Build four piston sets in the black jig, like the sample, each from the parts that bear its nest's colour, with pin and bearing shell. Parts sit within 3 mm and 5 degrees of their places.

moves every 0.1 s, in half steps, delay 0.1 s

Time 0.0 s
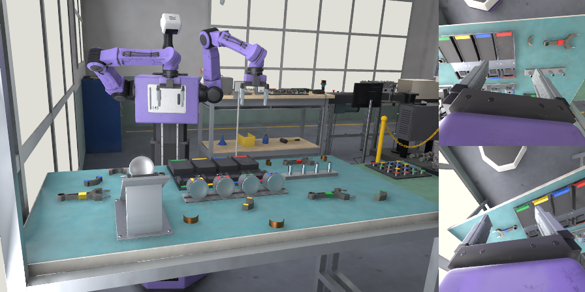C514 R446561663500600500600500506094e362512671 L541555653500600500600500506094e489482717

hold
B500500503
B500500513
B500500526
L504500501 B500500539
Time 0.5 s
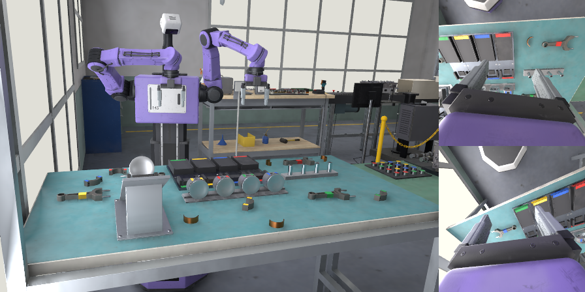C514 R448561663500600500600500508094e363512670 L543555655500600500600500508094e489482717

B500500550
R504500502 L503500503 B500500559
L501500503 B500500567
L501500503 B500500573
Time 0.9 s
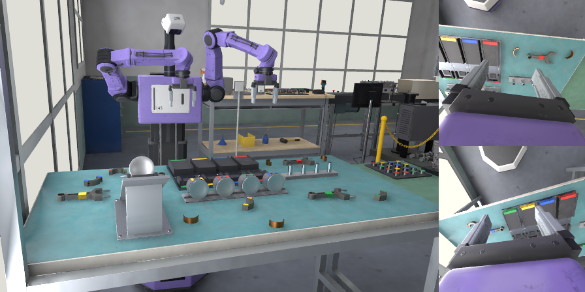C514 R464561668500600500597500526094e380512658 L559555677500600500597500526094e495482729

B500500577
B500500578
R502500501 B500500577
B500500574
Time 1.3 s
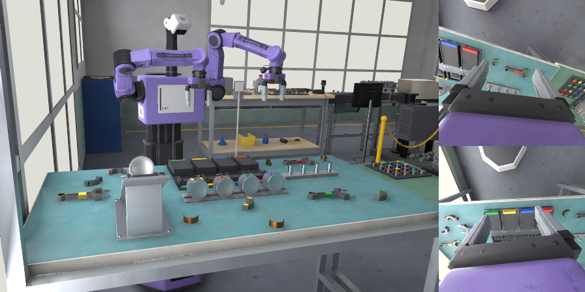C514 R480561676500600500590500544094e397512651 L571555704500600500590500545094e498482740

B500500569
B500500561
B500500552
B500500541
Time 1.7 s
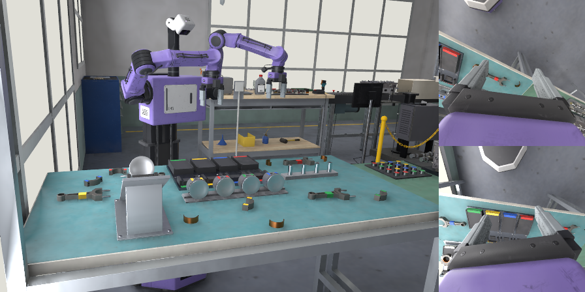C514 R494561687500600500579500561094e419512646 L578555732500600500579500561094e499482754

B500500529
R496498498 L498498497 B500500516
L497498495 B503500505
B513500500
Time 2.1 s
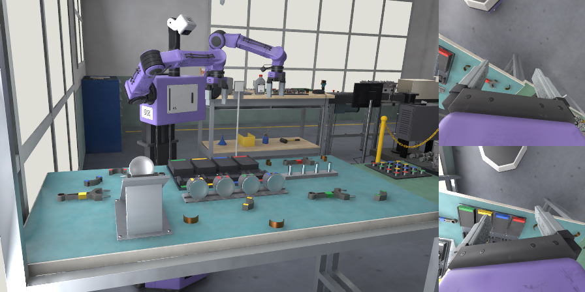C514 R499561692500600500574500567094e429512645 L579555743500600500574500567094e498482760

B528500499
B543500499
R510506489 B552500499
B557500500
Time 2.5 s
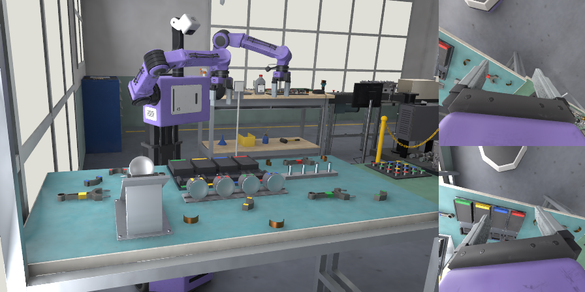C514 R507561682500600500574500567094e435512637 L587554733500600499574500567094e505482752

B556500500
B550500500
L496498505 B539500500
B524500500
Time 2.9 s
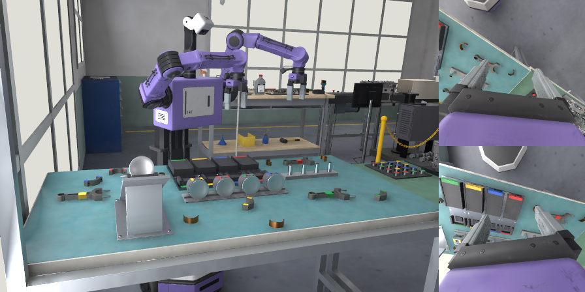C514 R523561664500600500575500567094e451512620 L603555715500600500574500567094e521482735

hold
hold
hold
hold
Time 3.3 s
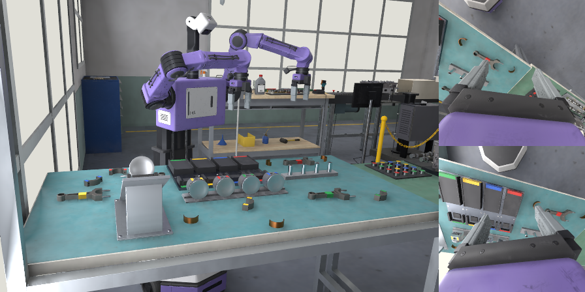C514 R524561662500600500574500567094e455512615 L605555713500600500574500567094e525482730

hold
hold
L499504498501502502500
L492510498503508505500
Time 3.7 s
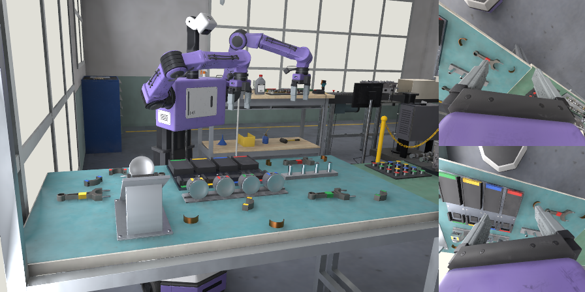C514 R525561661500600500575500567094e455512615 L606555712500600500575500567094e525482730

L488528491508516509500e521504499
L482550481514528515500e536506497
L474572471518542522500e550510498
L463586466522554529500e565516496
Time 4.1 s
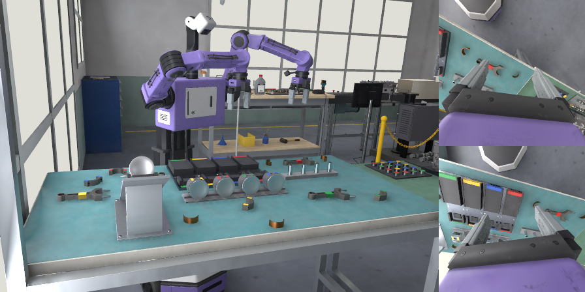C514 R524561662500600500575500567094e455512615 L603561710493600506582502557094e528483730

L454594462522566533500e577522496
L447596457520574537500e587530497
L442596453515584540500e592538499
L440594450509590539500e597548503
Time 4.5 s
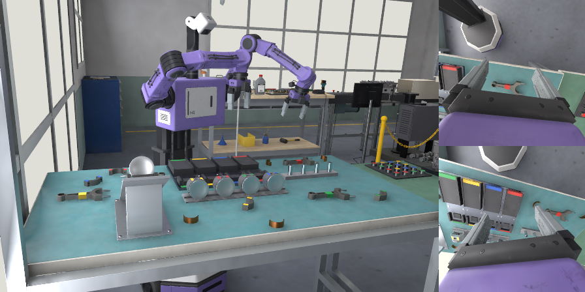C514 R525561662500600500575500567094e455512615 L593580702477593528597519514094e545488729

L443584443502592538500e600556508
L446572437493592535500e599564513
L455558432484590533500e596570520
L468544426476586526500e591576527
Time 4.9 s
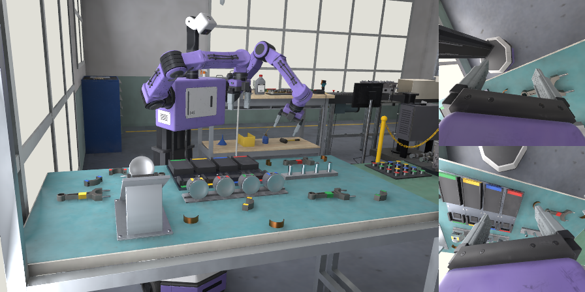C514 R525561662500600500575500567094e455512615 L584593692476589539586539465094e559496730

L483528424469578518500e583578534
L500514426463568513500e576580541
L516500430460558507500e564578546
L533488438461548500500e555574549
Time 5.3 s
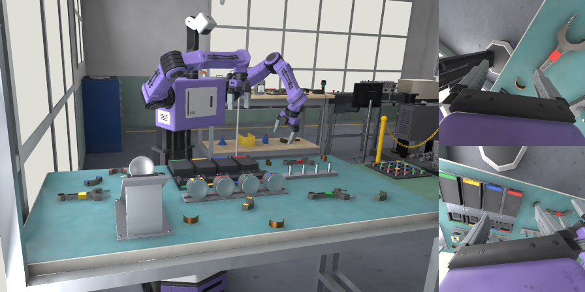C514 R525561662500600500575500567094e455512615 L582598679483593532553536424094e574510735

L546478449462538495500e546570550
L558472461464528491500e537562550
L562470475468520489500e529556548
L562472484474512488500e520546542
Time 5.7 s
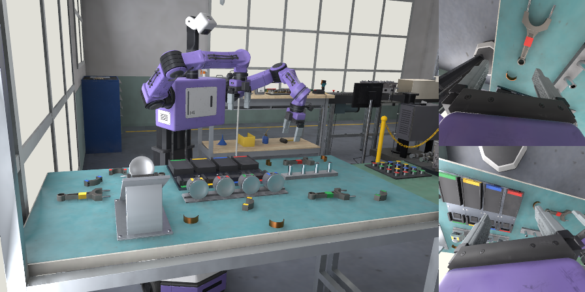C514 R525561662500600500575500567094e455512615 L590594670492599513534515407094e583523744

L556474492479508489500e514536536
L545480497485504490500e509526527
L531486500e506518518
L514494501495500496500
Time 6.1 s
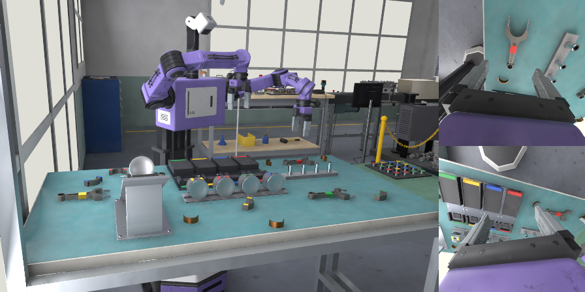C514 R525561662500600500575500567094e455512615 L600590669499600501530502405094e586530750

hold
hold
hold
R495508480500506500474 L498520501500500500466
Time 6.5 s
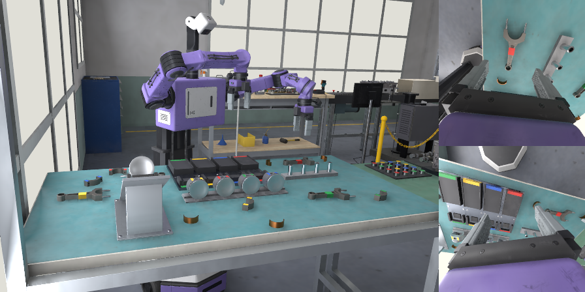C514 R525561662500600500575500567094e455512615 L601589669500600500530500405094e586531752

R490518452500518500500 L498544501
R483532417500538500500 L499578503
R478540389500558500500 L500598500
R475546373500572500500 L500608500
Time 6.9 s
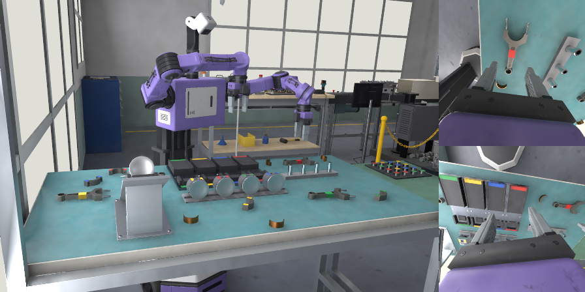C514 R522566649500600500586500550068e448515610 L601601669500600500530500405060e587535751

R475548368500578500500 L500604500e508542490
R476548370500580500500 L500584500500502500500
R476546370498580501500 L501560502
R475548368498580501500 L501532502
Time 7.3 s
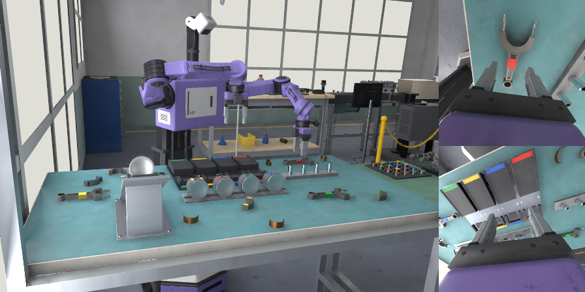C514 R519574628500600501600500509068e440520604 L601616669500600501529501404060e588540750

R472550367498580501500
R474552366500580500500
R478550364498580501500
R480548365498580501500
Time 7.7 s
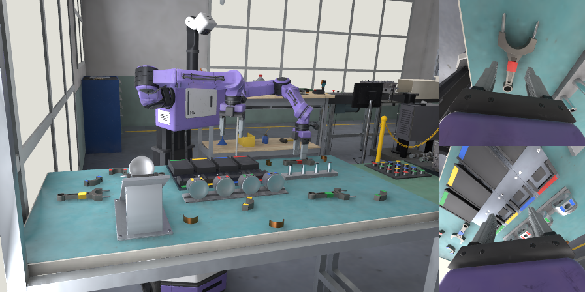C514 R514584601500600501589500455068e430527600 L601619669500600500529500404060e588542750

R481548367498578501500
R478548369499578498500 L500500500
R475552373497578499500
R478556381497572499500
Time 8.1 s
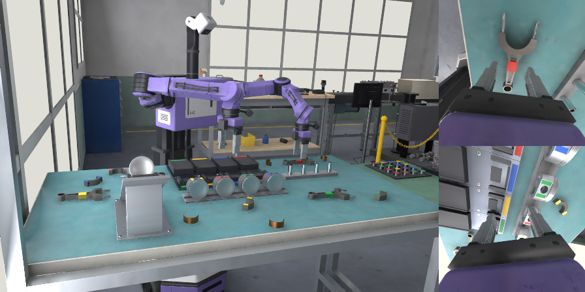C514 R511593577500600501557501418068e429533598 L601619669500600500529500404060e588542750

R483560394498562501500
R490556420500540500500
R495546449499522498500
R497528476
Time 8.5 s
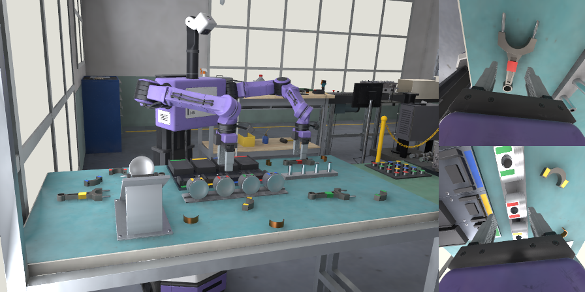C514 R508603562500600501530501405068e433539597 L601619669500600500529500404060e588542750

R500512493497502499500
hold
hold
hold
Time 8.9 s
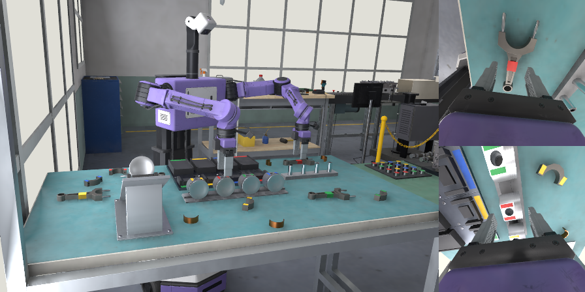C514 R508605561500600500529500404068e433540597 L601618669500600500529500404060e588542749

hold
hold
R498522501 L498520501500498500480
R498546501500498500500 L497538499
R498558501 L497548499
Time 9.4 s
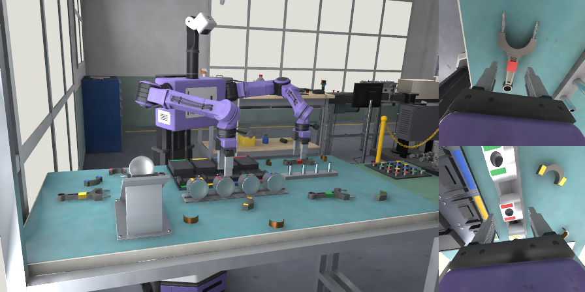C514 R508605561500600500529500404068e433540597 L601619669500600500530500404045e588542749

R500552500 L499540498
R500532500 L500526500
R501514502499500498460 L499512503500500500460
R501502502499500498460
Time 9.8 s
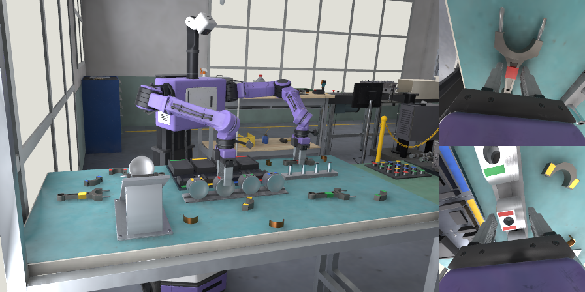C514 R508615561500600500530500405068e433544596 L601627669500600501530501405025e588544747

R498498501500500500460
R498500501500500500490
R498496501500500500490 L500494500500498500500
R500478500500500500490e496498500 L500470500500486500500
R501454502 L500436500500470500500e497474511
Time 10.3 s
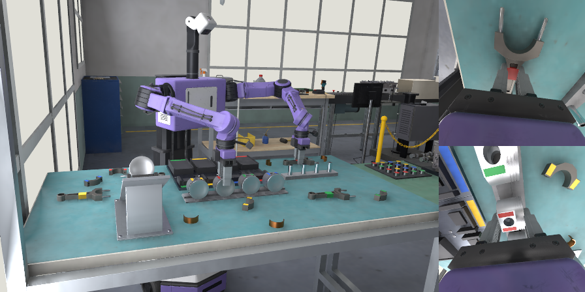C514 R508615561500600500530500405048e433544596 L601627669499600501531501405021e588544748

R509420511 L498394501499450498500e495460519
R519398528 L498370504500438500500
R543396556 L498378504500444500500
R564412581 L501406502500460500500
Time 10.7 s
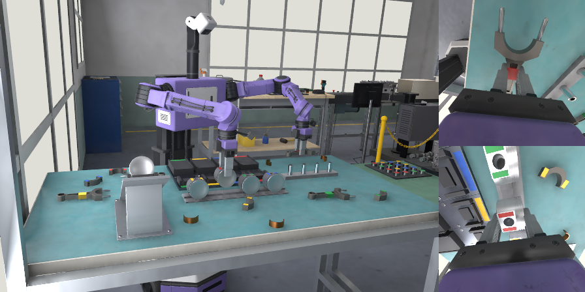C514 R510601563500600500530500405048e434538597 L601609669500600500558500419021e587536751

R580442599 L502448499502478499500
R587466607
R588486613 L500494500
R589498615
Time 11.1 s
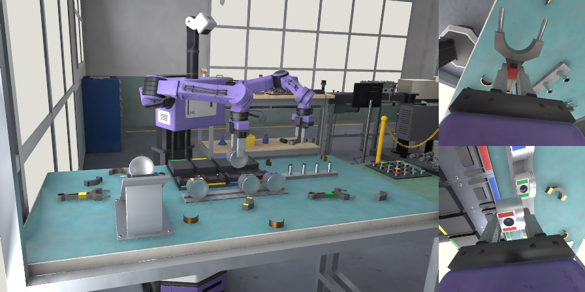C514 R522592579500600500530500405048e441534599 L601600669500600500569501428021e586532751

R586512614
R582526607 L498496501
R569552592
R552572572
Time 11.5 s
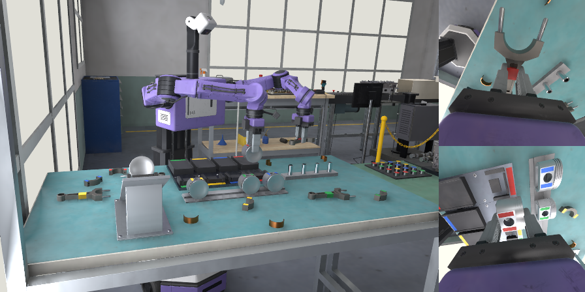C514 R538593599500600500530500405048e454534604 L601600669500600501569501428021e586532751

R529574545
R512560523
R502536508
R498516504
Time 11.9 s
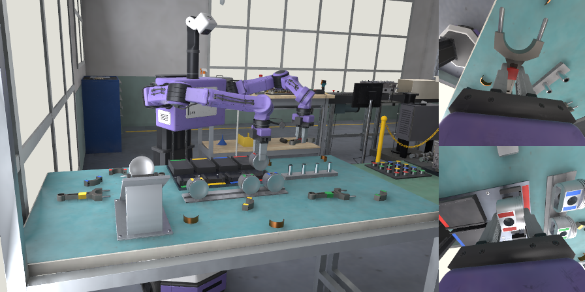C514 R545607609500600500530500405048e462541606 L601600669500600501569501428021e586532751

R498502501
hold
hold
hold
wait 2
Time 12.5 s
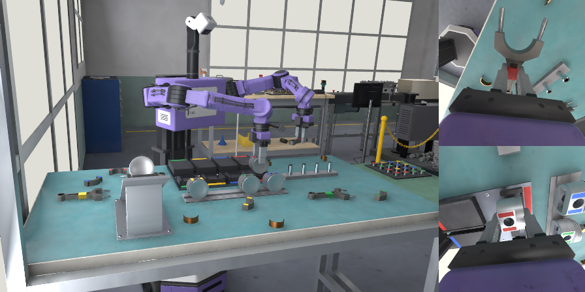C514 R545608609500600500530500405048e462542606 L601600669500600501569501428021e586532751

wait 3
R498496501 L498496501
hold
hold
R498498501
R498502501 L498496501
R498506501
R497510499
R497510499
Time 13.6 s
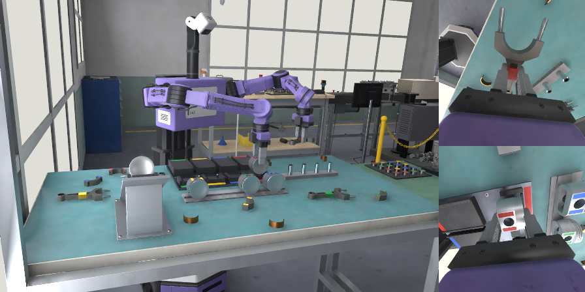C514 R545609609500600500530500405048e462542606 L601600669500600501569501428021e586532751

R498508497
R500508496
R501508497
R499510498
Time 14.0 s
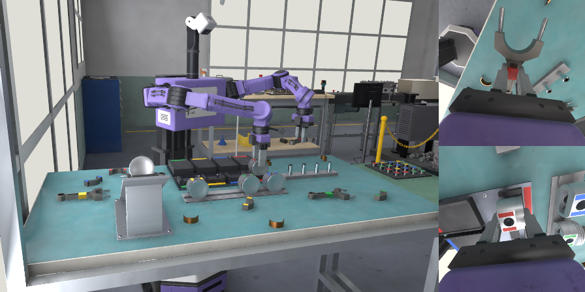C514 R545611609500600500530500405048e462544606 L601600669500600501569501428021e586532751

R497508499
R497506499
hold
hold
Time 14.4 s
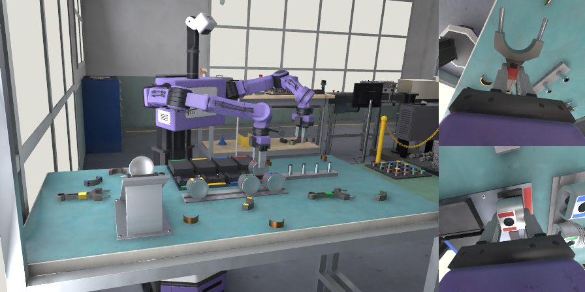C514 R545613609500600500530500405048e462544606 L601600669500600500569501428021e586532751

hold
R497498499500500500500
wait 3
R498496501
L498496501
hold
hold
R498500501500500500516
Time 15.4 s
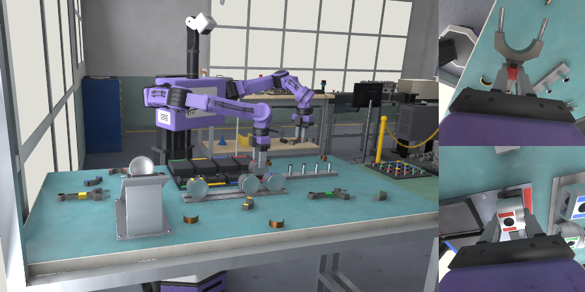C514 R545613609500600500530500405048e462544606 L601600669500600501569501428021e586532751

hold
hold
hold
R499496498 L493498500500498500500
R497478499 L467502499500492500500
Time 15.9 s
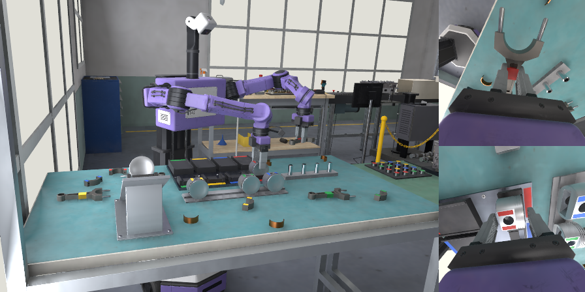C514 R545613609500600500530500405064e462544606 L601600669500600500569501428021e586532751

R493458497 L435508497499482498500
R486436492502502499500 L395512492501464497500
R472424480 L371514486501448497500e491472477
R440430454 L357514475501438497500e487466454
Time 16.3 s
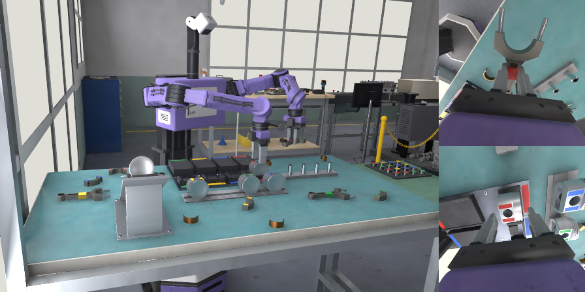C514 R543603607501600500529500404064e459539605 L586602668501600500582499443021e585529750

R411446429 L356516462501434497500e480462431
R393470410 L361516446501434497500e469456405
R386486402501500502504 L368516430500434496500e457458384
R385498401 L374518417498434497500e442464371
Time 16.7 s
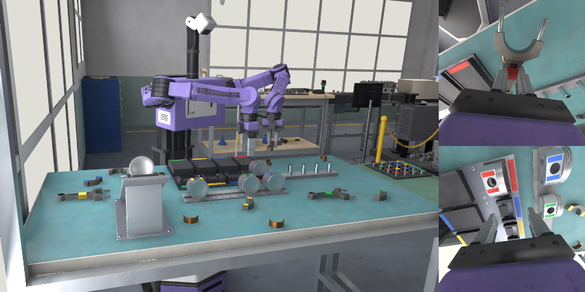C514 R526596593501600500529500404067e442535599 L561606659503600501598497480021e580522734

R386500402 L380522408498434497500e431474369
R387502404 L394524405496436498500e423488374
R387500404 L412526406496444498500e424500387
R384504403 L435530427496460498500e441512416
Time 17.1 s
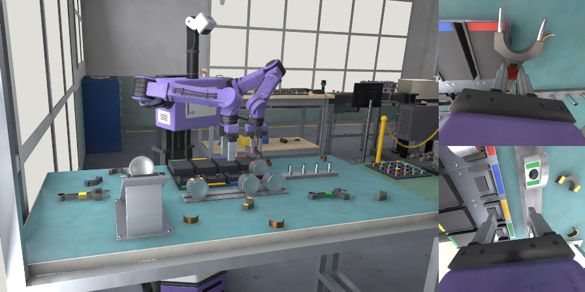C514 R509596577501600501530500404068e429535597 L544610644505600502599495516021e571518716

R387506404 L459530450497478499500
R392520413 L481520476
R407534425
R434544448
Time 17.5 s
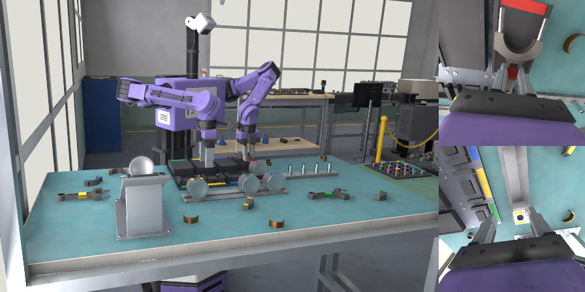C514 R489598560501600501530501404068e415537597 L537615636505600502595494530021e563521704

R461546470 L500498500
R484532489
hold
hold
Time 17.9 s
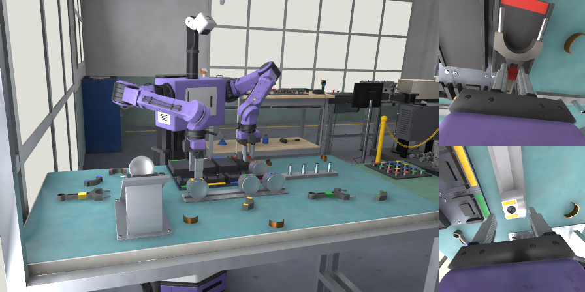C514 R482605554500600501530501404068e411540598 L537615636505600501595495529021e563521703

hold
hold
hold
hold
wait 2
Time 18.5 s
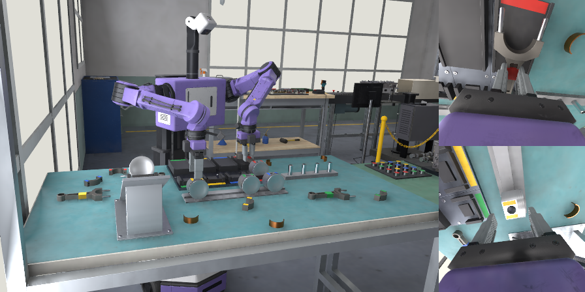C514 R482605554500600501529500404068e411540597 L537615636505600501595495529021e563521703

hold
R501500502
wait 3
R500498500
L501502502
L501506502
L501510502
L501510502500498500500
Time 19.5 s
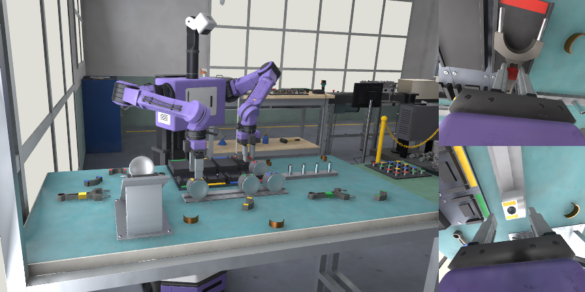C514 R482605554500600501529500404068e411540597 L537616636505600501595495529021e563522703

L497506502
L494502501
L495500499499500505500
L497500495497500511500
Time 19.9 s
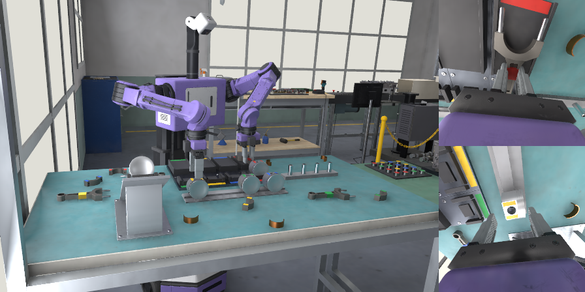C514 R482605554500600501529500404068e411540597 L537617636505600501595495530021e563522703

L500502493497500511500
L503500489
L503498486
L503498486
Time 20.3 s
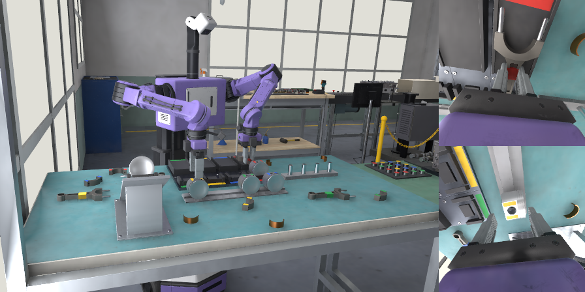C514 R483605554500600501529500404068e411540597 L537618635500600500595500530021e565524704

L502500487
L502500487
L502500487
L502500487
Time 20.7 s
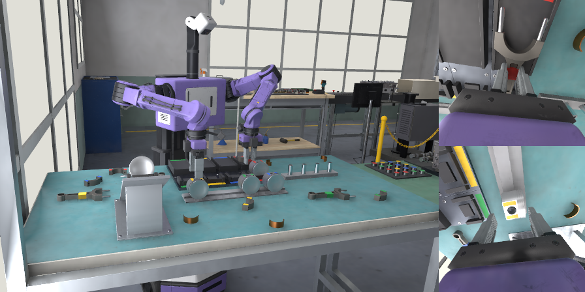C514 R482605554500600500529500404068e411540597 L538618632500600500596500529021e564525702

L502500487
L503500486
L503500486
L502502487
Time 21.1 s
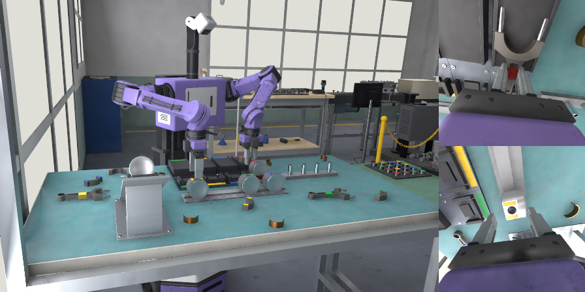C514 R482605554500600501529500404068e411540597 L538618630500600500596500529021e563526701

L502502487
L502502487
L503502486
L505502485
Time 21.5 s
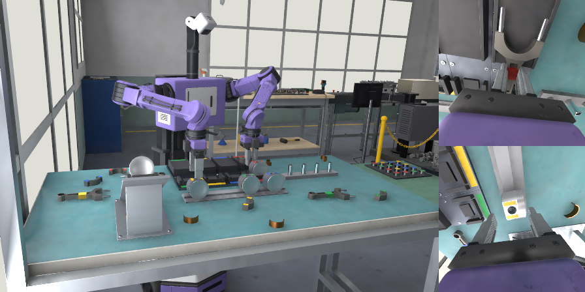C514 R482605555500600500529500404068e411540597 L539618628500600501596500529021e563527700

L503502486
L503502486
L500502493e504510500
L500498500500500500500e500500500
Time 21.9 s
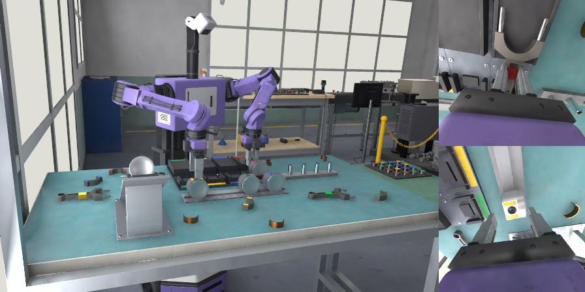C514 R482605555500600500529500404068e411540597 L540618626500600501595500530021e562528699

L500500500
hold
hold
hold
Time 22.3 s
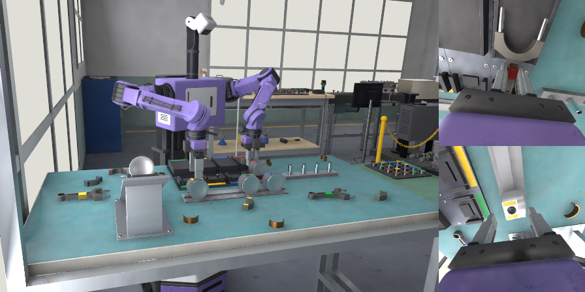C514 R482605554500600501529500404068e411540597 L540618626500600501595500530021e562528699

hold
R506520494 L499502498497500499500
R510540489498500501500
R508550490
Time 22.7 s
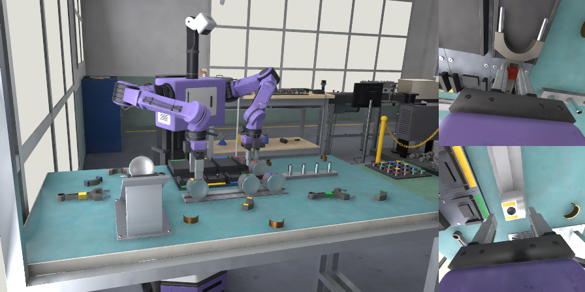C514 R483608554500600500529500404068e412541597 L540618626500600500595500530021e562528699

R506546494
R502530499
R501514502500500500460 L499504498498500501514
R500502500500500500460 L499504498498500501513
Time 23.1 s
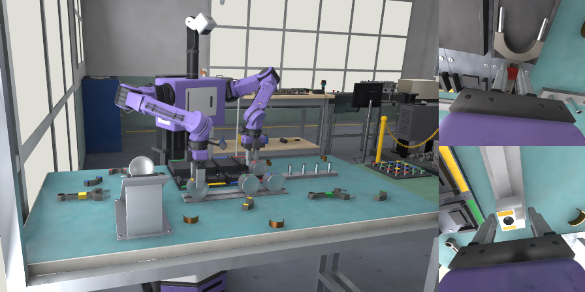C514 R484614553500600500529500404068e414543597 L540618626500600500595500530023e562528699

R500500500500500500460
R500500500500500500490
R500496500499500498490 L501496502
R500478500499500498490 L501478502500502500500
R500452504 L505456504500508500500
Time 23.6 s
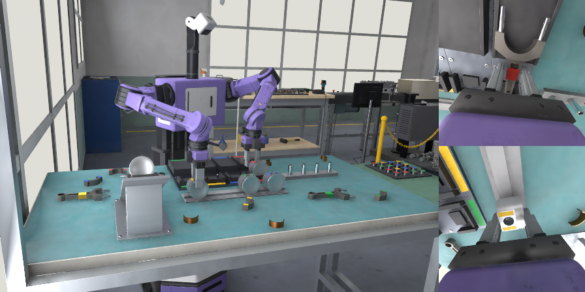C514 R484614553500600500529500404048e413543597 L540618626499600500595501530034e562527699

R507418524500500500500 L509434515500532500500
R516398551 L518426531499558498500
R531410587 L531434552499580498500e547484560
R542436617 L540452567500592500475e562500573
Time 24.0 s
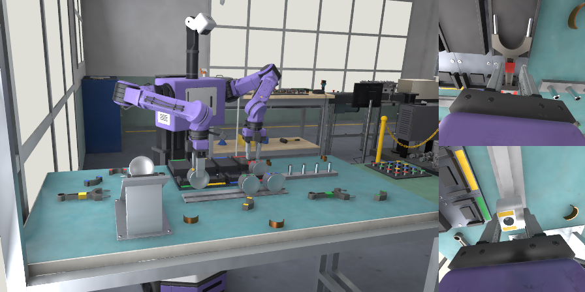C514 R485603556500600500529500404048e412539598 L541609628500600500599500513034e564523704

R550472635 L549474578500598500500e567514581
R552498642 L552490583502600499500e565522585
R545532631 L553502585502600499500e559530588
R536554611 L550510584502600499500e554538587
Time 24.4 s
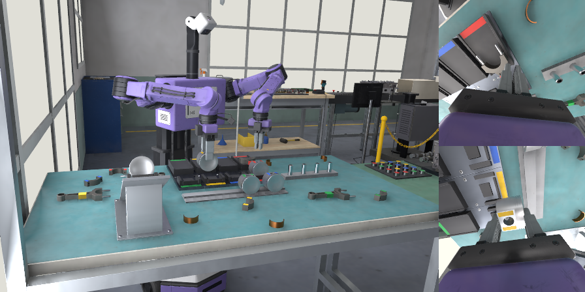C514 R494596581500600499529499404048e412536598 L550602643500600499586500449008e578526722

R523564575 L548526581502598499500e547548584
R514556538 L544542574502598499500
R505536513 L537562559502594499500
R502516503 L528572544500588500500
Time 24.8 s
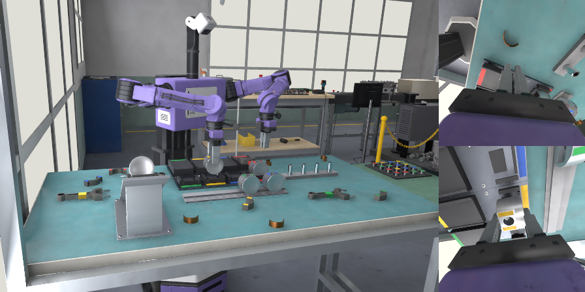C514 R497606594500600500529500404048e415538597 L557606656500600499547499412008e584532734

L516570528499568498500
L506558515499544498500e509540511
L501536506499522498500e504526502
Le501512497
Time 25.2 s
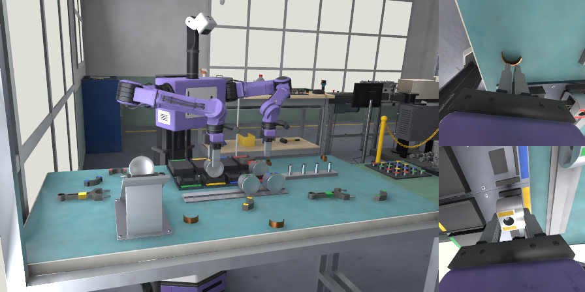C514 R498608594500600500529500404048e415539597 L561619662500600499502499400008e587542739

hold
hold
hold
hold
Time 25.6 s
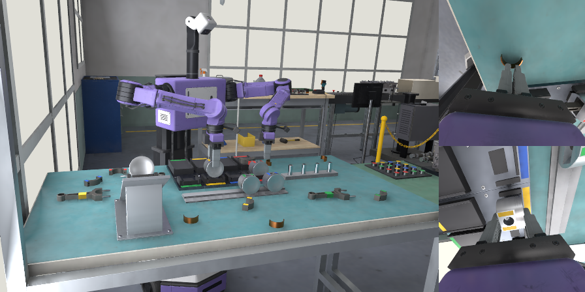C514 R498608594500600500529500404048e415539597 L561620662500600499500499400008e587542739

hold
R499500503
R498502504
R498506504
R497508502
R498510501
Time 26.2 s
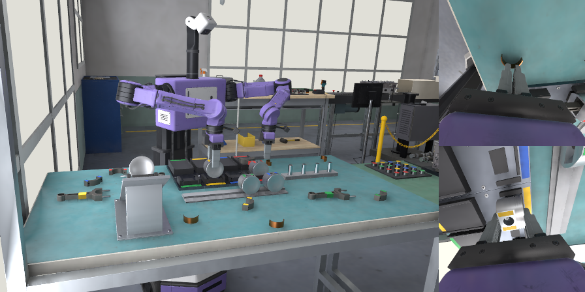C514 R497609594500600500529500404048e415540597 L561620662500600499501499400008e587542739

R499510498
R498510497
R499510498
R497510499
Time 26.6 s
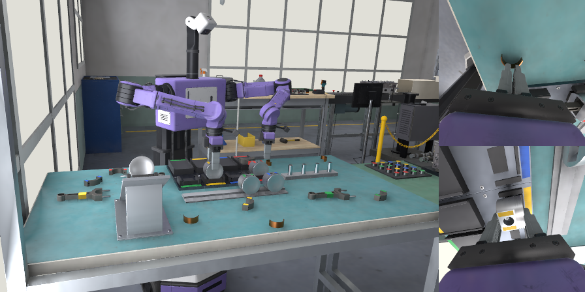C514 R497611594500600500529500404048e415541597 L561620662500600499501499400008e587542739

R498510501
R500508500
hold
hold
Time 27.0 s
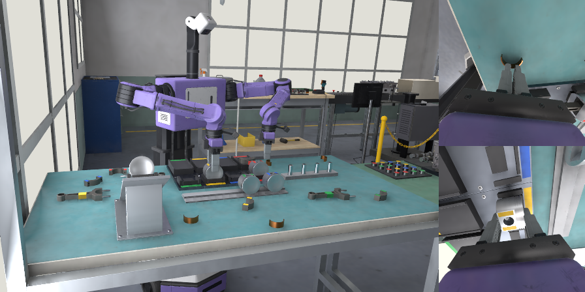C514 R497613594500600500529500404048e415541597 L561620662500600499501499400008e587542739

hold
L525508504503500501500
L546518507
L544532507503500501500
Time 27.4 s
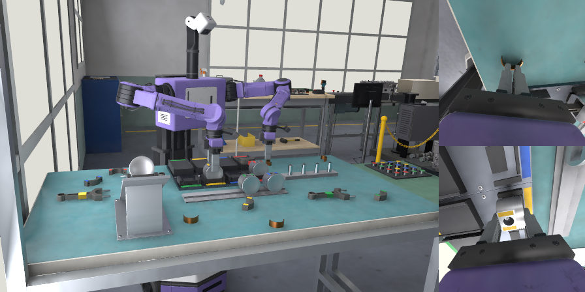C514 R497613594500600500529500404048e415541597 L564621663500600500501500400008e588543740

L521540504e502524499
L503532501
R498504501500500500516 L500516500500500500519
L500502500
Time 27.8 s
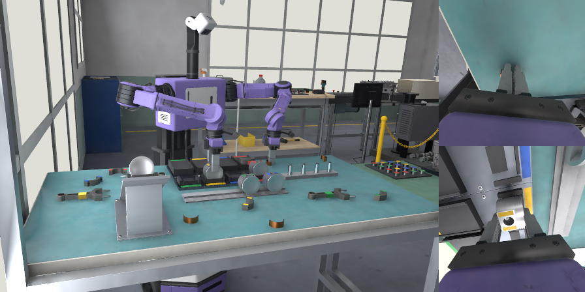C514 R497613594500600500529500404056e415541597 L567627663500600500500500400010e588546740

hold
hold
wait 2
R500496500 L500496500500498500500
R499478498 L497478499500488500500
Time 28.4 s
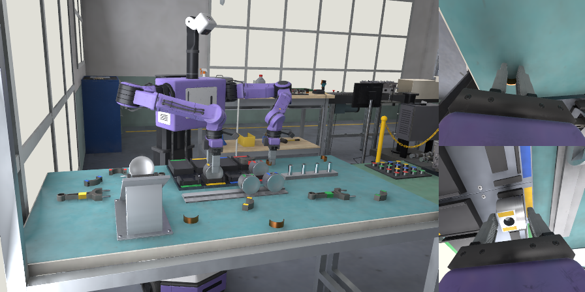C514 R497613594500600500529500404064e415541597 L567627663500600500501500400023e588546740

R499454498 L495458499500476500500
R506430494 L488438495500452500500
R521420485 L482432492500430500500e492454495
R555430460 L470434488502414499500e489450486
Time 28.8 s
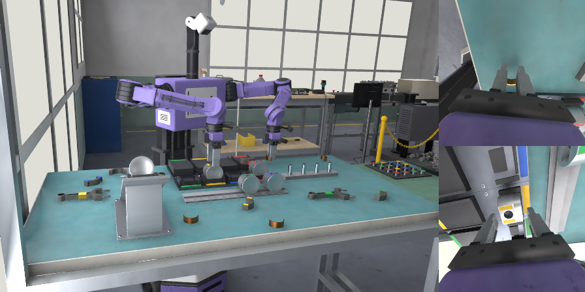C514 R498605593500600500529500404064e414539597 L566619662499600500520500402023e588542741

R588450436 L458442481502408499500e484452470
R611474417 L444456473500408500500
R619492411500500500504 L435468469500408500500
R615514411 L429480467501408502500
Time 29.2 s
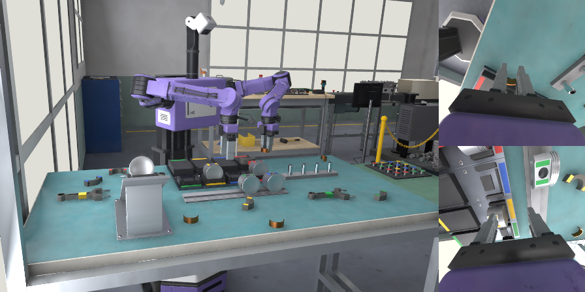C514 R516596580499600501529501404064e435534598 L556608658500600500575500433023e584530734

R604530417 L427488467501406502500e464456440
R575546442 L425496468500406500500e461462439
R545550466 L428502469500408500500e457464439
R519536484 L432508471500412500500e455466440
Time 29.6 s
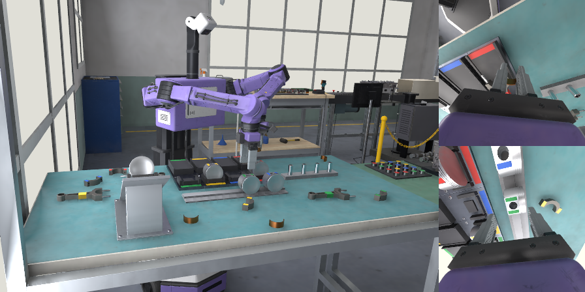C514 R531603569499600501529502404068e455540603 L544607652500600501599500486023e577522723

L437514472500420500500e456472445
L448524480498438501500e463486454
L463528485498460501500e474498464
L482522492498480501500
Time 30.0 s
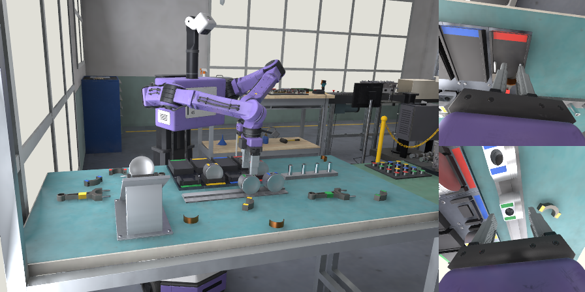C514 R531605568499600500529500404068e456542604 L534610648500600501597500525023e571519715

hold
hold
hold
hold
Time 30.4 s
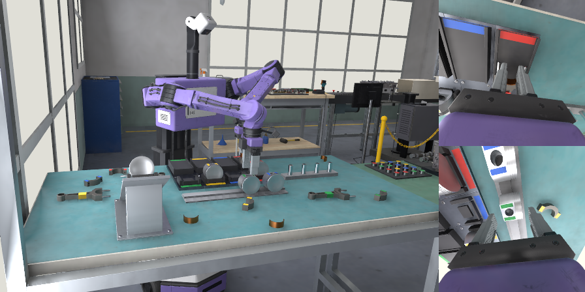C514 R532605568500600500529500404068e456542603 L533612647500600500595500530023e569519713

L500500500
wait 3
L500502500
L501504497
L502508496
L503508493
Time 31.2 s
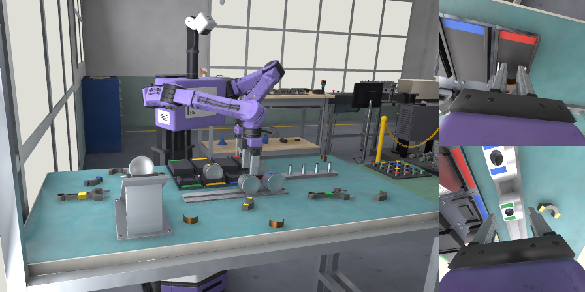C514 R532605568500600500529500404068e456542603 L533613647500600500595500530023e569520712

L501510495
L501508495
L502510496
L504510495
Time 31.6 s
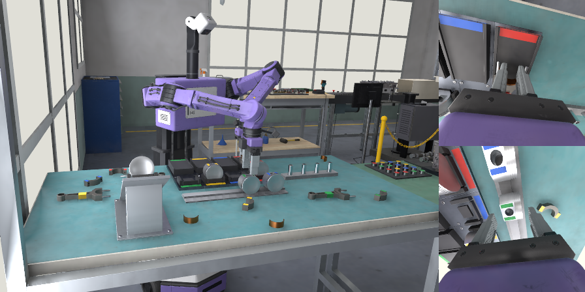C514 R532605568500600500529500404068e456542603 L534615646500600500595500530023e569521711

L502510496
L501510495
L501510495
L500508493
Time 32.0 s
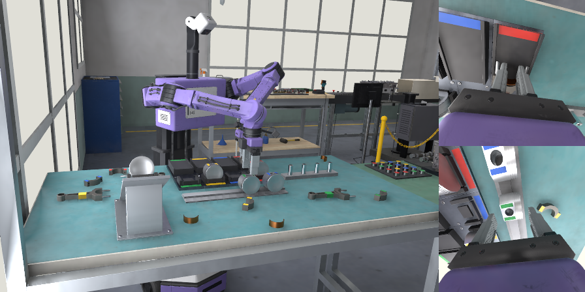C514 R532605568500600500529500404068e456542603 L534617645500600500595500530023e569522710

L502504492
L502500492
L504500491
L502500492
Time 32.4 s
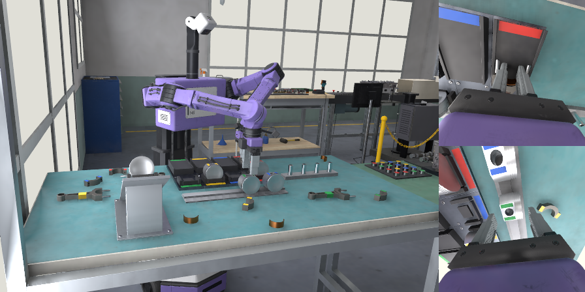C514 R532605568500600500529500404068e456542603 L534617643500600500595500530023e569523709

hold
L499500498
L500500500
hold
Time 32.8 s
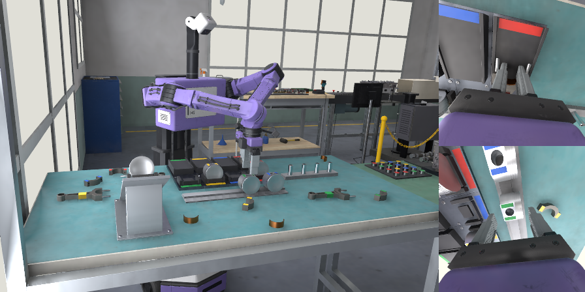C514 R532605568500600500529500404068e456542603 L535617643500600500595500530023e568523709

hold
hold
R499522498499498498500
R500544496
R498554497
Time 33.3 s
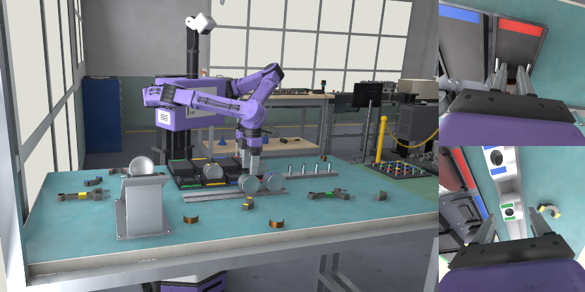C514 R532606568500600500530500405068e456542603 L535617643500600500595500530023e568523709

R499548498
R498528501
R498514501500500500460 L500500500500498500490
R500502500500500500460 L500500500500498500490
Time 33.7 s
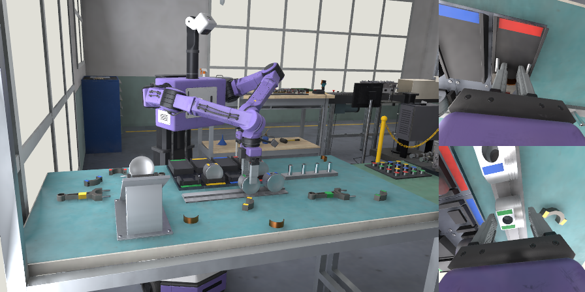C514 R531614567500600500530500405068e456546603 L535617643500600500595500530023e568523709

R500500500500500500460 L498500501500500500496
R500500500500500500490
R500496500500500500490 L499498503
R500478500500500500490 L498496508e506500506
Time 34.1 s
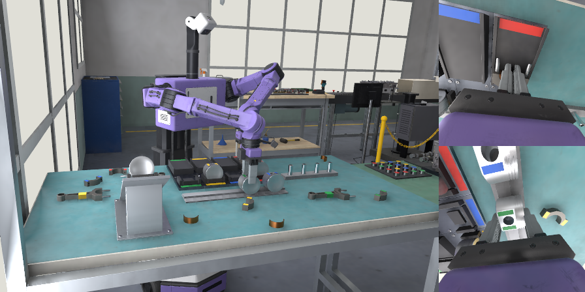C514 R531615567500600500530500405048e456546603 L534618643500600500595500530007e568522709

R497452502 L495490515500502500500e506496510
R486416508 L495476515500512500500e506492515
R469394514 L497456511499524498500e506488518
R437394523 L499436503499540498500
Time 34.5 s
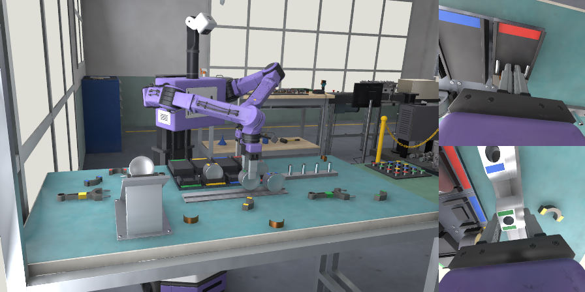C514 R530606568500600500530500405048e452540602 L534615645499600500597501526007e570521711

R407410532e384452478 L500422496500548500500
R382442540e359470479 L501432490500544500500
R368468544e350486487 L502448487502532499500
R362488545e350496498 L501472490502518499500
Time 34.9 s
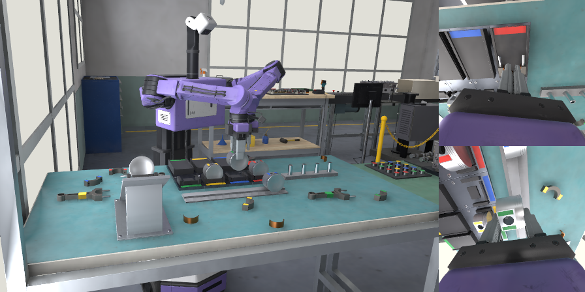C514 R513591573501600499530499405048e429533598 L534603644500600499600500500007e570519715

R360498546
R363512547
R369526545 L501500502
R386552540
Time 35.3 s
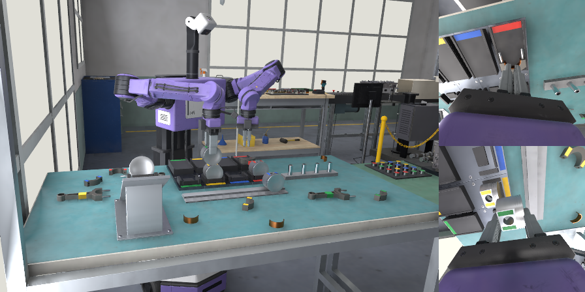C514 R492591580501600499530499405048e409534599 L534600643500600500600500494007e570519714

R410572533
R445576521
R474564511
R491538505
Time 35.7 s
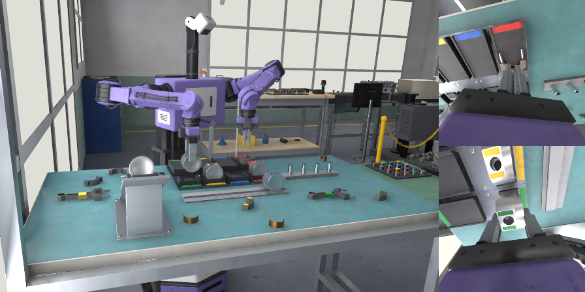C514 R474602586501600500530499405048e392542604 L534600643500600500600500494007e570519714

hold
hold
hold
hold
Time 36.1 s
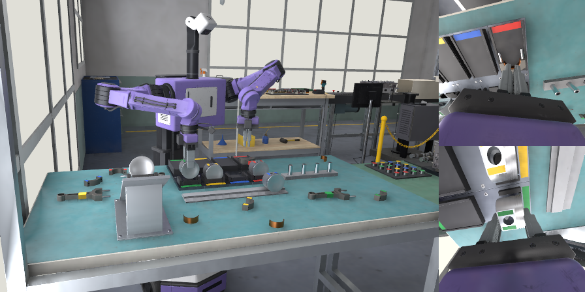C514 R473608586500600500530500405048e392543604 L534600643500600500600500494007e570519714

hold
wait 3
R500500500
R500504500501500497500
R499510503
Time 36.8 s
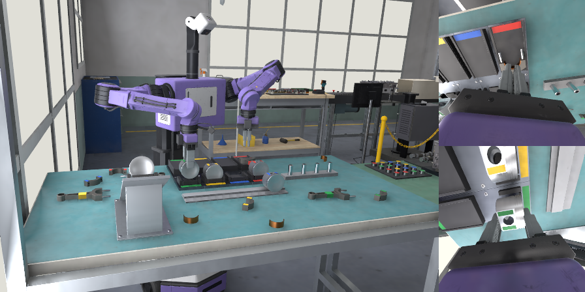C514 R473608586500600500530500405048e391543604 L534600643500600500600500494007e570519714

R498512504
R499512503
R500510500
R502510499
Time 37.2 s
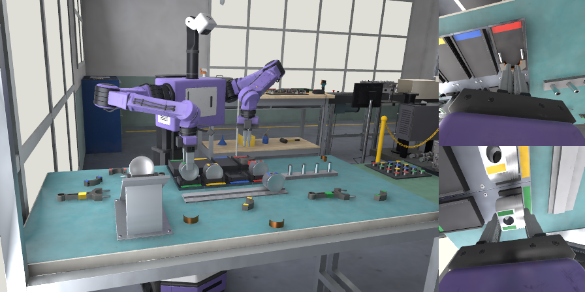C514 R473610586501600500530500405048e391544604 L534600643500600500600500494007e570519714

R500510500
R500510500
R500510500
R500508500
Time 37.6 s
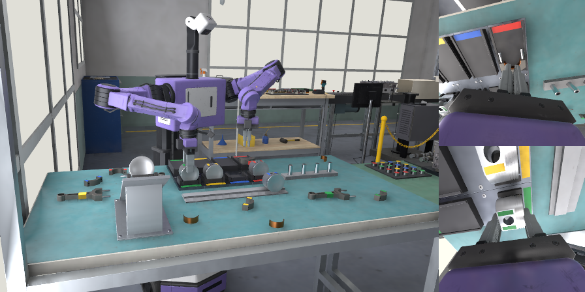C514 R473612586501600500530500405048e391544604 L534600643500600500600500494007e570519714

R500504500
hold
hold
R500498500
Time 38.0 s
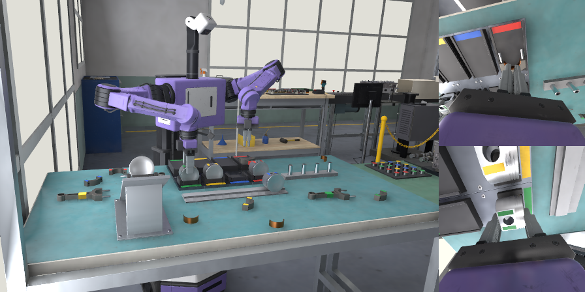C514 R473613586501600500530500405048e392544604 L534600643500600500600500494007e570519714

hold
hold
hold
R500500500500500500516
hold
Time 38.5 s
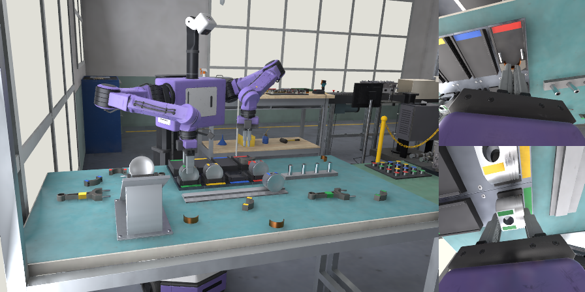C514 R473613586501600500530500405049e391544604 L534600643500600500600500494007e570519714

hold
hold
L503500501500500500540
R500484500 L521500504500506500540
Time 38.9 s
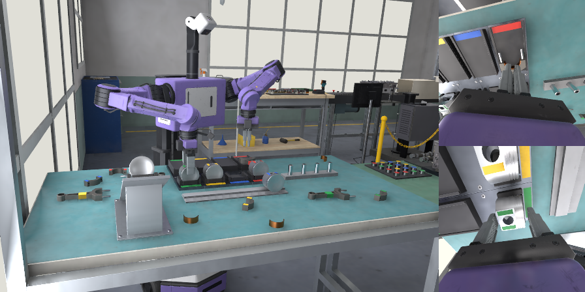C514 R473613586501600500530500405064e391544604 L534600643500600500600500494009e570519714

R500464500500502500500 L548500506500512500536
R505444497500512500500 L586500512500526500500
R513434495500528500500 L618500518500540500500e551538558
R532438483501550502500 L640502524500552500500
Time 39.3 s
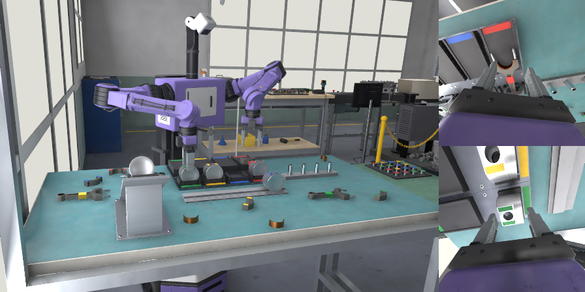C514 R473608586502600500528500404064e391543604 L542600644500600500599500487060e573520718

R551448472501572502500 L650502525500556500500
R564464462501586502500 L652502524500556500500
R569476456500592500460 L652500524500556500500e532544553
R572488453500594500460 L651502527499558498500e528546546
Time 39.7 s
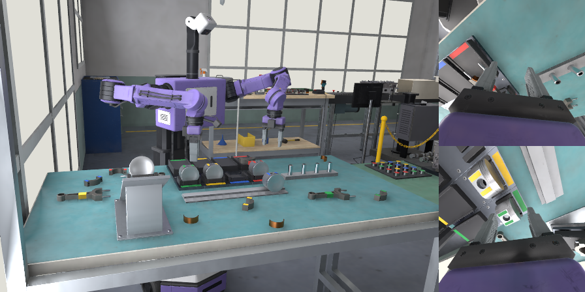C514 R482598581501600500482501402063e402538600 L571600649499600500587500451060e583530732

R574494452500594500460 L650504529499558498500e522544541
R575500451500594500500 L642504527499554498500e514534524
R575504451500594500500 L632502522501550497500e509530511
R572508453500590500500 L607500515501538497500e505526501
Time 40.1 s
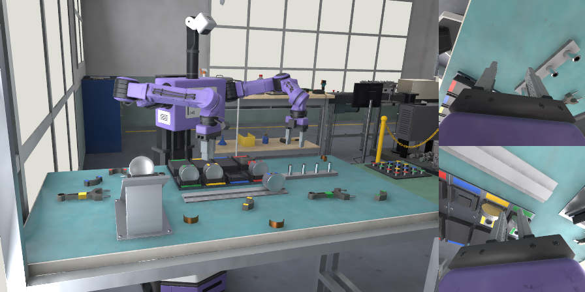C514 R494596573500600501435501424024e414537598 L594601654499600499568500427060e586536737

R568510455498584501500 L580500509499522498500e502516496
R558516461497566499500 L545500506500510500500e500506496
R545520471497546499500 L519500500e499500494
R526520482499524498500 Le499502498
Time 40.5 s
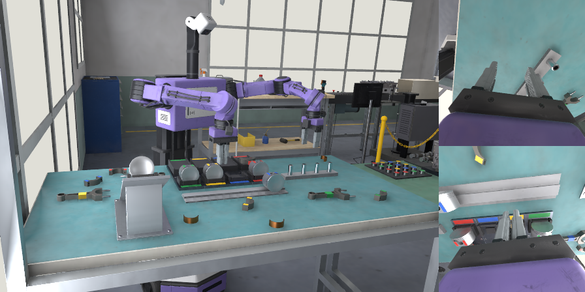C514 R508599565500600501405500470009e432539597 L610601656499600500554500416060e587539737

L499498498
hold
hold
hold
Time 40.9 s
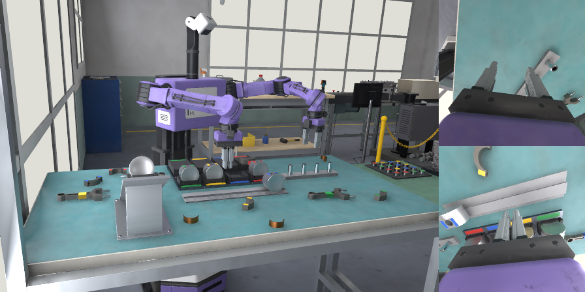C514 R510601563500600501403501477009e433540597 L610601656499600500554500416060e587540737

hold
B506500495
B517500485
B531499472
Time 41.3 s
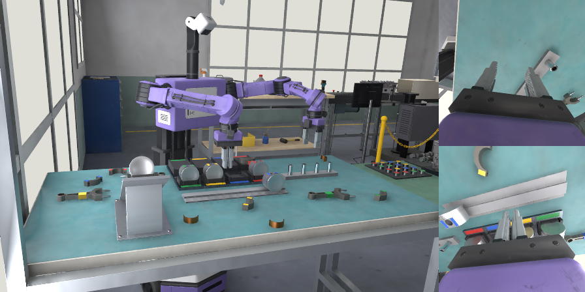C514 R509600562501600500403501477009e433540595 L611601654500600500553500415060e589540732

R502506492 B543498461
L502506489 B553498453
R498504494 B559497448
L498500497 B561497445
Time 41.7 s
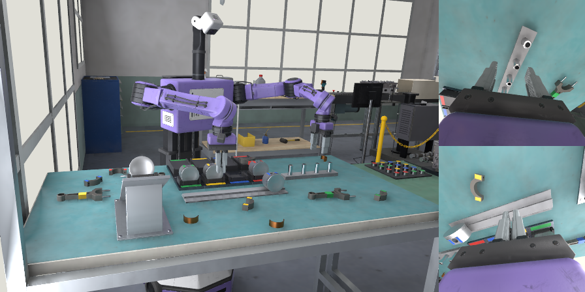C514 R502600542501600500401501489009e429540583 L614601621499600500543500410060e602540698

R497500500500502500500 B560497446
B555497452
B546498459
B535499470
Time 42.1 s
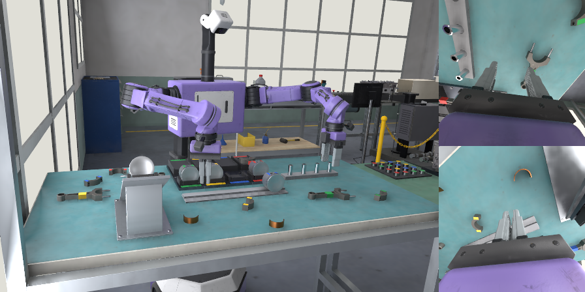C514 R490601520500600501400500504009e425540573 L611601582499600500529501404060e610540666

L500496508 B522499482
R501492508
R502494507 L502496510
hold
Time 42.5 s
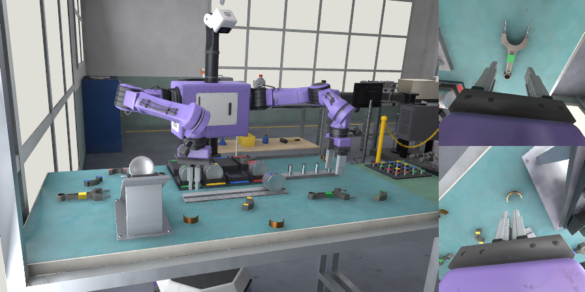C514 R484601510501600501401500510009e422540567 L609602565499600501524501403060e613540650

L500498503
R500504497500498500500
hold
hold
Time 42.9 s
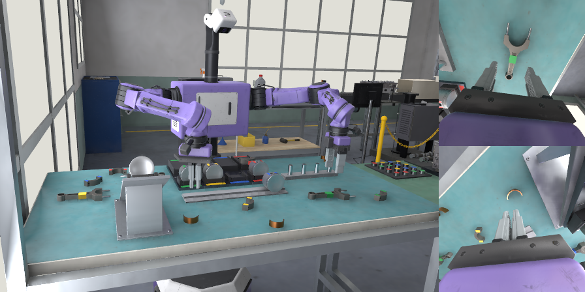C514 R484601511501600500400500510009e422540567 L609601566499600500524500403060e613540650

R500496503
hold
hold
hold
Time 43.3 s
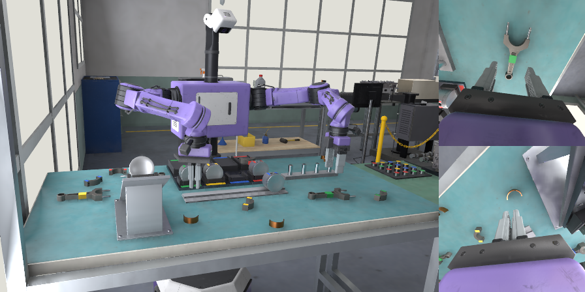C514 R484600511501600500400501509009e422540567 L609601566499600500524500403060e613539650

R494524500500498500500 L497524497500500500480
R490550502500494500500 L493550496
R486580501500490500500 L487578494500502500500
R484592500500488500500 L482590490
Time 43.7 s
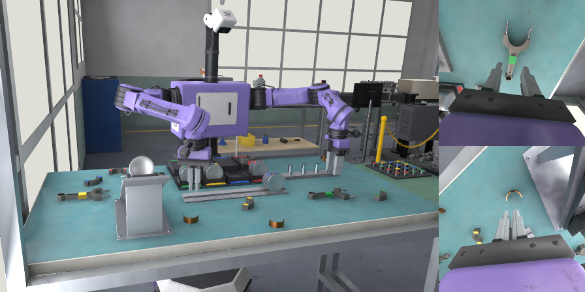C514 R483606511500600500400500507009e421543567 L608606566499600500524500403040e612542649

R489594501500490500500 L487592494e496540486
R494584500 L496584499e498540490
R499566502 L500564503e500534494
R502546501 L500546503
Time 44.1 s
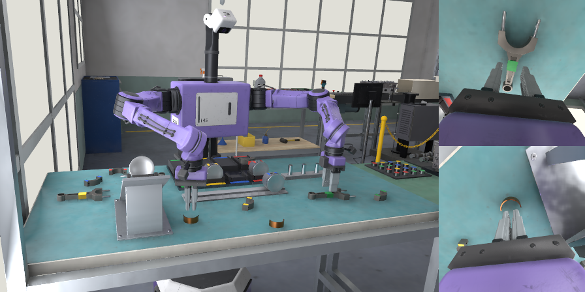C514 R481622511500600501400500502009e421550567 L606622565499600501523501403040e612549646

R500526500 L499524502
R498512499500500500519 L498510499498500499460
R500502500
L500500500
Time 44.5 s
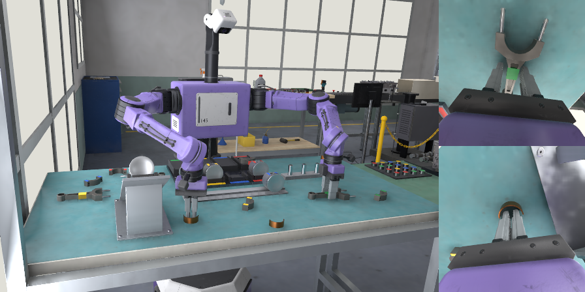C514 R481627511500600500400500502023e422551566 L607627565500600500523500403021e611550646

hold
R500498500
L499500502500500500500
R499494502 L499496502
R499476502 L499474502500496500500
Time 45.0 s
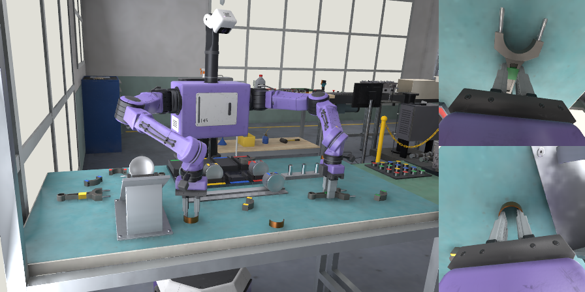C514 R481627511500600500400500502023e422551566 L607627565500600500523500403021e611550646

R497450500499498502500 L493446502500490500500
R494414500499494502500 L476410503501474498500
R490386502500492500500 L453390510501456498500e499442510
R485368505500490500500 L424394512501442498500
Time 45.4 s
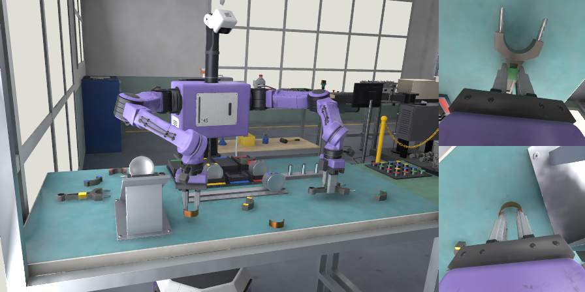C514 R481616511500600500400500500023e420545567 L604617565500600500532500405021e612543648

R479362506500488500500 L400414512500436497500
R471362509500488500500 L379442513503436497500
R460366513501488498500 L365460514503434497500e467448474
R446374517503488500500 L360474517501434498500
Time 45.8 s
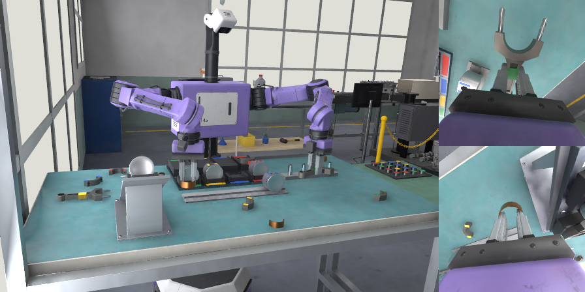C514 R477592512500600499400500493023e415534571 L586603567501600501566500425021e608532646

R431384520502486501500 L358484519500434497500
R413398526502486501500 L357490520500434497500
R396416527500488500500 L356494522500434497500e434454457
R387442528500490500500 L354494520500434497500e425458455
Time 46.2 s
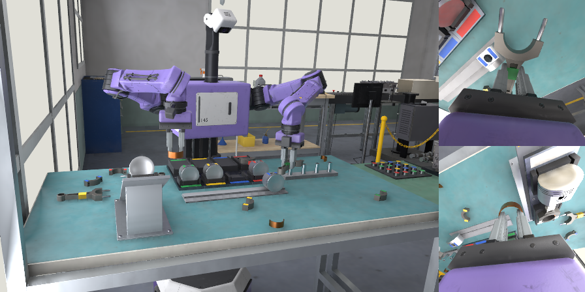C514 R466574515500600500401500485023e408527575 L564601569502600501589499454021e601525641

R389464526502490501500 L354496518498434499500e417460456
R410482523 L355496516498434499500e406458457
R435492518502496501500 L358498516497434497500e396462459
R464498511 L359498514497434497500e386466464
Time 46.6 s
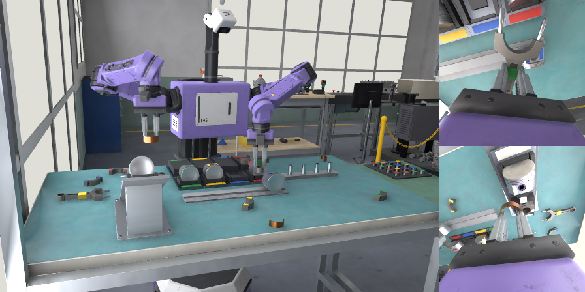C514 R446565519501600500402501479023e394527584 L535600573504600502600496499021e582516630

L361498513497436497500e381474470
L365496511498442499500e384482475
R500500500 L376496510498452499500
L400496510498468499500
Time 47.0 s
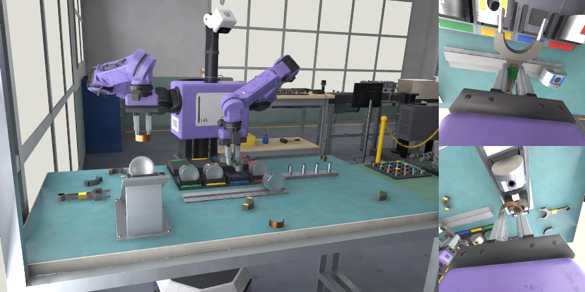C514 R443565520500600500402500479023e392528585 L513600574505600502594494533021e566513626

L427496509499484502500
L459496505499494502500
L483496501
hold
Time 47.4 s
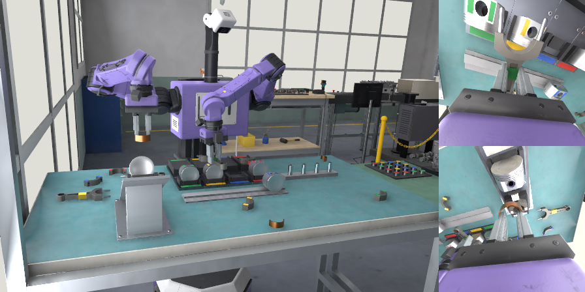C514 R442565520500600500402500479023e392528585 L498600576505600502588494547021e553512625

hold
hold
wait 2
B496500497
B485500490
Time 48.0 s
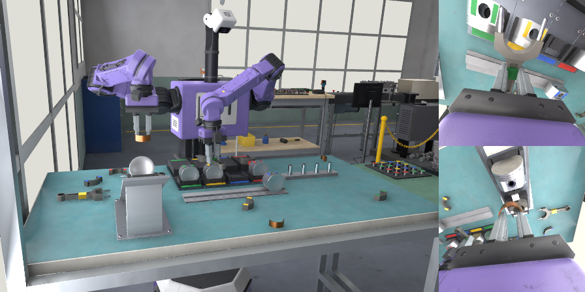C514 R443565520500600500402500479023e392528586 L498600576505600502588494547021e553512625

B470501478
R494494510 L495494509500500500500 B457502463
B447503454
B443504452
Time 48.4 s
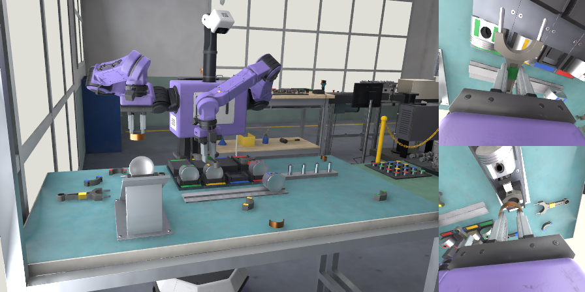C514 R430566535500600500401500484023e380528608 L488601587505600503590495542021e543512636

B444504454
B451503462
B462503472
B477502482
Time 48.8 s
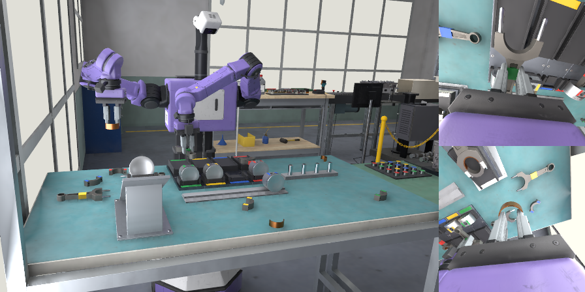C514 R405565565501600500400501496023e365528639 L468600610506600501595494532021e530512650

R504502493 L503500495
L504500493
hold
hold
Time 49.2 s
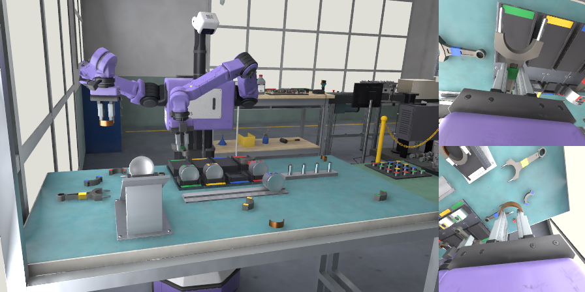C514 R401565569500600500400500498023e364528643 L466600613505600502595494529021e529512651

hold
R499496506
hold
hold
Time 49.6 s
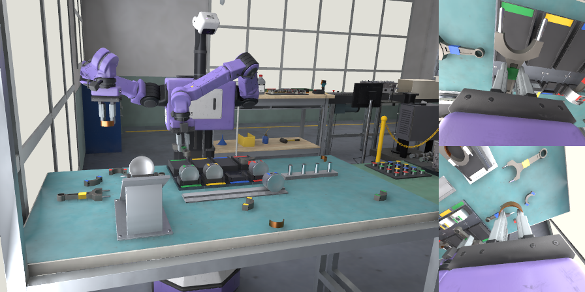C514 R401565570500600500400500498023e364527643 L466600614505600501595494530021e529512651

hold
hold
hold
hold
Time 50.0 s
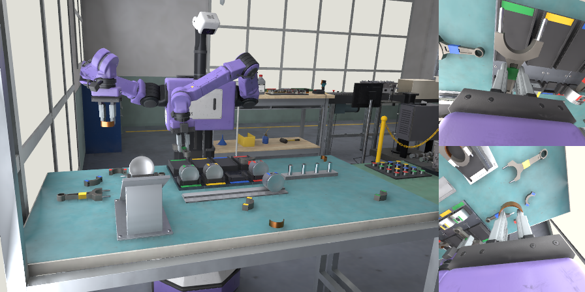C514 R401565569500600500400500498023e364527643 L466600613505600502595494530021e530512651

B500500500
hold
hold
hold
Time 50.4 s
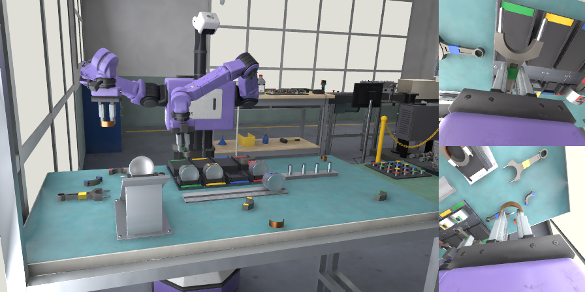C514 R401565569500600500400500498023e364527643 L466600613505600502595494530021e530512651

L499514502
L498534503
L496556502
L495564504
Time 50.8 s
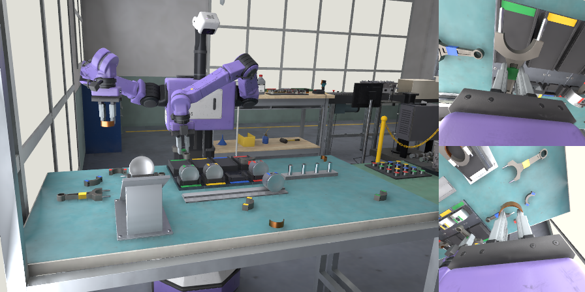C514 R401565569500600500400500498023e364527643 L466605614505600502595494530021e528514650

L496558502e488530484
L498544503
L501524503
L501510503
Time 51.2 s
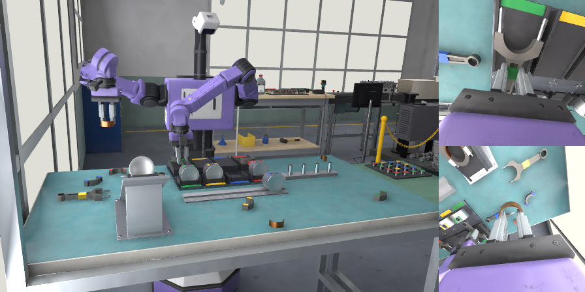C514 R401565569500600500400500498023e364527643 L465614614505600502595494530021e526518648

hold
hold
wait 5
L500498500
L500502500
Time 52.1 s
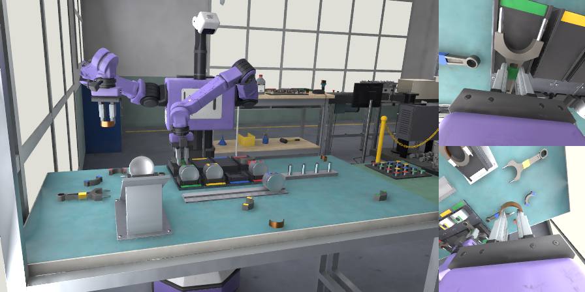C514 R401565569500600500400500498023e364527643 L465615614505600502595494530021e526518648

L503506499
L503508499
hold
L497502498
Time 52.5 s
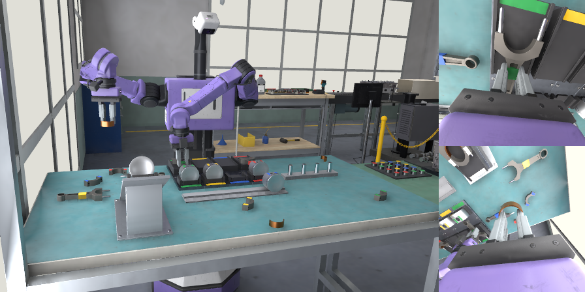C514 R401565569500600500400500498023e364527643 L465617614505600502595494530021e526519647

L497500498498500503500
L499500497497500510500
L502500497496498511500
L505498491498498508500
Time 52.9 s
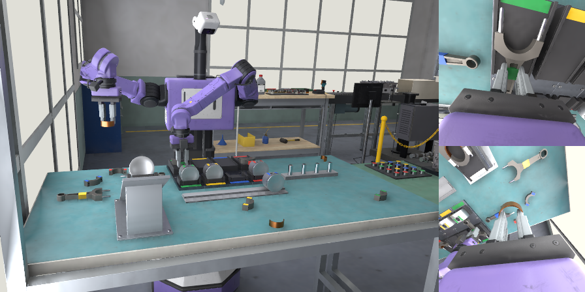C514 R401565569500600500400500498023e364527643 L465617613501600500595499530021e528519647

L506498490
L504498489
L504498489
L504498489
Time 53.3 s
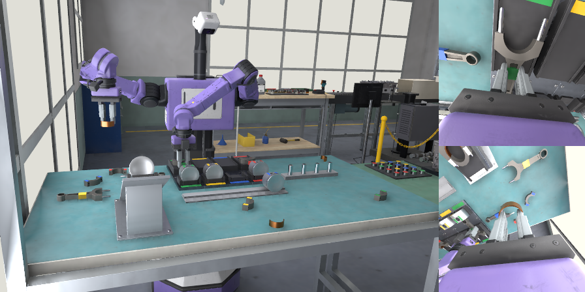C514 R401565569500600500400500498023e364527643 L466617611500600500595500530021e529519647

L504498489
L504498489
L504498489
L504498489
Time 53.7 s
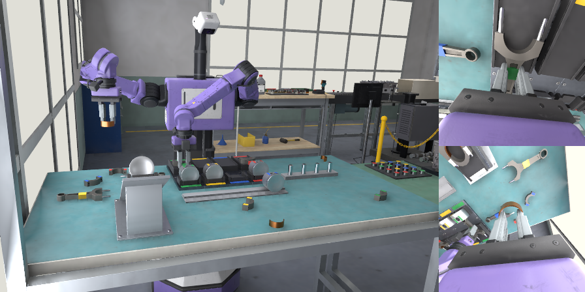C514 R401565569500600500400500498023e364527643 L467617609500600500595500530021e529520646

L504498489
L504498489
L504498489
L504498489
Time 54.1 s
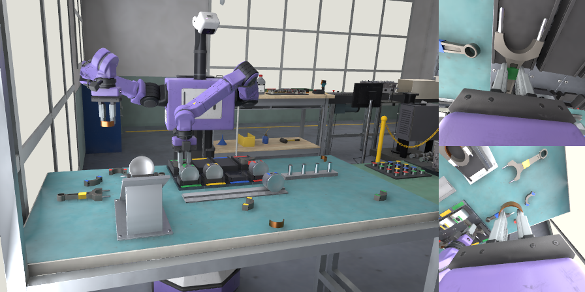C514 R401565569500600500400500498023e364527643 L467618607500600500595500530021e529521646

L504498489
L504498489e507510495
L504498489
L504498489
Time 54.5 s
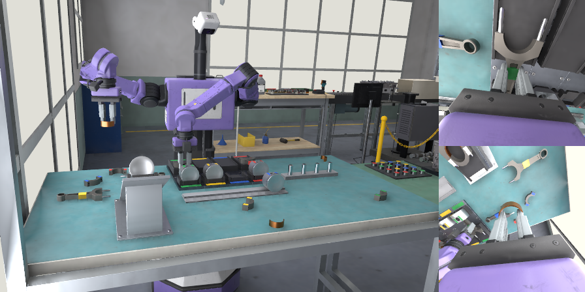C514 R401565569500600500400500498023e364527643 L468618604500600500595500530021e530523645

L503498490
L502498497
L501498498
hold
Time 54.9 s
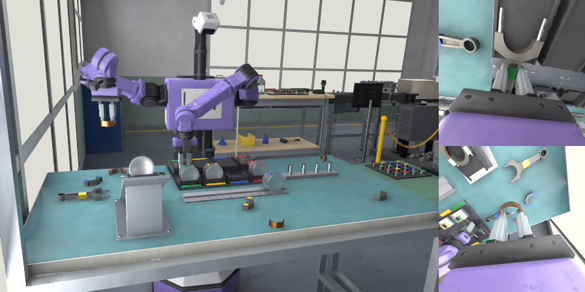C514 R401565569500600500400500498023e364527643 L468618604500600500595500530021e530523645

hold
hold
L501500498500500500515
L501500498500500500513
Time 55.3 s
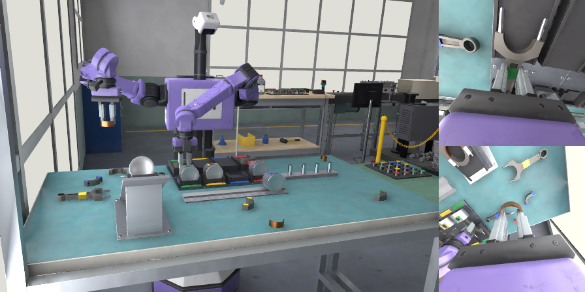C514 R401565569500600500400500498023e364527643 L468618604500600500595500530024e530523645

hold
hold
R502500504 L501498503
R516512516500498500500 L501480503
R534526533500496500500 L504456500500504500500
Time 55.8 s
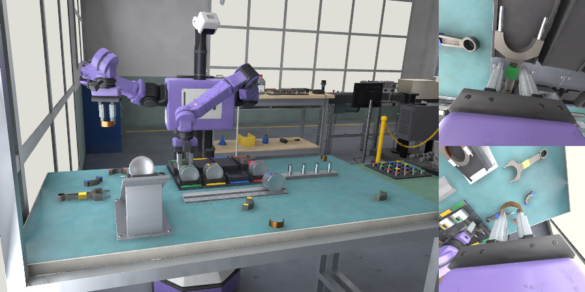C514 R402565570500600500400500498023e364528643 L468617604500600500595500530034e530523645

R563546559500492500500 L523426492500518500500
R585558578500490500500 L547410485500536500500e559466513
R599566588500488500500 L586416473500554500500e592480508
R604566589500486500500 L617440463500566500534e612498506
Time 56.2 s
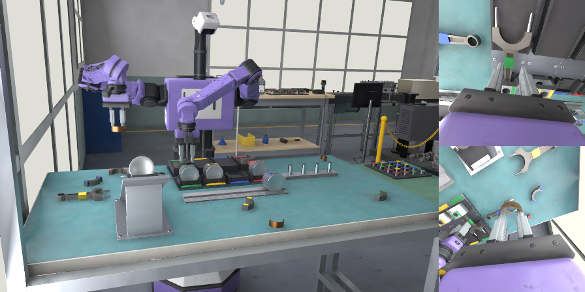C514 R411572578500600500400500494023e361531645 L472607603500600500598500521034e535518647

R606568592501486498500 L638468452500572500500e616516506
R609570596501486498500 L646488449500576500500e613528507
R606572597501486498500 L648498450501576498500e607538510
R606570597501486498500 L648502453501576498500e600542515
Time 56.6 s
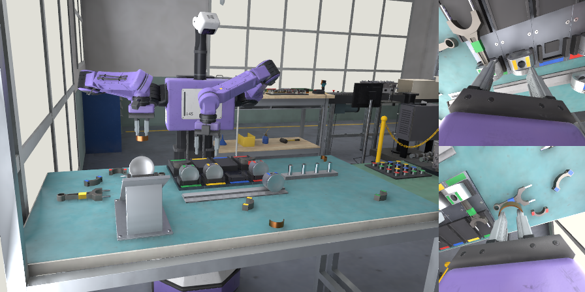C514 R429585595500600499401499485023e361534644 L494598595499600499598501478068e555519649

R604572596501486498500 L648502453499576497500e589546518
R604574593501486498500 L647502452499576497500e579548519
R598576590501486498500 L648504450499576497500
R589578582501486498500 L646506449501576498500
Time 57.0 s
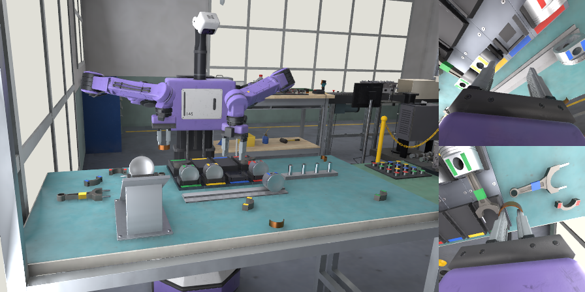C514 R450599614499600499403499476023e371535633 L523598586499600500572500431068e575529653

R568570563 L642512452500572500500
R545558542501494498500 L633516460500564500500e539546513
R523536520 L604524471498546499500
L569530479499526497500
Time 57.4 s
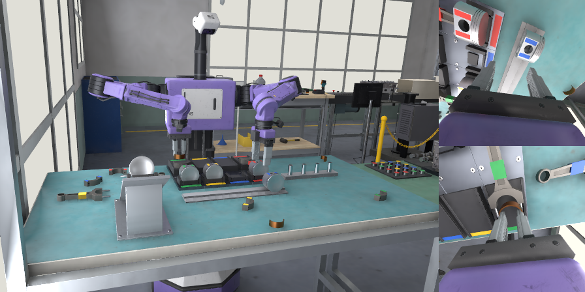C514 R461611625499600500405499470023e380537625 L548601578499600500537501407068e582537655

L534524489
hold
L503502499498500499500
hold
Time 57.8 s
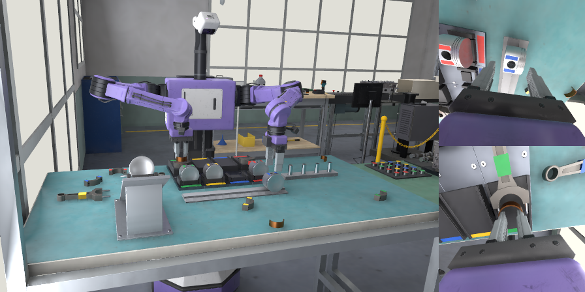C514 R462613625500600500405500470023e380538625 L555604576500600500530500404068e583539655

hold
hold
hold
hold
hold
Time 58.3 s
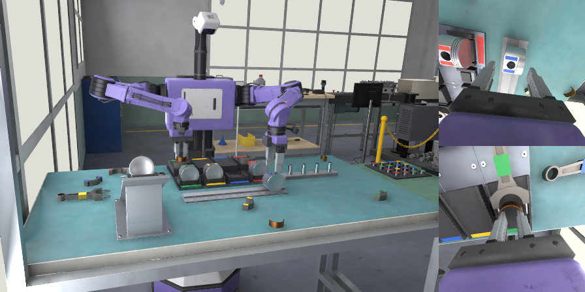C514 R462613625500600500405500470023e380538625 L555604576500600500530500405068e583539655

hold
R500502500
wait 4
R498502499
R497504498
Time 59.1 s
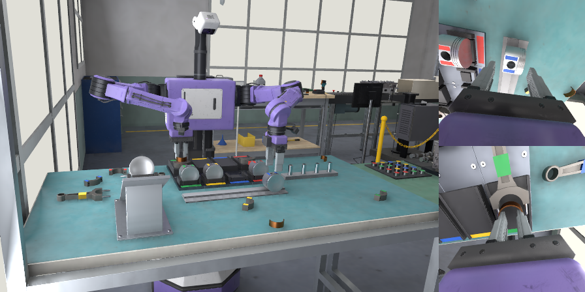C514 R462613625500600500405500470023e380538625 L555604576500600500530500405068e583539655

R496506495
R496508495
R496508495
R498510496
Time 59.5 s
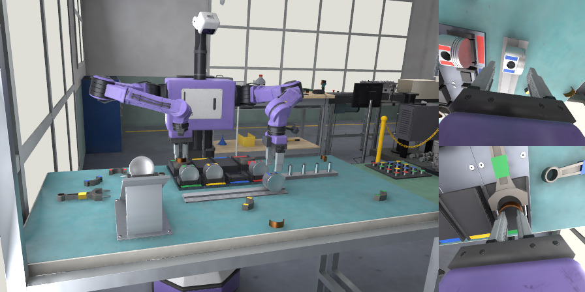C514 R461614625500600500405500470023e380538625 L555604576500600500530500405068e583539655

R500510496
R500510496
R501510494
R501510494
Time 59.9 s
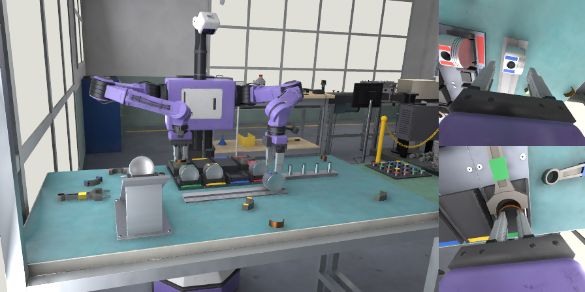C514 R461616624500600500405500470023e380539625 L555604576500600500530500405068e583539655

R501508494
R502506492
R503504490
R503502490
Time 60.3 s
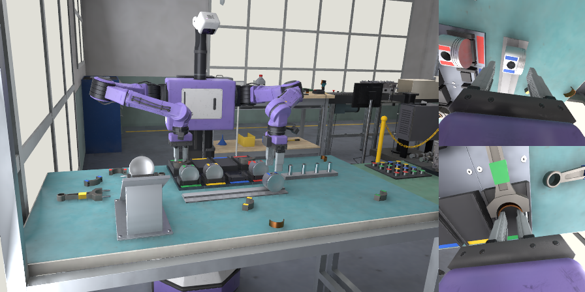C514 R461617623500600500405500470023e381540624 L555604576500600500530500405068e583539655

R500500491
R500500491
R498500495
R498500496
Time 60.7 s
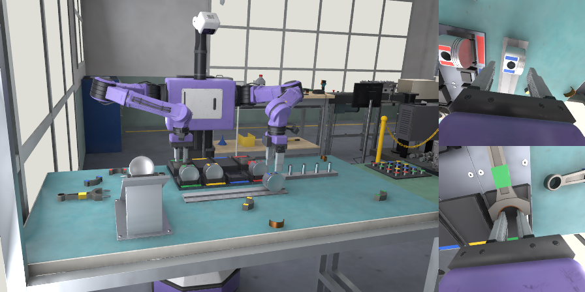C514 R462618622500600500405500470023e381540624 L555604577500600499530500405068e583539655

R497500498
hold
hold
L498524495
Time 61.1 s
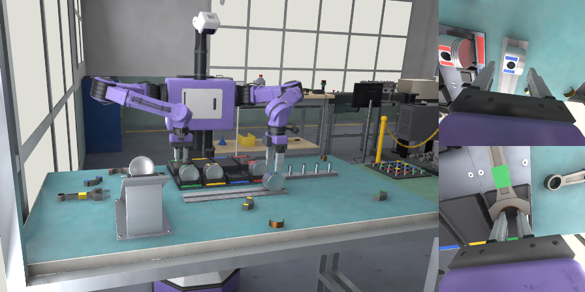C514 R462618622500600500405500470023e381540624 L555604576500600500530500405068e583539655

L499548490
L499560490503500499500
L501550494
L499532497
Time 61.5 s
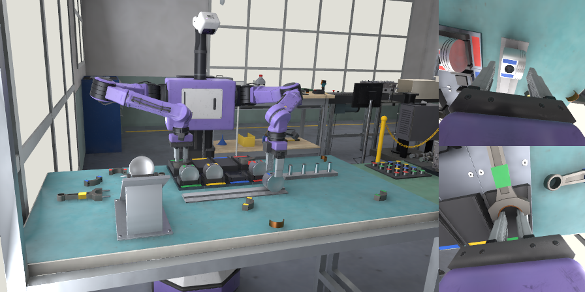C514 R462618622500600500405500470023e381540624 L555612575500600501530501405068e581543653

R497500498500500500490 L500514500498500499460
R497500498500500500490 L500504500498500499460
R498500499500500500495 L500500500500500500460
L500500500500500500460
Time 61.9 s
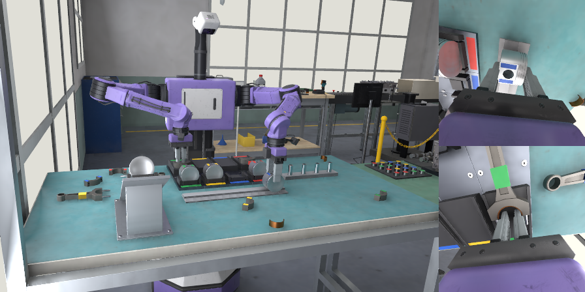C514 R461618621500600500405500470006e381540624 L555615575500600500530500405048e581543653

L500496500500500500490
R498496508 L500476500500500500490e502496501
R496490516 L496450502500500500490e504486505
R494472515500498500500 L477416517
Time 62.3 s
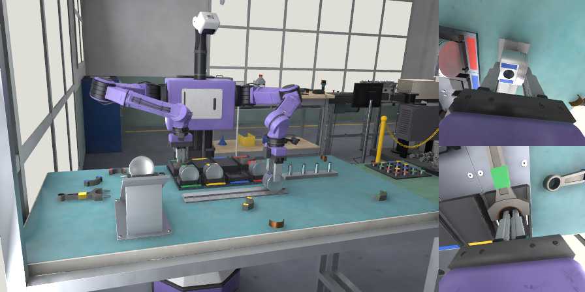C514 R462617622500600500405500470006e380540624 L555613575500600501530501405048e582543654

R492450507500492500500 L454396536
R479430488500466500500 L427406560
R460420473499438502500 L405434579e511452522
R435434456499416502500 L390470589502500501500
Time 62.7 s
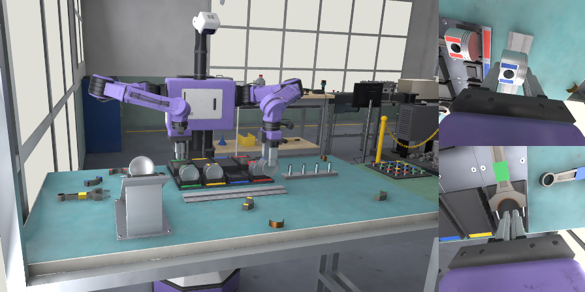C514 R459608622500600500409500459006e376535629 L547597582500600500530500405048e584533658

R419456445500404500540 L384498591
R408482434500400500540 L393530584
R404500430500398500533e444520554 L409552572e488504489
R405520432499398502500e453528547 L437562550
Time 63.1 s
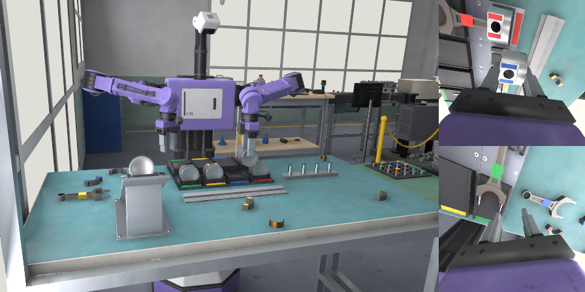C514 R447601613501600500441500420046e367533637 L529597595500600500530500405048e583530658

R409538437499400502500 L465558529
R426560449499404502500 L487538511
R444576461499410502500
R466578479499432502500 L499502502
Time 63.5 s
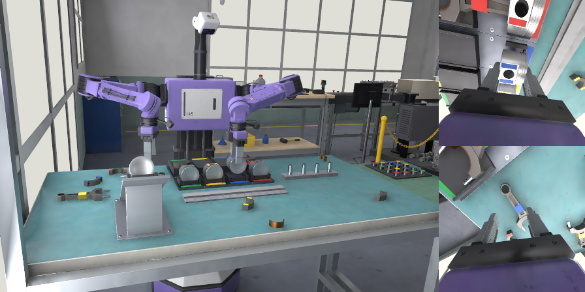C514 R430608601501600500506500400060e359539644 L521608602500600501530501405048e582533656

R483566490499456502500
R495542497499478502500
hold
hold
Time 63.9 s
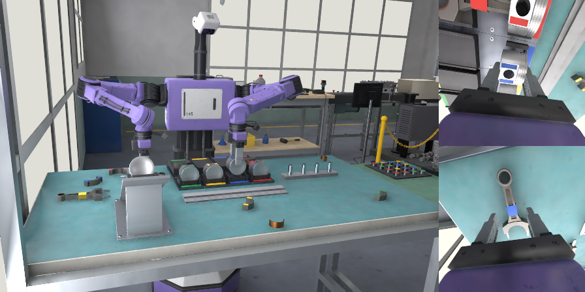C514 R427619598500600500533500405060e360541643 L520608602500600501530501405048e582533656

hold
hold
R499500502
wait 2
L500500500
L500504500
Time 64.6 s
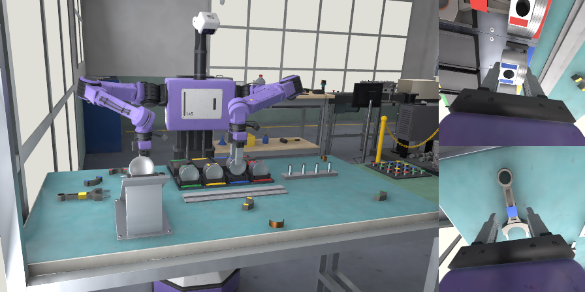C514 R427619599500600500533500406060e360541643 L520608602500600501530501405048e582533656

L502508501501500498500
L502510501
L501510498
L502510497
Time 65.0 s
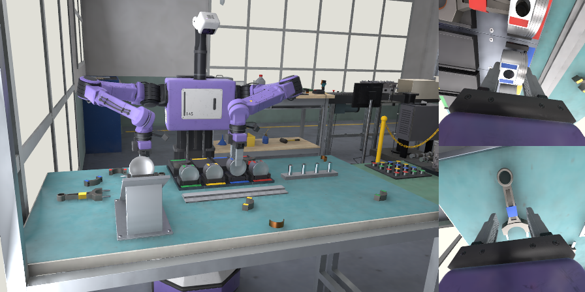C514 R427619599500600500533500405060e360541643 L521609602501600501530501405048e581534656

L502510497498500499500
L504510498
L501510498
L500510500
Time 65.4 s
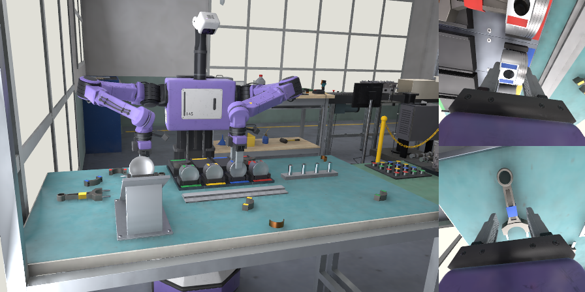C514 R427619599500600500533500405060e360541643 L521612601501600501530500404048e581535655

L500508500
hold
hold
hold
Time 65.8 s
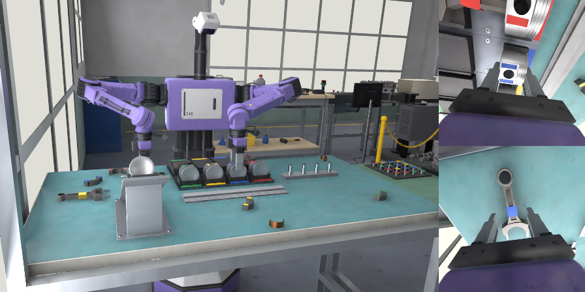C514 R427619599500600500533500405060e360541643 L521613601501600500530500405048e581535655

hold
R503516499500500500480
R505532498
R504542500
R502536501
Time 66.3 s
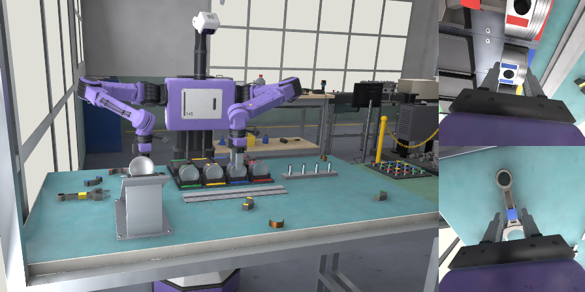C514 R428623598500600500533500405040e361542642 L521613601501600500530500405048e581535655

R500522500
R499510502500500500460 L500502500500500500516
R500502500
hold
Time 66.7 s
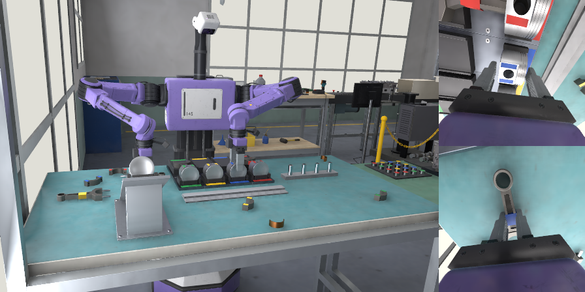C514 R428626598500600500533500405021e361542641 L521613601501600500530500405064e581535655

hold
R500496500500502500500 L500496500
R502474501500504500500 L500480500
R504444505500510500500 L502458501e503486506
R517410514500526500500 L510432503500506500500
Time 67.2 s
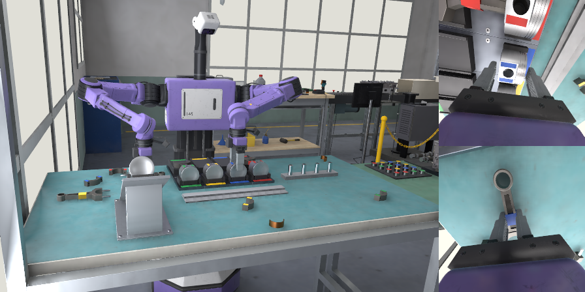C514 R428624598500600500531500405021e361542641 L521612601501600501530500405064e581535655

R536392530501544498500 L526418508500512500500
R565396548501558498500 L564422518500526500500
R590414565501562498500 L600438527500538500500e569494569
R611444572503564499500 L629460536502546501500e585518585
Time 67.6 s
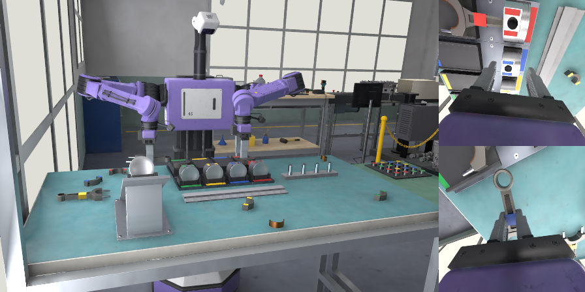C514 R435607604501600500504500400021e361538643 L528598603501600500520500402064e585530660

R623470574503564499500 L640478540502548501474e585530594
R630488571503564499500e586480425 L644492542502550501500e577534596
R632496568501564498500 L641498543501550498500e566538599
R634498560502564497500 L641500543501550498500e555542598
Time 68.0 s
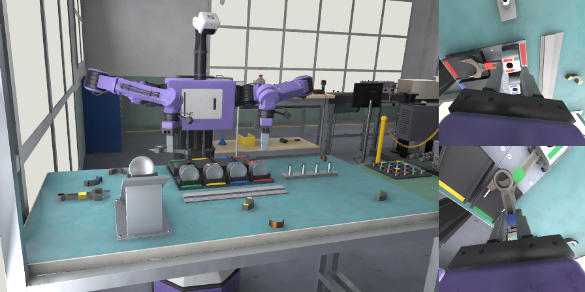C514 R459601619501600501460501408021e377532629 L555594611500600500486500401038e602536681

R636498552502564497500 L644504542501548498500
R642498541502564497500 L645510541503550499500
R646500534504564498500 L642522537502548501500
R646506525505566496500 L626544530500546500500
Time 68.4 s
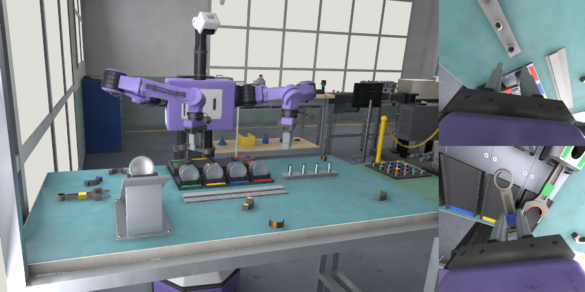C514 R481601626503600501431502428021e394531620 L577595618500600500460500408038e608541694

R641514515505564496500 L604566524501540498500
R629536504502558497500 L567572515501530498500
R609554498502550497500 L536562506501516498500
R574562496501534498500 L511538501
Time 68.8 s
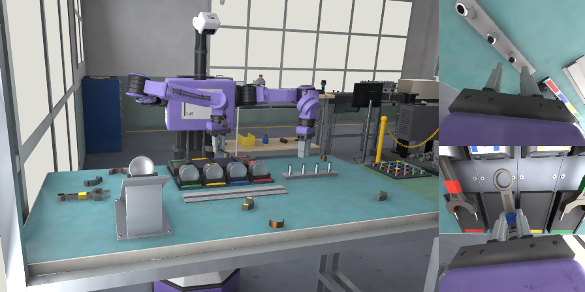C514 R507607629504600502407504463021e424536615 L595607622500600501439500420038e611547704

R540554498501520498500 L503516499
R514534499
R504516500
hold
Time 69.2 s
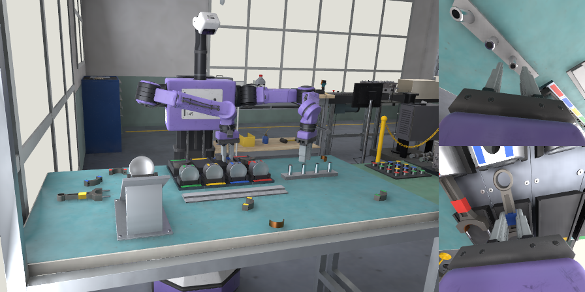C514 R513615628505600502404505471021e429541615 L595609622500600501439501421038e611548704

hold
hold
hold
hold
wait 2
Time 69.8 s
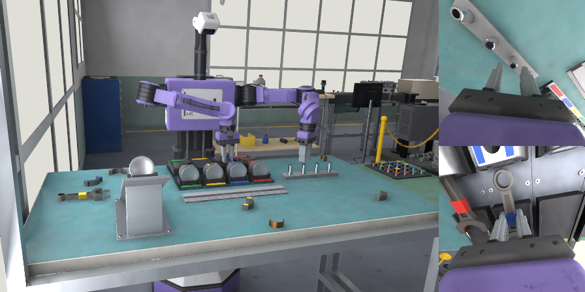C514 R513615628505600502405505471021e429541615 L595609622500600501439501421038e611548704

R500498500
R500502500
R500504500501498498500
R500504500
R498502499
R496500500
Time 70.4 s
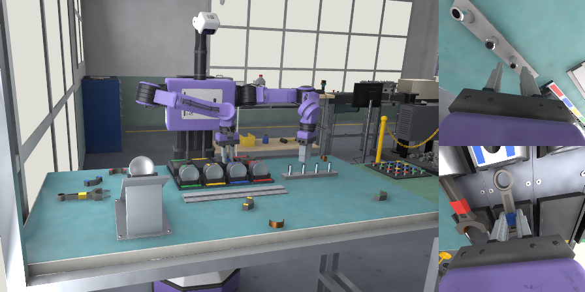C514 R513616628506600502405506470021e429542614 L595609622500600501439501421038e611548704

R495500497500500504500 L499500502
R498500496497500510500
R501500494496500511500
R503498490
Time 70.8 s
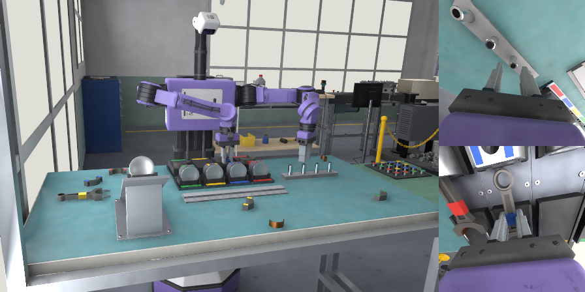C514 R513616628502600501405503470021e430542615 L595609622500600500439500421038e611548704

R504498489
R504498489
R504498489
R504496489
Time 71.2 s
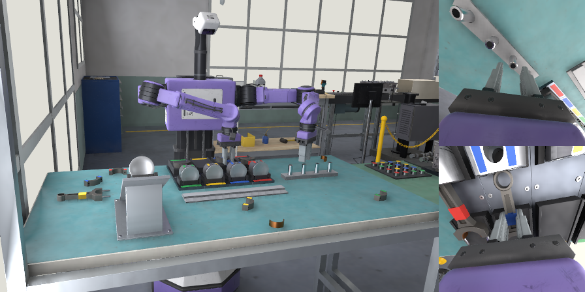C514 R513617626500600500405500470021e433541615 L595609622500600501439501421038e611548704

R502496488
R502496488
R502498488
R503496490
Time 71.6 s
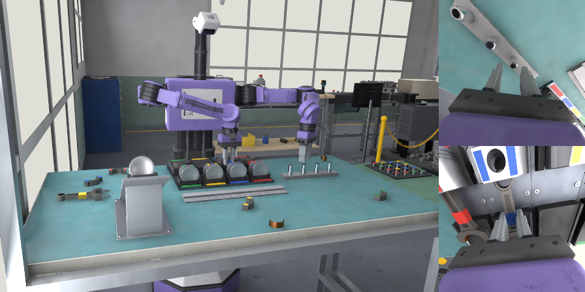C514 R514617623500600500405500470021e433541615 L595609622500600501439501421038e611548704

R503496490
R503496490
R504498489
R502498488
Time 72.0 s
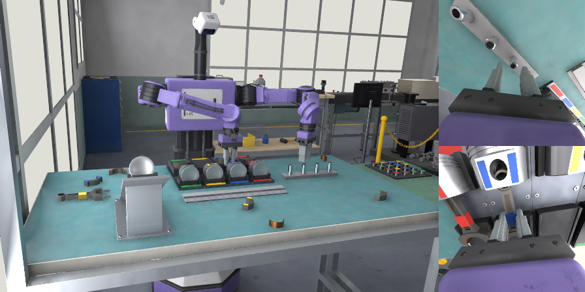C514 R515617621500600500405500470021e434541615 L595609622500600501439501421038e611548704

R502498488
R502498488
R502498488
R504498489
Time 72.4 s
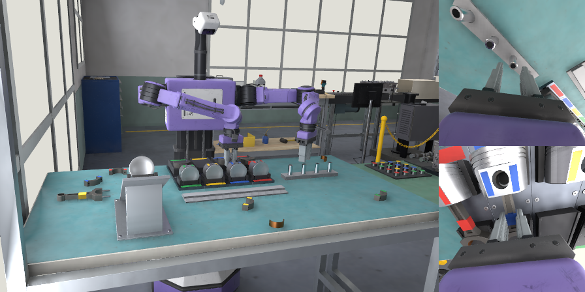C514 R515617619500600500405500470021e434541615 L595609622500600501439501421038e611548704

hold
R502498497
hold
R501498498
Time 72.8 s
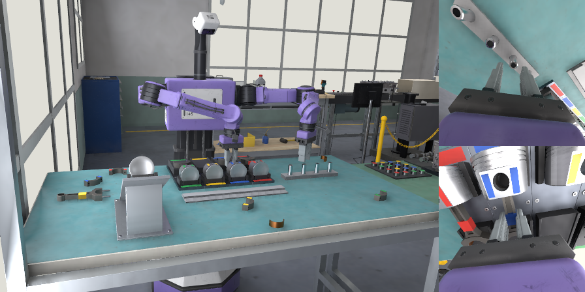C514 R516617619500600500405500470021e434542616 L595609622500600500439500421038e611548704

hold
hold
L498516496
L497530494500502500500
L497538494
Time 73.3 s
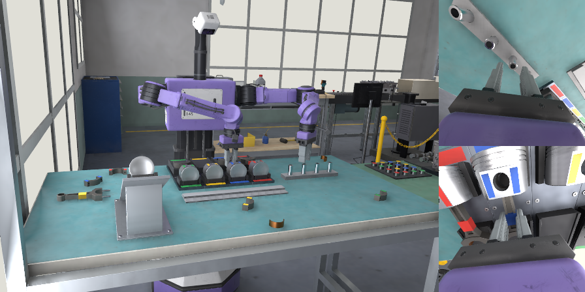C514 R516617619500600500405500470021e434542615 L595611622500600501439501421038e611548704

L499532497
L498520499
R501500498500500500515 L500510500498500499462
R501500498500500500513 L500502500
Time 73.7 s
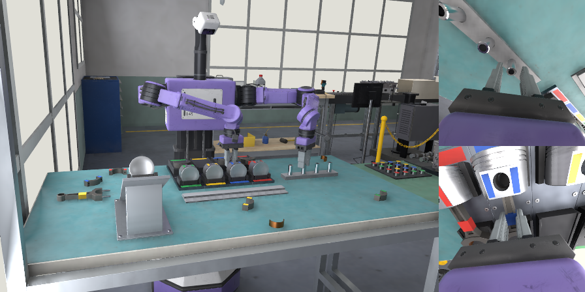C514 R516617619500600500405500470021e434542615 L595616621500600501439501421038e610549702

hold
R498500499
R498496499 L500496500
R498478499 L497478501
R496454500 L496452500
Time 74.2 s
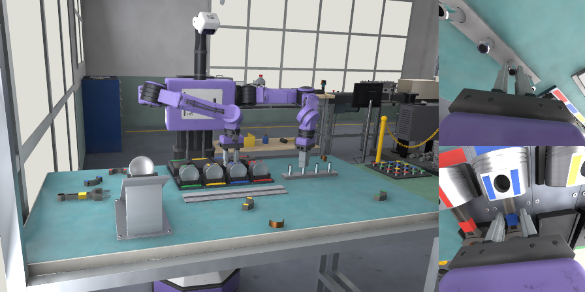C514 R516616619500600500405500470034e434541616 L595616621501600500439500421019e610549703

R483424493500508500500 L488420498500504500500
R466408483500516500500 L472398496502508501500
R434414463500526500500 L438394488502514501500e494474474
R403438445500534500526 L403406477500518500500e490474453
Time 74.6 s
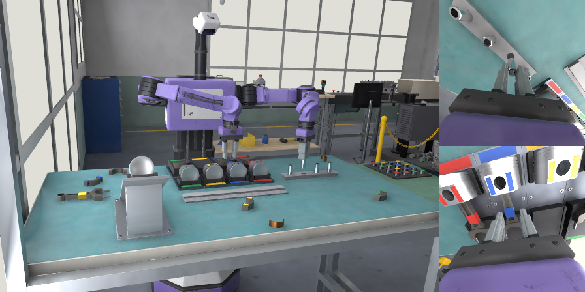C514 R512603617500600500403500476034e427533616 L592602621500600500436500423019e610545702

R382464433502540501500 L371436468500522500500e480466429
R374484431502542501500 L354466461500522500500e471464413
R371496432502542501500 L347486462502520501500e464468406
R370502433499542502500 L348496464500520500500e457472405
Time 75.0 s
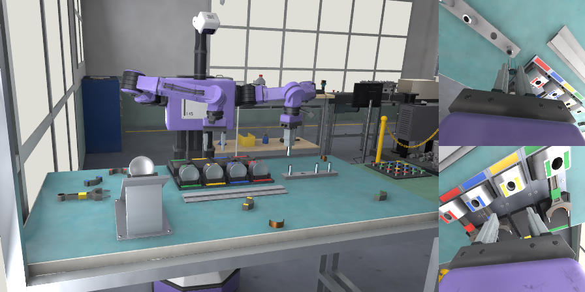C514 R492597605501600500400501500060e407531617 L569591614501600500427501432019e606539687

R370504433499542502500 L350498465499520502500e446476401
R367504434501542503500 L351496462499522502500e435476399
R366502433501540503500 L351498459499520502500e425480400
R367502431501540503500 L351500459499520502500e416482404
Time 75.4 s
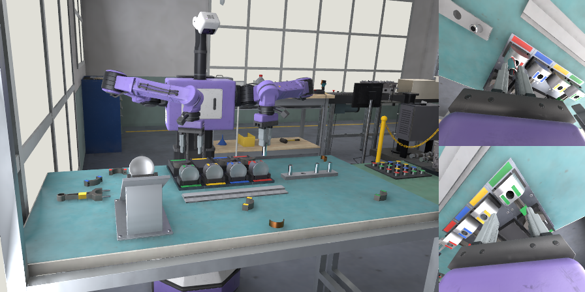C514 R469597593501600500403501526060e388533622 L543590608501600501419501442019e595534669

R370500429499542502500 L351502459499520502500e407490408
R371502427500542500500 L353500463499522502500e400494416
R371500427499542502500 L352498465499522502500e392498423
R369498426499542502500 L350498465499520502500e382502429
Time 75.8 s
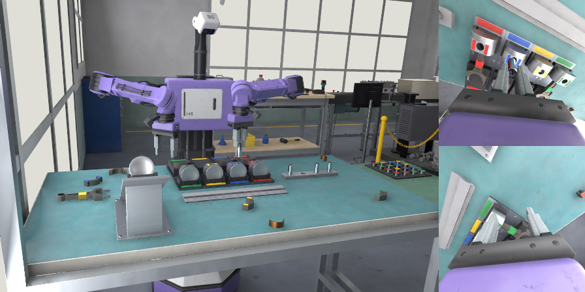C514 R446597580501600500413501549060e376535628 L516591600501600501412501453019e577533653

R369498431501542503500 L346500463497520501500e372506437
R368500432502542501500 L349504463497520501500e367512447
R366502431499542502500 L355508464496518502500e365518458
R367500430499540502500 L367512466498516503500
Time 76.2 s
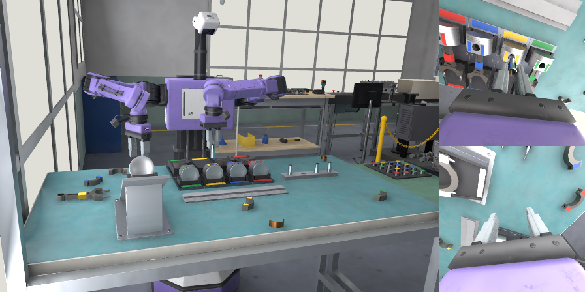C514 R423597567501600501429500570060e370536633 L489591593501600501407502464019e553534642

R369504431499540502500 L399522475
R371510432499542502500 L434528483497506501500
R377530433499542502500 L469524489
R387552436499540502500 L490512494
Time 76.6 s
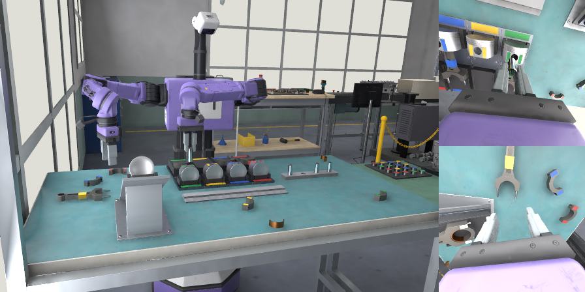C514 R402597555501600501446500584060e370538633 L473594589501600501405501470019e540537640

R410580452499534502500 L499502497499500502500
R436594466499528502500
R464588482
R484570491499508502500
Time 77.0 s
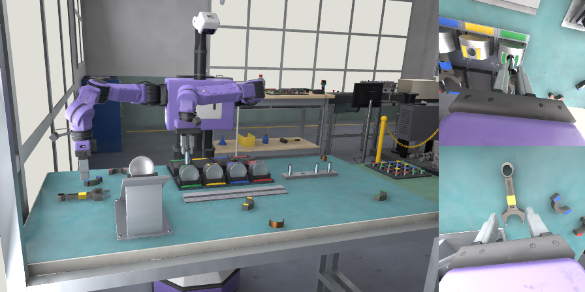C514 R384611545501600501468499595060e375545627 L471596589500600500404500470019e538538640

R497540498
hold
hold
R500500500
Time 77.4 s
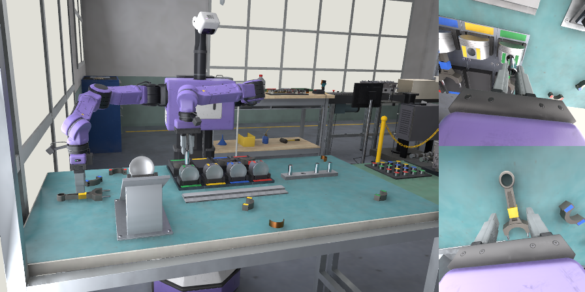C514 R383618545500600501470499595060e376548626 L471596589500600500405500470019e538538640

hold
L500500500
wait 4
L501500498
hold
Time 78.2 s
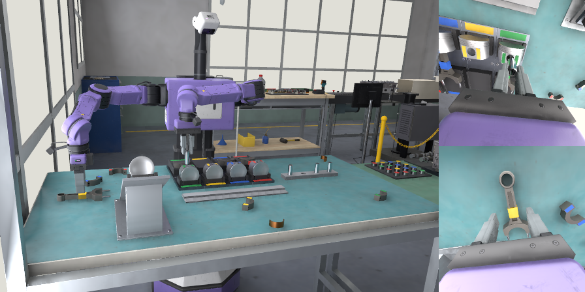C514 R383619545500600500470500595060e376548626 L471596589500600500405500470019e538538640

hold
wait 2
L504500500
L505502498
L508504498501500503500
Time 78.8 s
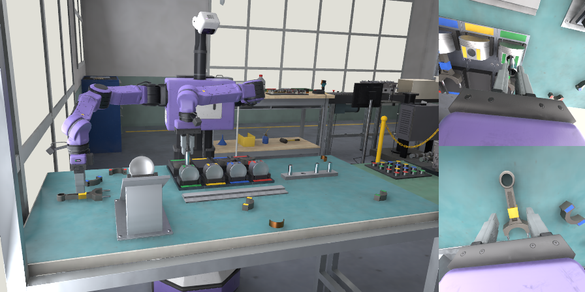C514 R383619545500600500470500595060e376548626 L472596588500600500405500470019e538538640

L508506498
L505508498
L503510499
L502510501
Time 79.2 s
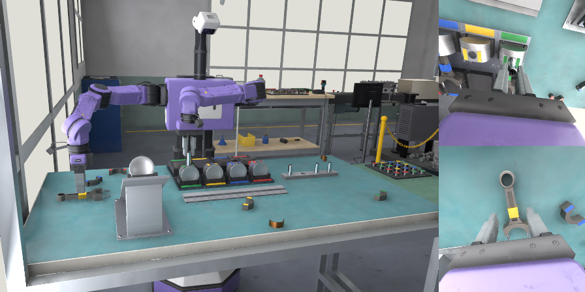C514 R383619545500600500470500595060e376548626 L473598588499600500405499470019e540539640

L501510503
L502510501
L502512501
L501514498
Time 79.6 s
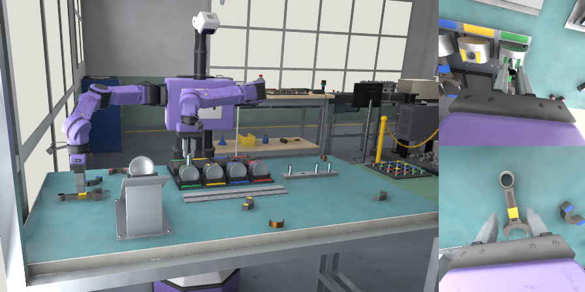C514 R383618545500600500470500595060e376548626 L473599588499600500404499470019e540540640

L501512498
L501512498
L501512498
L503512499e501510498
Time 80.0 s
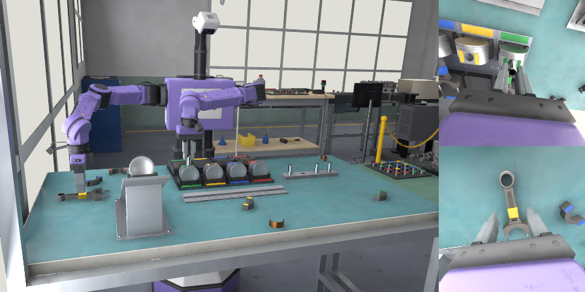C514 R383618545500600500470500595060e376548626 L473602588499600501405499470019e540541639

L503512499e505514498
L503512499
L503514499
L503514499
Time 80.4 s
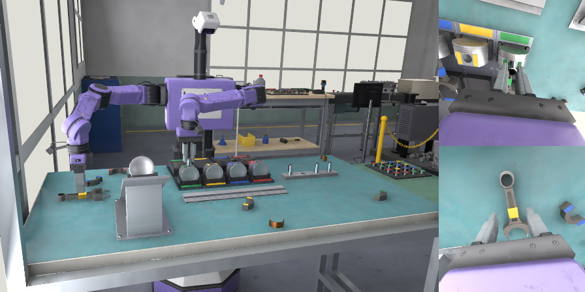C514 R383618545500600500470500595060e376547626 L473604588499600501404499470019e540543639

L503514499
L503512499
L503512499
L503512499
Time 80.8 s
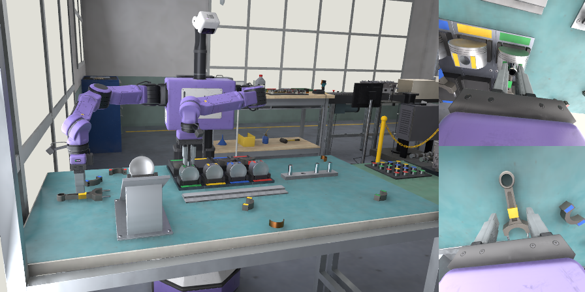C514 R383619545500600500470500595060e376547626 L473607588499600500404499470019e540544639

L503512499
hold
hold
hold
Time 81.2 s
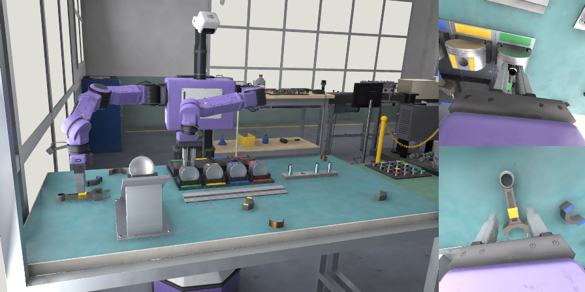C514 R383619545500600500470500595060e376547626 L473608588499600500405499470019e540545639

R504518505500500500480
R508538507497502501500
R507546508
R504540505
R502524501500500500500
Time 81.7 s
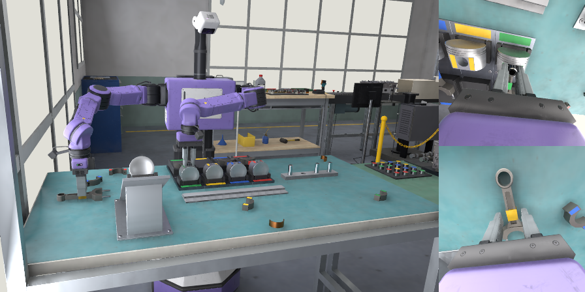C514 R383625546500600499471501596040e375550627 L473608588499600500405499470019e540545639

R502512501500500500460 L503500499498500499515
L503500499500500500510
hold
hold
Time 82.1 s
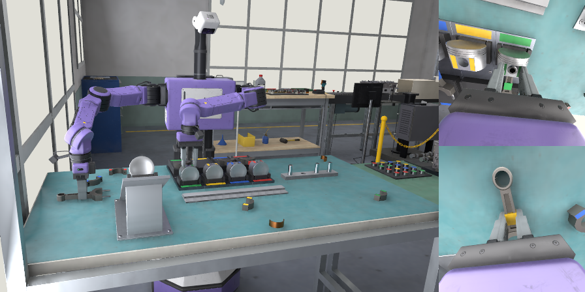C514 R384627546500600499470501596021e375551627 L473608588499600500405499470029e541545639

R500494500 L499496502
R502470501500496500500 L502476501
R504438505500492500500 L512450502
R511398522501482498500 L545430514498500499500
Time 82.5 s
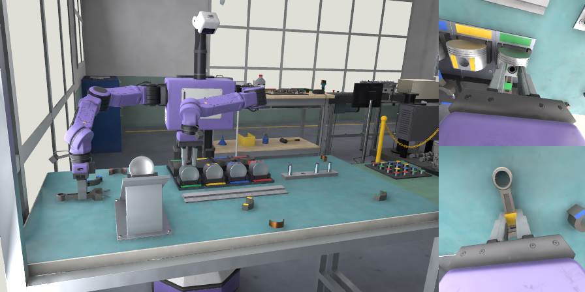C514 R384625546500600499469501595021e374549628 L473606588499600501404499470029e541543639

R518376545501470498500 L584426527e587454517
R537378574501460498500 L617442536500502500500e619468526
R555400598501456498500 L631464540500504500509e627482535
R571434614501454498500 L637482538e625492543
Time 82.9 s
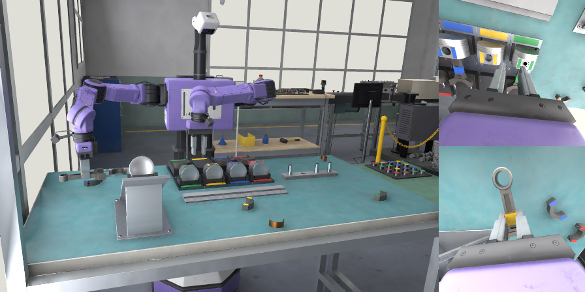C514 R387605554500600499452501588021e365541637 L488595592499600499404499471032e560536644

R580464623501454498500 L638494537501504498500e620500552
R588484625502452497500 L639498535e613504560
R595492625502452497500 L641500536504504498500e607506567
R605494619502452497500 L645500536e602510576
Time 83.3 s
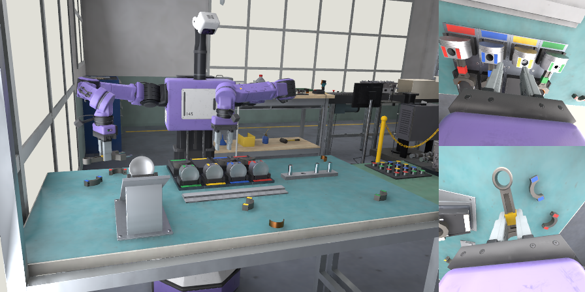C514 R401599576502600499429502570021e356542649 L512593599499600499404499473038e581537654

R612492614501454498500 L646498539e595512584
R619494606501454498500 L644500538501502498500e586516588
R626496599501454498500 L642502537501504498500e577518592
R632498588501452498500 L641504536501504498500e569522594
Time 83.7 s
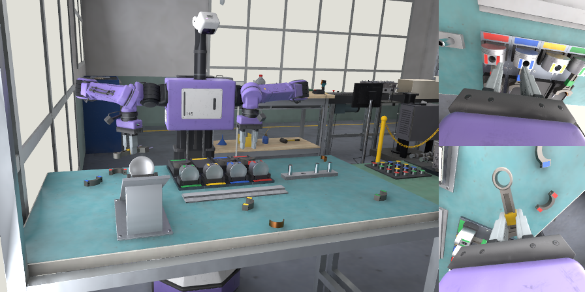C514 R421598596502600499412502547021e356541649 L538593606500600499403499474038e597539670

R639498579501452498500 L641508536501504498500
R644498570502452497500e569468419 L640514538
R645500564500454496500 L637524538501504498500
R648500556500454496500 L621546534
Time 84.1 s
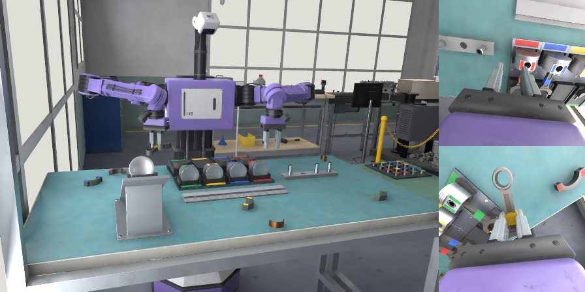C514 R445598610503600501402502519021e367535636 L563594613500600499403500477038e607544688

R647502549500452496500 L598566530
R650512539500452496500 L563570519501502498500
R647524533498454495500 L534560510
R631550524498458495500 L512538502
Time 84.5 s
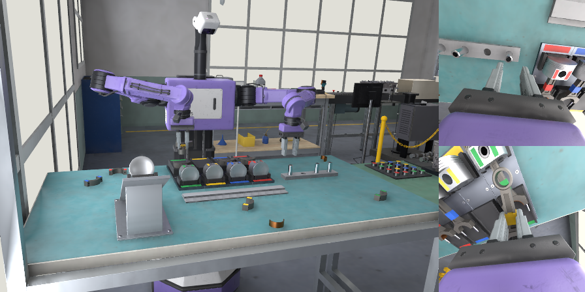C514 R468599618503600501400503494021e384532624 L578604617500600500402500478038e609548696

R607570517500466496500
R570576510499478497500
R538564506499488497500
R515540502
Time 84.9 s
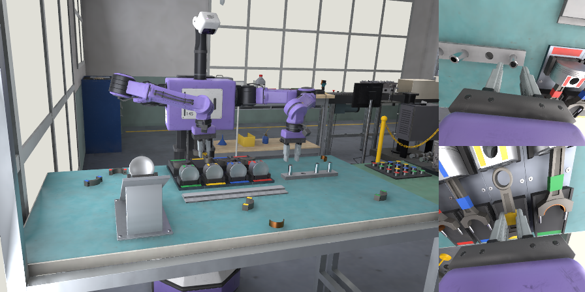C514 R488610621504600501404505473021e404535616 L580609618501600500402501478038e609549696

R504518500
hold
hold
hold
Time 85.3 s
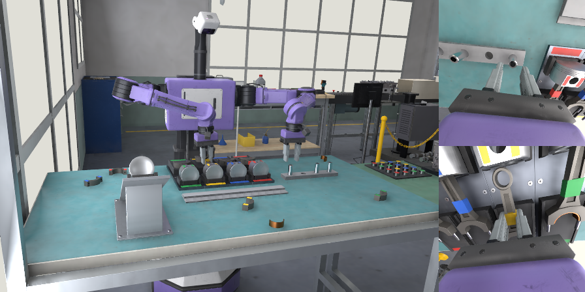C514 R490615621505600501405506470021e407538615 L580609618501600500402501478038e609549696

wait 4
R499498502
R497502501
R496504500
R495506502
R493504501
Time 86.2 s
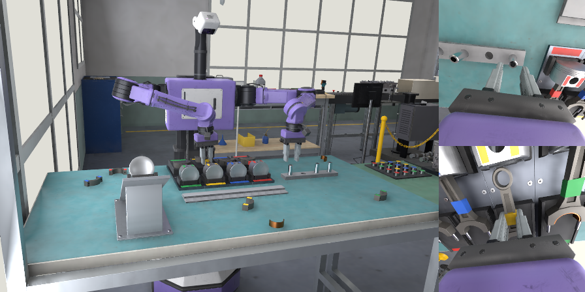C514 R490616621505600501405506471021e406539615 L580609618501600500402501478038e609549696

R492502498
R493500496499500502500
R498502496498500508500
R501502494496500511500
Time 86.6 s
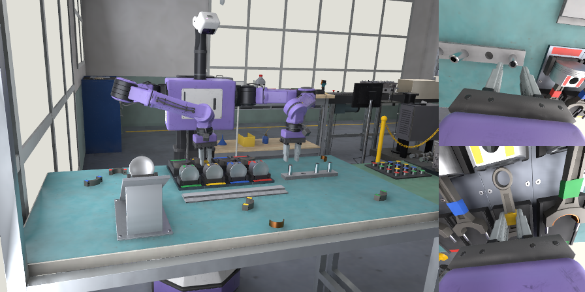C514 R489617621505600501405505471021e406539615 L580609618501600500402501478038e609549696

R505500491
R506498490
R504498489
R502498488
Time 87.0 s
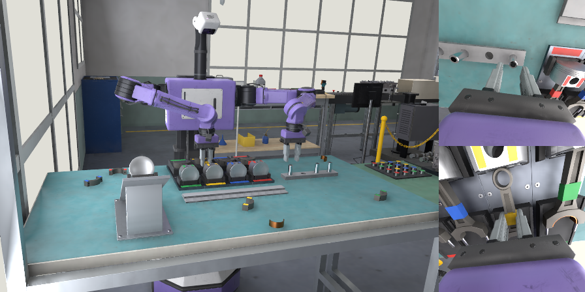C514 R490617619500600499404500470021e409538615 L580609618501600500402501478038e609549696

R502498488
R502498488
R503498486
R502498488
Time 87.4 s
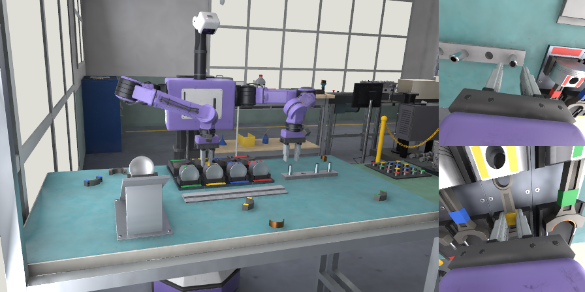C514 R490618617500600499404500470021e410538615 L580609618501600500402501478038e609549696

R504498489
R504498489
R504498489
R504498489
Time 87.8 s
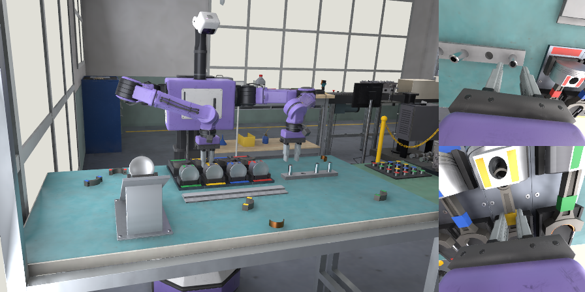C514 R491618614500600499404500470021e411538614 L580609618501600500402501478038e609549696

R503498490
R504498489
R502498488
R502498488
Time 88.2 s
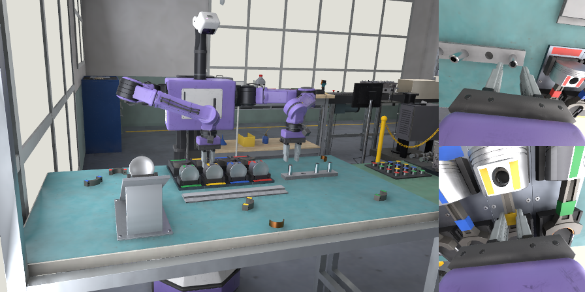C514 R492618612500600499404500470021e411538614 L580609618501600500402501478038e609549696

R502498488
hold
R502500492
R501500498500500500500
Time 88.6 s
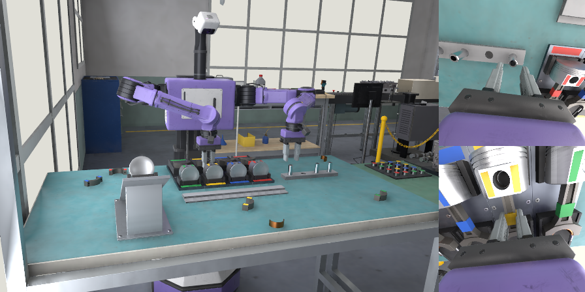C514 R492617612500600500404500470021e412538614 L580608618501600499402501478038e609549696

hold
R499498497500500500500
hold
hold
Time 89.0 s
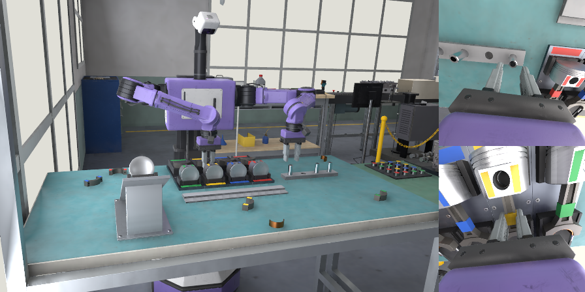C514 R492618612500600500405500470021e411538614 L580609618501600499402501478038e609549696

hold
R500498496498500499500 L499516497
L498532496502500501500
L499540497
L500534500
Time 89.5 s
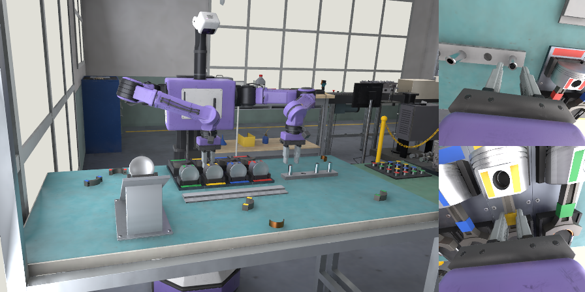C514 R492618612500600500405500470021e411538614 L580613617500600500402500478038e609550695

L500520500
R500500496498500499514 L499510502500500500462
R500500496498500499513
L500500500
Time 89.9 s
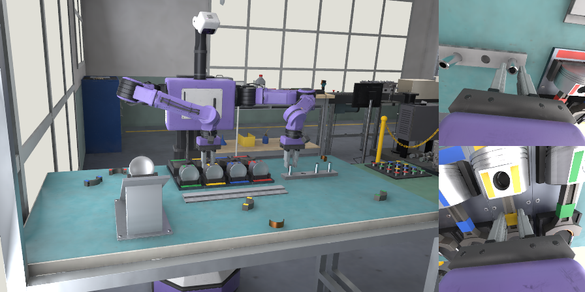C514 R492618612501600500405500470035e411538614 L580615617500600500402500478019e609550695

R500502500
R499498502 L500496500
R499480502 L500478500
R498456499500502500500 L497452498
R487426490500508500500 L486418497
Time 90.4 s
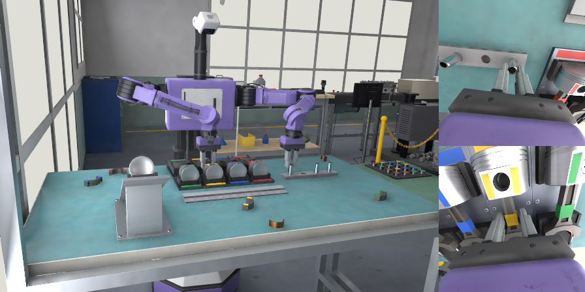C514 R492617612501600499405500470034e411538614 L580615617500600501402500478019e609550695

R474408476500514500500 L470394492500498500500
R449410453500522500500 L435394484
R428430429500526500500 L401410476500496500500e477464439
R408458411502528501500 L371442468e466464419
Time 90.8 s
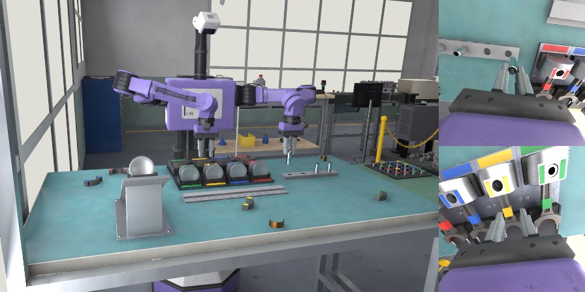C514 R488602608501600499403501478034e405531617 L575598616500600500403500477019e608545693

R399480402502528501475 L356468467500496500500e455470408
R399494399502530501500 L352488465500496500500e445470402
R400500397499530502500 L352496465500496500500e434474401
R401502398499530502500 L351500466499496502500e423476401
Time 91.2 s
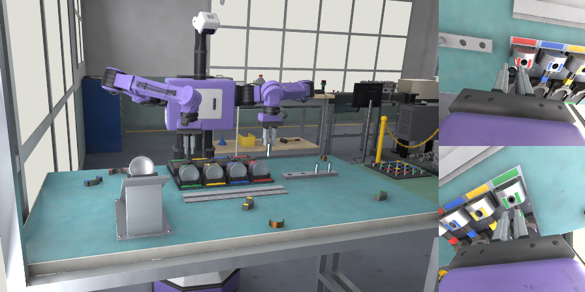C514 R469597588501600500400501498009e391530621 L547590609501600500403501475019e598537672

R401502398499528502500 L351502466499496502500e416478409
R400500397500530500500 L352500465499494502500e407484413
R400500397498530499500 L353500463e398486420
R404506402497528501500 L357506465499496502500e393494426
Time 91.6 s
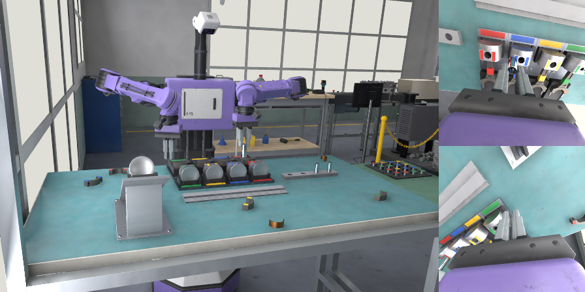C514 R453597572501600500401501514009e387532623 L524590603501600501404501473019e586534659

R413510410497524501500 L366514468499496502500e395498438
R432518429499516502500 L397524474e415508454
R454520451 L432528482e445516471
R478516474 L468522491
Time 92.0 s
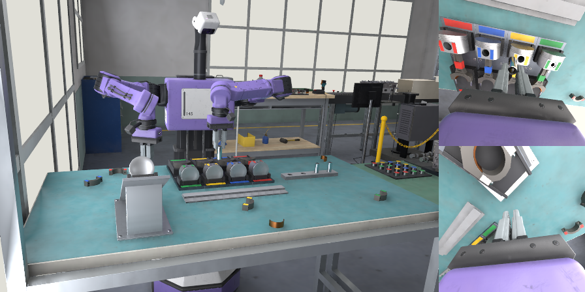C514 R436599554501600500404501529009e387535622 L499593597501600501405501470019e565534646

hold
hold
hold
hold
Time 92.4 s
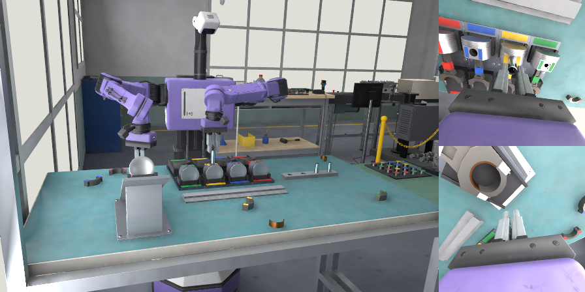C514 R435601552500600500404501530009e388535621 L496595596500600501405500470019e564535645

hold
hold
hold
hold
hold
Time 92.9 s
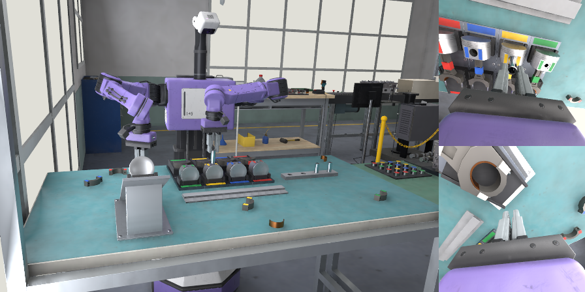C514 R435601552500600499404501530009e388535621 L496595596500600501405500470019e564535645

hold
L499504502
L500508504
L500510504499500497500
L498512503
L497512501
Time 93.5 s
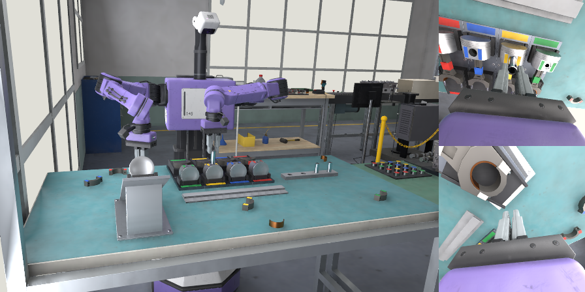C514 R435601552500600499404500530009e388535621 L496597596501600500405501470019e564536645

L497512501
L498512499
L500512500
L499512502
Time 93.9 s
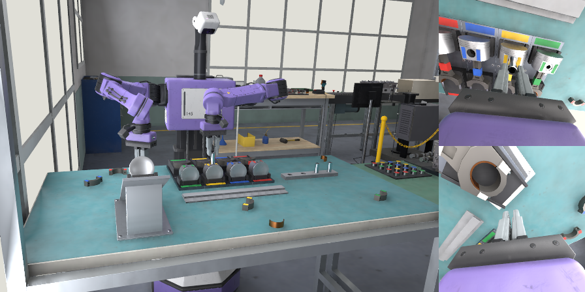C514 R435601552500600499404500530009e388535621 L496599596501600500405502470019e564537645

L499512502
L499512502
L500512500
L498512499
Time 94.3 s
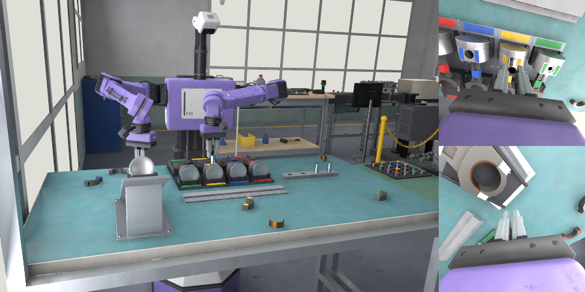C514 R435601552500600499404500530009e388535621 L496601597502600500405502470019e564537645

L498512499
L500512500
L500514500
L500514500
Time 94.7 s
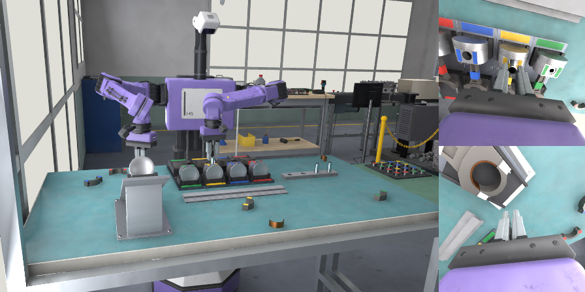C514 R435601552500600499404500530009e388535621 L496604596502600500405502470019e564539644

L500512500
L499512502
L499512502
L499512502
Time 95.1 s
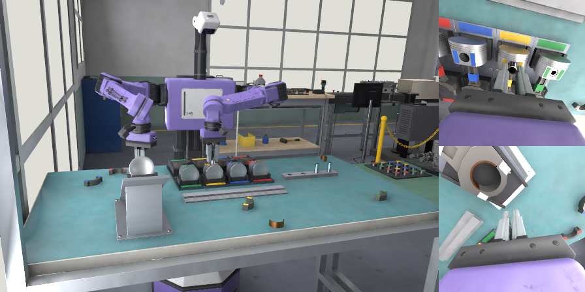C514 R435601552500600499404500530009e388535621 L496606596501600500405501470019e564540644

L499510502
L501508503
Le504510500
hold
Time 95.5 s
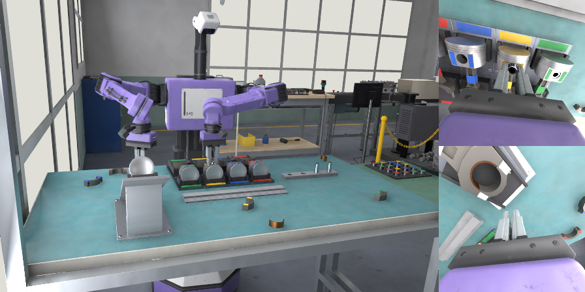C514 R435601552500600499404500530009e388535621 L496608597501600500405501470019e564541644

hold
hold
L500500500502500501515
L500500500502500501510
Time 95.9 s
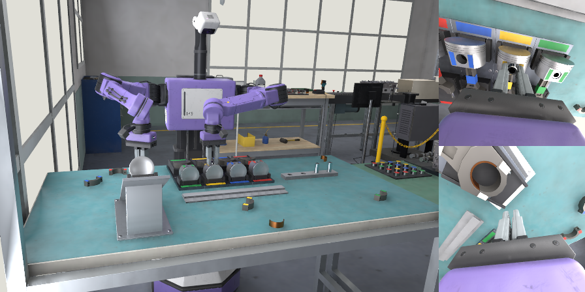C514 R435601552500600499404500530009e388535621 L496608597501600500405501470020e564542644

hold
hold
R497486498500502500500 L502488501
R488460493500506500500 L505466503
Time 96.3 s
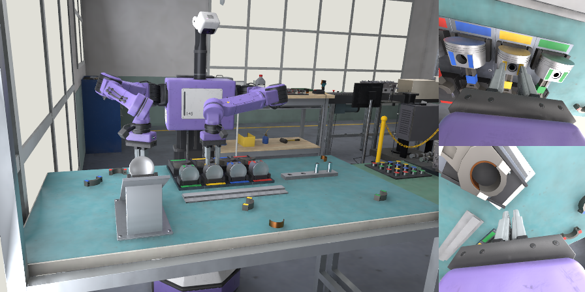C514 R435601552500600499404500530009e388535621 L496608597501600501405501470029e564542644

R466436483500510500500 L527446509
R435430468500512500500 L568440518500504500500
R416444457502512501500 L605450525499506502500e592484549
R420468459502510501500 L629468532500508500500e608494566
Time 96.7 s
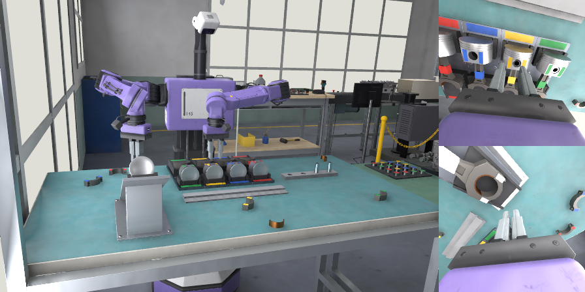C514 R427590548501600499406501535009e388531622 L503599599501600500404501471029e573536649

R444486468502508501500 L636486536502506501509e609506575
R470496483 L640498538502506501500e600514579
L635504537502506501500e592520584
L630510534503508499500e579522584
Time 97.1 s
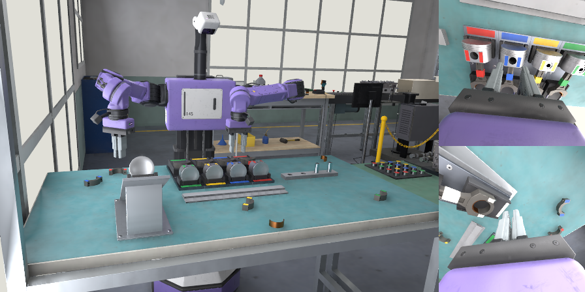C514 R418587543500600501408500539009e390532621 L527597605500600500403499475038e592538664

L611514528e562520574
L583520519501504498500
R498500499 L551520511
L525514505
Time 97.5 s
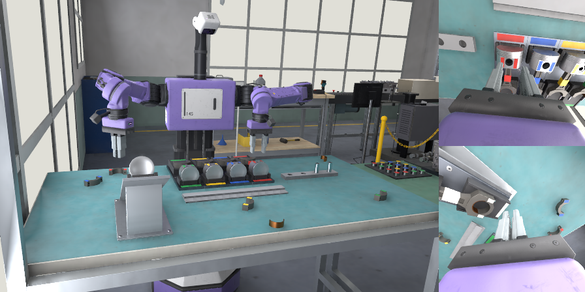C514 R418587543500600500408500539009e390532622 L545599610499600500402499478038e600542675

hold
hold
hold
hold
B500500506
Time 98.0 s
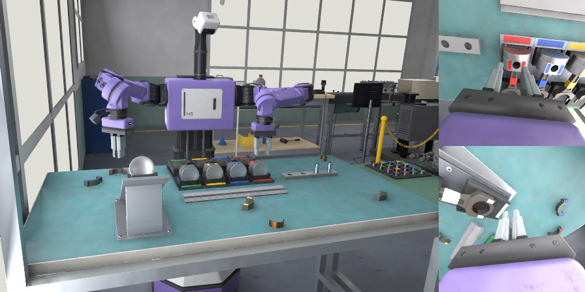C514 R417587543500600500408500539009e389532622 L547601610500600500402500479038e601542675

B500500517
B500500531
R506500501 L504500500 B500500543
R507498500 B500500554
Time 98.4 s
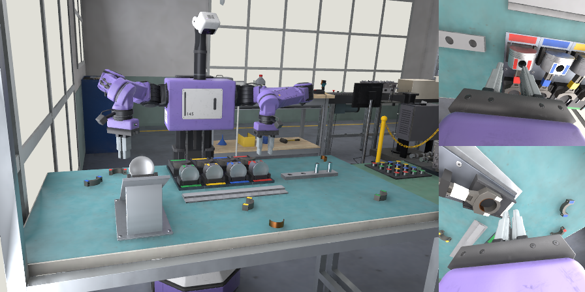C514 R428587539500600500406500534009e397532615 L553600615500600500404500473038e603542685

L503500502 B500500563
R503498500 B500500570
R502500501 L500500503 B500500574
B500500577
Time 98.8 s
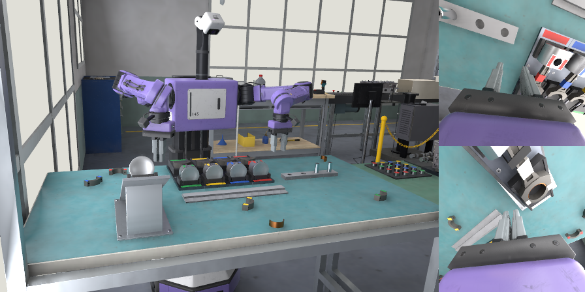C514 R463587534500600500401500515009e419532602 L572600632500600500411500455038e607542712

R501500501 L501500501 B500500578
B500500576
B500500571
B500500564
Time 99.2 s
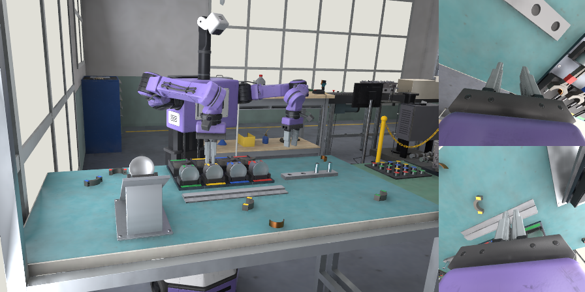C514 R505587536500600500400500493009e446532592 L588601656500600500423500436038e604542742

B500500556
R497500499 B500500546
B500500534
R495500498 L497498499 B500500520
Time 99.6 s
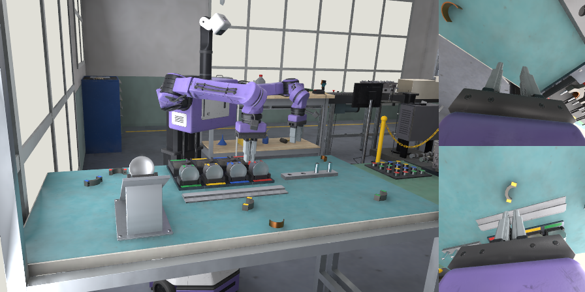C514 R532587543500600500403500477009e464532590 L596601675500600500434500425038e599542760

L497498497 B501500508
R494500496499500498500 L496498495 B509500501
R497500497 L498500496 B522500499
B537500499
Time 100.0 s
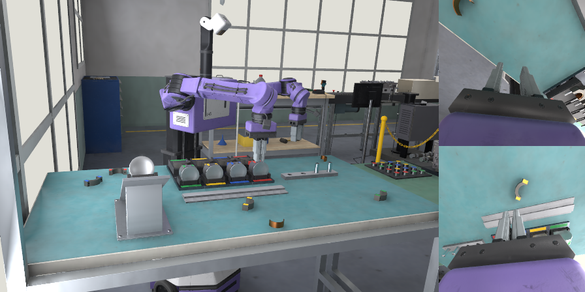C514 R536587544500600500403500475009e466532588 L597600677500600500436500423038e600542761

B549500499
B557500500
B559500500
B558500500
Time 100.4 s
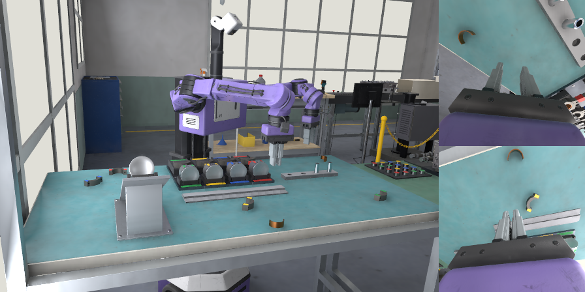C514 R554588529500600500403500475009e485532572 L615601662500600500436500423038e619542744

B552500500
B542500500
B529500500
B514500499
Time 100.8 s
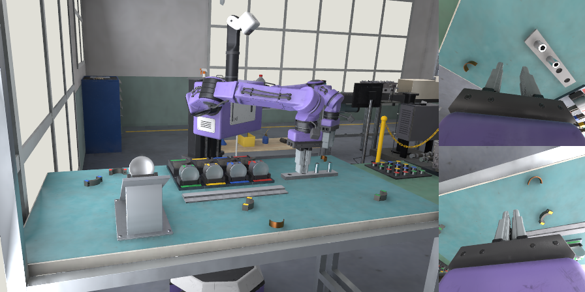C514 R570588515500600500403500475009e499532560 L631601648499600501436500423038e633542732

B503500491
B499500476
L496496500 B500500461
R498504495 B500500456
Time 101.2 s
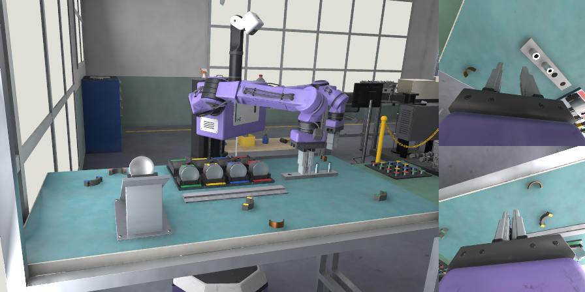C514 R563587513500600499402500479009e492532560 L630600643500600500433500426038e637542724

R499506494 B500500465
B500500483
R504494507 L499498507
L502500508
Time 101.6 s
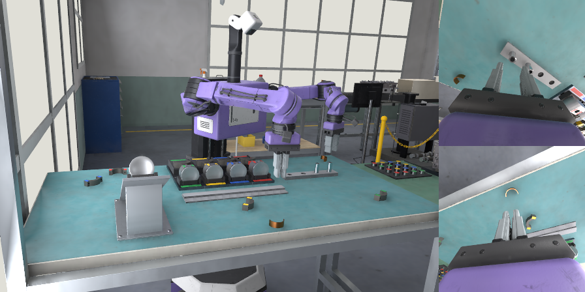C514 R548588507501600500401501487009e483532562 L626600631500600501427500432038e639542715

hold
hold
hold
R497500499
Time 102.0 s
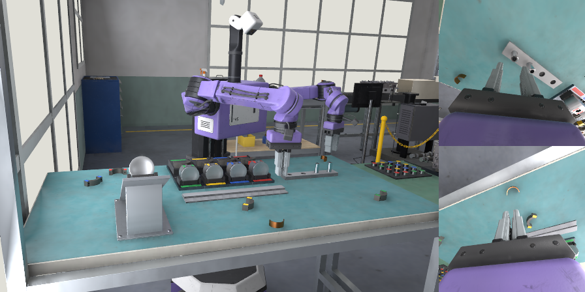C514 R549587508500600500401500487009e484532562 L626601632500600500427500432038e639542716

hold
hold
hold
hold
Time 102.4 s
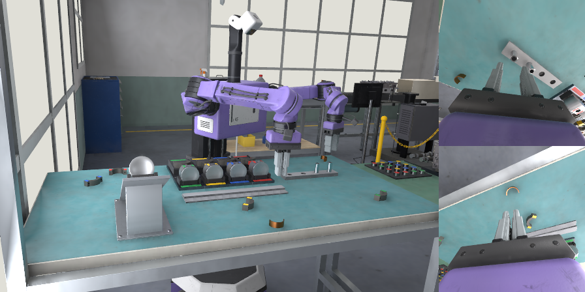C514 R549587508500600500401500487009e484532562 L626600633500600500427500432038e639542716

hold
R498526501
R497554499
R496586498500498500500
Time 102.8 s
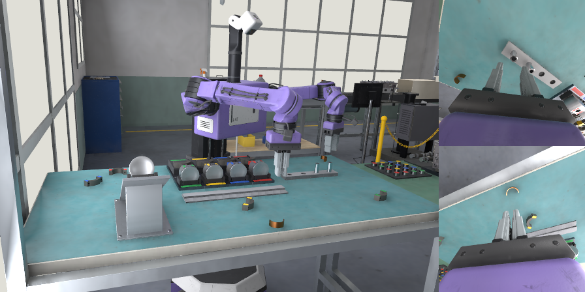C514 R549588508500600500401500487009e484532562 L626600633500600500427500432038e639542716

R493602495 L499504498
R493610495500496500500 L500522496
R494608497 L499544494500502500500
R497602499 L499562494
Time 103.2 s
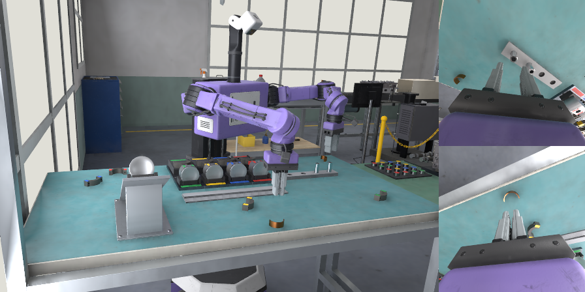C514 R548608507500600500401500485009e484542560 L626603632500600500427500432038e639543715

R499594498 L497568495
R502576499 L498558497
R502554499 L497544499
R500528500 L500524500
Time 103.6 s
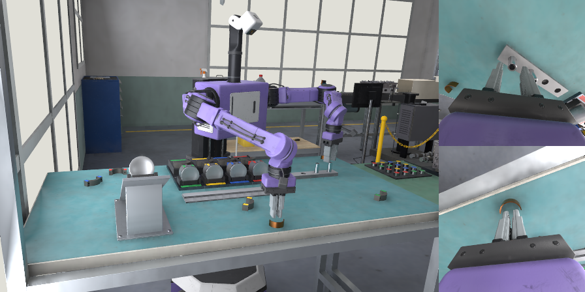C514 R548624507500600500401500485009e485548559 L626614631500600500426500432038e639547713

R498510501500500500519 L501510502499502498462
hold
R500500500 L498498501500500500500
L500498500
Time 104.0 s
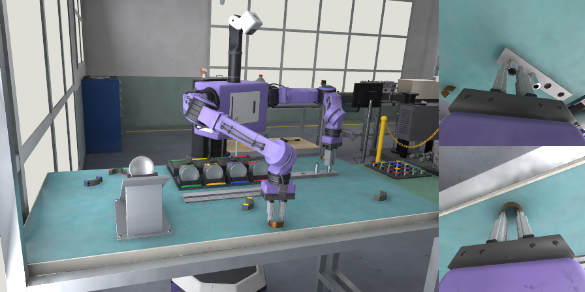C514 R548626507500600500401500485023e486549559 L626616631500600500426500433019e639548713

R502500499
hold
R500496500 L500496500
R500472500500496500500 L498480501e500500504
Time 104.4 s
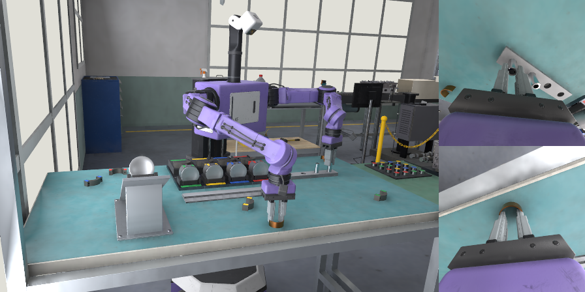C514 R548626507500600500401500485023e486549559 L626616631500600500426500433019e639547713

R500440500500492500500 L497460499
R498400501500486500500 L493432492500502500500
R497380502500482500500 L489412481500504500500
R498388501500484500500 L476406454500506500500
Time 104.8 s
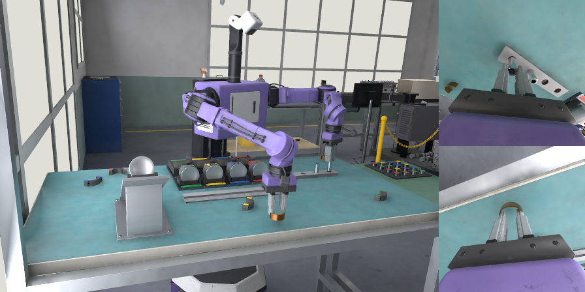C514 R548617507500600500402500481023e484545559 L625610631500600500426500433019e639546713

R498416501500488500500 L461414428500506500500e485456426
R499452498 L449434403500506500500e477466400
L445454391500506500500e470476391
L444474389500506500500e462486390
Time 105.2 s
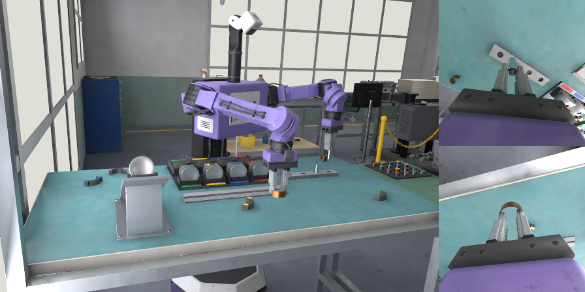C514 R547601507500600499404500473023e483537560 L620594620500600500424500435019e637538702

L447486399499506498500e458492399
L455494417
L468498440497502499500
L483500466
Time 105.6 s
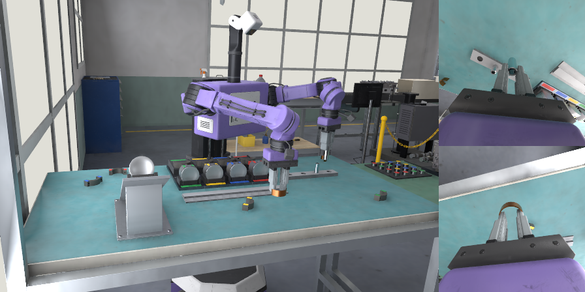C514 R547600507500600500404500473023e483537560 L610591600500600501421501438019e629535680

hold
hold
hold
hold
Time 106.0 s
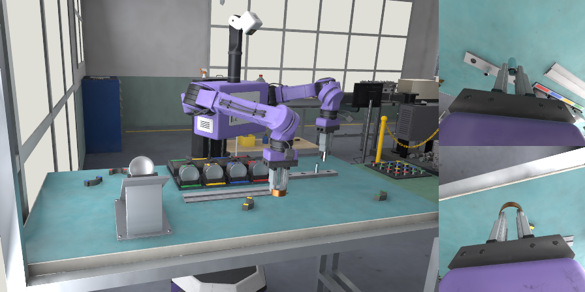C514 R547600507500600500404500473023e483537560 L608591597500600500421500438019e628536679

hold
B499500499
B492500492
B480500480
R493496504 L495496503 B466501465
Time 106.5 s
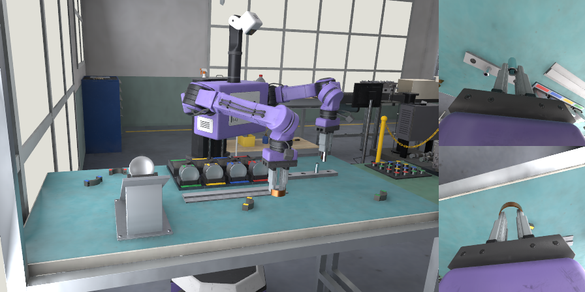C514 R544601508500600500403500474023e478537564 L606591597500600500420500439019e625536679

L489492505 B453502452
R487492506 L487492506499502498500 B444503443
B439503440
L500498503 B439503440
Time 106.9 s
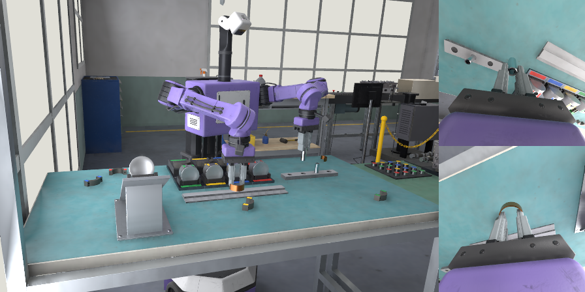C514 R503600521500600500401500489023e444537588 L578591600500600500412500452019e608536678

R504500502 B442503443
B450503449
B460502461
R503502497 L503502497 B473501475
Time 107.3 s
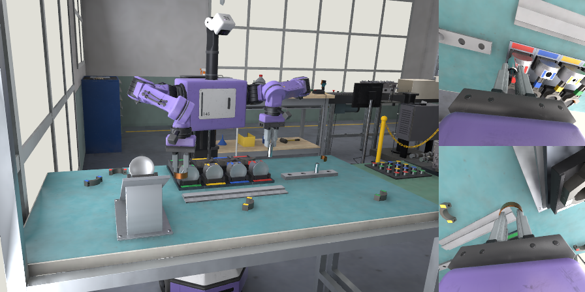C514 R462600543500600499400500505023e416537616 L548590608501600500405500468019e592536679

B487500490
R512502495 L511504496
hold
hold
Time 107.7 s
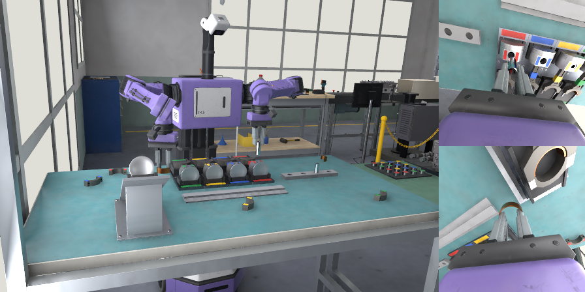C514 R455600548500600499400500508023e413537620 L543590611500600500405500470019e590536681

hold
hold
hold
hold
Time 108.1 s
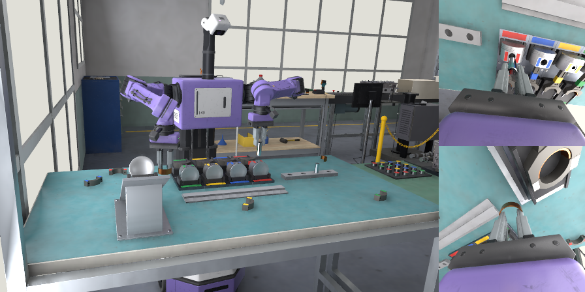C514 R455600548500600500400500508023e414537620 L544591611500600500405500470019e591536681

hold
hold
hold
hold
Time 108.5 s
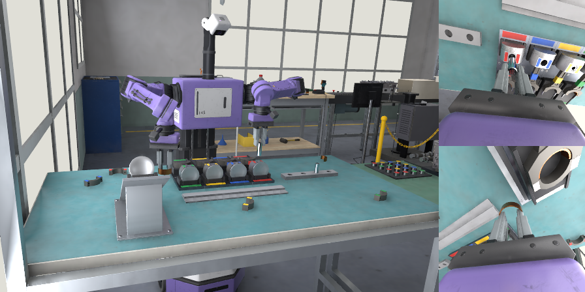C514 R456600548500600500400500508023e414537620 L544591611500600500405500470019e591536681

hold
L502518501
L502532504
L502530504
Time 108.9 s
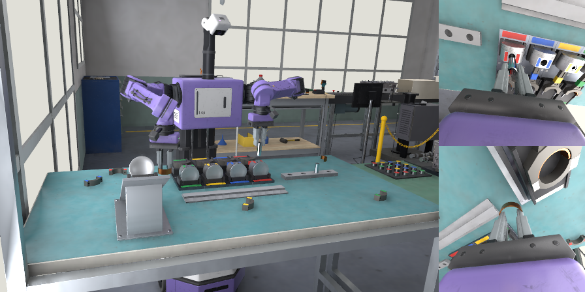C514 R456600548500600500400500508023e414537620 L544592611500600500405500470019e591537681

hold
hold
hold
hold
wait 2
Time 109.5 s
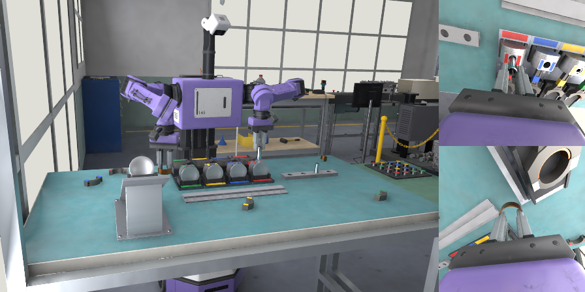C514 R456600548500600500400500508023e414537620 L544595611500600500405500470019e591538681

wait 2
L500500500
L498504499
L498506499502500501500
L500508497
L501508498
L501510498
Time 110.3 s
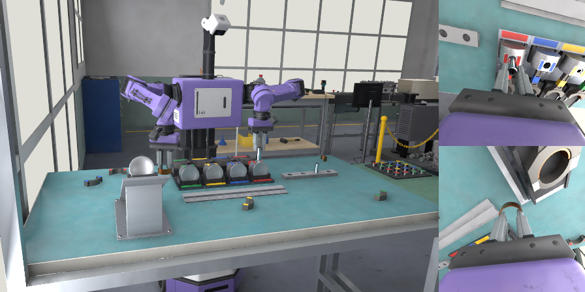C514 R456600548500600500400500508023e414537620 L544597611500600501405500470019e591538680

L500510500
L500510500
L499510502
L499510502
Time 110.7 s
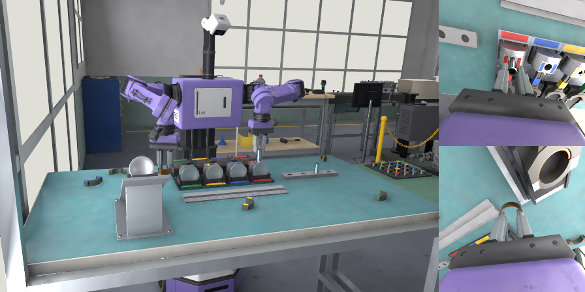C514 R456600548500600500400500508023e414537620 L544598611500600501405500470019e591539680

L500512500
L500512500
L500514500
L500512500
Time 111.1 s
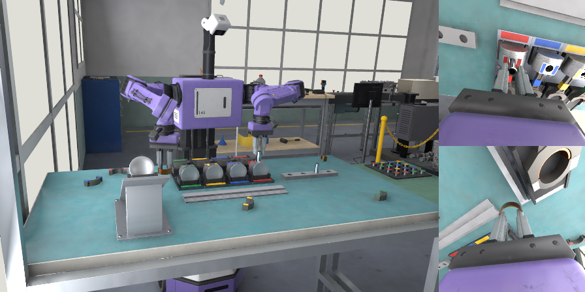C514 R456600548500600500400500508023e414537620 L544600611500600501405500470019e591540680

L500512500
L500512500
L500512500
L500512500
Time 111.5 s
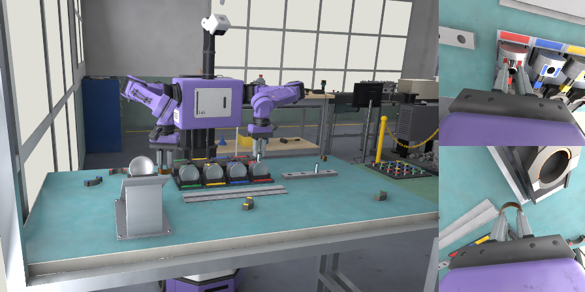C514 R456600548500600500400500508023e414537620 L544603611500600501405500470019e591541680

L500512500e501512498
L500512500e501514498
L502512501
L502512501
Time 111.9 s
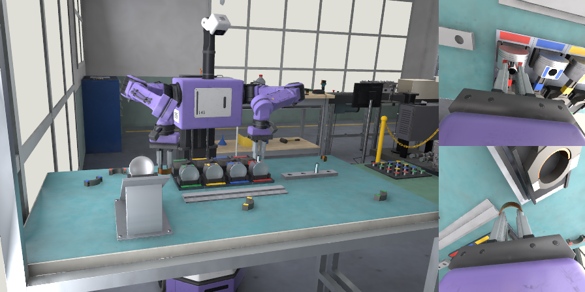C514 R456600548500600500400500508023e414537620 L544605611500600501405500470019e591543680

L500512500
L500512500
L501510498
hold
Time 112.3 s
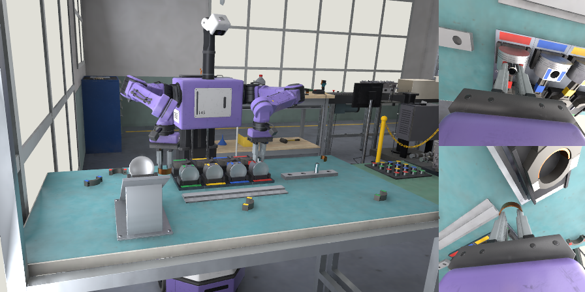C514 R456600548500600500400500508023e414537620 L544607611500600501405500470019e591544680

hold
hold
L500500500500498500515
L500500500500498500510
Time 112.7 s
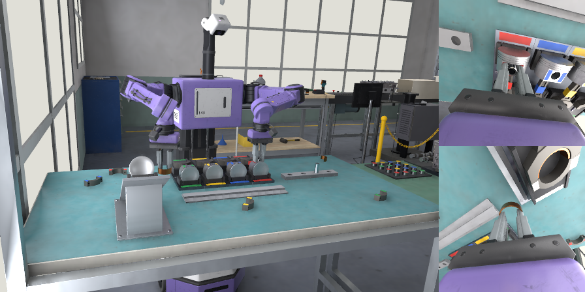C514 R456600548500600500400500508023e414537620 L544608611500600501405500470019e591544680

hold
hold
R502500504 L502496501
R509500526500498500500 L503476500
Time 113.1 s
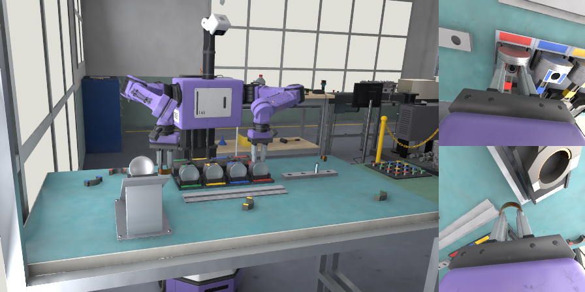C514 R456600548500600500400500508023e414537620 L544608611500600501405500469029e591544680

R520500554500496500500 L510452503
R534502591500490500500 L539434512
R546502619500484500500 L573428525500498500500e542470543
R551504639500482500500 L608444530500496500500e556484557
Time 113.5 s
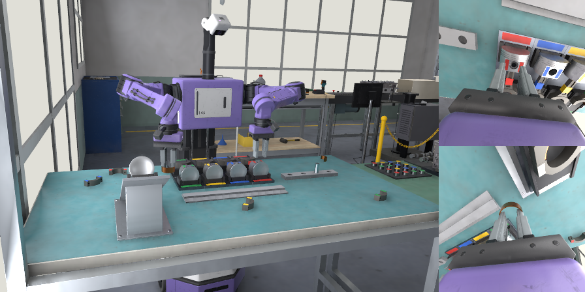C514 R459601556500600500400500505023e408536622 L546602611500600501405500469029e593540681

R553504646503480500500 L628466531500494500509e558496561
R554504647503480500500 L638486532e557504566
R554504647503480500500 L638494532501496498500e553506570
R552504647503482500500 L638498534501496498500e547510568
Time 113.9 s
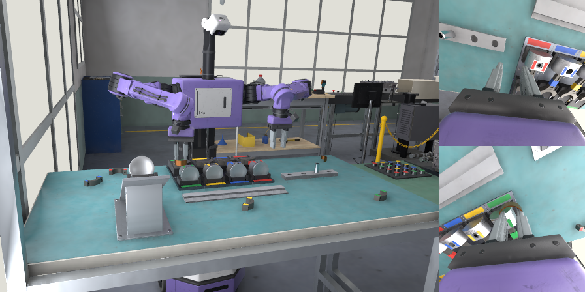C514 R469602584500600499400500492023e397534628 L571594618499600500406500467038e605539696

R552504647503482500500 L638500534501494498500e541516566
R553506649500480500500 L638512532
R554512647500480500500 L632528529498494499500
R551526639503480500500 L614550525
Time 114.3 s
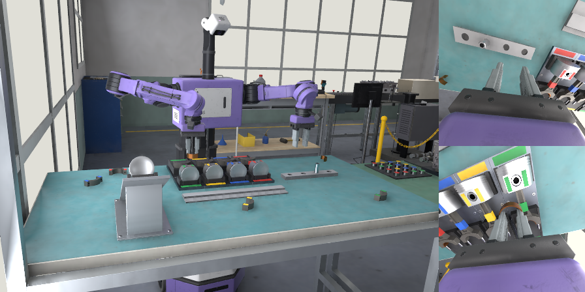C514 R478603611500600499402500480023e398533628 L595595624500600501407500464038e612542707

R542538624503484500500 L590566520500496497500
R531546588503488500500 L555566512501498498500
R519546552 L527556505
R510534522 L508532499
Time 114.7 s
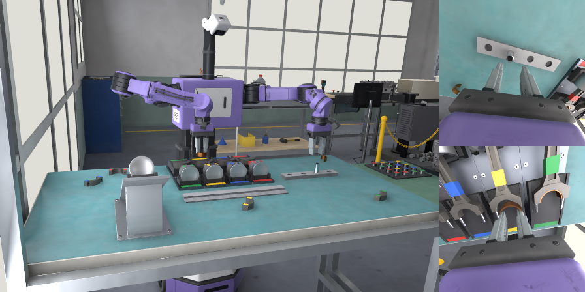C514 R485609631500600499404499471023e404534624 L610605627500600501408500462038e614547711

hold
hold
hold
hold
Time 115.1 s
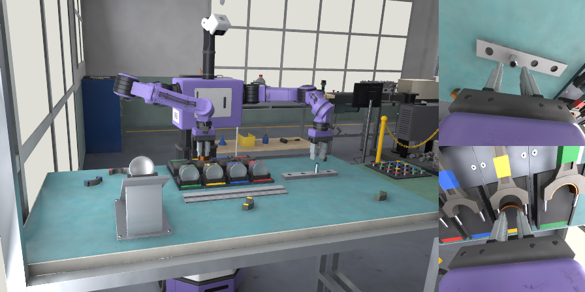C514 R486612632500600500404500471023e405535623 L611608627500600501408501462038e614547711

L500500500
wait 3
R500500500
R498504499
R500506497
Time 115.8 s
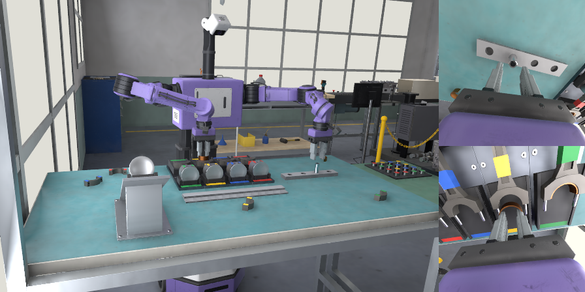C514 R486613632500600500404500471023e405535623 L611608627500600500408501462038e614547711

R498508496
R498508496498500499500
R499508494
R501508496
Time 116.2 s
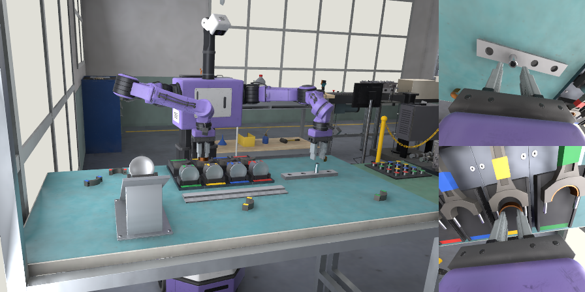C514 R485614632500600500404500471023e405536623 L611608627500600500408501462038e614547711

R502510494
R502510494
R502510494
R502508494
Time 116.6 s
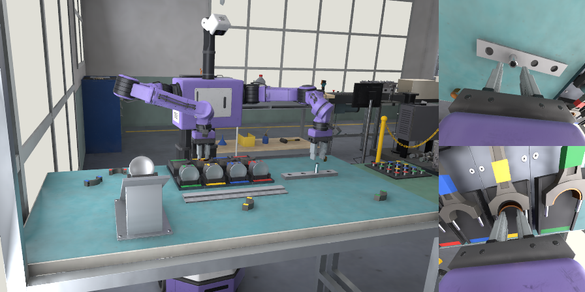C514 R486616631500600499404500471023e405536623 L611608627500600500408501462038e614547711

R502506494
R502504491
R502502491
R502500491
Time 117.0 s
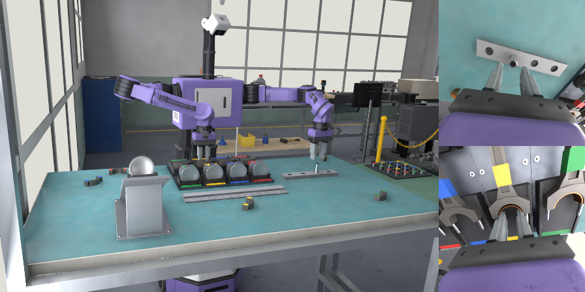C514 R486617629500600499404500471023e406537623 L611608627500600500408501462038e614547711

R502500491
hold
R500500497
hold
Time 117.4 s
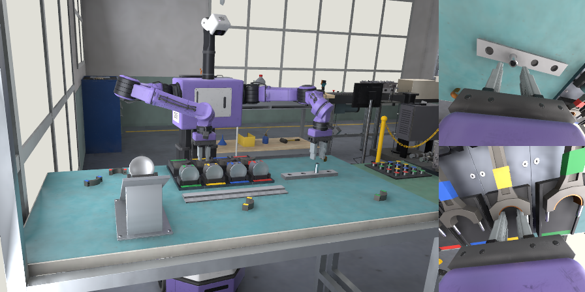C514 R486617629500600500404500471023e406537622 L611608628500600500408501462038e614547711

hold
R500500500
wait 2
L501516498e500512500
L500532497e500520497
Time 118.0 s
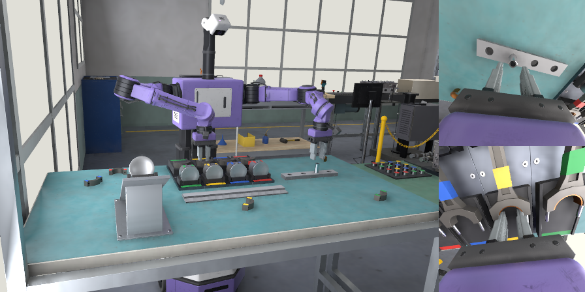C514 R486617629500600499404500471023e406537623 L611608627500600500408501462038e614548711

L500540497
L498536499
L498524499
R500500497500500500490 L500510500499500502462
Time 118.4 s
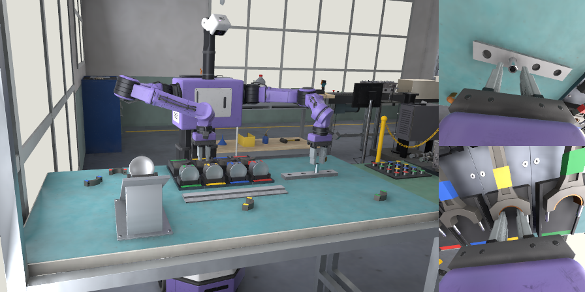C514 R486617629500600499404500471023e406537623 L611614627500600501408501462038e614551710

R500500497500500500490 L500502500
R501500498500500500490
R499500502500500500495
hold
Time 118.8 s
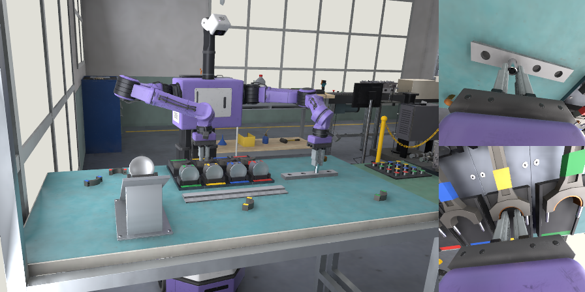C514 R486617628500600499404500471012e406537623 L611616627500600500408500462019e614551710

hold
L500496500
R499498507 L500478500
R497492516 L497454497
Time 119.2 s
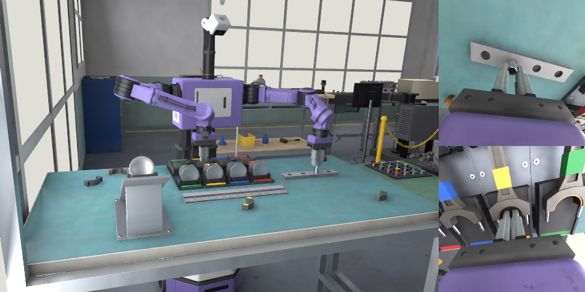C514 R486617629501600499404500471006e406537623 L611616627500600500408500462019e614551710

R496472515 L488420495
R491448508 L472398493500502500500
R474418497500502500500 L443394487e490462484
R449402489 L412408481501504498500
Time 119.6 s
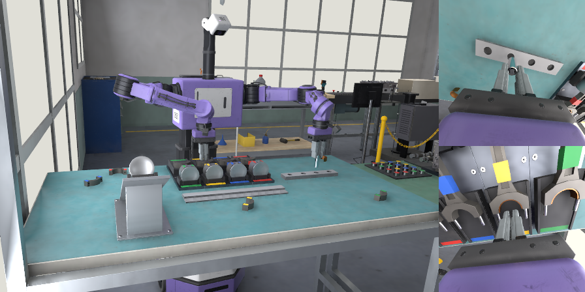C514 R485611631501600499404500471006e403534625 L608601626500600500407500462019e613544709

R413414482502504501500 L384436474501504498500
R380440478502504501540 L368462468
R359470476502504501540 L359484466500504500500e462480440
R350488477500504503540 L358494465e456486434
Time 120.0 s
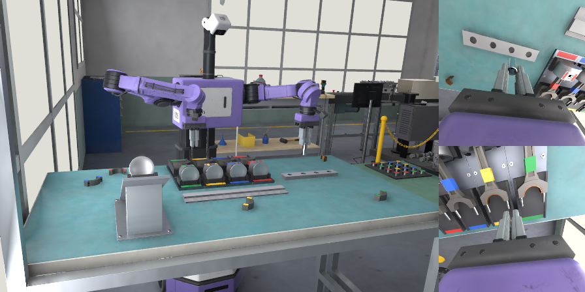C514 R469597627501600499404501473036e382535638 L588591621501600500407501464019e608538700

R350498477500504503540 L356496466499504502500e450488432
R351500475500504503529 L356496466499504502500e441486430
R351502475500504503500e441614620 L358496465499504502500e434486432
R351504475500504503500 L360500464500504500500e426490430
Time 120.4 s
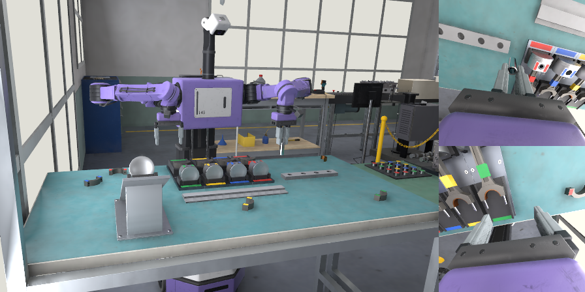C514 R443596622501600499403501475090e365556660 L562590614500600500406500466019e598536687

R348506472502504504500 L360502464500504500500e417494431
R350510471502504504500 L362506466e410496436
R351528472502506504500 L368510468499504502500e410500443
R360550477 L378514471e413506451
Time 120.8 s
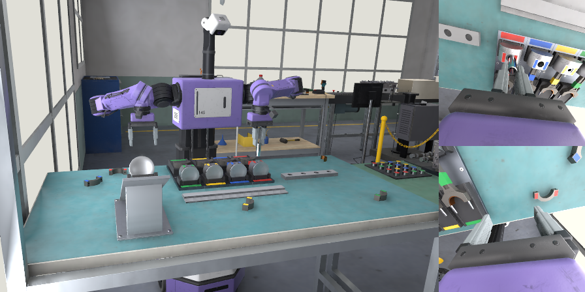C514 R416597616501600500403501477090e362566678 L537590607501600501405501468019e582535675

R386578483500504503500 L407522480e434512466
R418596486500504503500 L439528486e455514478
R454592493 L472522493e479516488
R480574499 Le492510494
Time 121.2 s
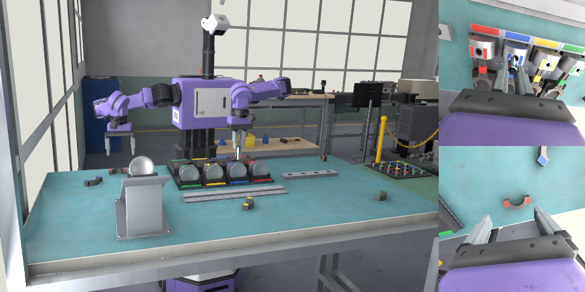C514 R397611613501600500402501480090e362571688 L520594604500600501405500470019e572537670

R496544502
hold
hold
hold
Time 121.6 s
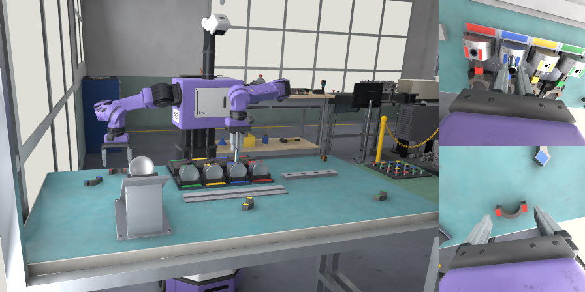C514 R396618613500600500402500480090e362572689 L520595603500600500405500469019e572538669

hold
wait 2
L502502501
L502506501498502499500
L502512501
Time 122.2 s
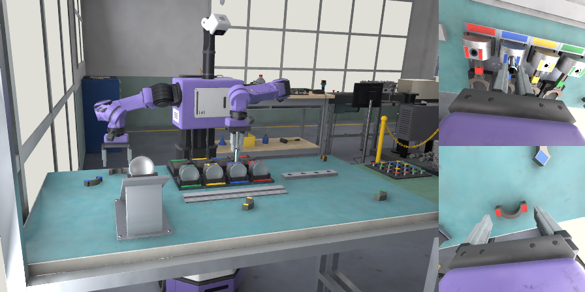C514 R396618613500600500402500480090e362572689 L520595603500600500405500470019e572538670

L502514501
L500514500
L500512500
L500512500
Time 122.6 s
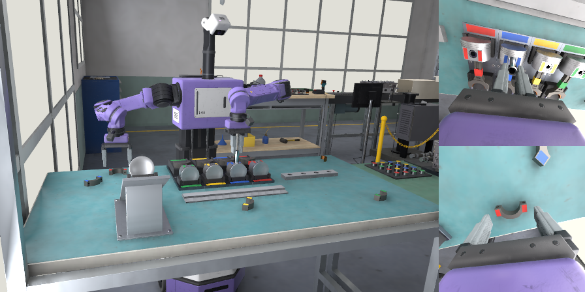C514 R396618613500600500402500480090e362572689 L520598603500600500405500470019e572539669

L500514500
L501514498
L501512498
L501512498
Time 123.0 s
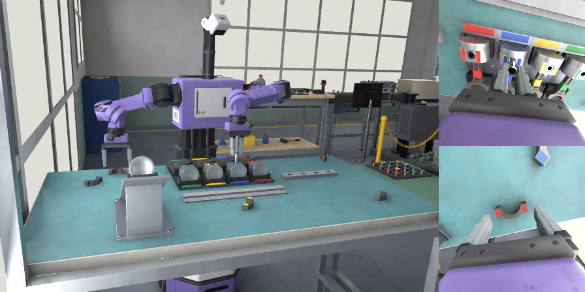C514 R396618613500600500402500480090e362572689 L520600604500600500405500470019e572540669

L501512498
R500500500 L501512498
L501512498
L501512498
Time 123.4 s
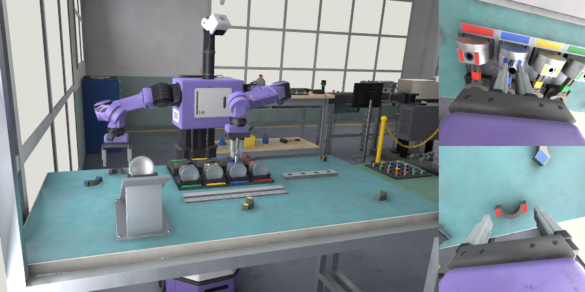C514 R396618613500600500402500480090e362572689 L520602603500600500405500470019e572541669

L500512500
L500512500
L500512500
L500512500
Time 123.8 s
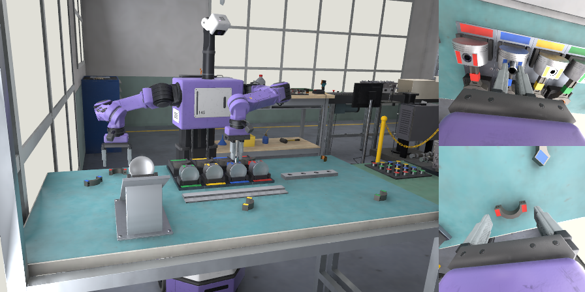C514 R396618613500600500402500480090e362572689 L520605603501600500405501470019e573542669

L500512500
L500512500
L501512498
L501510498
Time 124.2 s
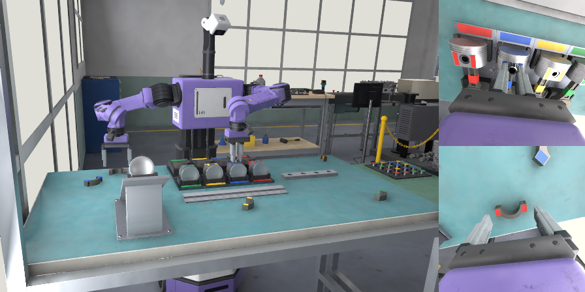C514 R396618613500600500402500480090e362572689 L520607603501600500405500470019e572543669

hold
hold
hold
R502518501
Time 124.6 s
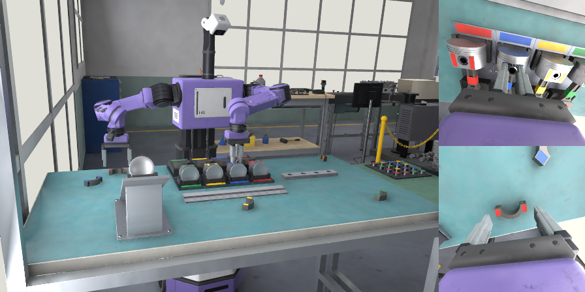C514 R396618613500600500402500480090e362572689 L520608603501600500404500470019e572543669

R502534504
R502542504
R500536503
R500522503
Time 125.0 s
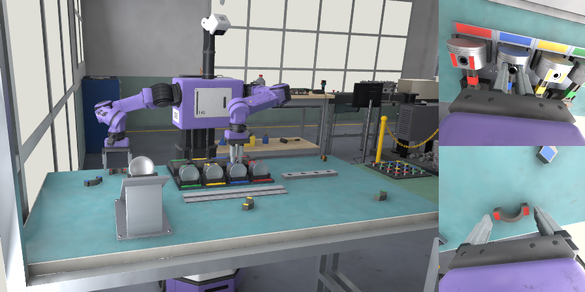C514 R396624614500600500402500480090e363573690 L520608603500600500405500470019e572543669

R500510500500500500460 L500500500500500500515
R500502500500500500460 L500500500500500500510
R500500500500500500460
R500500500499500502490
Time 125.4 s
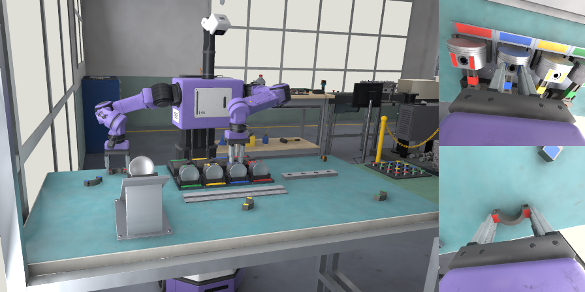C514 R396626614500600500402500481071e363574691 L520608603500600500405500470029e572543669

R500496500500500500490 L502498501
R503474500500500500490 L509482508500498500500
R507446501 L523464516500494500500
R533416501500498500500 L555462540500486500500e564472535
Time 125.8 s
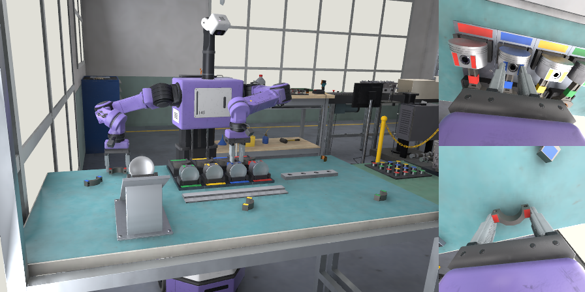C514 R396622614500600500402500480071e363573690 L522605604501600500405501469029e574541670

R563402503 L585472566500476500500e594474555
R601414506501496498500 L608486583500468500500e612476575
R630440510 L617494587502462501480e609480585
R645470514500496497500 L620498587503460500500e602484596
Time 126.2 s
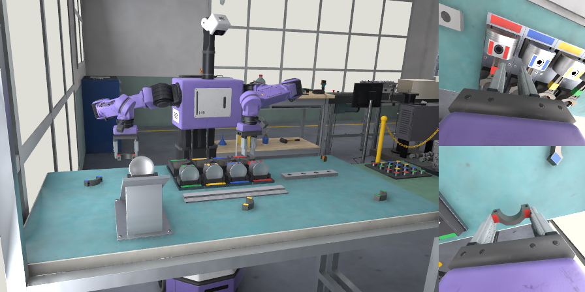C514 R408608614500600500402500479071e362570684 L536602615501600499410500456029e587538678

R646490518 L619498589503460500500e595488605
R648496522500496497500 L620498587503460500500e585496610
R651496525500496497500 L622498588503460500500e574502614
R650496529 L623500587503460500500e565510619
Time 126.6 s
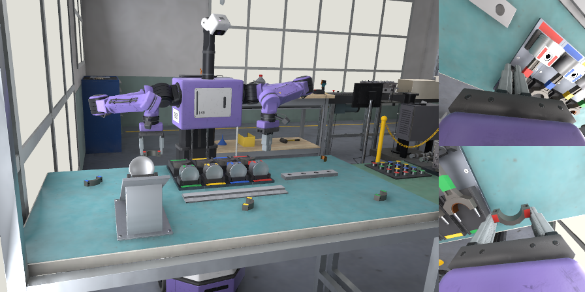C514 R438606618500600500403500476071e366557660 L560601633500600499426500432008e608536702

R648498532501498496500 L621502586503460500500
R647500536 L621504586501460498500
R647500539502498494500e617406394 L621504586501460498500
R645498545501496493500 L621502586503460500500
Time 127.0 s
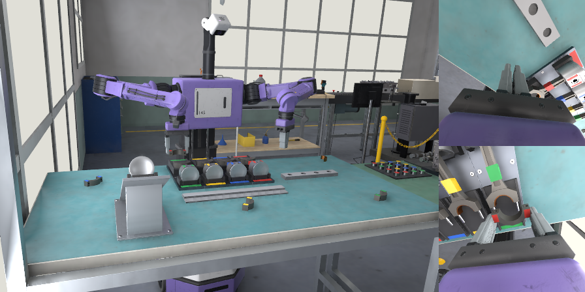C514 R464605625500600500403500475071e383533638 L581601648500600499445500416008e617539725

R644496549 L620500587503462500500
R641494553501496493500 L620500587503460500500
R642494558 L620500590501460498500
R642498561 L622502588501460498500
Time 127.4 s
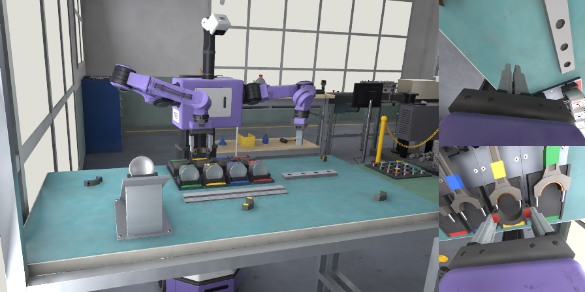C514 R489605634503600500404503473071e408526625 L602601664500600500467500405008e618546747

R642502564501498496500 L620506587501460498500
R642506564501496496500 L619518586503460500500
R640510567 L613532584503462500500
R630520566501496496500 L594556571503466500500
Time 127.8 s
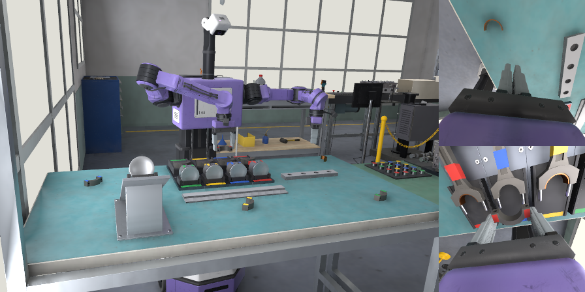C514 R514606646503600501404503471071e436525621 L623604679500600500491500400008e613555763

R615532562 L573576556501472498500e482518540
R582542545 L543578536501482498500e488510524
R548544527 L522564521501490498500
R519530511 L506538508
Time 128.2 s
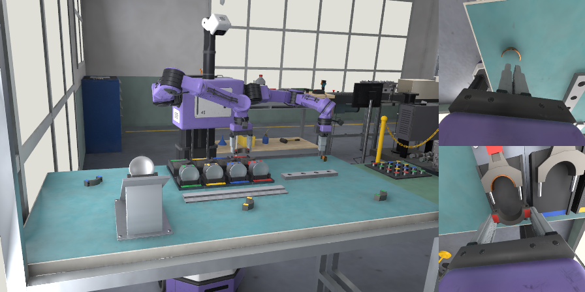C514 R531612655504600501405504470071e455530624 L633617687499600500505500400008e611558768

R504516501
hold
hold
L500500500
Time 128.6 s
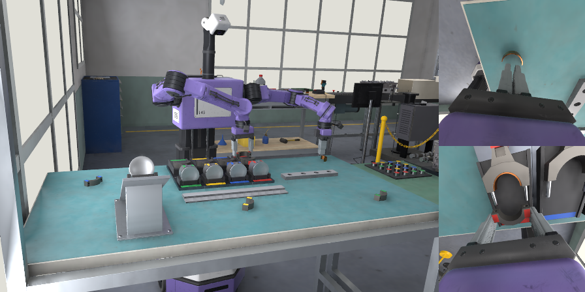C514 R531614655505600501405505470071e456531623 L633619688500600500505500400008e611558768

hold
R500498500
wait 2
R500500500
R497502500501500498500
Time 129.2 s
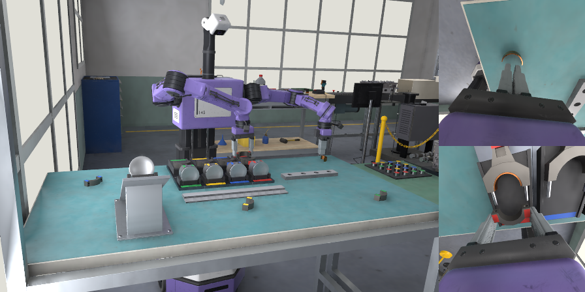C514 R531614656505600501405505470071e456531623 L633619688500600500505500400008e611558768

R497506500
R497506500
R496506499
R494504498
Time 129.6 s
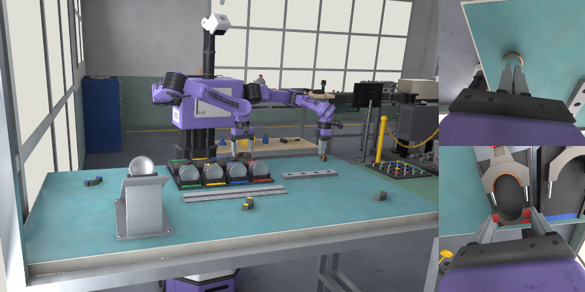C514 R531615655506600502405506470071e455532623 L633619687500600501505501400008e611558768

R493504496500500503500
R496504499498500509500
R500504497498500512500
R502504494
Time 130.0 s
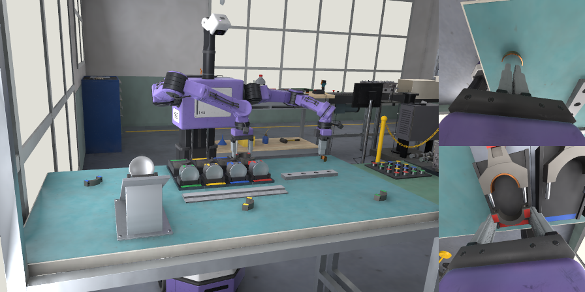C514 R530616655502600501405502470071e457532624 L633619688500600500505500400008e611558768

R502502491
R505500488
R503500487
R504500485
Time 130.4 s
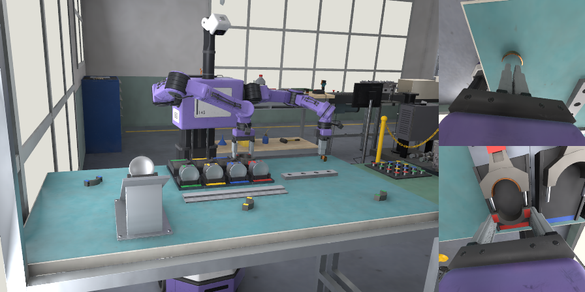C514 R531617653500600501405501470071e458532624 L633619687500600500505500400008e611558768

R503500487
R504500485
R504498485
R504498485
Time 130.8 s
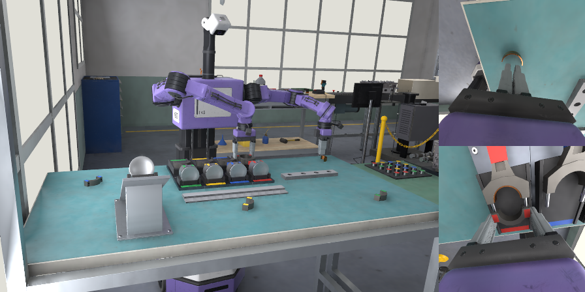C514 R532617651500600501405500470071e458532624 L633619688500600500505500400008e611558768

R503500487
R503500487
R504500485
R504500485
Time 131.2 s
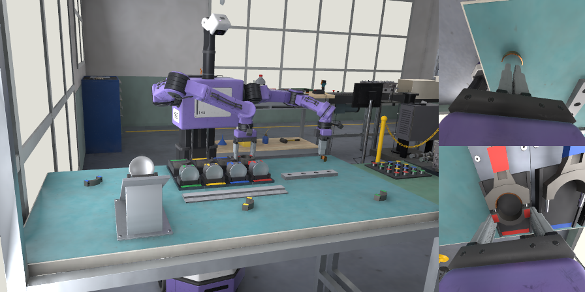C514 R532617649500600501405501470071e458532624 L633619688500600500505500400008e611558768

R505500488
R505500488
hold
R501498496498500499500
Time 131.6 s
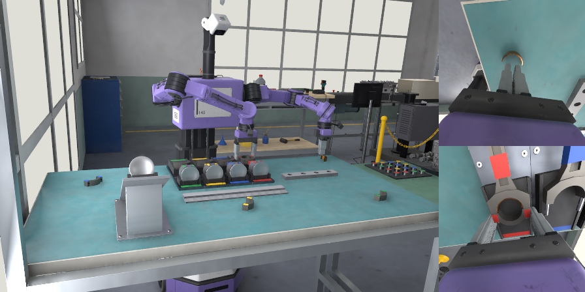C514 R533617647500600501404500471071e458532624 L633619688500600500505500400008e611558768

R500498497
hold
hold
hold
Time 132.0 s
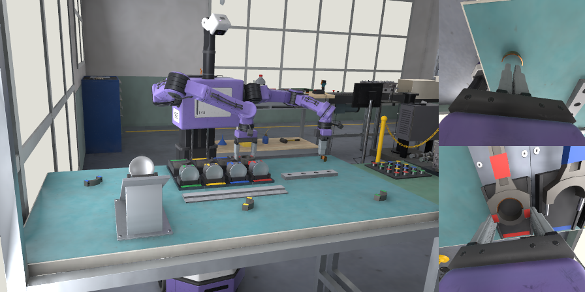C514 R533617647500600501404501471071e458532624 L633619688500600500505500400008e611558768

L500518500
L502534501500502500500
L503542503
L502536501
L500522500
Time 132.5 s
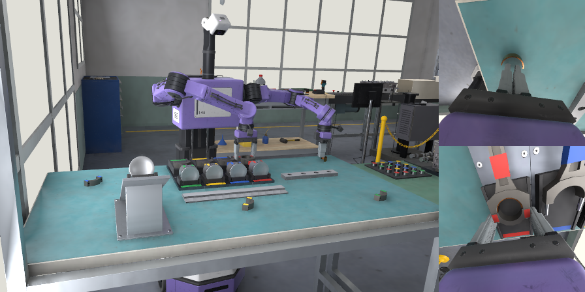C514 R533617647500600501404501471071e457532624 L634625688500600501504501400008e611558768

R501500498500500500514 L500510500498500499520
R501500498500500500513 L500502500
hold
hold
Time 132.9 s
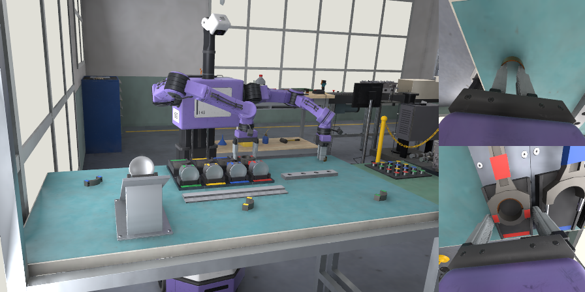C514 R533616647500600501404501471084e458532624 L634627688500600500504500400023e611558768

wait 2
R499496502 L498498499
R497474500 L497476497500502500500
R493446499500504500500 L488448495500506500500
R478414492500516500500 L465418486500518500500
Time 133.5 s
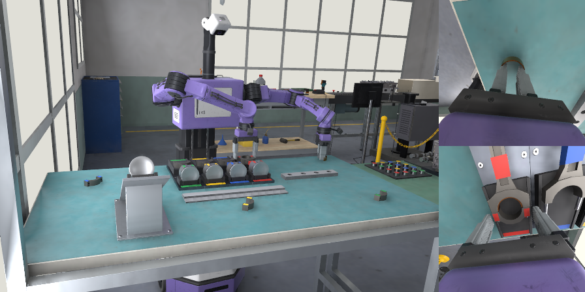C514 R533614647500600501404501471084e457532624 L633625688500600500504500400023e611558768

R456398484500528500500 L435408475500528500500
R425404468500542500500 L400422464500538500500
R397426455499552502506 L377446454500542500500
R377456447500556503500 L360470449502542501500
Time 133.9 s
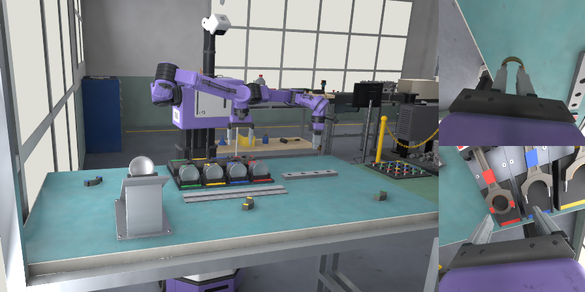C514 R522596642501600500400501494086e441522623 L618609682501600499483500402023e612557766

R367478444500558503500 L355484446502542501500
R364492444502558501500 L352494447502542501500
R361498444502560501500 L353498448502544501500
R361500444502560501500 L355500449499544502500
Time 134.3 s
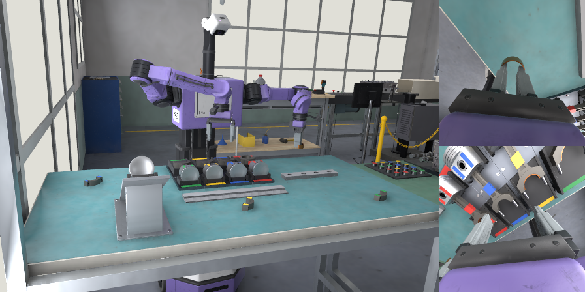C514 R498593631501600500404501529090e415522625 L592607672501600500458501409023e617549752

R360500443500558503500 L357498453499544502500e508450381
R360500446500558503500 L357498453499544502500e498454371
R359500447500558503500 L356496450500544503500e486456358
R359500447500560503500 L356498448500542503500e471458351
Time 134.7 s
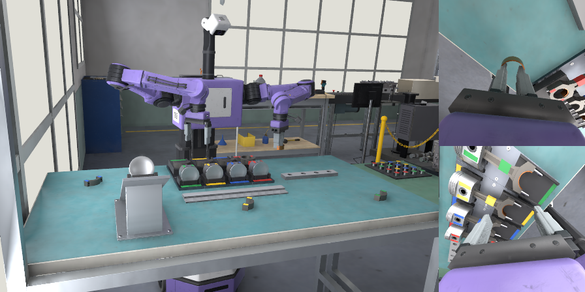C514 R473592621501600500421501562090e390528634 L567607663501600500435501424023e617540729

R360500446500560503500 L355500446500542503500e455466348
R361500444500558503500 L355502446499542502500e440474351
R361502442500558503500 L353504448499544502500e425482356
R361502442500558503500 L353506448499544502500e412490364
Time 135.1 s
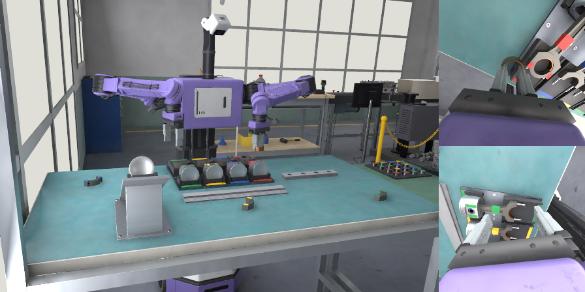C514 R452592612501600500445501583090e376538645 L545607654501600501419501441023e611535708

R361504442500560503500 L356508448499542502500e405502377
R363502443500560503500 L362514450499538502500e399510390
R364502441500560503500 L374522455499532502500e401518407
R364502441500558503500 L402528465499522504500e423526433
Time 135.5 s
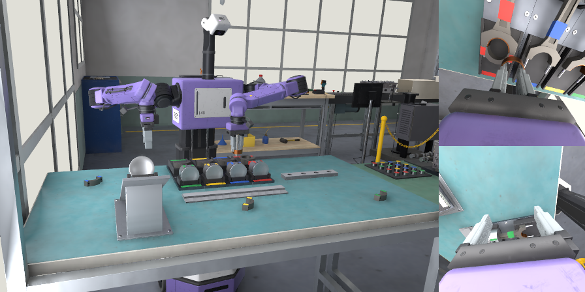C514 R427592601502600500478501598090e367553656 L520608645502600501407502463023e595534685

R366502443500558503500 L434532476
R364510444500558503500 L466524487497504503500
R366518445500560503500
R372544450500560503500
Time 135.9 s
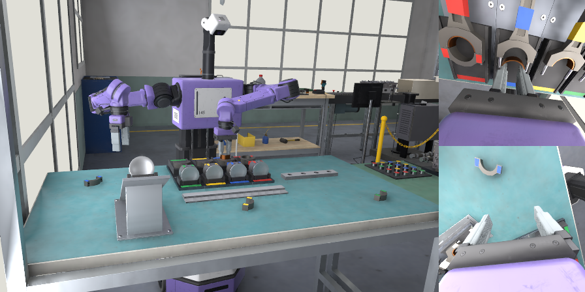C514 R401594589502600500519500598090e365560662 L509613641500600500405500470023e583538675

R384568455500556503500
R409594468500548503500
R437606479500538503500
R465596489500524503500
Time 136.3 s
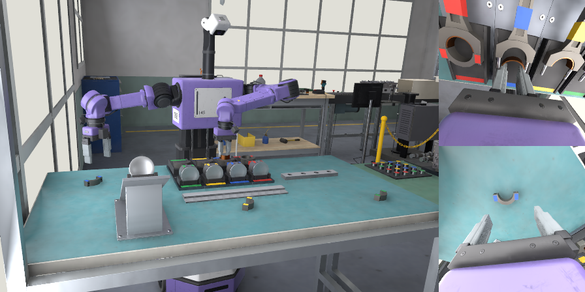C514 R384608582501600500548499588090e365563664 L509613640500600500405500470023e583539675

R484574492
R494544495
L500500500
hold
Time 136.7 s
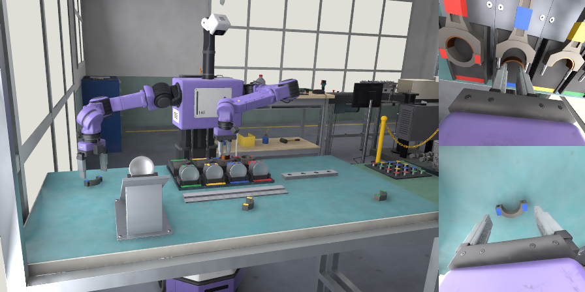C514 R382618581500600500552500585090e365565663 L509613640500600500405500470023e583539675

hold
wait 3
L501502498
L502504494500498500500
L503506490
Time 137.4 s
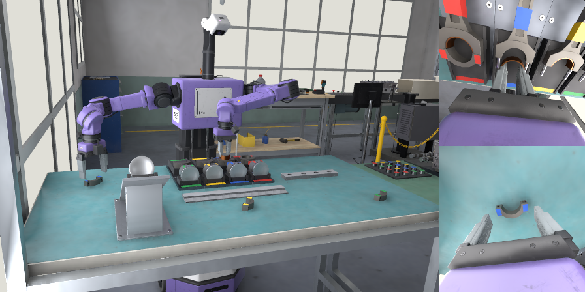C514 R382618581500600500552500585090e365565663 L509614640500600500405500470023e583539675

L503506490
L504508493
L503508497
L503510497
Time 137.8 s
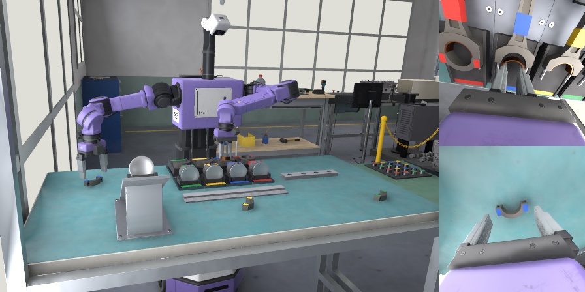C514 R382618581500600500552500585090e365565663 L509615639500600500405500469023e583539675

L502508494
L502508494
L502506491
L502504491
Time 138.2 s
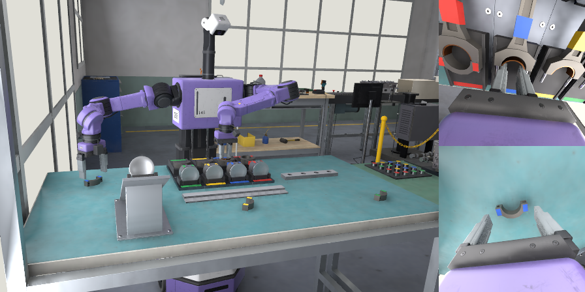C514 R382618581500600500552500585090e365565663 L510617638500600500405500469023e583540674

L502502491
L502500491
L504500493
L504500493
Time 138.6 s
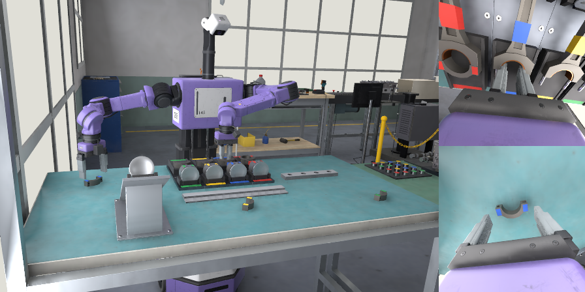C514 R382618581500600500552500585090e365565663 L510617636500600500405500469023e582541674

L503500497
L503500500498498499500
hold
hold
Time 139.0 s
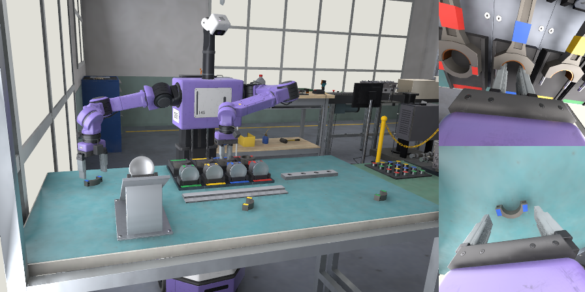C514 R382618581500600500552500585090e365565664 L510617636500600500405500469023e582541674

hold
R502516501499502502500
R504534501
R504542498
R504536498
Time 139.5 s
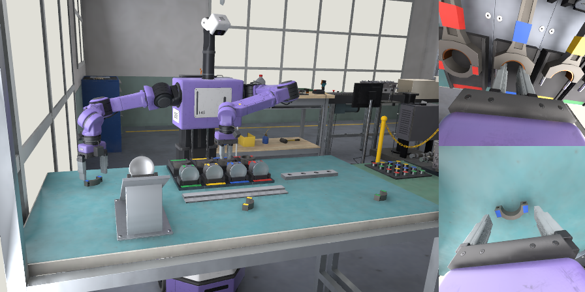C514 R382622581499600500553501585090e365566664 L510617636500600500405500469023e582541674

R501522498
R500510500500500500460 L501500498500500500490
R500502500500500500460 L501500498500500500490
R500500500500500500460 L501500498500500500490
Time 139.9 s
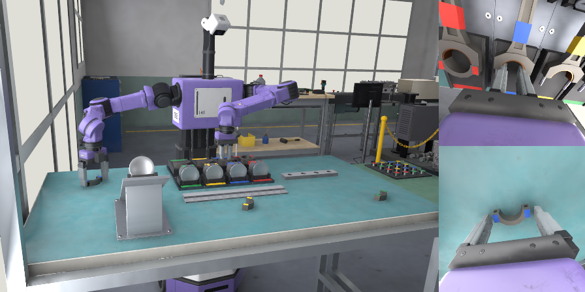C514 R382626581500600500553501585074e365566663 L510617636501600500405500469013e582541674

R500498500500500500490 L500500500500500500495
R500498500498500499490
R500498500498500499490
R503494500 L499498502
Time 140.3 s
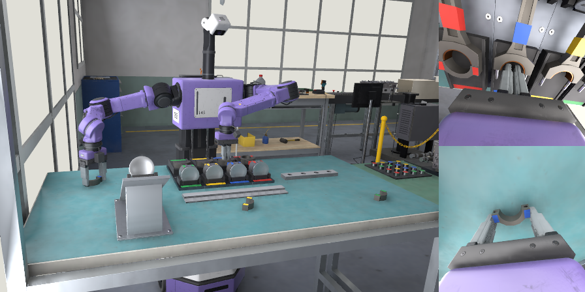C514 R382626581500600499553501585071e365566664 L510617636501600500405500469006e582541674

R504474501500496500500 L498496509
R509446505500490500500 L496490515e503498503
R530416517500472500500 L497474513e506492505
R555400531500454500500 L502456510
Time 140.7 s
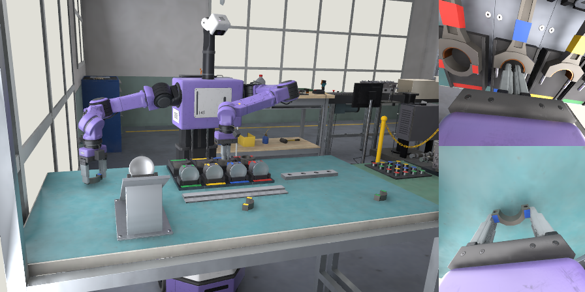C514 R383622581500600499551501586071e365566664 L510616637501600500405500469006e583540674

R588410547502438501500 L518430507500496500500
R610434558503430500500 L539414509500490500500
R625462565501428498500 L573416512500486500500e556454555
R631482565501426498500 L606434513502482501540e576470571
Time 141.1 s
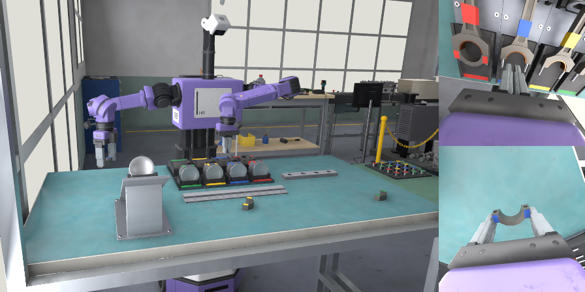C514 R398606590500600499514501599071e364564666 L514603639500600499406500465006e588532680

R634494567501426498500 L630460512503480500540e587490583
R637500570501426498500 L640480510503480500540e583502588
R637500573501428496500 L643494510501480498540e576514590
R637498573501428496500 L640500510501480498539e568518590
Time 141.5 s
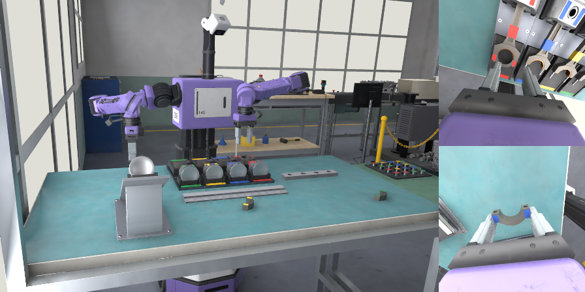C514 R422604602501600500469501595071e365561662 L536596641500600500411500454066e603531696

R636498572501426496500 L642500511501480498500e559520591
R634500570500426497500 L643500513501480498500e551524589
R634502567498426496500 L647502514501480498500
R635502569498428496500 L645506517501480498500
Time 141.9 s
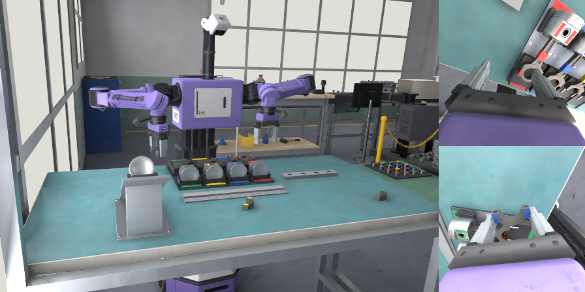C514 R443604613501600500435501576071e369550653 L558596643500600500416500445090e611534709

R637504570499428494500 L639510517500482500500
R639504571499428494500 L626512517500484500500
R637504573499428494500 L598518514501488498500
R636504574499426494500 L566522508
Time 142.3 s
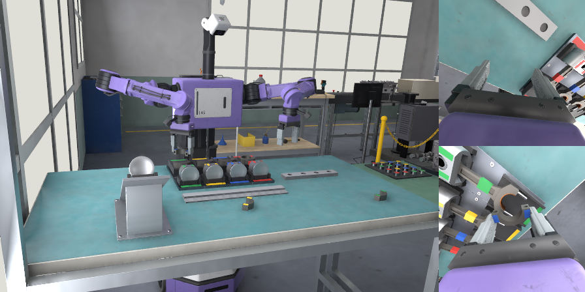C514 R470605627503600500406503535071e391527634 L585597646499600500424499435090e617539726

R634506573499426494500 L533516504
R630510572498428496500
R624520567498436496500 L503502500
R612532559500448497500
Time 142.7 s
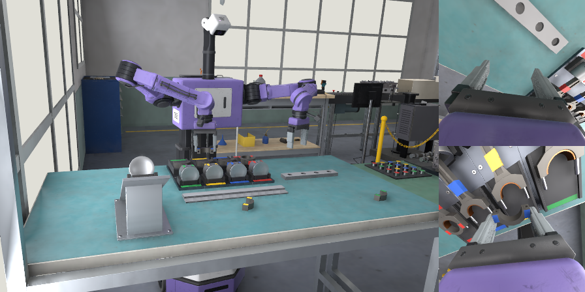C514 R493607640504600500401504490071e418522624 L592600647500600500425500434090e617540727

R580540541501466496500
R549542525
R519532511500494497500
hold
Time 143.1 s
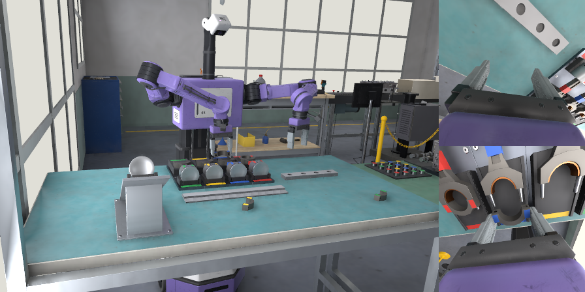C514 R507613647505600501404505471071e432525622 L592600647500600500425501434090e617541727

L499498502
hold
hold
hold
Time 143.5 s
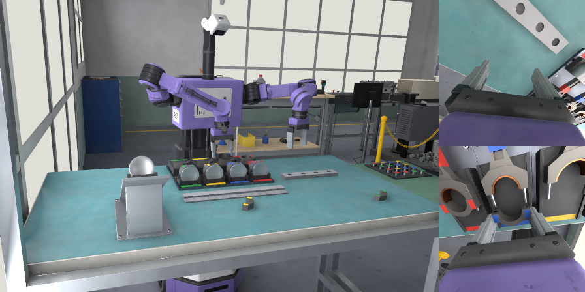C514 R507615647505600501405505471071e432525621 L592600647500600500425501434090e617541727

hold
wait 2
R502500501
R500504503
R497506503
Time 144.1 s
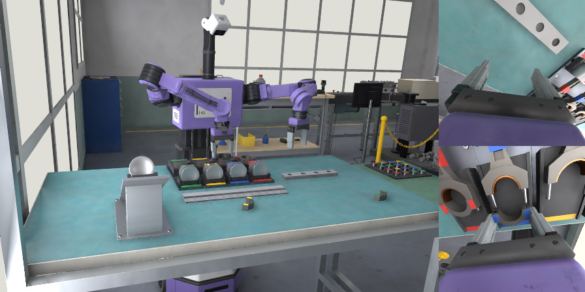C514 R507615647505600501405505471071e433525621 L592600647500600500425501434090e617541727

R494506501
R494504498500500503500
R498504496498500509500
R503504497497500510500
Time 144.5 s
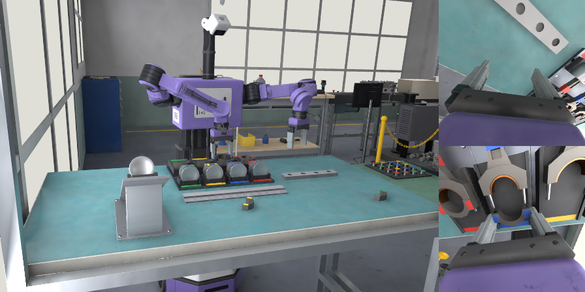C514 R507616647504600501404504471071e433525621 L592600647500600500425501434090e617541727

R505504494
R505502491
R505500488
R504500485
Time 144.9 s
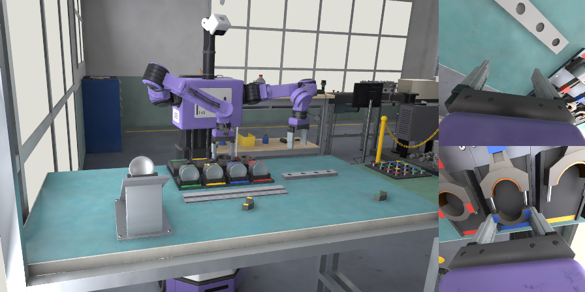C514 R507616646501600499404500470071e436525622 L592600647500600500425501434090e617540727

R504502485
R503502487
R503502487
R504502485
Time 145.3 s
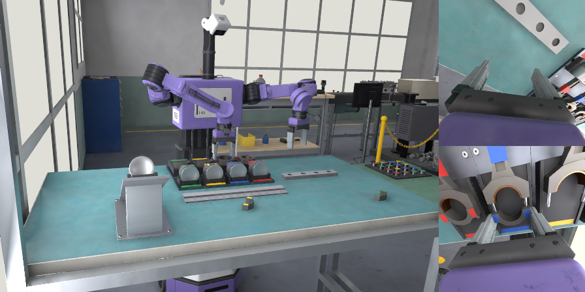C514 R508616644501600500404500470071e436525621 L592600647500600500425501434090e617541727

R504502485
R504502485
R505500488
R505500488
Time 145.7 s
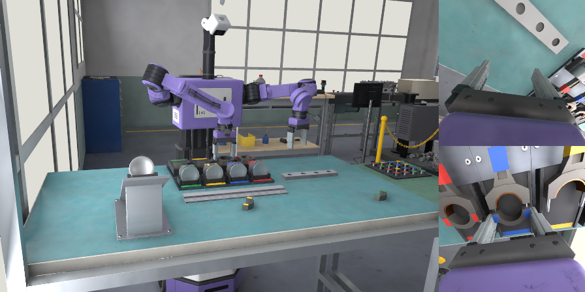C514 R509616641501600500404500471071e436525621 L592600647500600500425501434090e617541727

R506500487
R504500485
R504500485
hold
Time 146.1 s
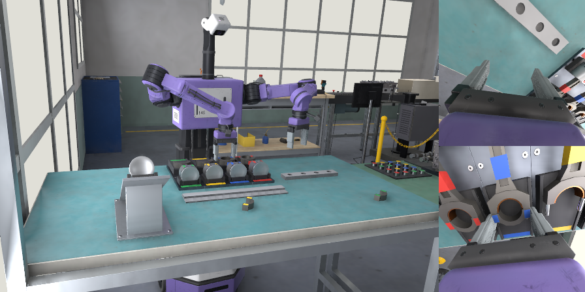C514 R509616639500600500404500471071e436525621 L592600647500600500425501434090e617541727

R504500495
hold
hold
hold
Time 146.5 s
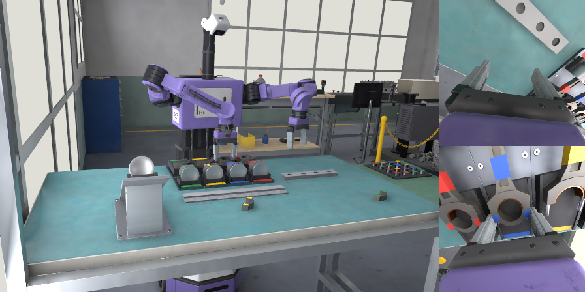C514 R510616639500600500404500471071e436526621 L592600647500600500425501434090e617541727

hold
R501500498500500500500
hold
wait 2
R500500500
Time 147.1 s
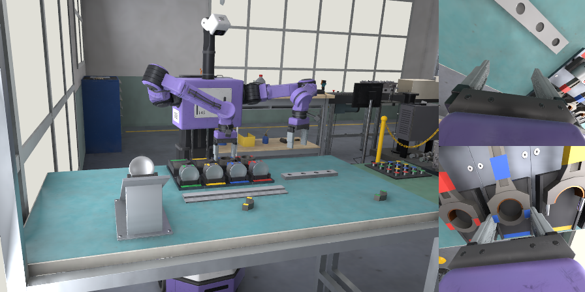C514 R510616639500600500404500471071e436526621 L592600647500600500425501434090e617541727

hold
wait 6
R500500500500500500514
R500500500500500500513
hold
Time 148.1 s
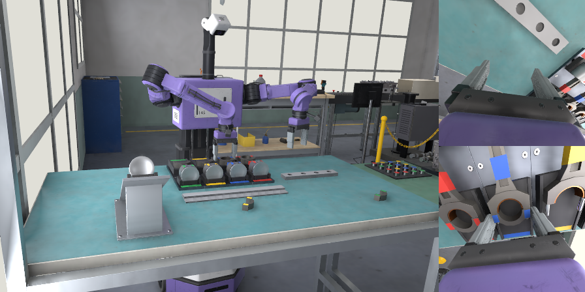C514 R510616639500600500404500471084e436526621 L592600647500600500425501434090e617541727

hold
R500498500 L503500500
R501482498 L525502498500498500500
R502462494500506500500 L555502494500494500500
R511444481500528500500 L594502493500490500500
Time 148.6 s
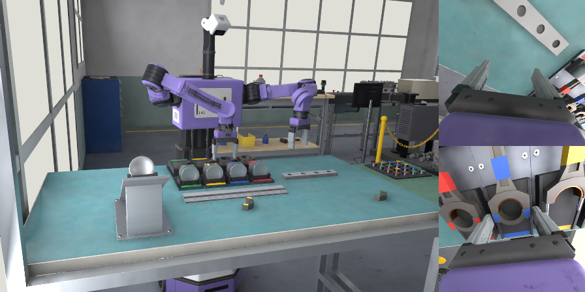C514 R510615639500600500404500471084e436525621 L594600647500600500426501433090e617541727

R520438467500554500500 L624502492499486502500
R528446451500574500500 L645500491500484500500
R536458441500584500506 L654500488500482500500
R542472434500588500500 L656502487500482500500e498510483
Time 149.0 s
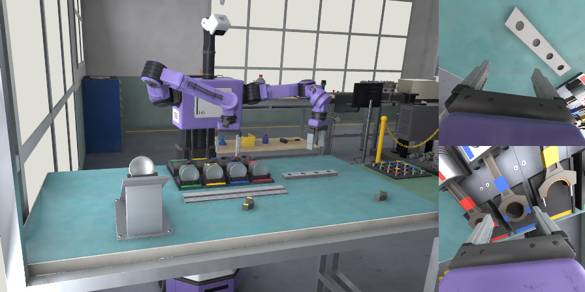C514 R513605633501600500400501505084e434522623 L616600646499600500432500427090e618542729

R545480431500590500500 L656506487498482499500
R543488429500590500500 L655506489500482497500
R543490429500590500500 L645502488500484497500
R542494428500590500500 L618500489500488497500
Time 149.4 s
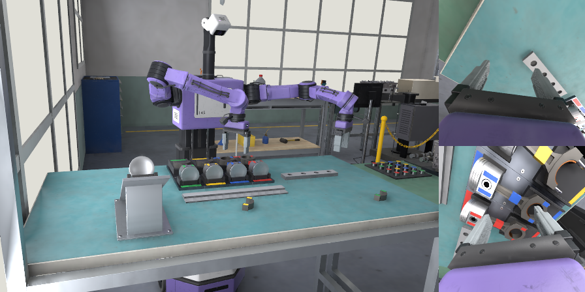C514 R522601621500600500418500558090e440522623 L644601644499600501440500420090e617543724

R543496427500590500500 L584498490
R543498429498588499500 L548500493
R543500429498588499500 L521498497
R541500432498584499500
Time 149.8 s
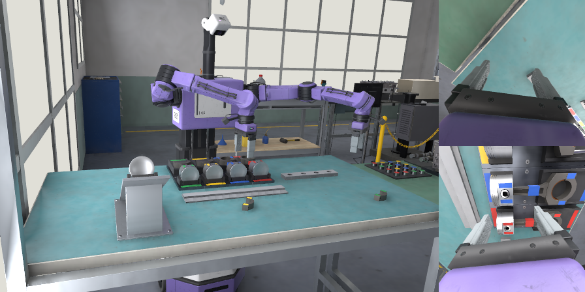C514 R531600606500600500468500595090e451527623 L659601642499600500443500417090e614544713

R538500435498578499500
R535500443498558499500
R528500451498538499500
R518500469500518500500
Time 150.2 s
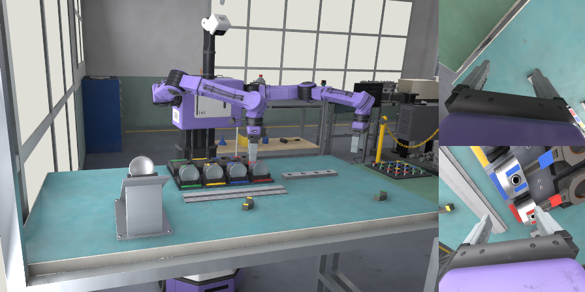C514 R537600595500600500508500600090e460531625 L659601642500600500443500418090e615544713

hold
hold
hold
hold
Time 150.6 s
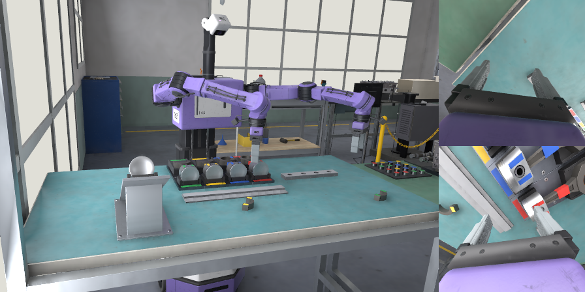C514 R539600594500600501511500599090e462532626 L659601642500600500443500418090e615544713

B507500497
B519500490
R499504494500500500500 B533500483
B545499478
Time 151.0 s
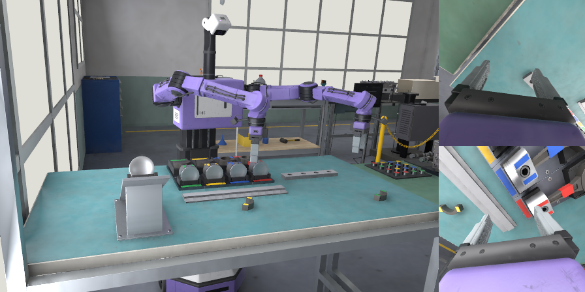C514 R537600586500600500514500599090e462532620 L659600632500600500441500419090e617544703

L501506488 B555499474
B560499471
R498500499 B560499471
L497498501 B557499470
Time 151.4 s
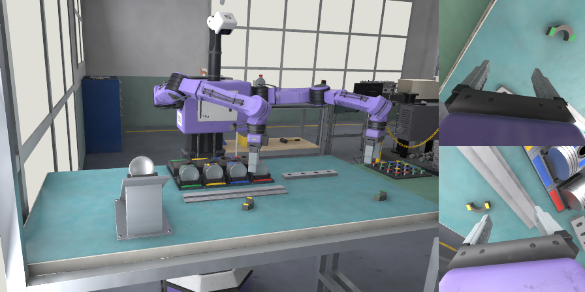C514 R534601558500600500522500598090e461532599 L659601593500600500435500424090e622544668

B550499474
B540499479
B527500486
R500494507 L501496510 B512500494
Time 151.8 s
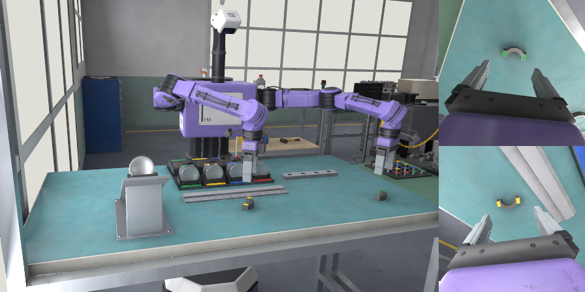C514 R529601538500600501528499596090e459532584 L656602565500600501430501429090e624544643

R501494510
hold
hold
hold
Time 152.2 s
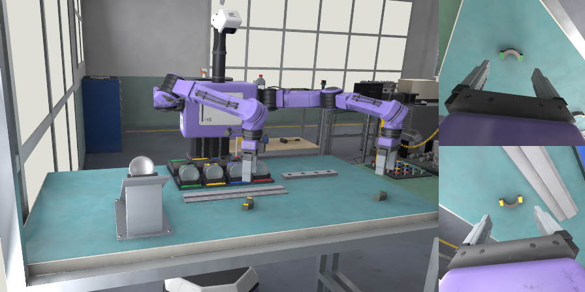C514 R529600539500600500528500596090e459532583 L656601566500600500430500429090e625544643

hold
hold
hold
R500522500
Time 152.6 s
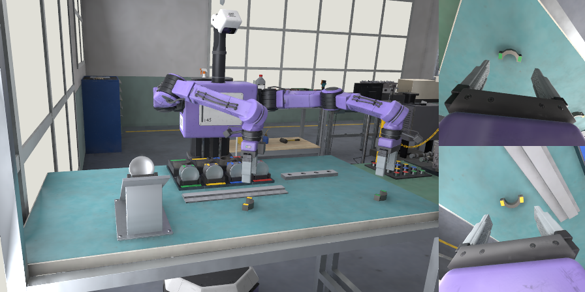C514 R529600538500600500528500596090e459532583 L656601565500600500430500429090e625544643

R502548497 L500504500
R504578493 L504534498500498500500
R508588491 L506568497500496500500
R506588494 L510598499
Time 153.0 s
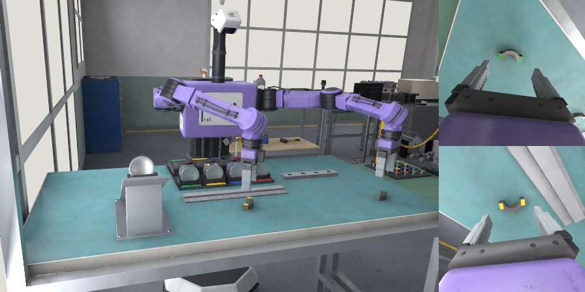C514 R529612537500600500528500596090e461539583 L656606565500600500431500428090e624546642

R503580495498502499500 L510608499
R501564498 L506594501498498499500
R500546500 L502570501
R499524502 L499538502
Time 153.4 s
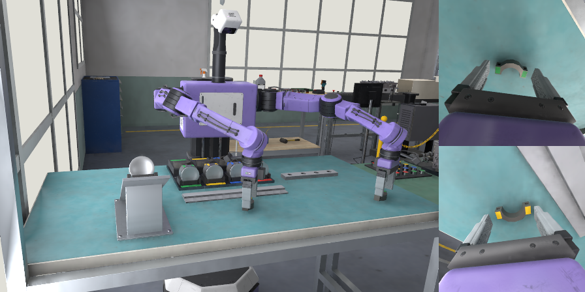C514 R530624537500600500529500596090e463545582 L658622565500600500431500427090e623551640

R499510502500500500460 L499516502500500500460
R500502500500500500460 L500502500500500500460
R498500499500500500460 L500500500500500500460
R498500499500500500490 L500500500500500500490
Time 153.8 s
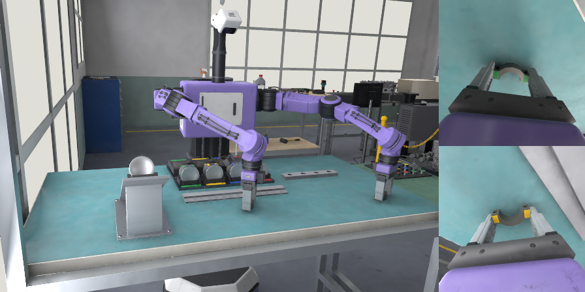C514 R530626537500600500529500596071e463547582 L658626565500600500432500427071e623553639

R498496499500498500490 L500494500500498500490
R500478500500486500490 L498470499500486500490
R499458502498470499500 L497440501500472500500
R497440510498444499500 L495402501500454500500e509466517
R493434517499422497500 L494380503500442500500e506458517
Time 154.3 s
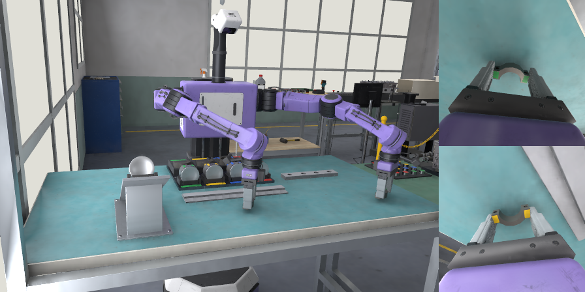C514 R530622537500600500518500598071e461543582 L658620565500600500440500420071e624549641

R486434524501408498500 L496388502500448500500
R482440531501404498500 L497416501500462500500
R477448540501402498500 L498454499502480501500
R475456548501402498500 L500478500
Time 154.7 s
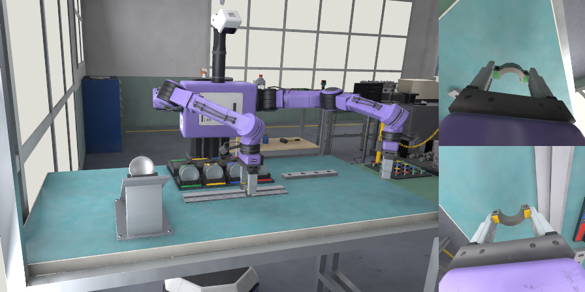C514 R527610541502600500462501593071e454535582 L657602565500600499466499406071e624543643

R473462551499402497500
R472466553499402497500
R468472556499402497500
R467478557499402497500
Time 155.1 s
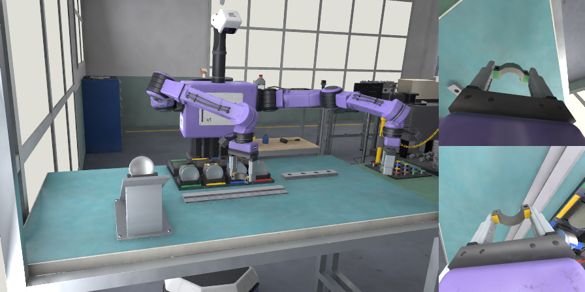C514 R522603550503600501415502553071e444529582 L657600565500600500467500405071e624543642

R466484559498402496500
R467488562498402496500
R468490560498406496500
R470494557498412499500
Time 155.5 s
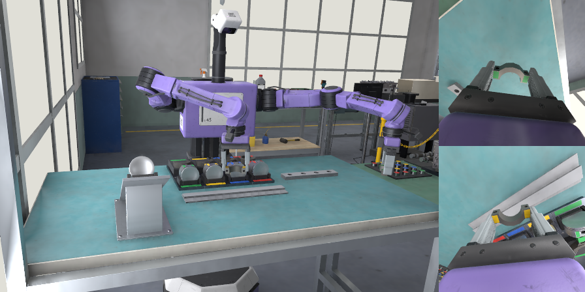C514 R517601559505600501400505502071e436526583 L657600565500600500467500405071e624543642

R473496551498432499500
R475498543498454499500
R483498530501476498500
L498498499
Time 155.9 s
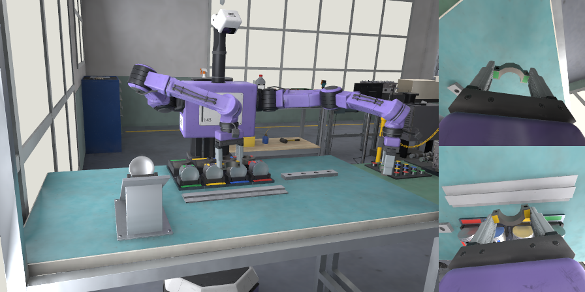C514 R511600569505600502410505456071e428524585 L657600565500600500467500405071e624543642

hold
R500500500
hold
hold
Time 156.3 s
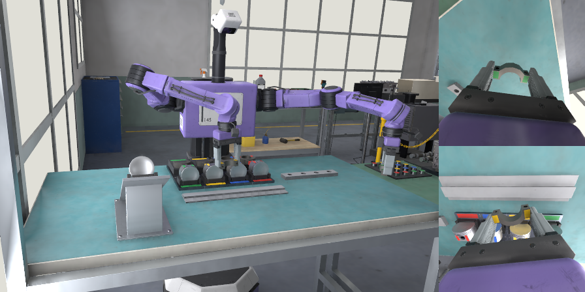C514 R511600570505600503411506454071e428524585 L657600565500600500467500405071e624543642

B494500498
B483500494
B470500490
B459501486
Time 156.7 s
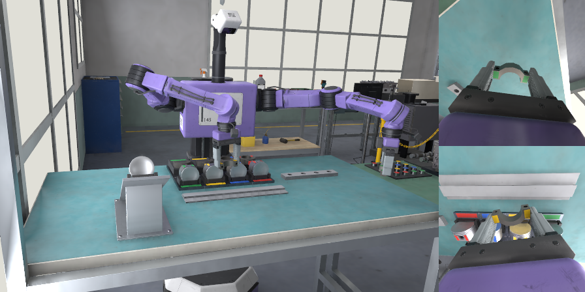C514 R509601574505600503411506455071e425524592 L655601566499600501466500406071e622543646

B449501482
L497494505498500499500 B442501480
B437501480
R499498502 B435501478
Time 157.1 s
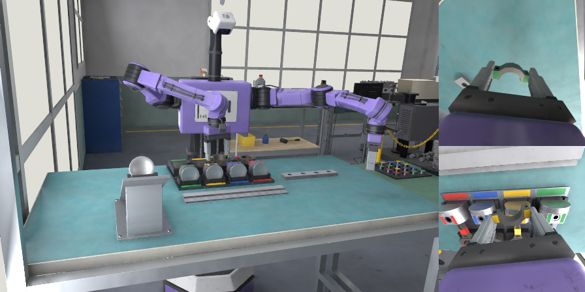C514 R499600596506600502409506460071e416524620 L644600581500600500461500408071e616543663

L500498500 B434501477
B437501477
B442501479
B449501482
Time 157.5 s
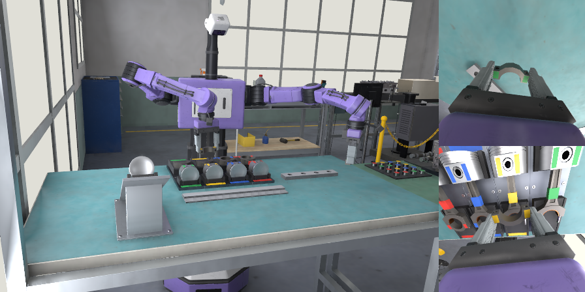C514 R488600623506600502406506466071e407524652 L632600599500600500455500411071e609543681

L503502499 B458501486
B469501490
L501502498 B481500495
R501502496
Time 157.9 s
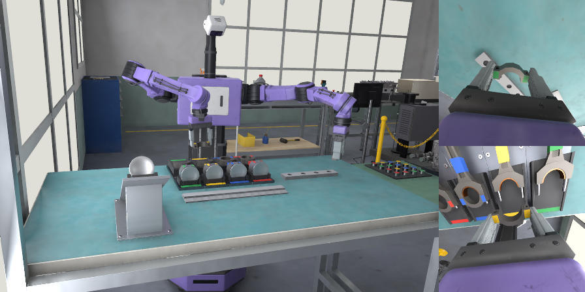C514 R482600640506600501405506470071e403524669 L626600610500600499452499412071e607542692

hold
hold
hold
hold
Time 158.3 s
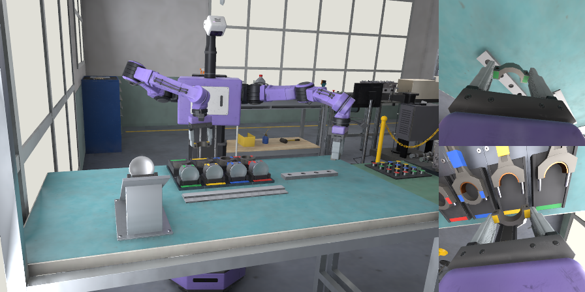C514 R483600640506600502405506470071e404524669 L626601610500600500452500412071e607543692

hold
hold
hold
R500530500
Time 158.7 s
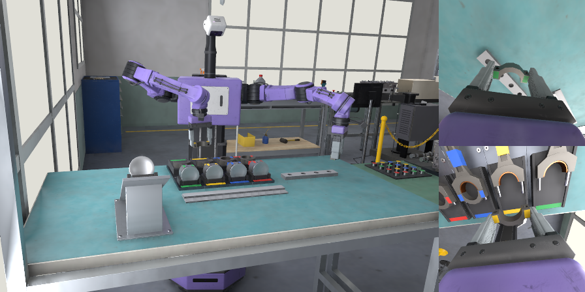C514 R482600641506600502405506470071e404524669 L626600610500600500452500412071e607542692

R499560502
R501578503
R502572501
R502546501
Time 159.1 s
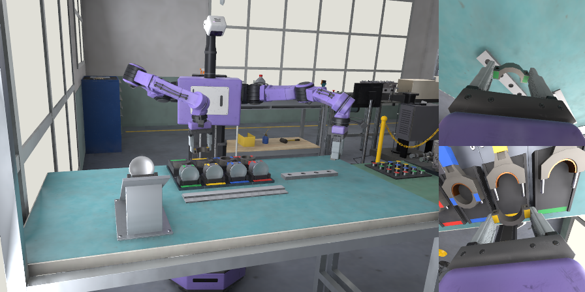C514 R483610640506600502405506470071e405530666 L626600610500600500452500412071e607542692

R502520501
hold
hold
hold
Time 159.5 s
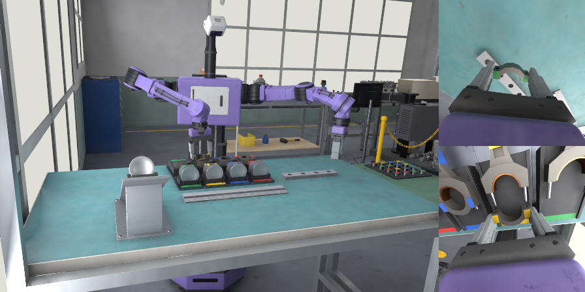C514 R483615640506600502405506470071e405531666 L626600610500600500452500412071e607543692

hold
hold
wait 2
R497500501
R498502499500502500500
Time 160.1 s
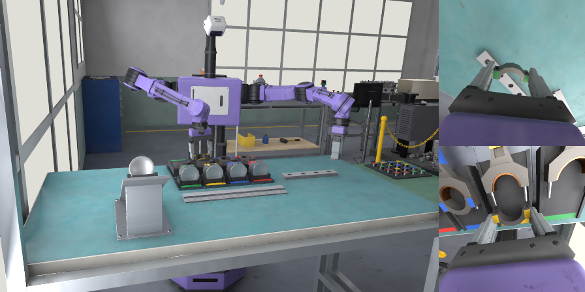C514 R483615640506600502405506470071e405531666 L626600610500600500452500412071e607543692

R500506500
R500506500501502503500
R498506499
R494502498
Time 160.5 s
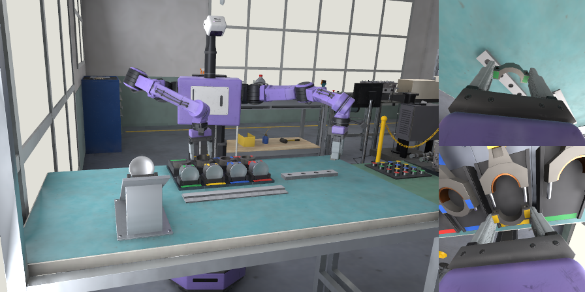C514 R483616640505600502404505471071e406532665 L626600610500600500452500412071e607543692

R494502498499500502500
R497502497497500508500
R499504496496500511500
R503504492
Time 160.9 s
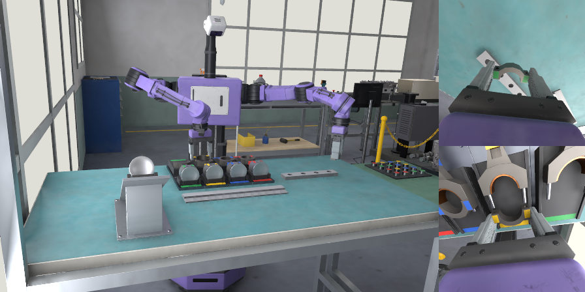C514 R483616640501600501404501471071e408531665 L626600610500600500452500412071e607542692

R503502491
R504500489
R504500489
R502500488
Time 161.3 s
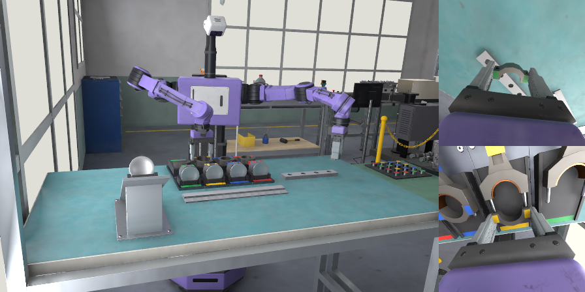C514 R483617638499600500404499471071e410531664 L626600610500600500452500412071e607542692

R502500488
R502500488
R503500486
R503500486
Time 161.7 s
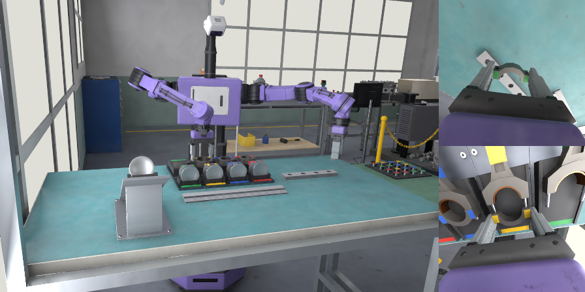C514 R484617636500600500404500471071e411531664 L626600610500600500452500412071e607543692

R503500486
R503500486
R503500486
R503498486
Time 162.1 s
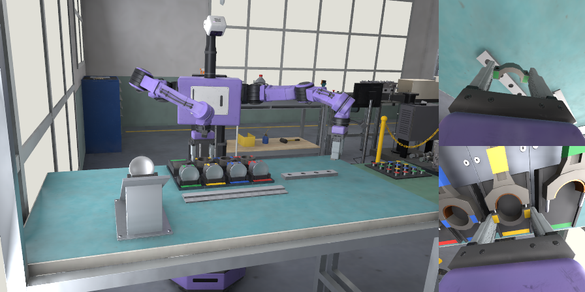C514 R485617633499600500404500471071e413532663 L626600610500600500452500412071e607543692

R503498486
R503498486
hold
R499500496
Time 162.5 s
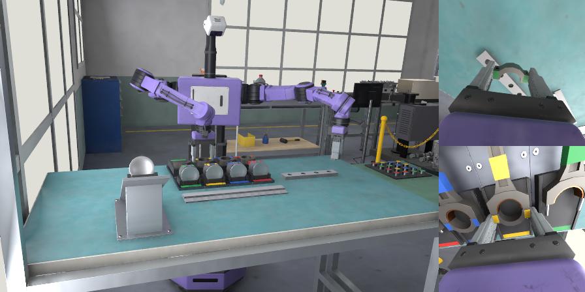C514 R485616632499600501404500471071e414532663 L626600610500600500452500412071e607543692

hold
R499500497
hold
hold
R500500500
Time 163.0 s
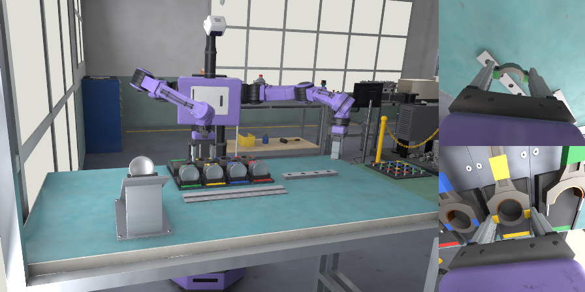C514 R485617632500600500404500471071e414532663 L626600610500600500452500412071e607543692

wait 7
R500498500500500500514
R500500500500500500513
hold
hold
hold
hold
hold
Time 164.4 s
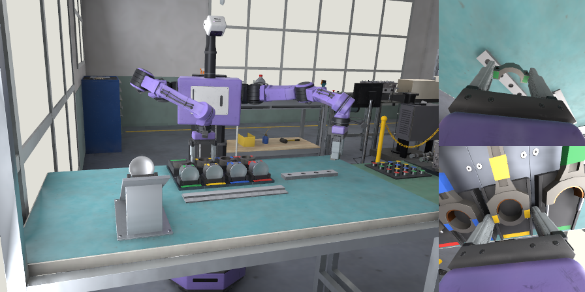C514 R485617632499600500404500471084e414532663 L626600610500600500452500412071e607543692

R500486500 L482500504500496500500
R499464497 L456500510500492500500
R486434493 L419500513500480500500
R464410489 L388498517500464500500
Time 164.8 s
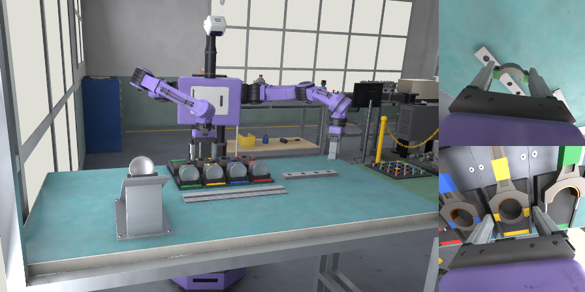C514 R485611631499600500404500471084e413530664 L619601611500600500456500410071e608541695

R430408481 L364498519501448498500
R394426475500500500486 L350496522501440498500e500478506
R369454468 L344498525502436501500e492478497
R354478462 L346498525502436501500e485478488
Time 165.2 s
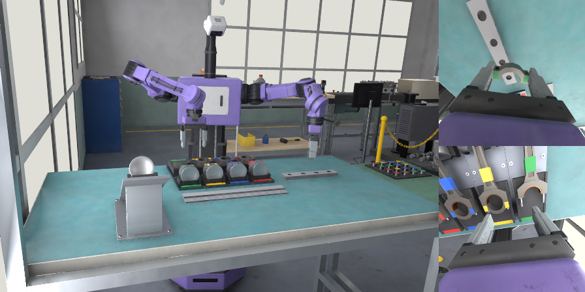C514 R472598627500600500404500471070e404524669 L597601613502600500485500401071e609538697

R352492462 L348498526500434500500
R352500462 L349500524500434500500
R353502464 L347500524500436500500
R351504465 L345502523500436500500e442460456
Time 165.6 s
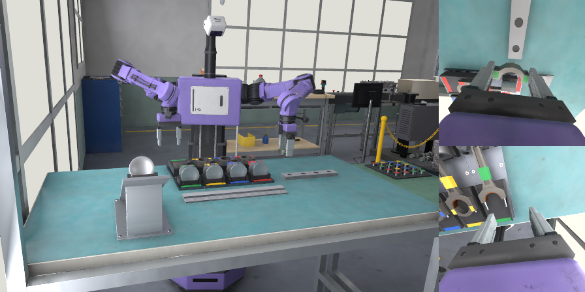C514 R443596619500600500404500471070e386524679 L567601618502600500530500405071e603531692

R352504464 L345500523500436500500e432460452
R350504461 L347498523500436500500e423460453
R353502460 L351496525498436499500e416458455
R352502462 L353498526499436497500e407460458
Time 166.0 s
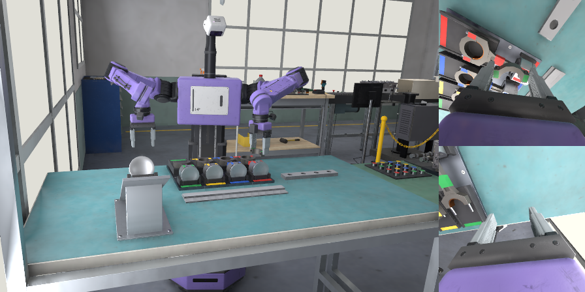C514 R420597613500600500404500471070e379526684 L543601621503600501561499421071e594525685

R356504463 L352498527498436499500e397462461
R362510463 L351500525498436499500e387466466
R386518469 L351500525498436499500e380470472
R418522479497500501500 L349500524498436499500e374476478
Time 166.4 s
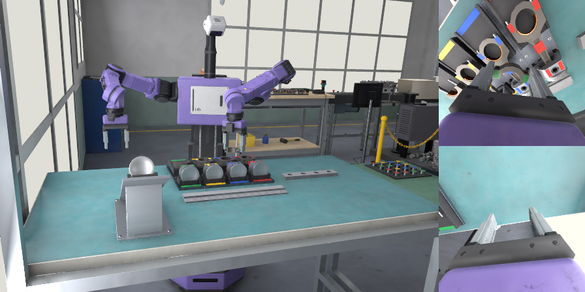C514 R392598605500600500404500471070e375530686 L513601626504600501590497456071e570517676

R453520487 L349500524496436499500e369484487
R479512494 L349498524496436499500e366492494
L349500524496436499500e363502502
L347506523496436501500e361514507
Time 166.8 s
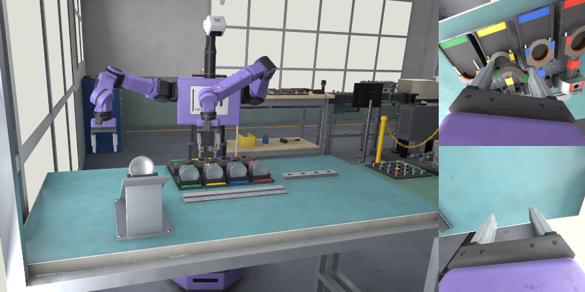C514 R386601603500600499404500471070e375532686 L486601630506600502600494495071e546515674

L356524522496442501500e367532509
L370544519496450501500e388556504
L403558514497466501500e424568494
L442560507499480502500e460568486
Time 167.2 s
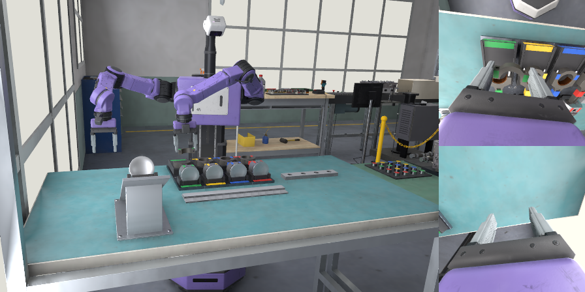C514 R386601604500600499404500471070e374532686 L465607633506600502597494525071e529520675

L475546499e486548486
Le497526490
L498506499
hold
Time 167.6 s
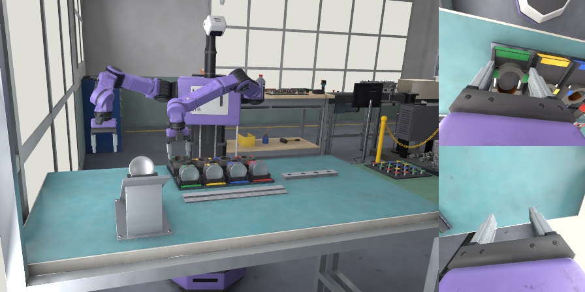C514 R386601603500600499404500471070e375532686 L459614633505600502595494530071e523530673

hold
hold
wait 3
L500500500
L500502500
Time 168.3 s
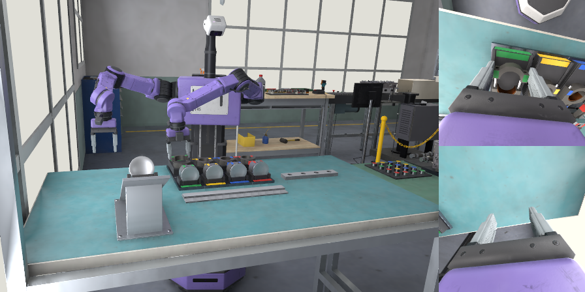C514 R386601603500600499404500471070e374532686 L459614633505600502595494530071e524530673

L501506498502500501500
L503506499
L503506499504500501500
L498504499
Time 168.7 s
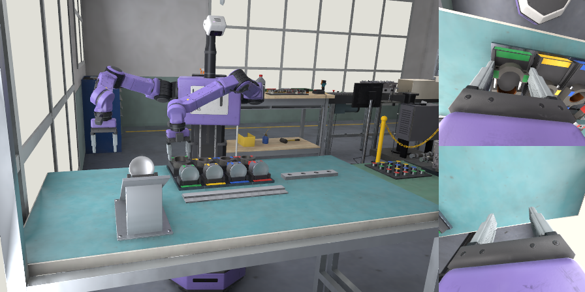C514 R386601603500600499404500471070e374532686 L460615633505600503595494530071e524531673

L494502498501500503500e505516493
L495506496497500508500e519512490
L499508496496500511500e531508486
L503508492497500509500
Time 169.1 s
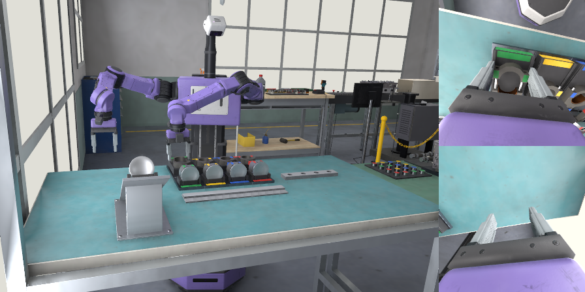C514 R386600604500600499404500471070e375532686 L459616633501600502595498530071e526533671

L505506491
L506506489
L507506486
L508506484
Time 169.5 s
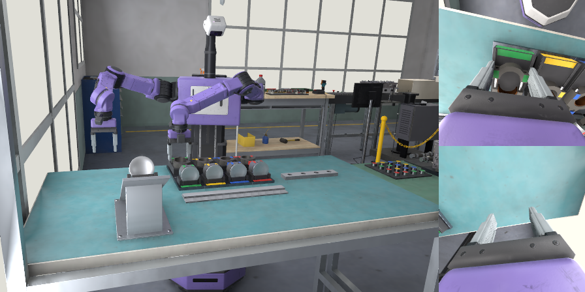C514 R386601604500600499404500471070e374532686 L460616632499600502595500530071e528533670

L508506484
L507506481
L507506481
L507506481
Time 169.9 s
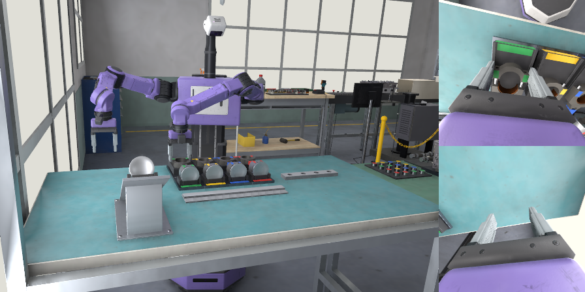C514 R386601604500600499404500471070e374532686 L461616629499600503595500530071e528534670

L506506483
L506506483
L506506483
L506506483
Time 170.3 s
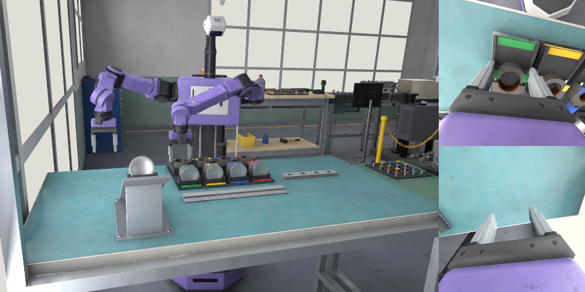C514 R386601604500600499404500471070e374532686 L461616627499600503595500530071e528535670

L506506483
L506506483
L505506485
L503506491
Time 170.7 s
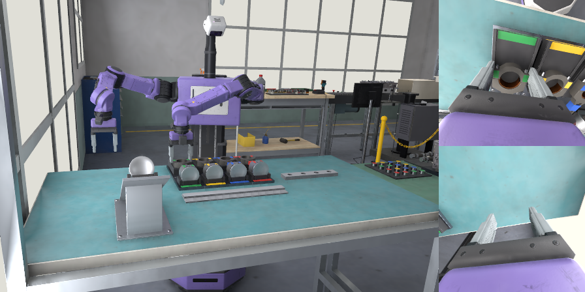C514 R386601604500600499404500471070e375532686 L462616625499600503595500530071e528536670

L502506494
L501502498500500500500
hold
L501502498498500499500
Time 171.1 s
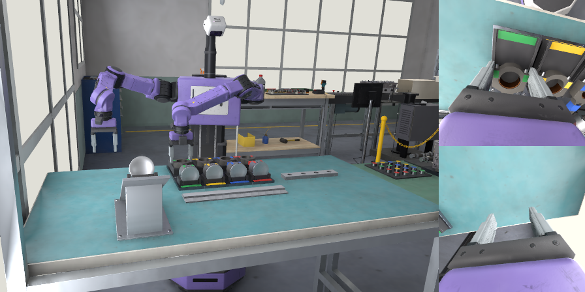C514 R386601604500600499404500471070e375532686 L462616625499600504595500530071e527536670

hold
hold
hold
L501500498500500500500
hold
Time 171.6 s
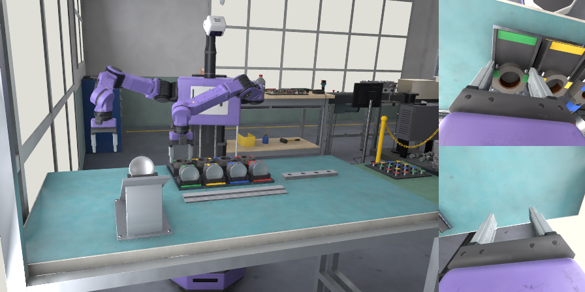C514 R386601604500600499404500471070e375532686 L462616625499600503595500530071e527536670

hold
hold
L501500498500500500514
L500500500500500500513
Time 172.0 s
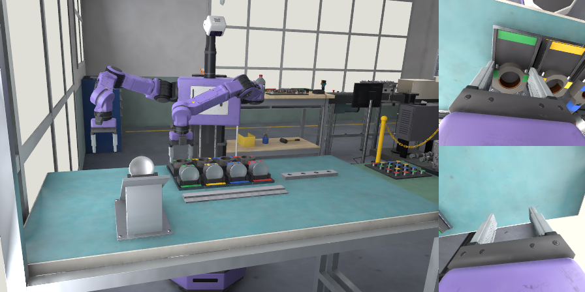C514 R386601604500600499404500471070e375532686 L462616625499600503595500530085e527536670

hold
L499500502
L500494500498500499500
L501476498
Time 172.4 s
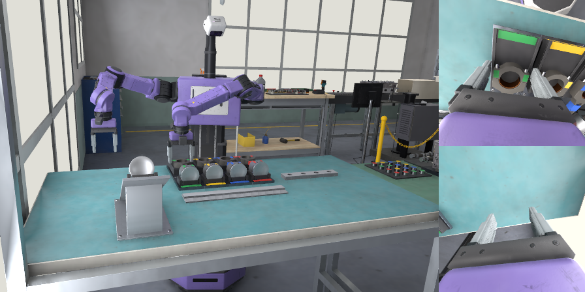C514 R386601603500600499404500471070e375532686 L462616625499600503595500530084e527536670

L504450499496500499500
L519418505
L538396514e552426510
L570394523e583416513
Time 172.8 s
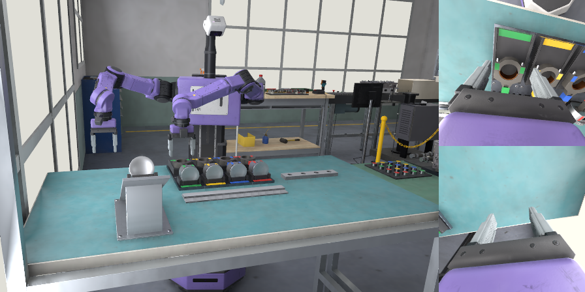C514 R386601603500600499404500471070e375532686 L464606625500600501595500530084e529531671

L598408529498500499496e608416518
L624434534e625426524
L637456539e633440531
L644476543500500500500e637454539
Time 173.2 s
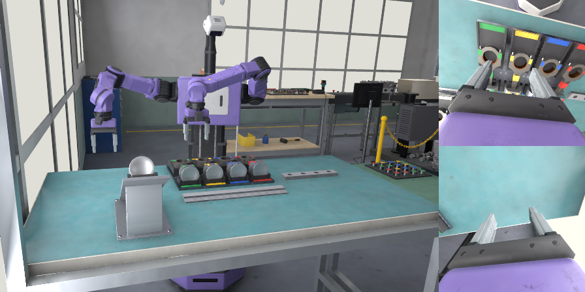C514 R386601603500600499404500471070e375532686 L481591630499600499595501530080e546516674

L646488544e636466547
L643498545501500498500e628480551
L632502541e615492552
L606504532e590500545
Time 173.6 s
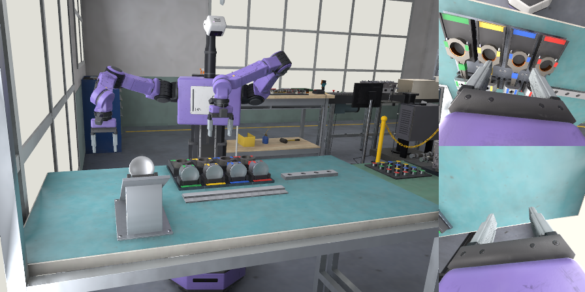C514 R386601604500600499404500471070e375532686 L509588639499600498595502530080e576509685

L575502523501500498500e562502533
L540502512
hold
hold
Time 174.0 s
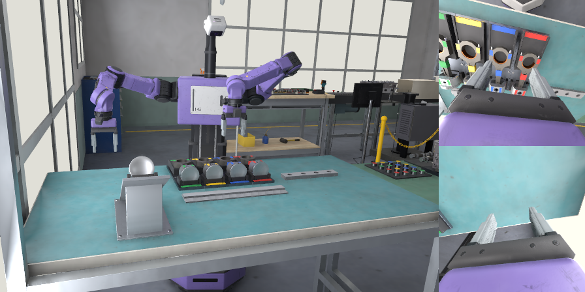C514 R386601604500600499404500471070e375532686 L519589642499600498595501530080e584509689

L500500500
hold
hold
hold
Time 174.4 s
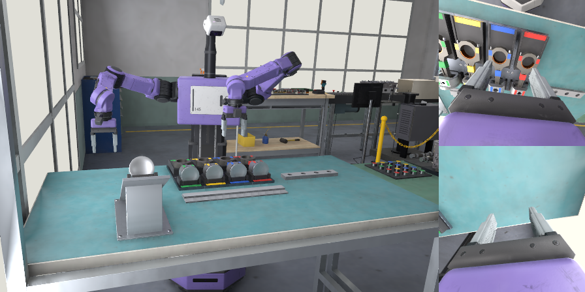C514 R386601603500600499404500471070e374532686 L519589642500600499595501530080e584509689

hold
hold
hold
hold
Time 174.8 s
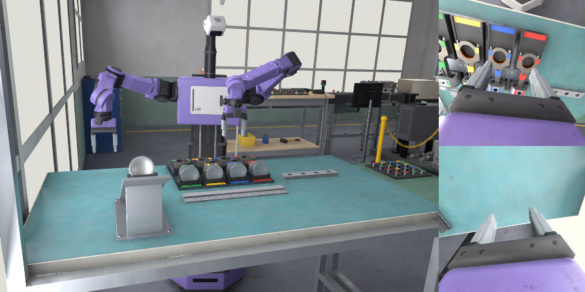C514 R386601603500600499404500471070e374532686 L519589642500600499595501530080e584509689

hold
hold
hold
hold
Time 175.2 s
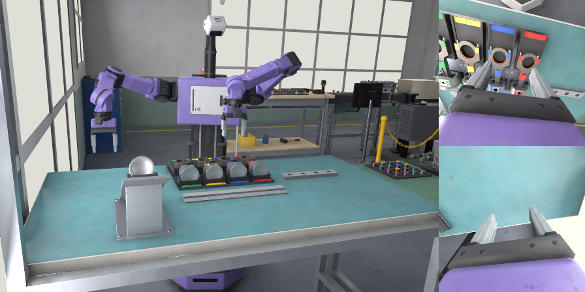C514 R386601603500600499404500471070e374532686 L519589642500600499595501530080e584509689

done
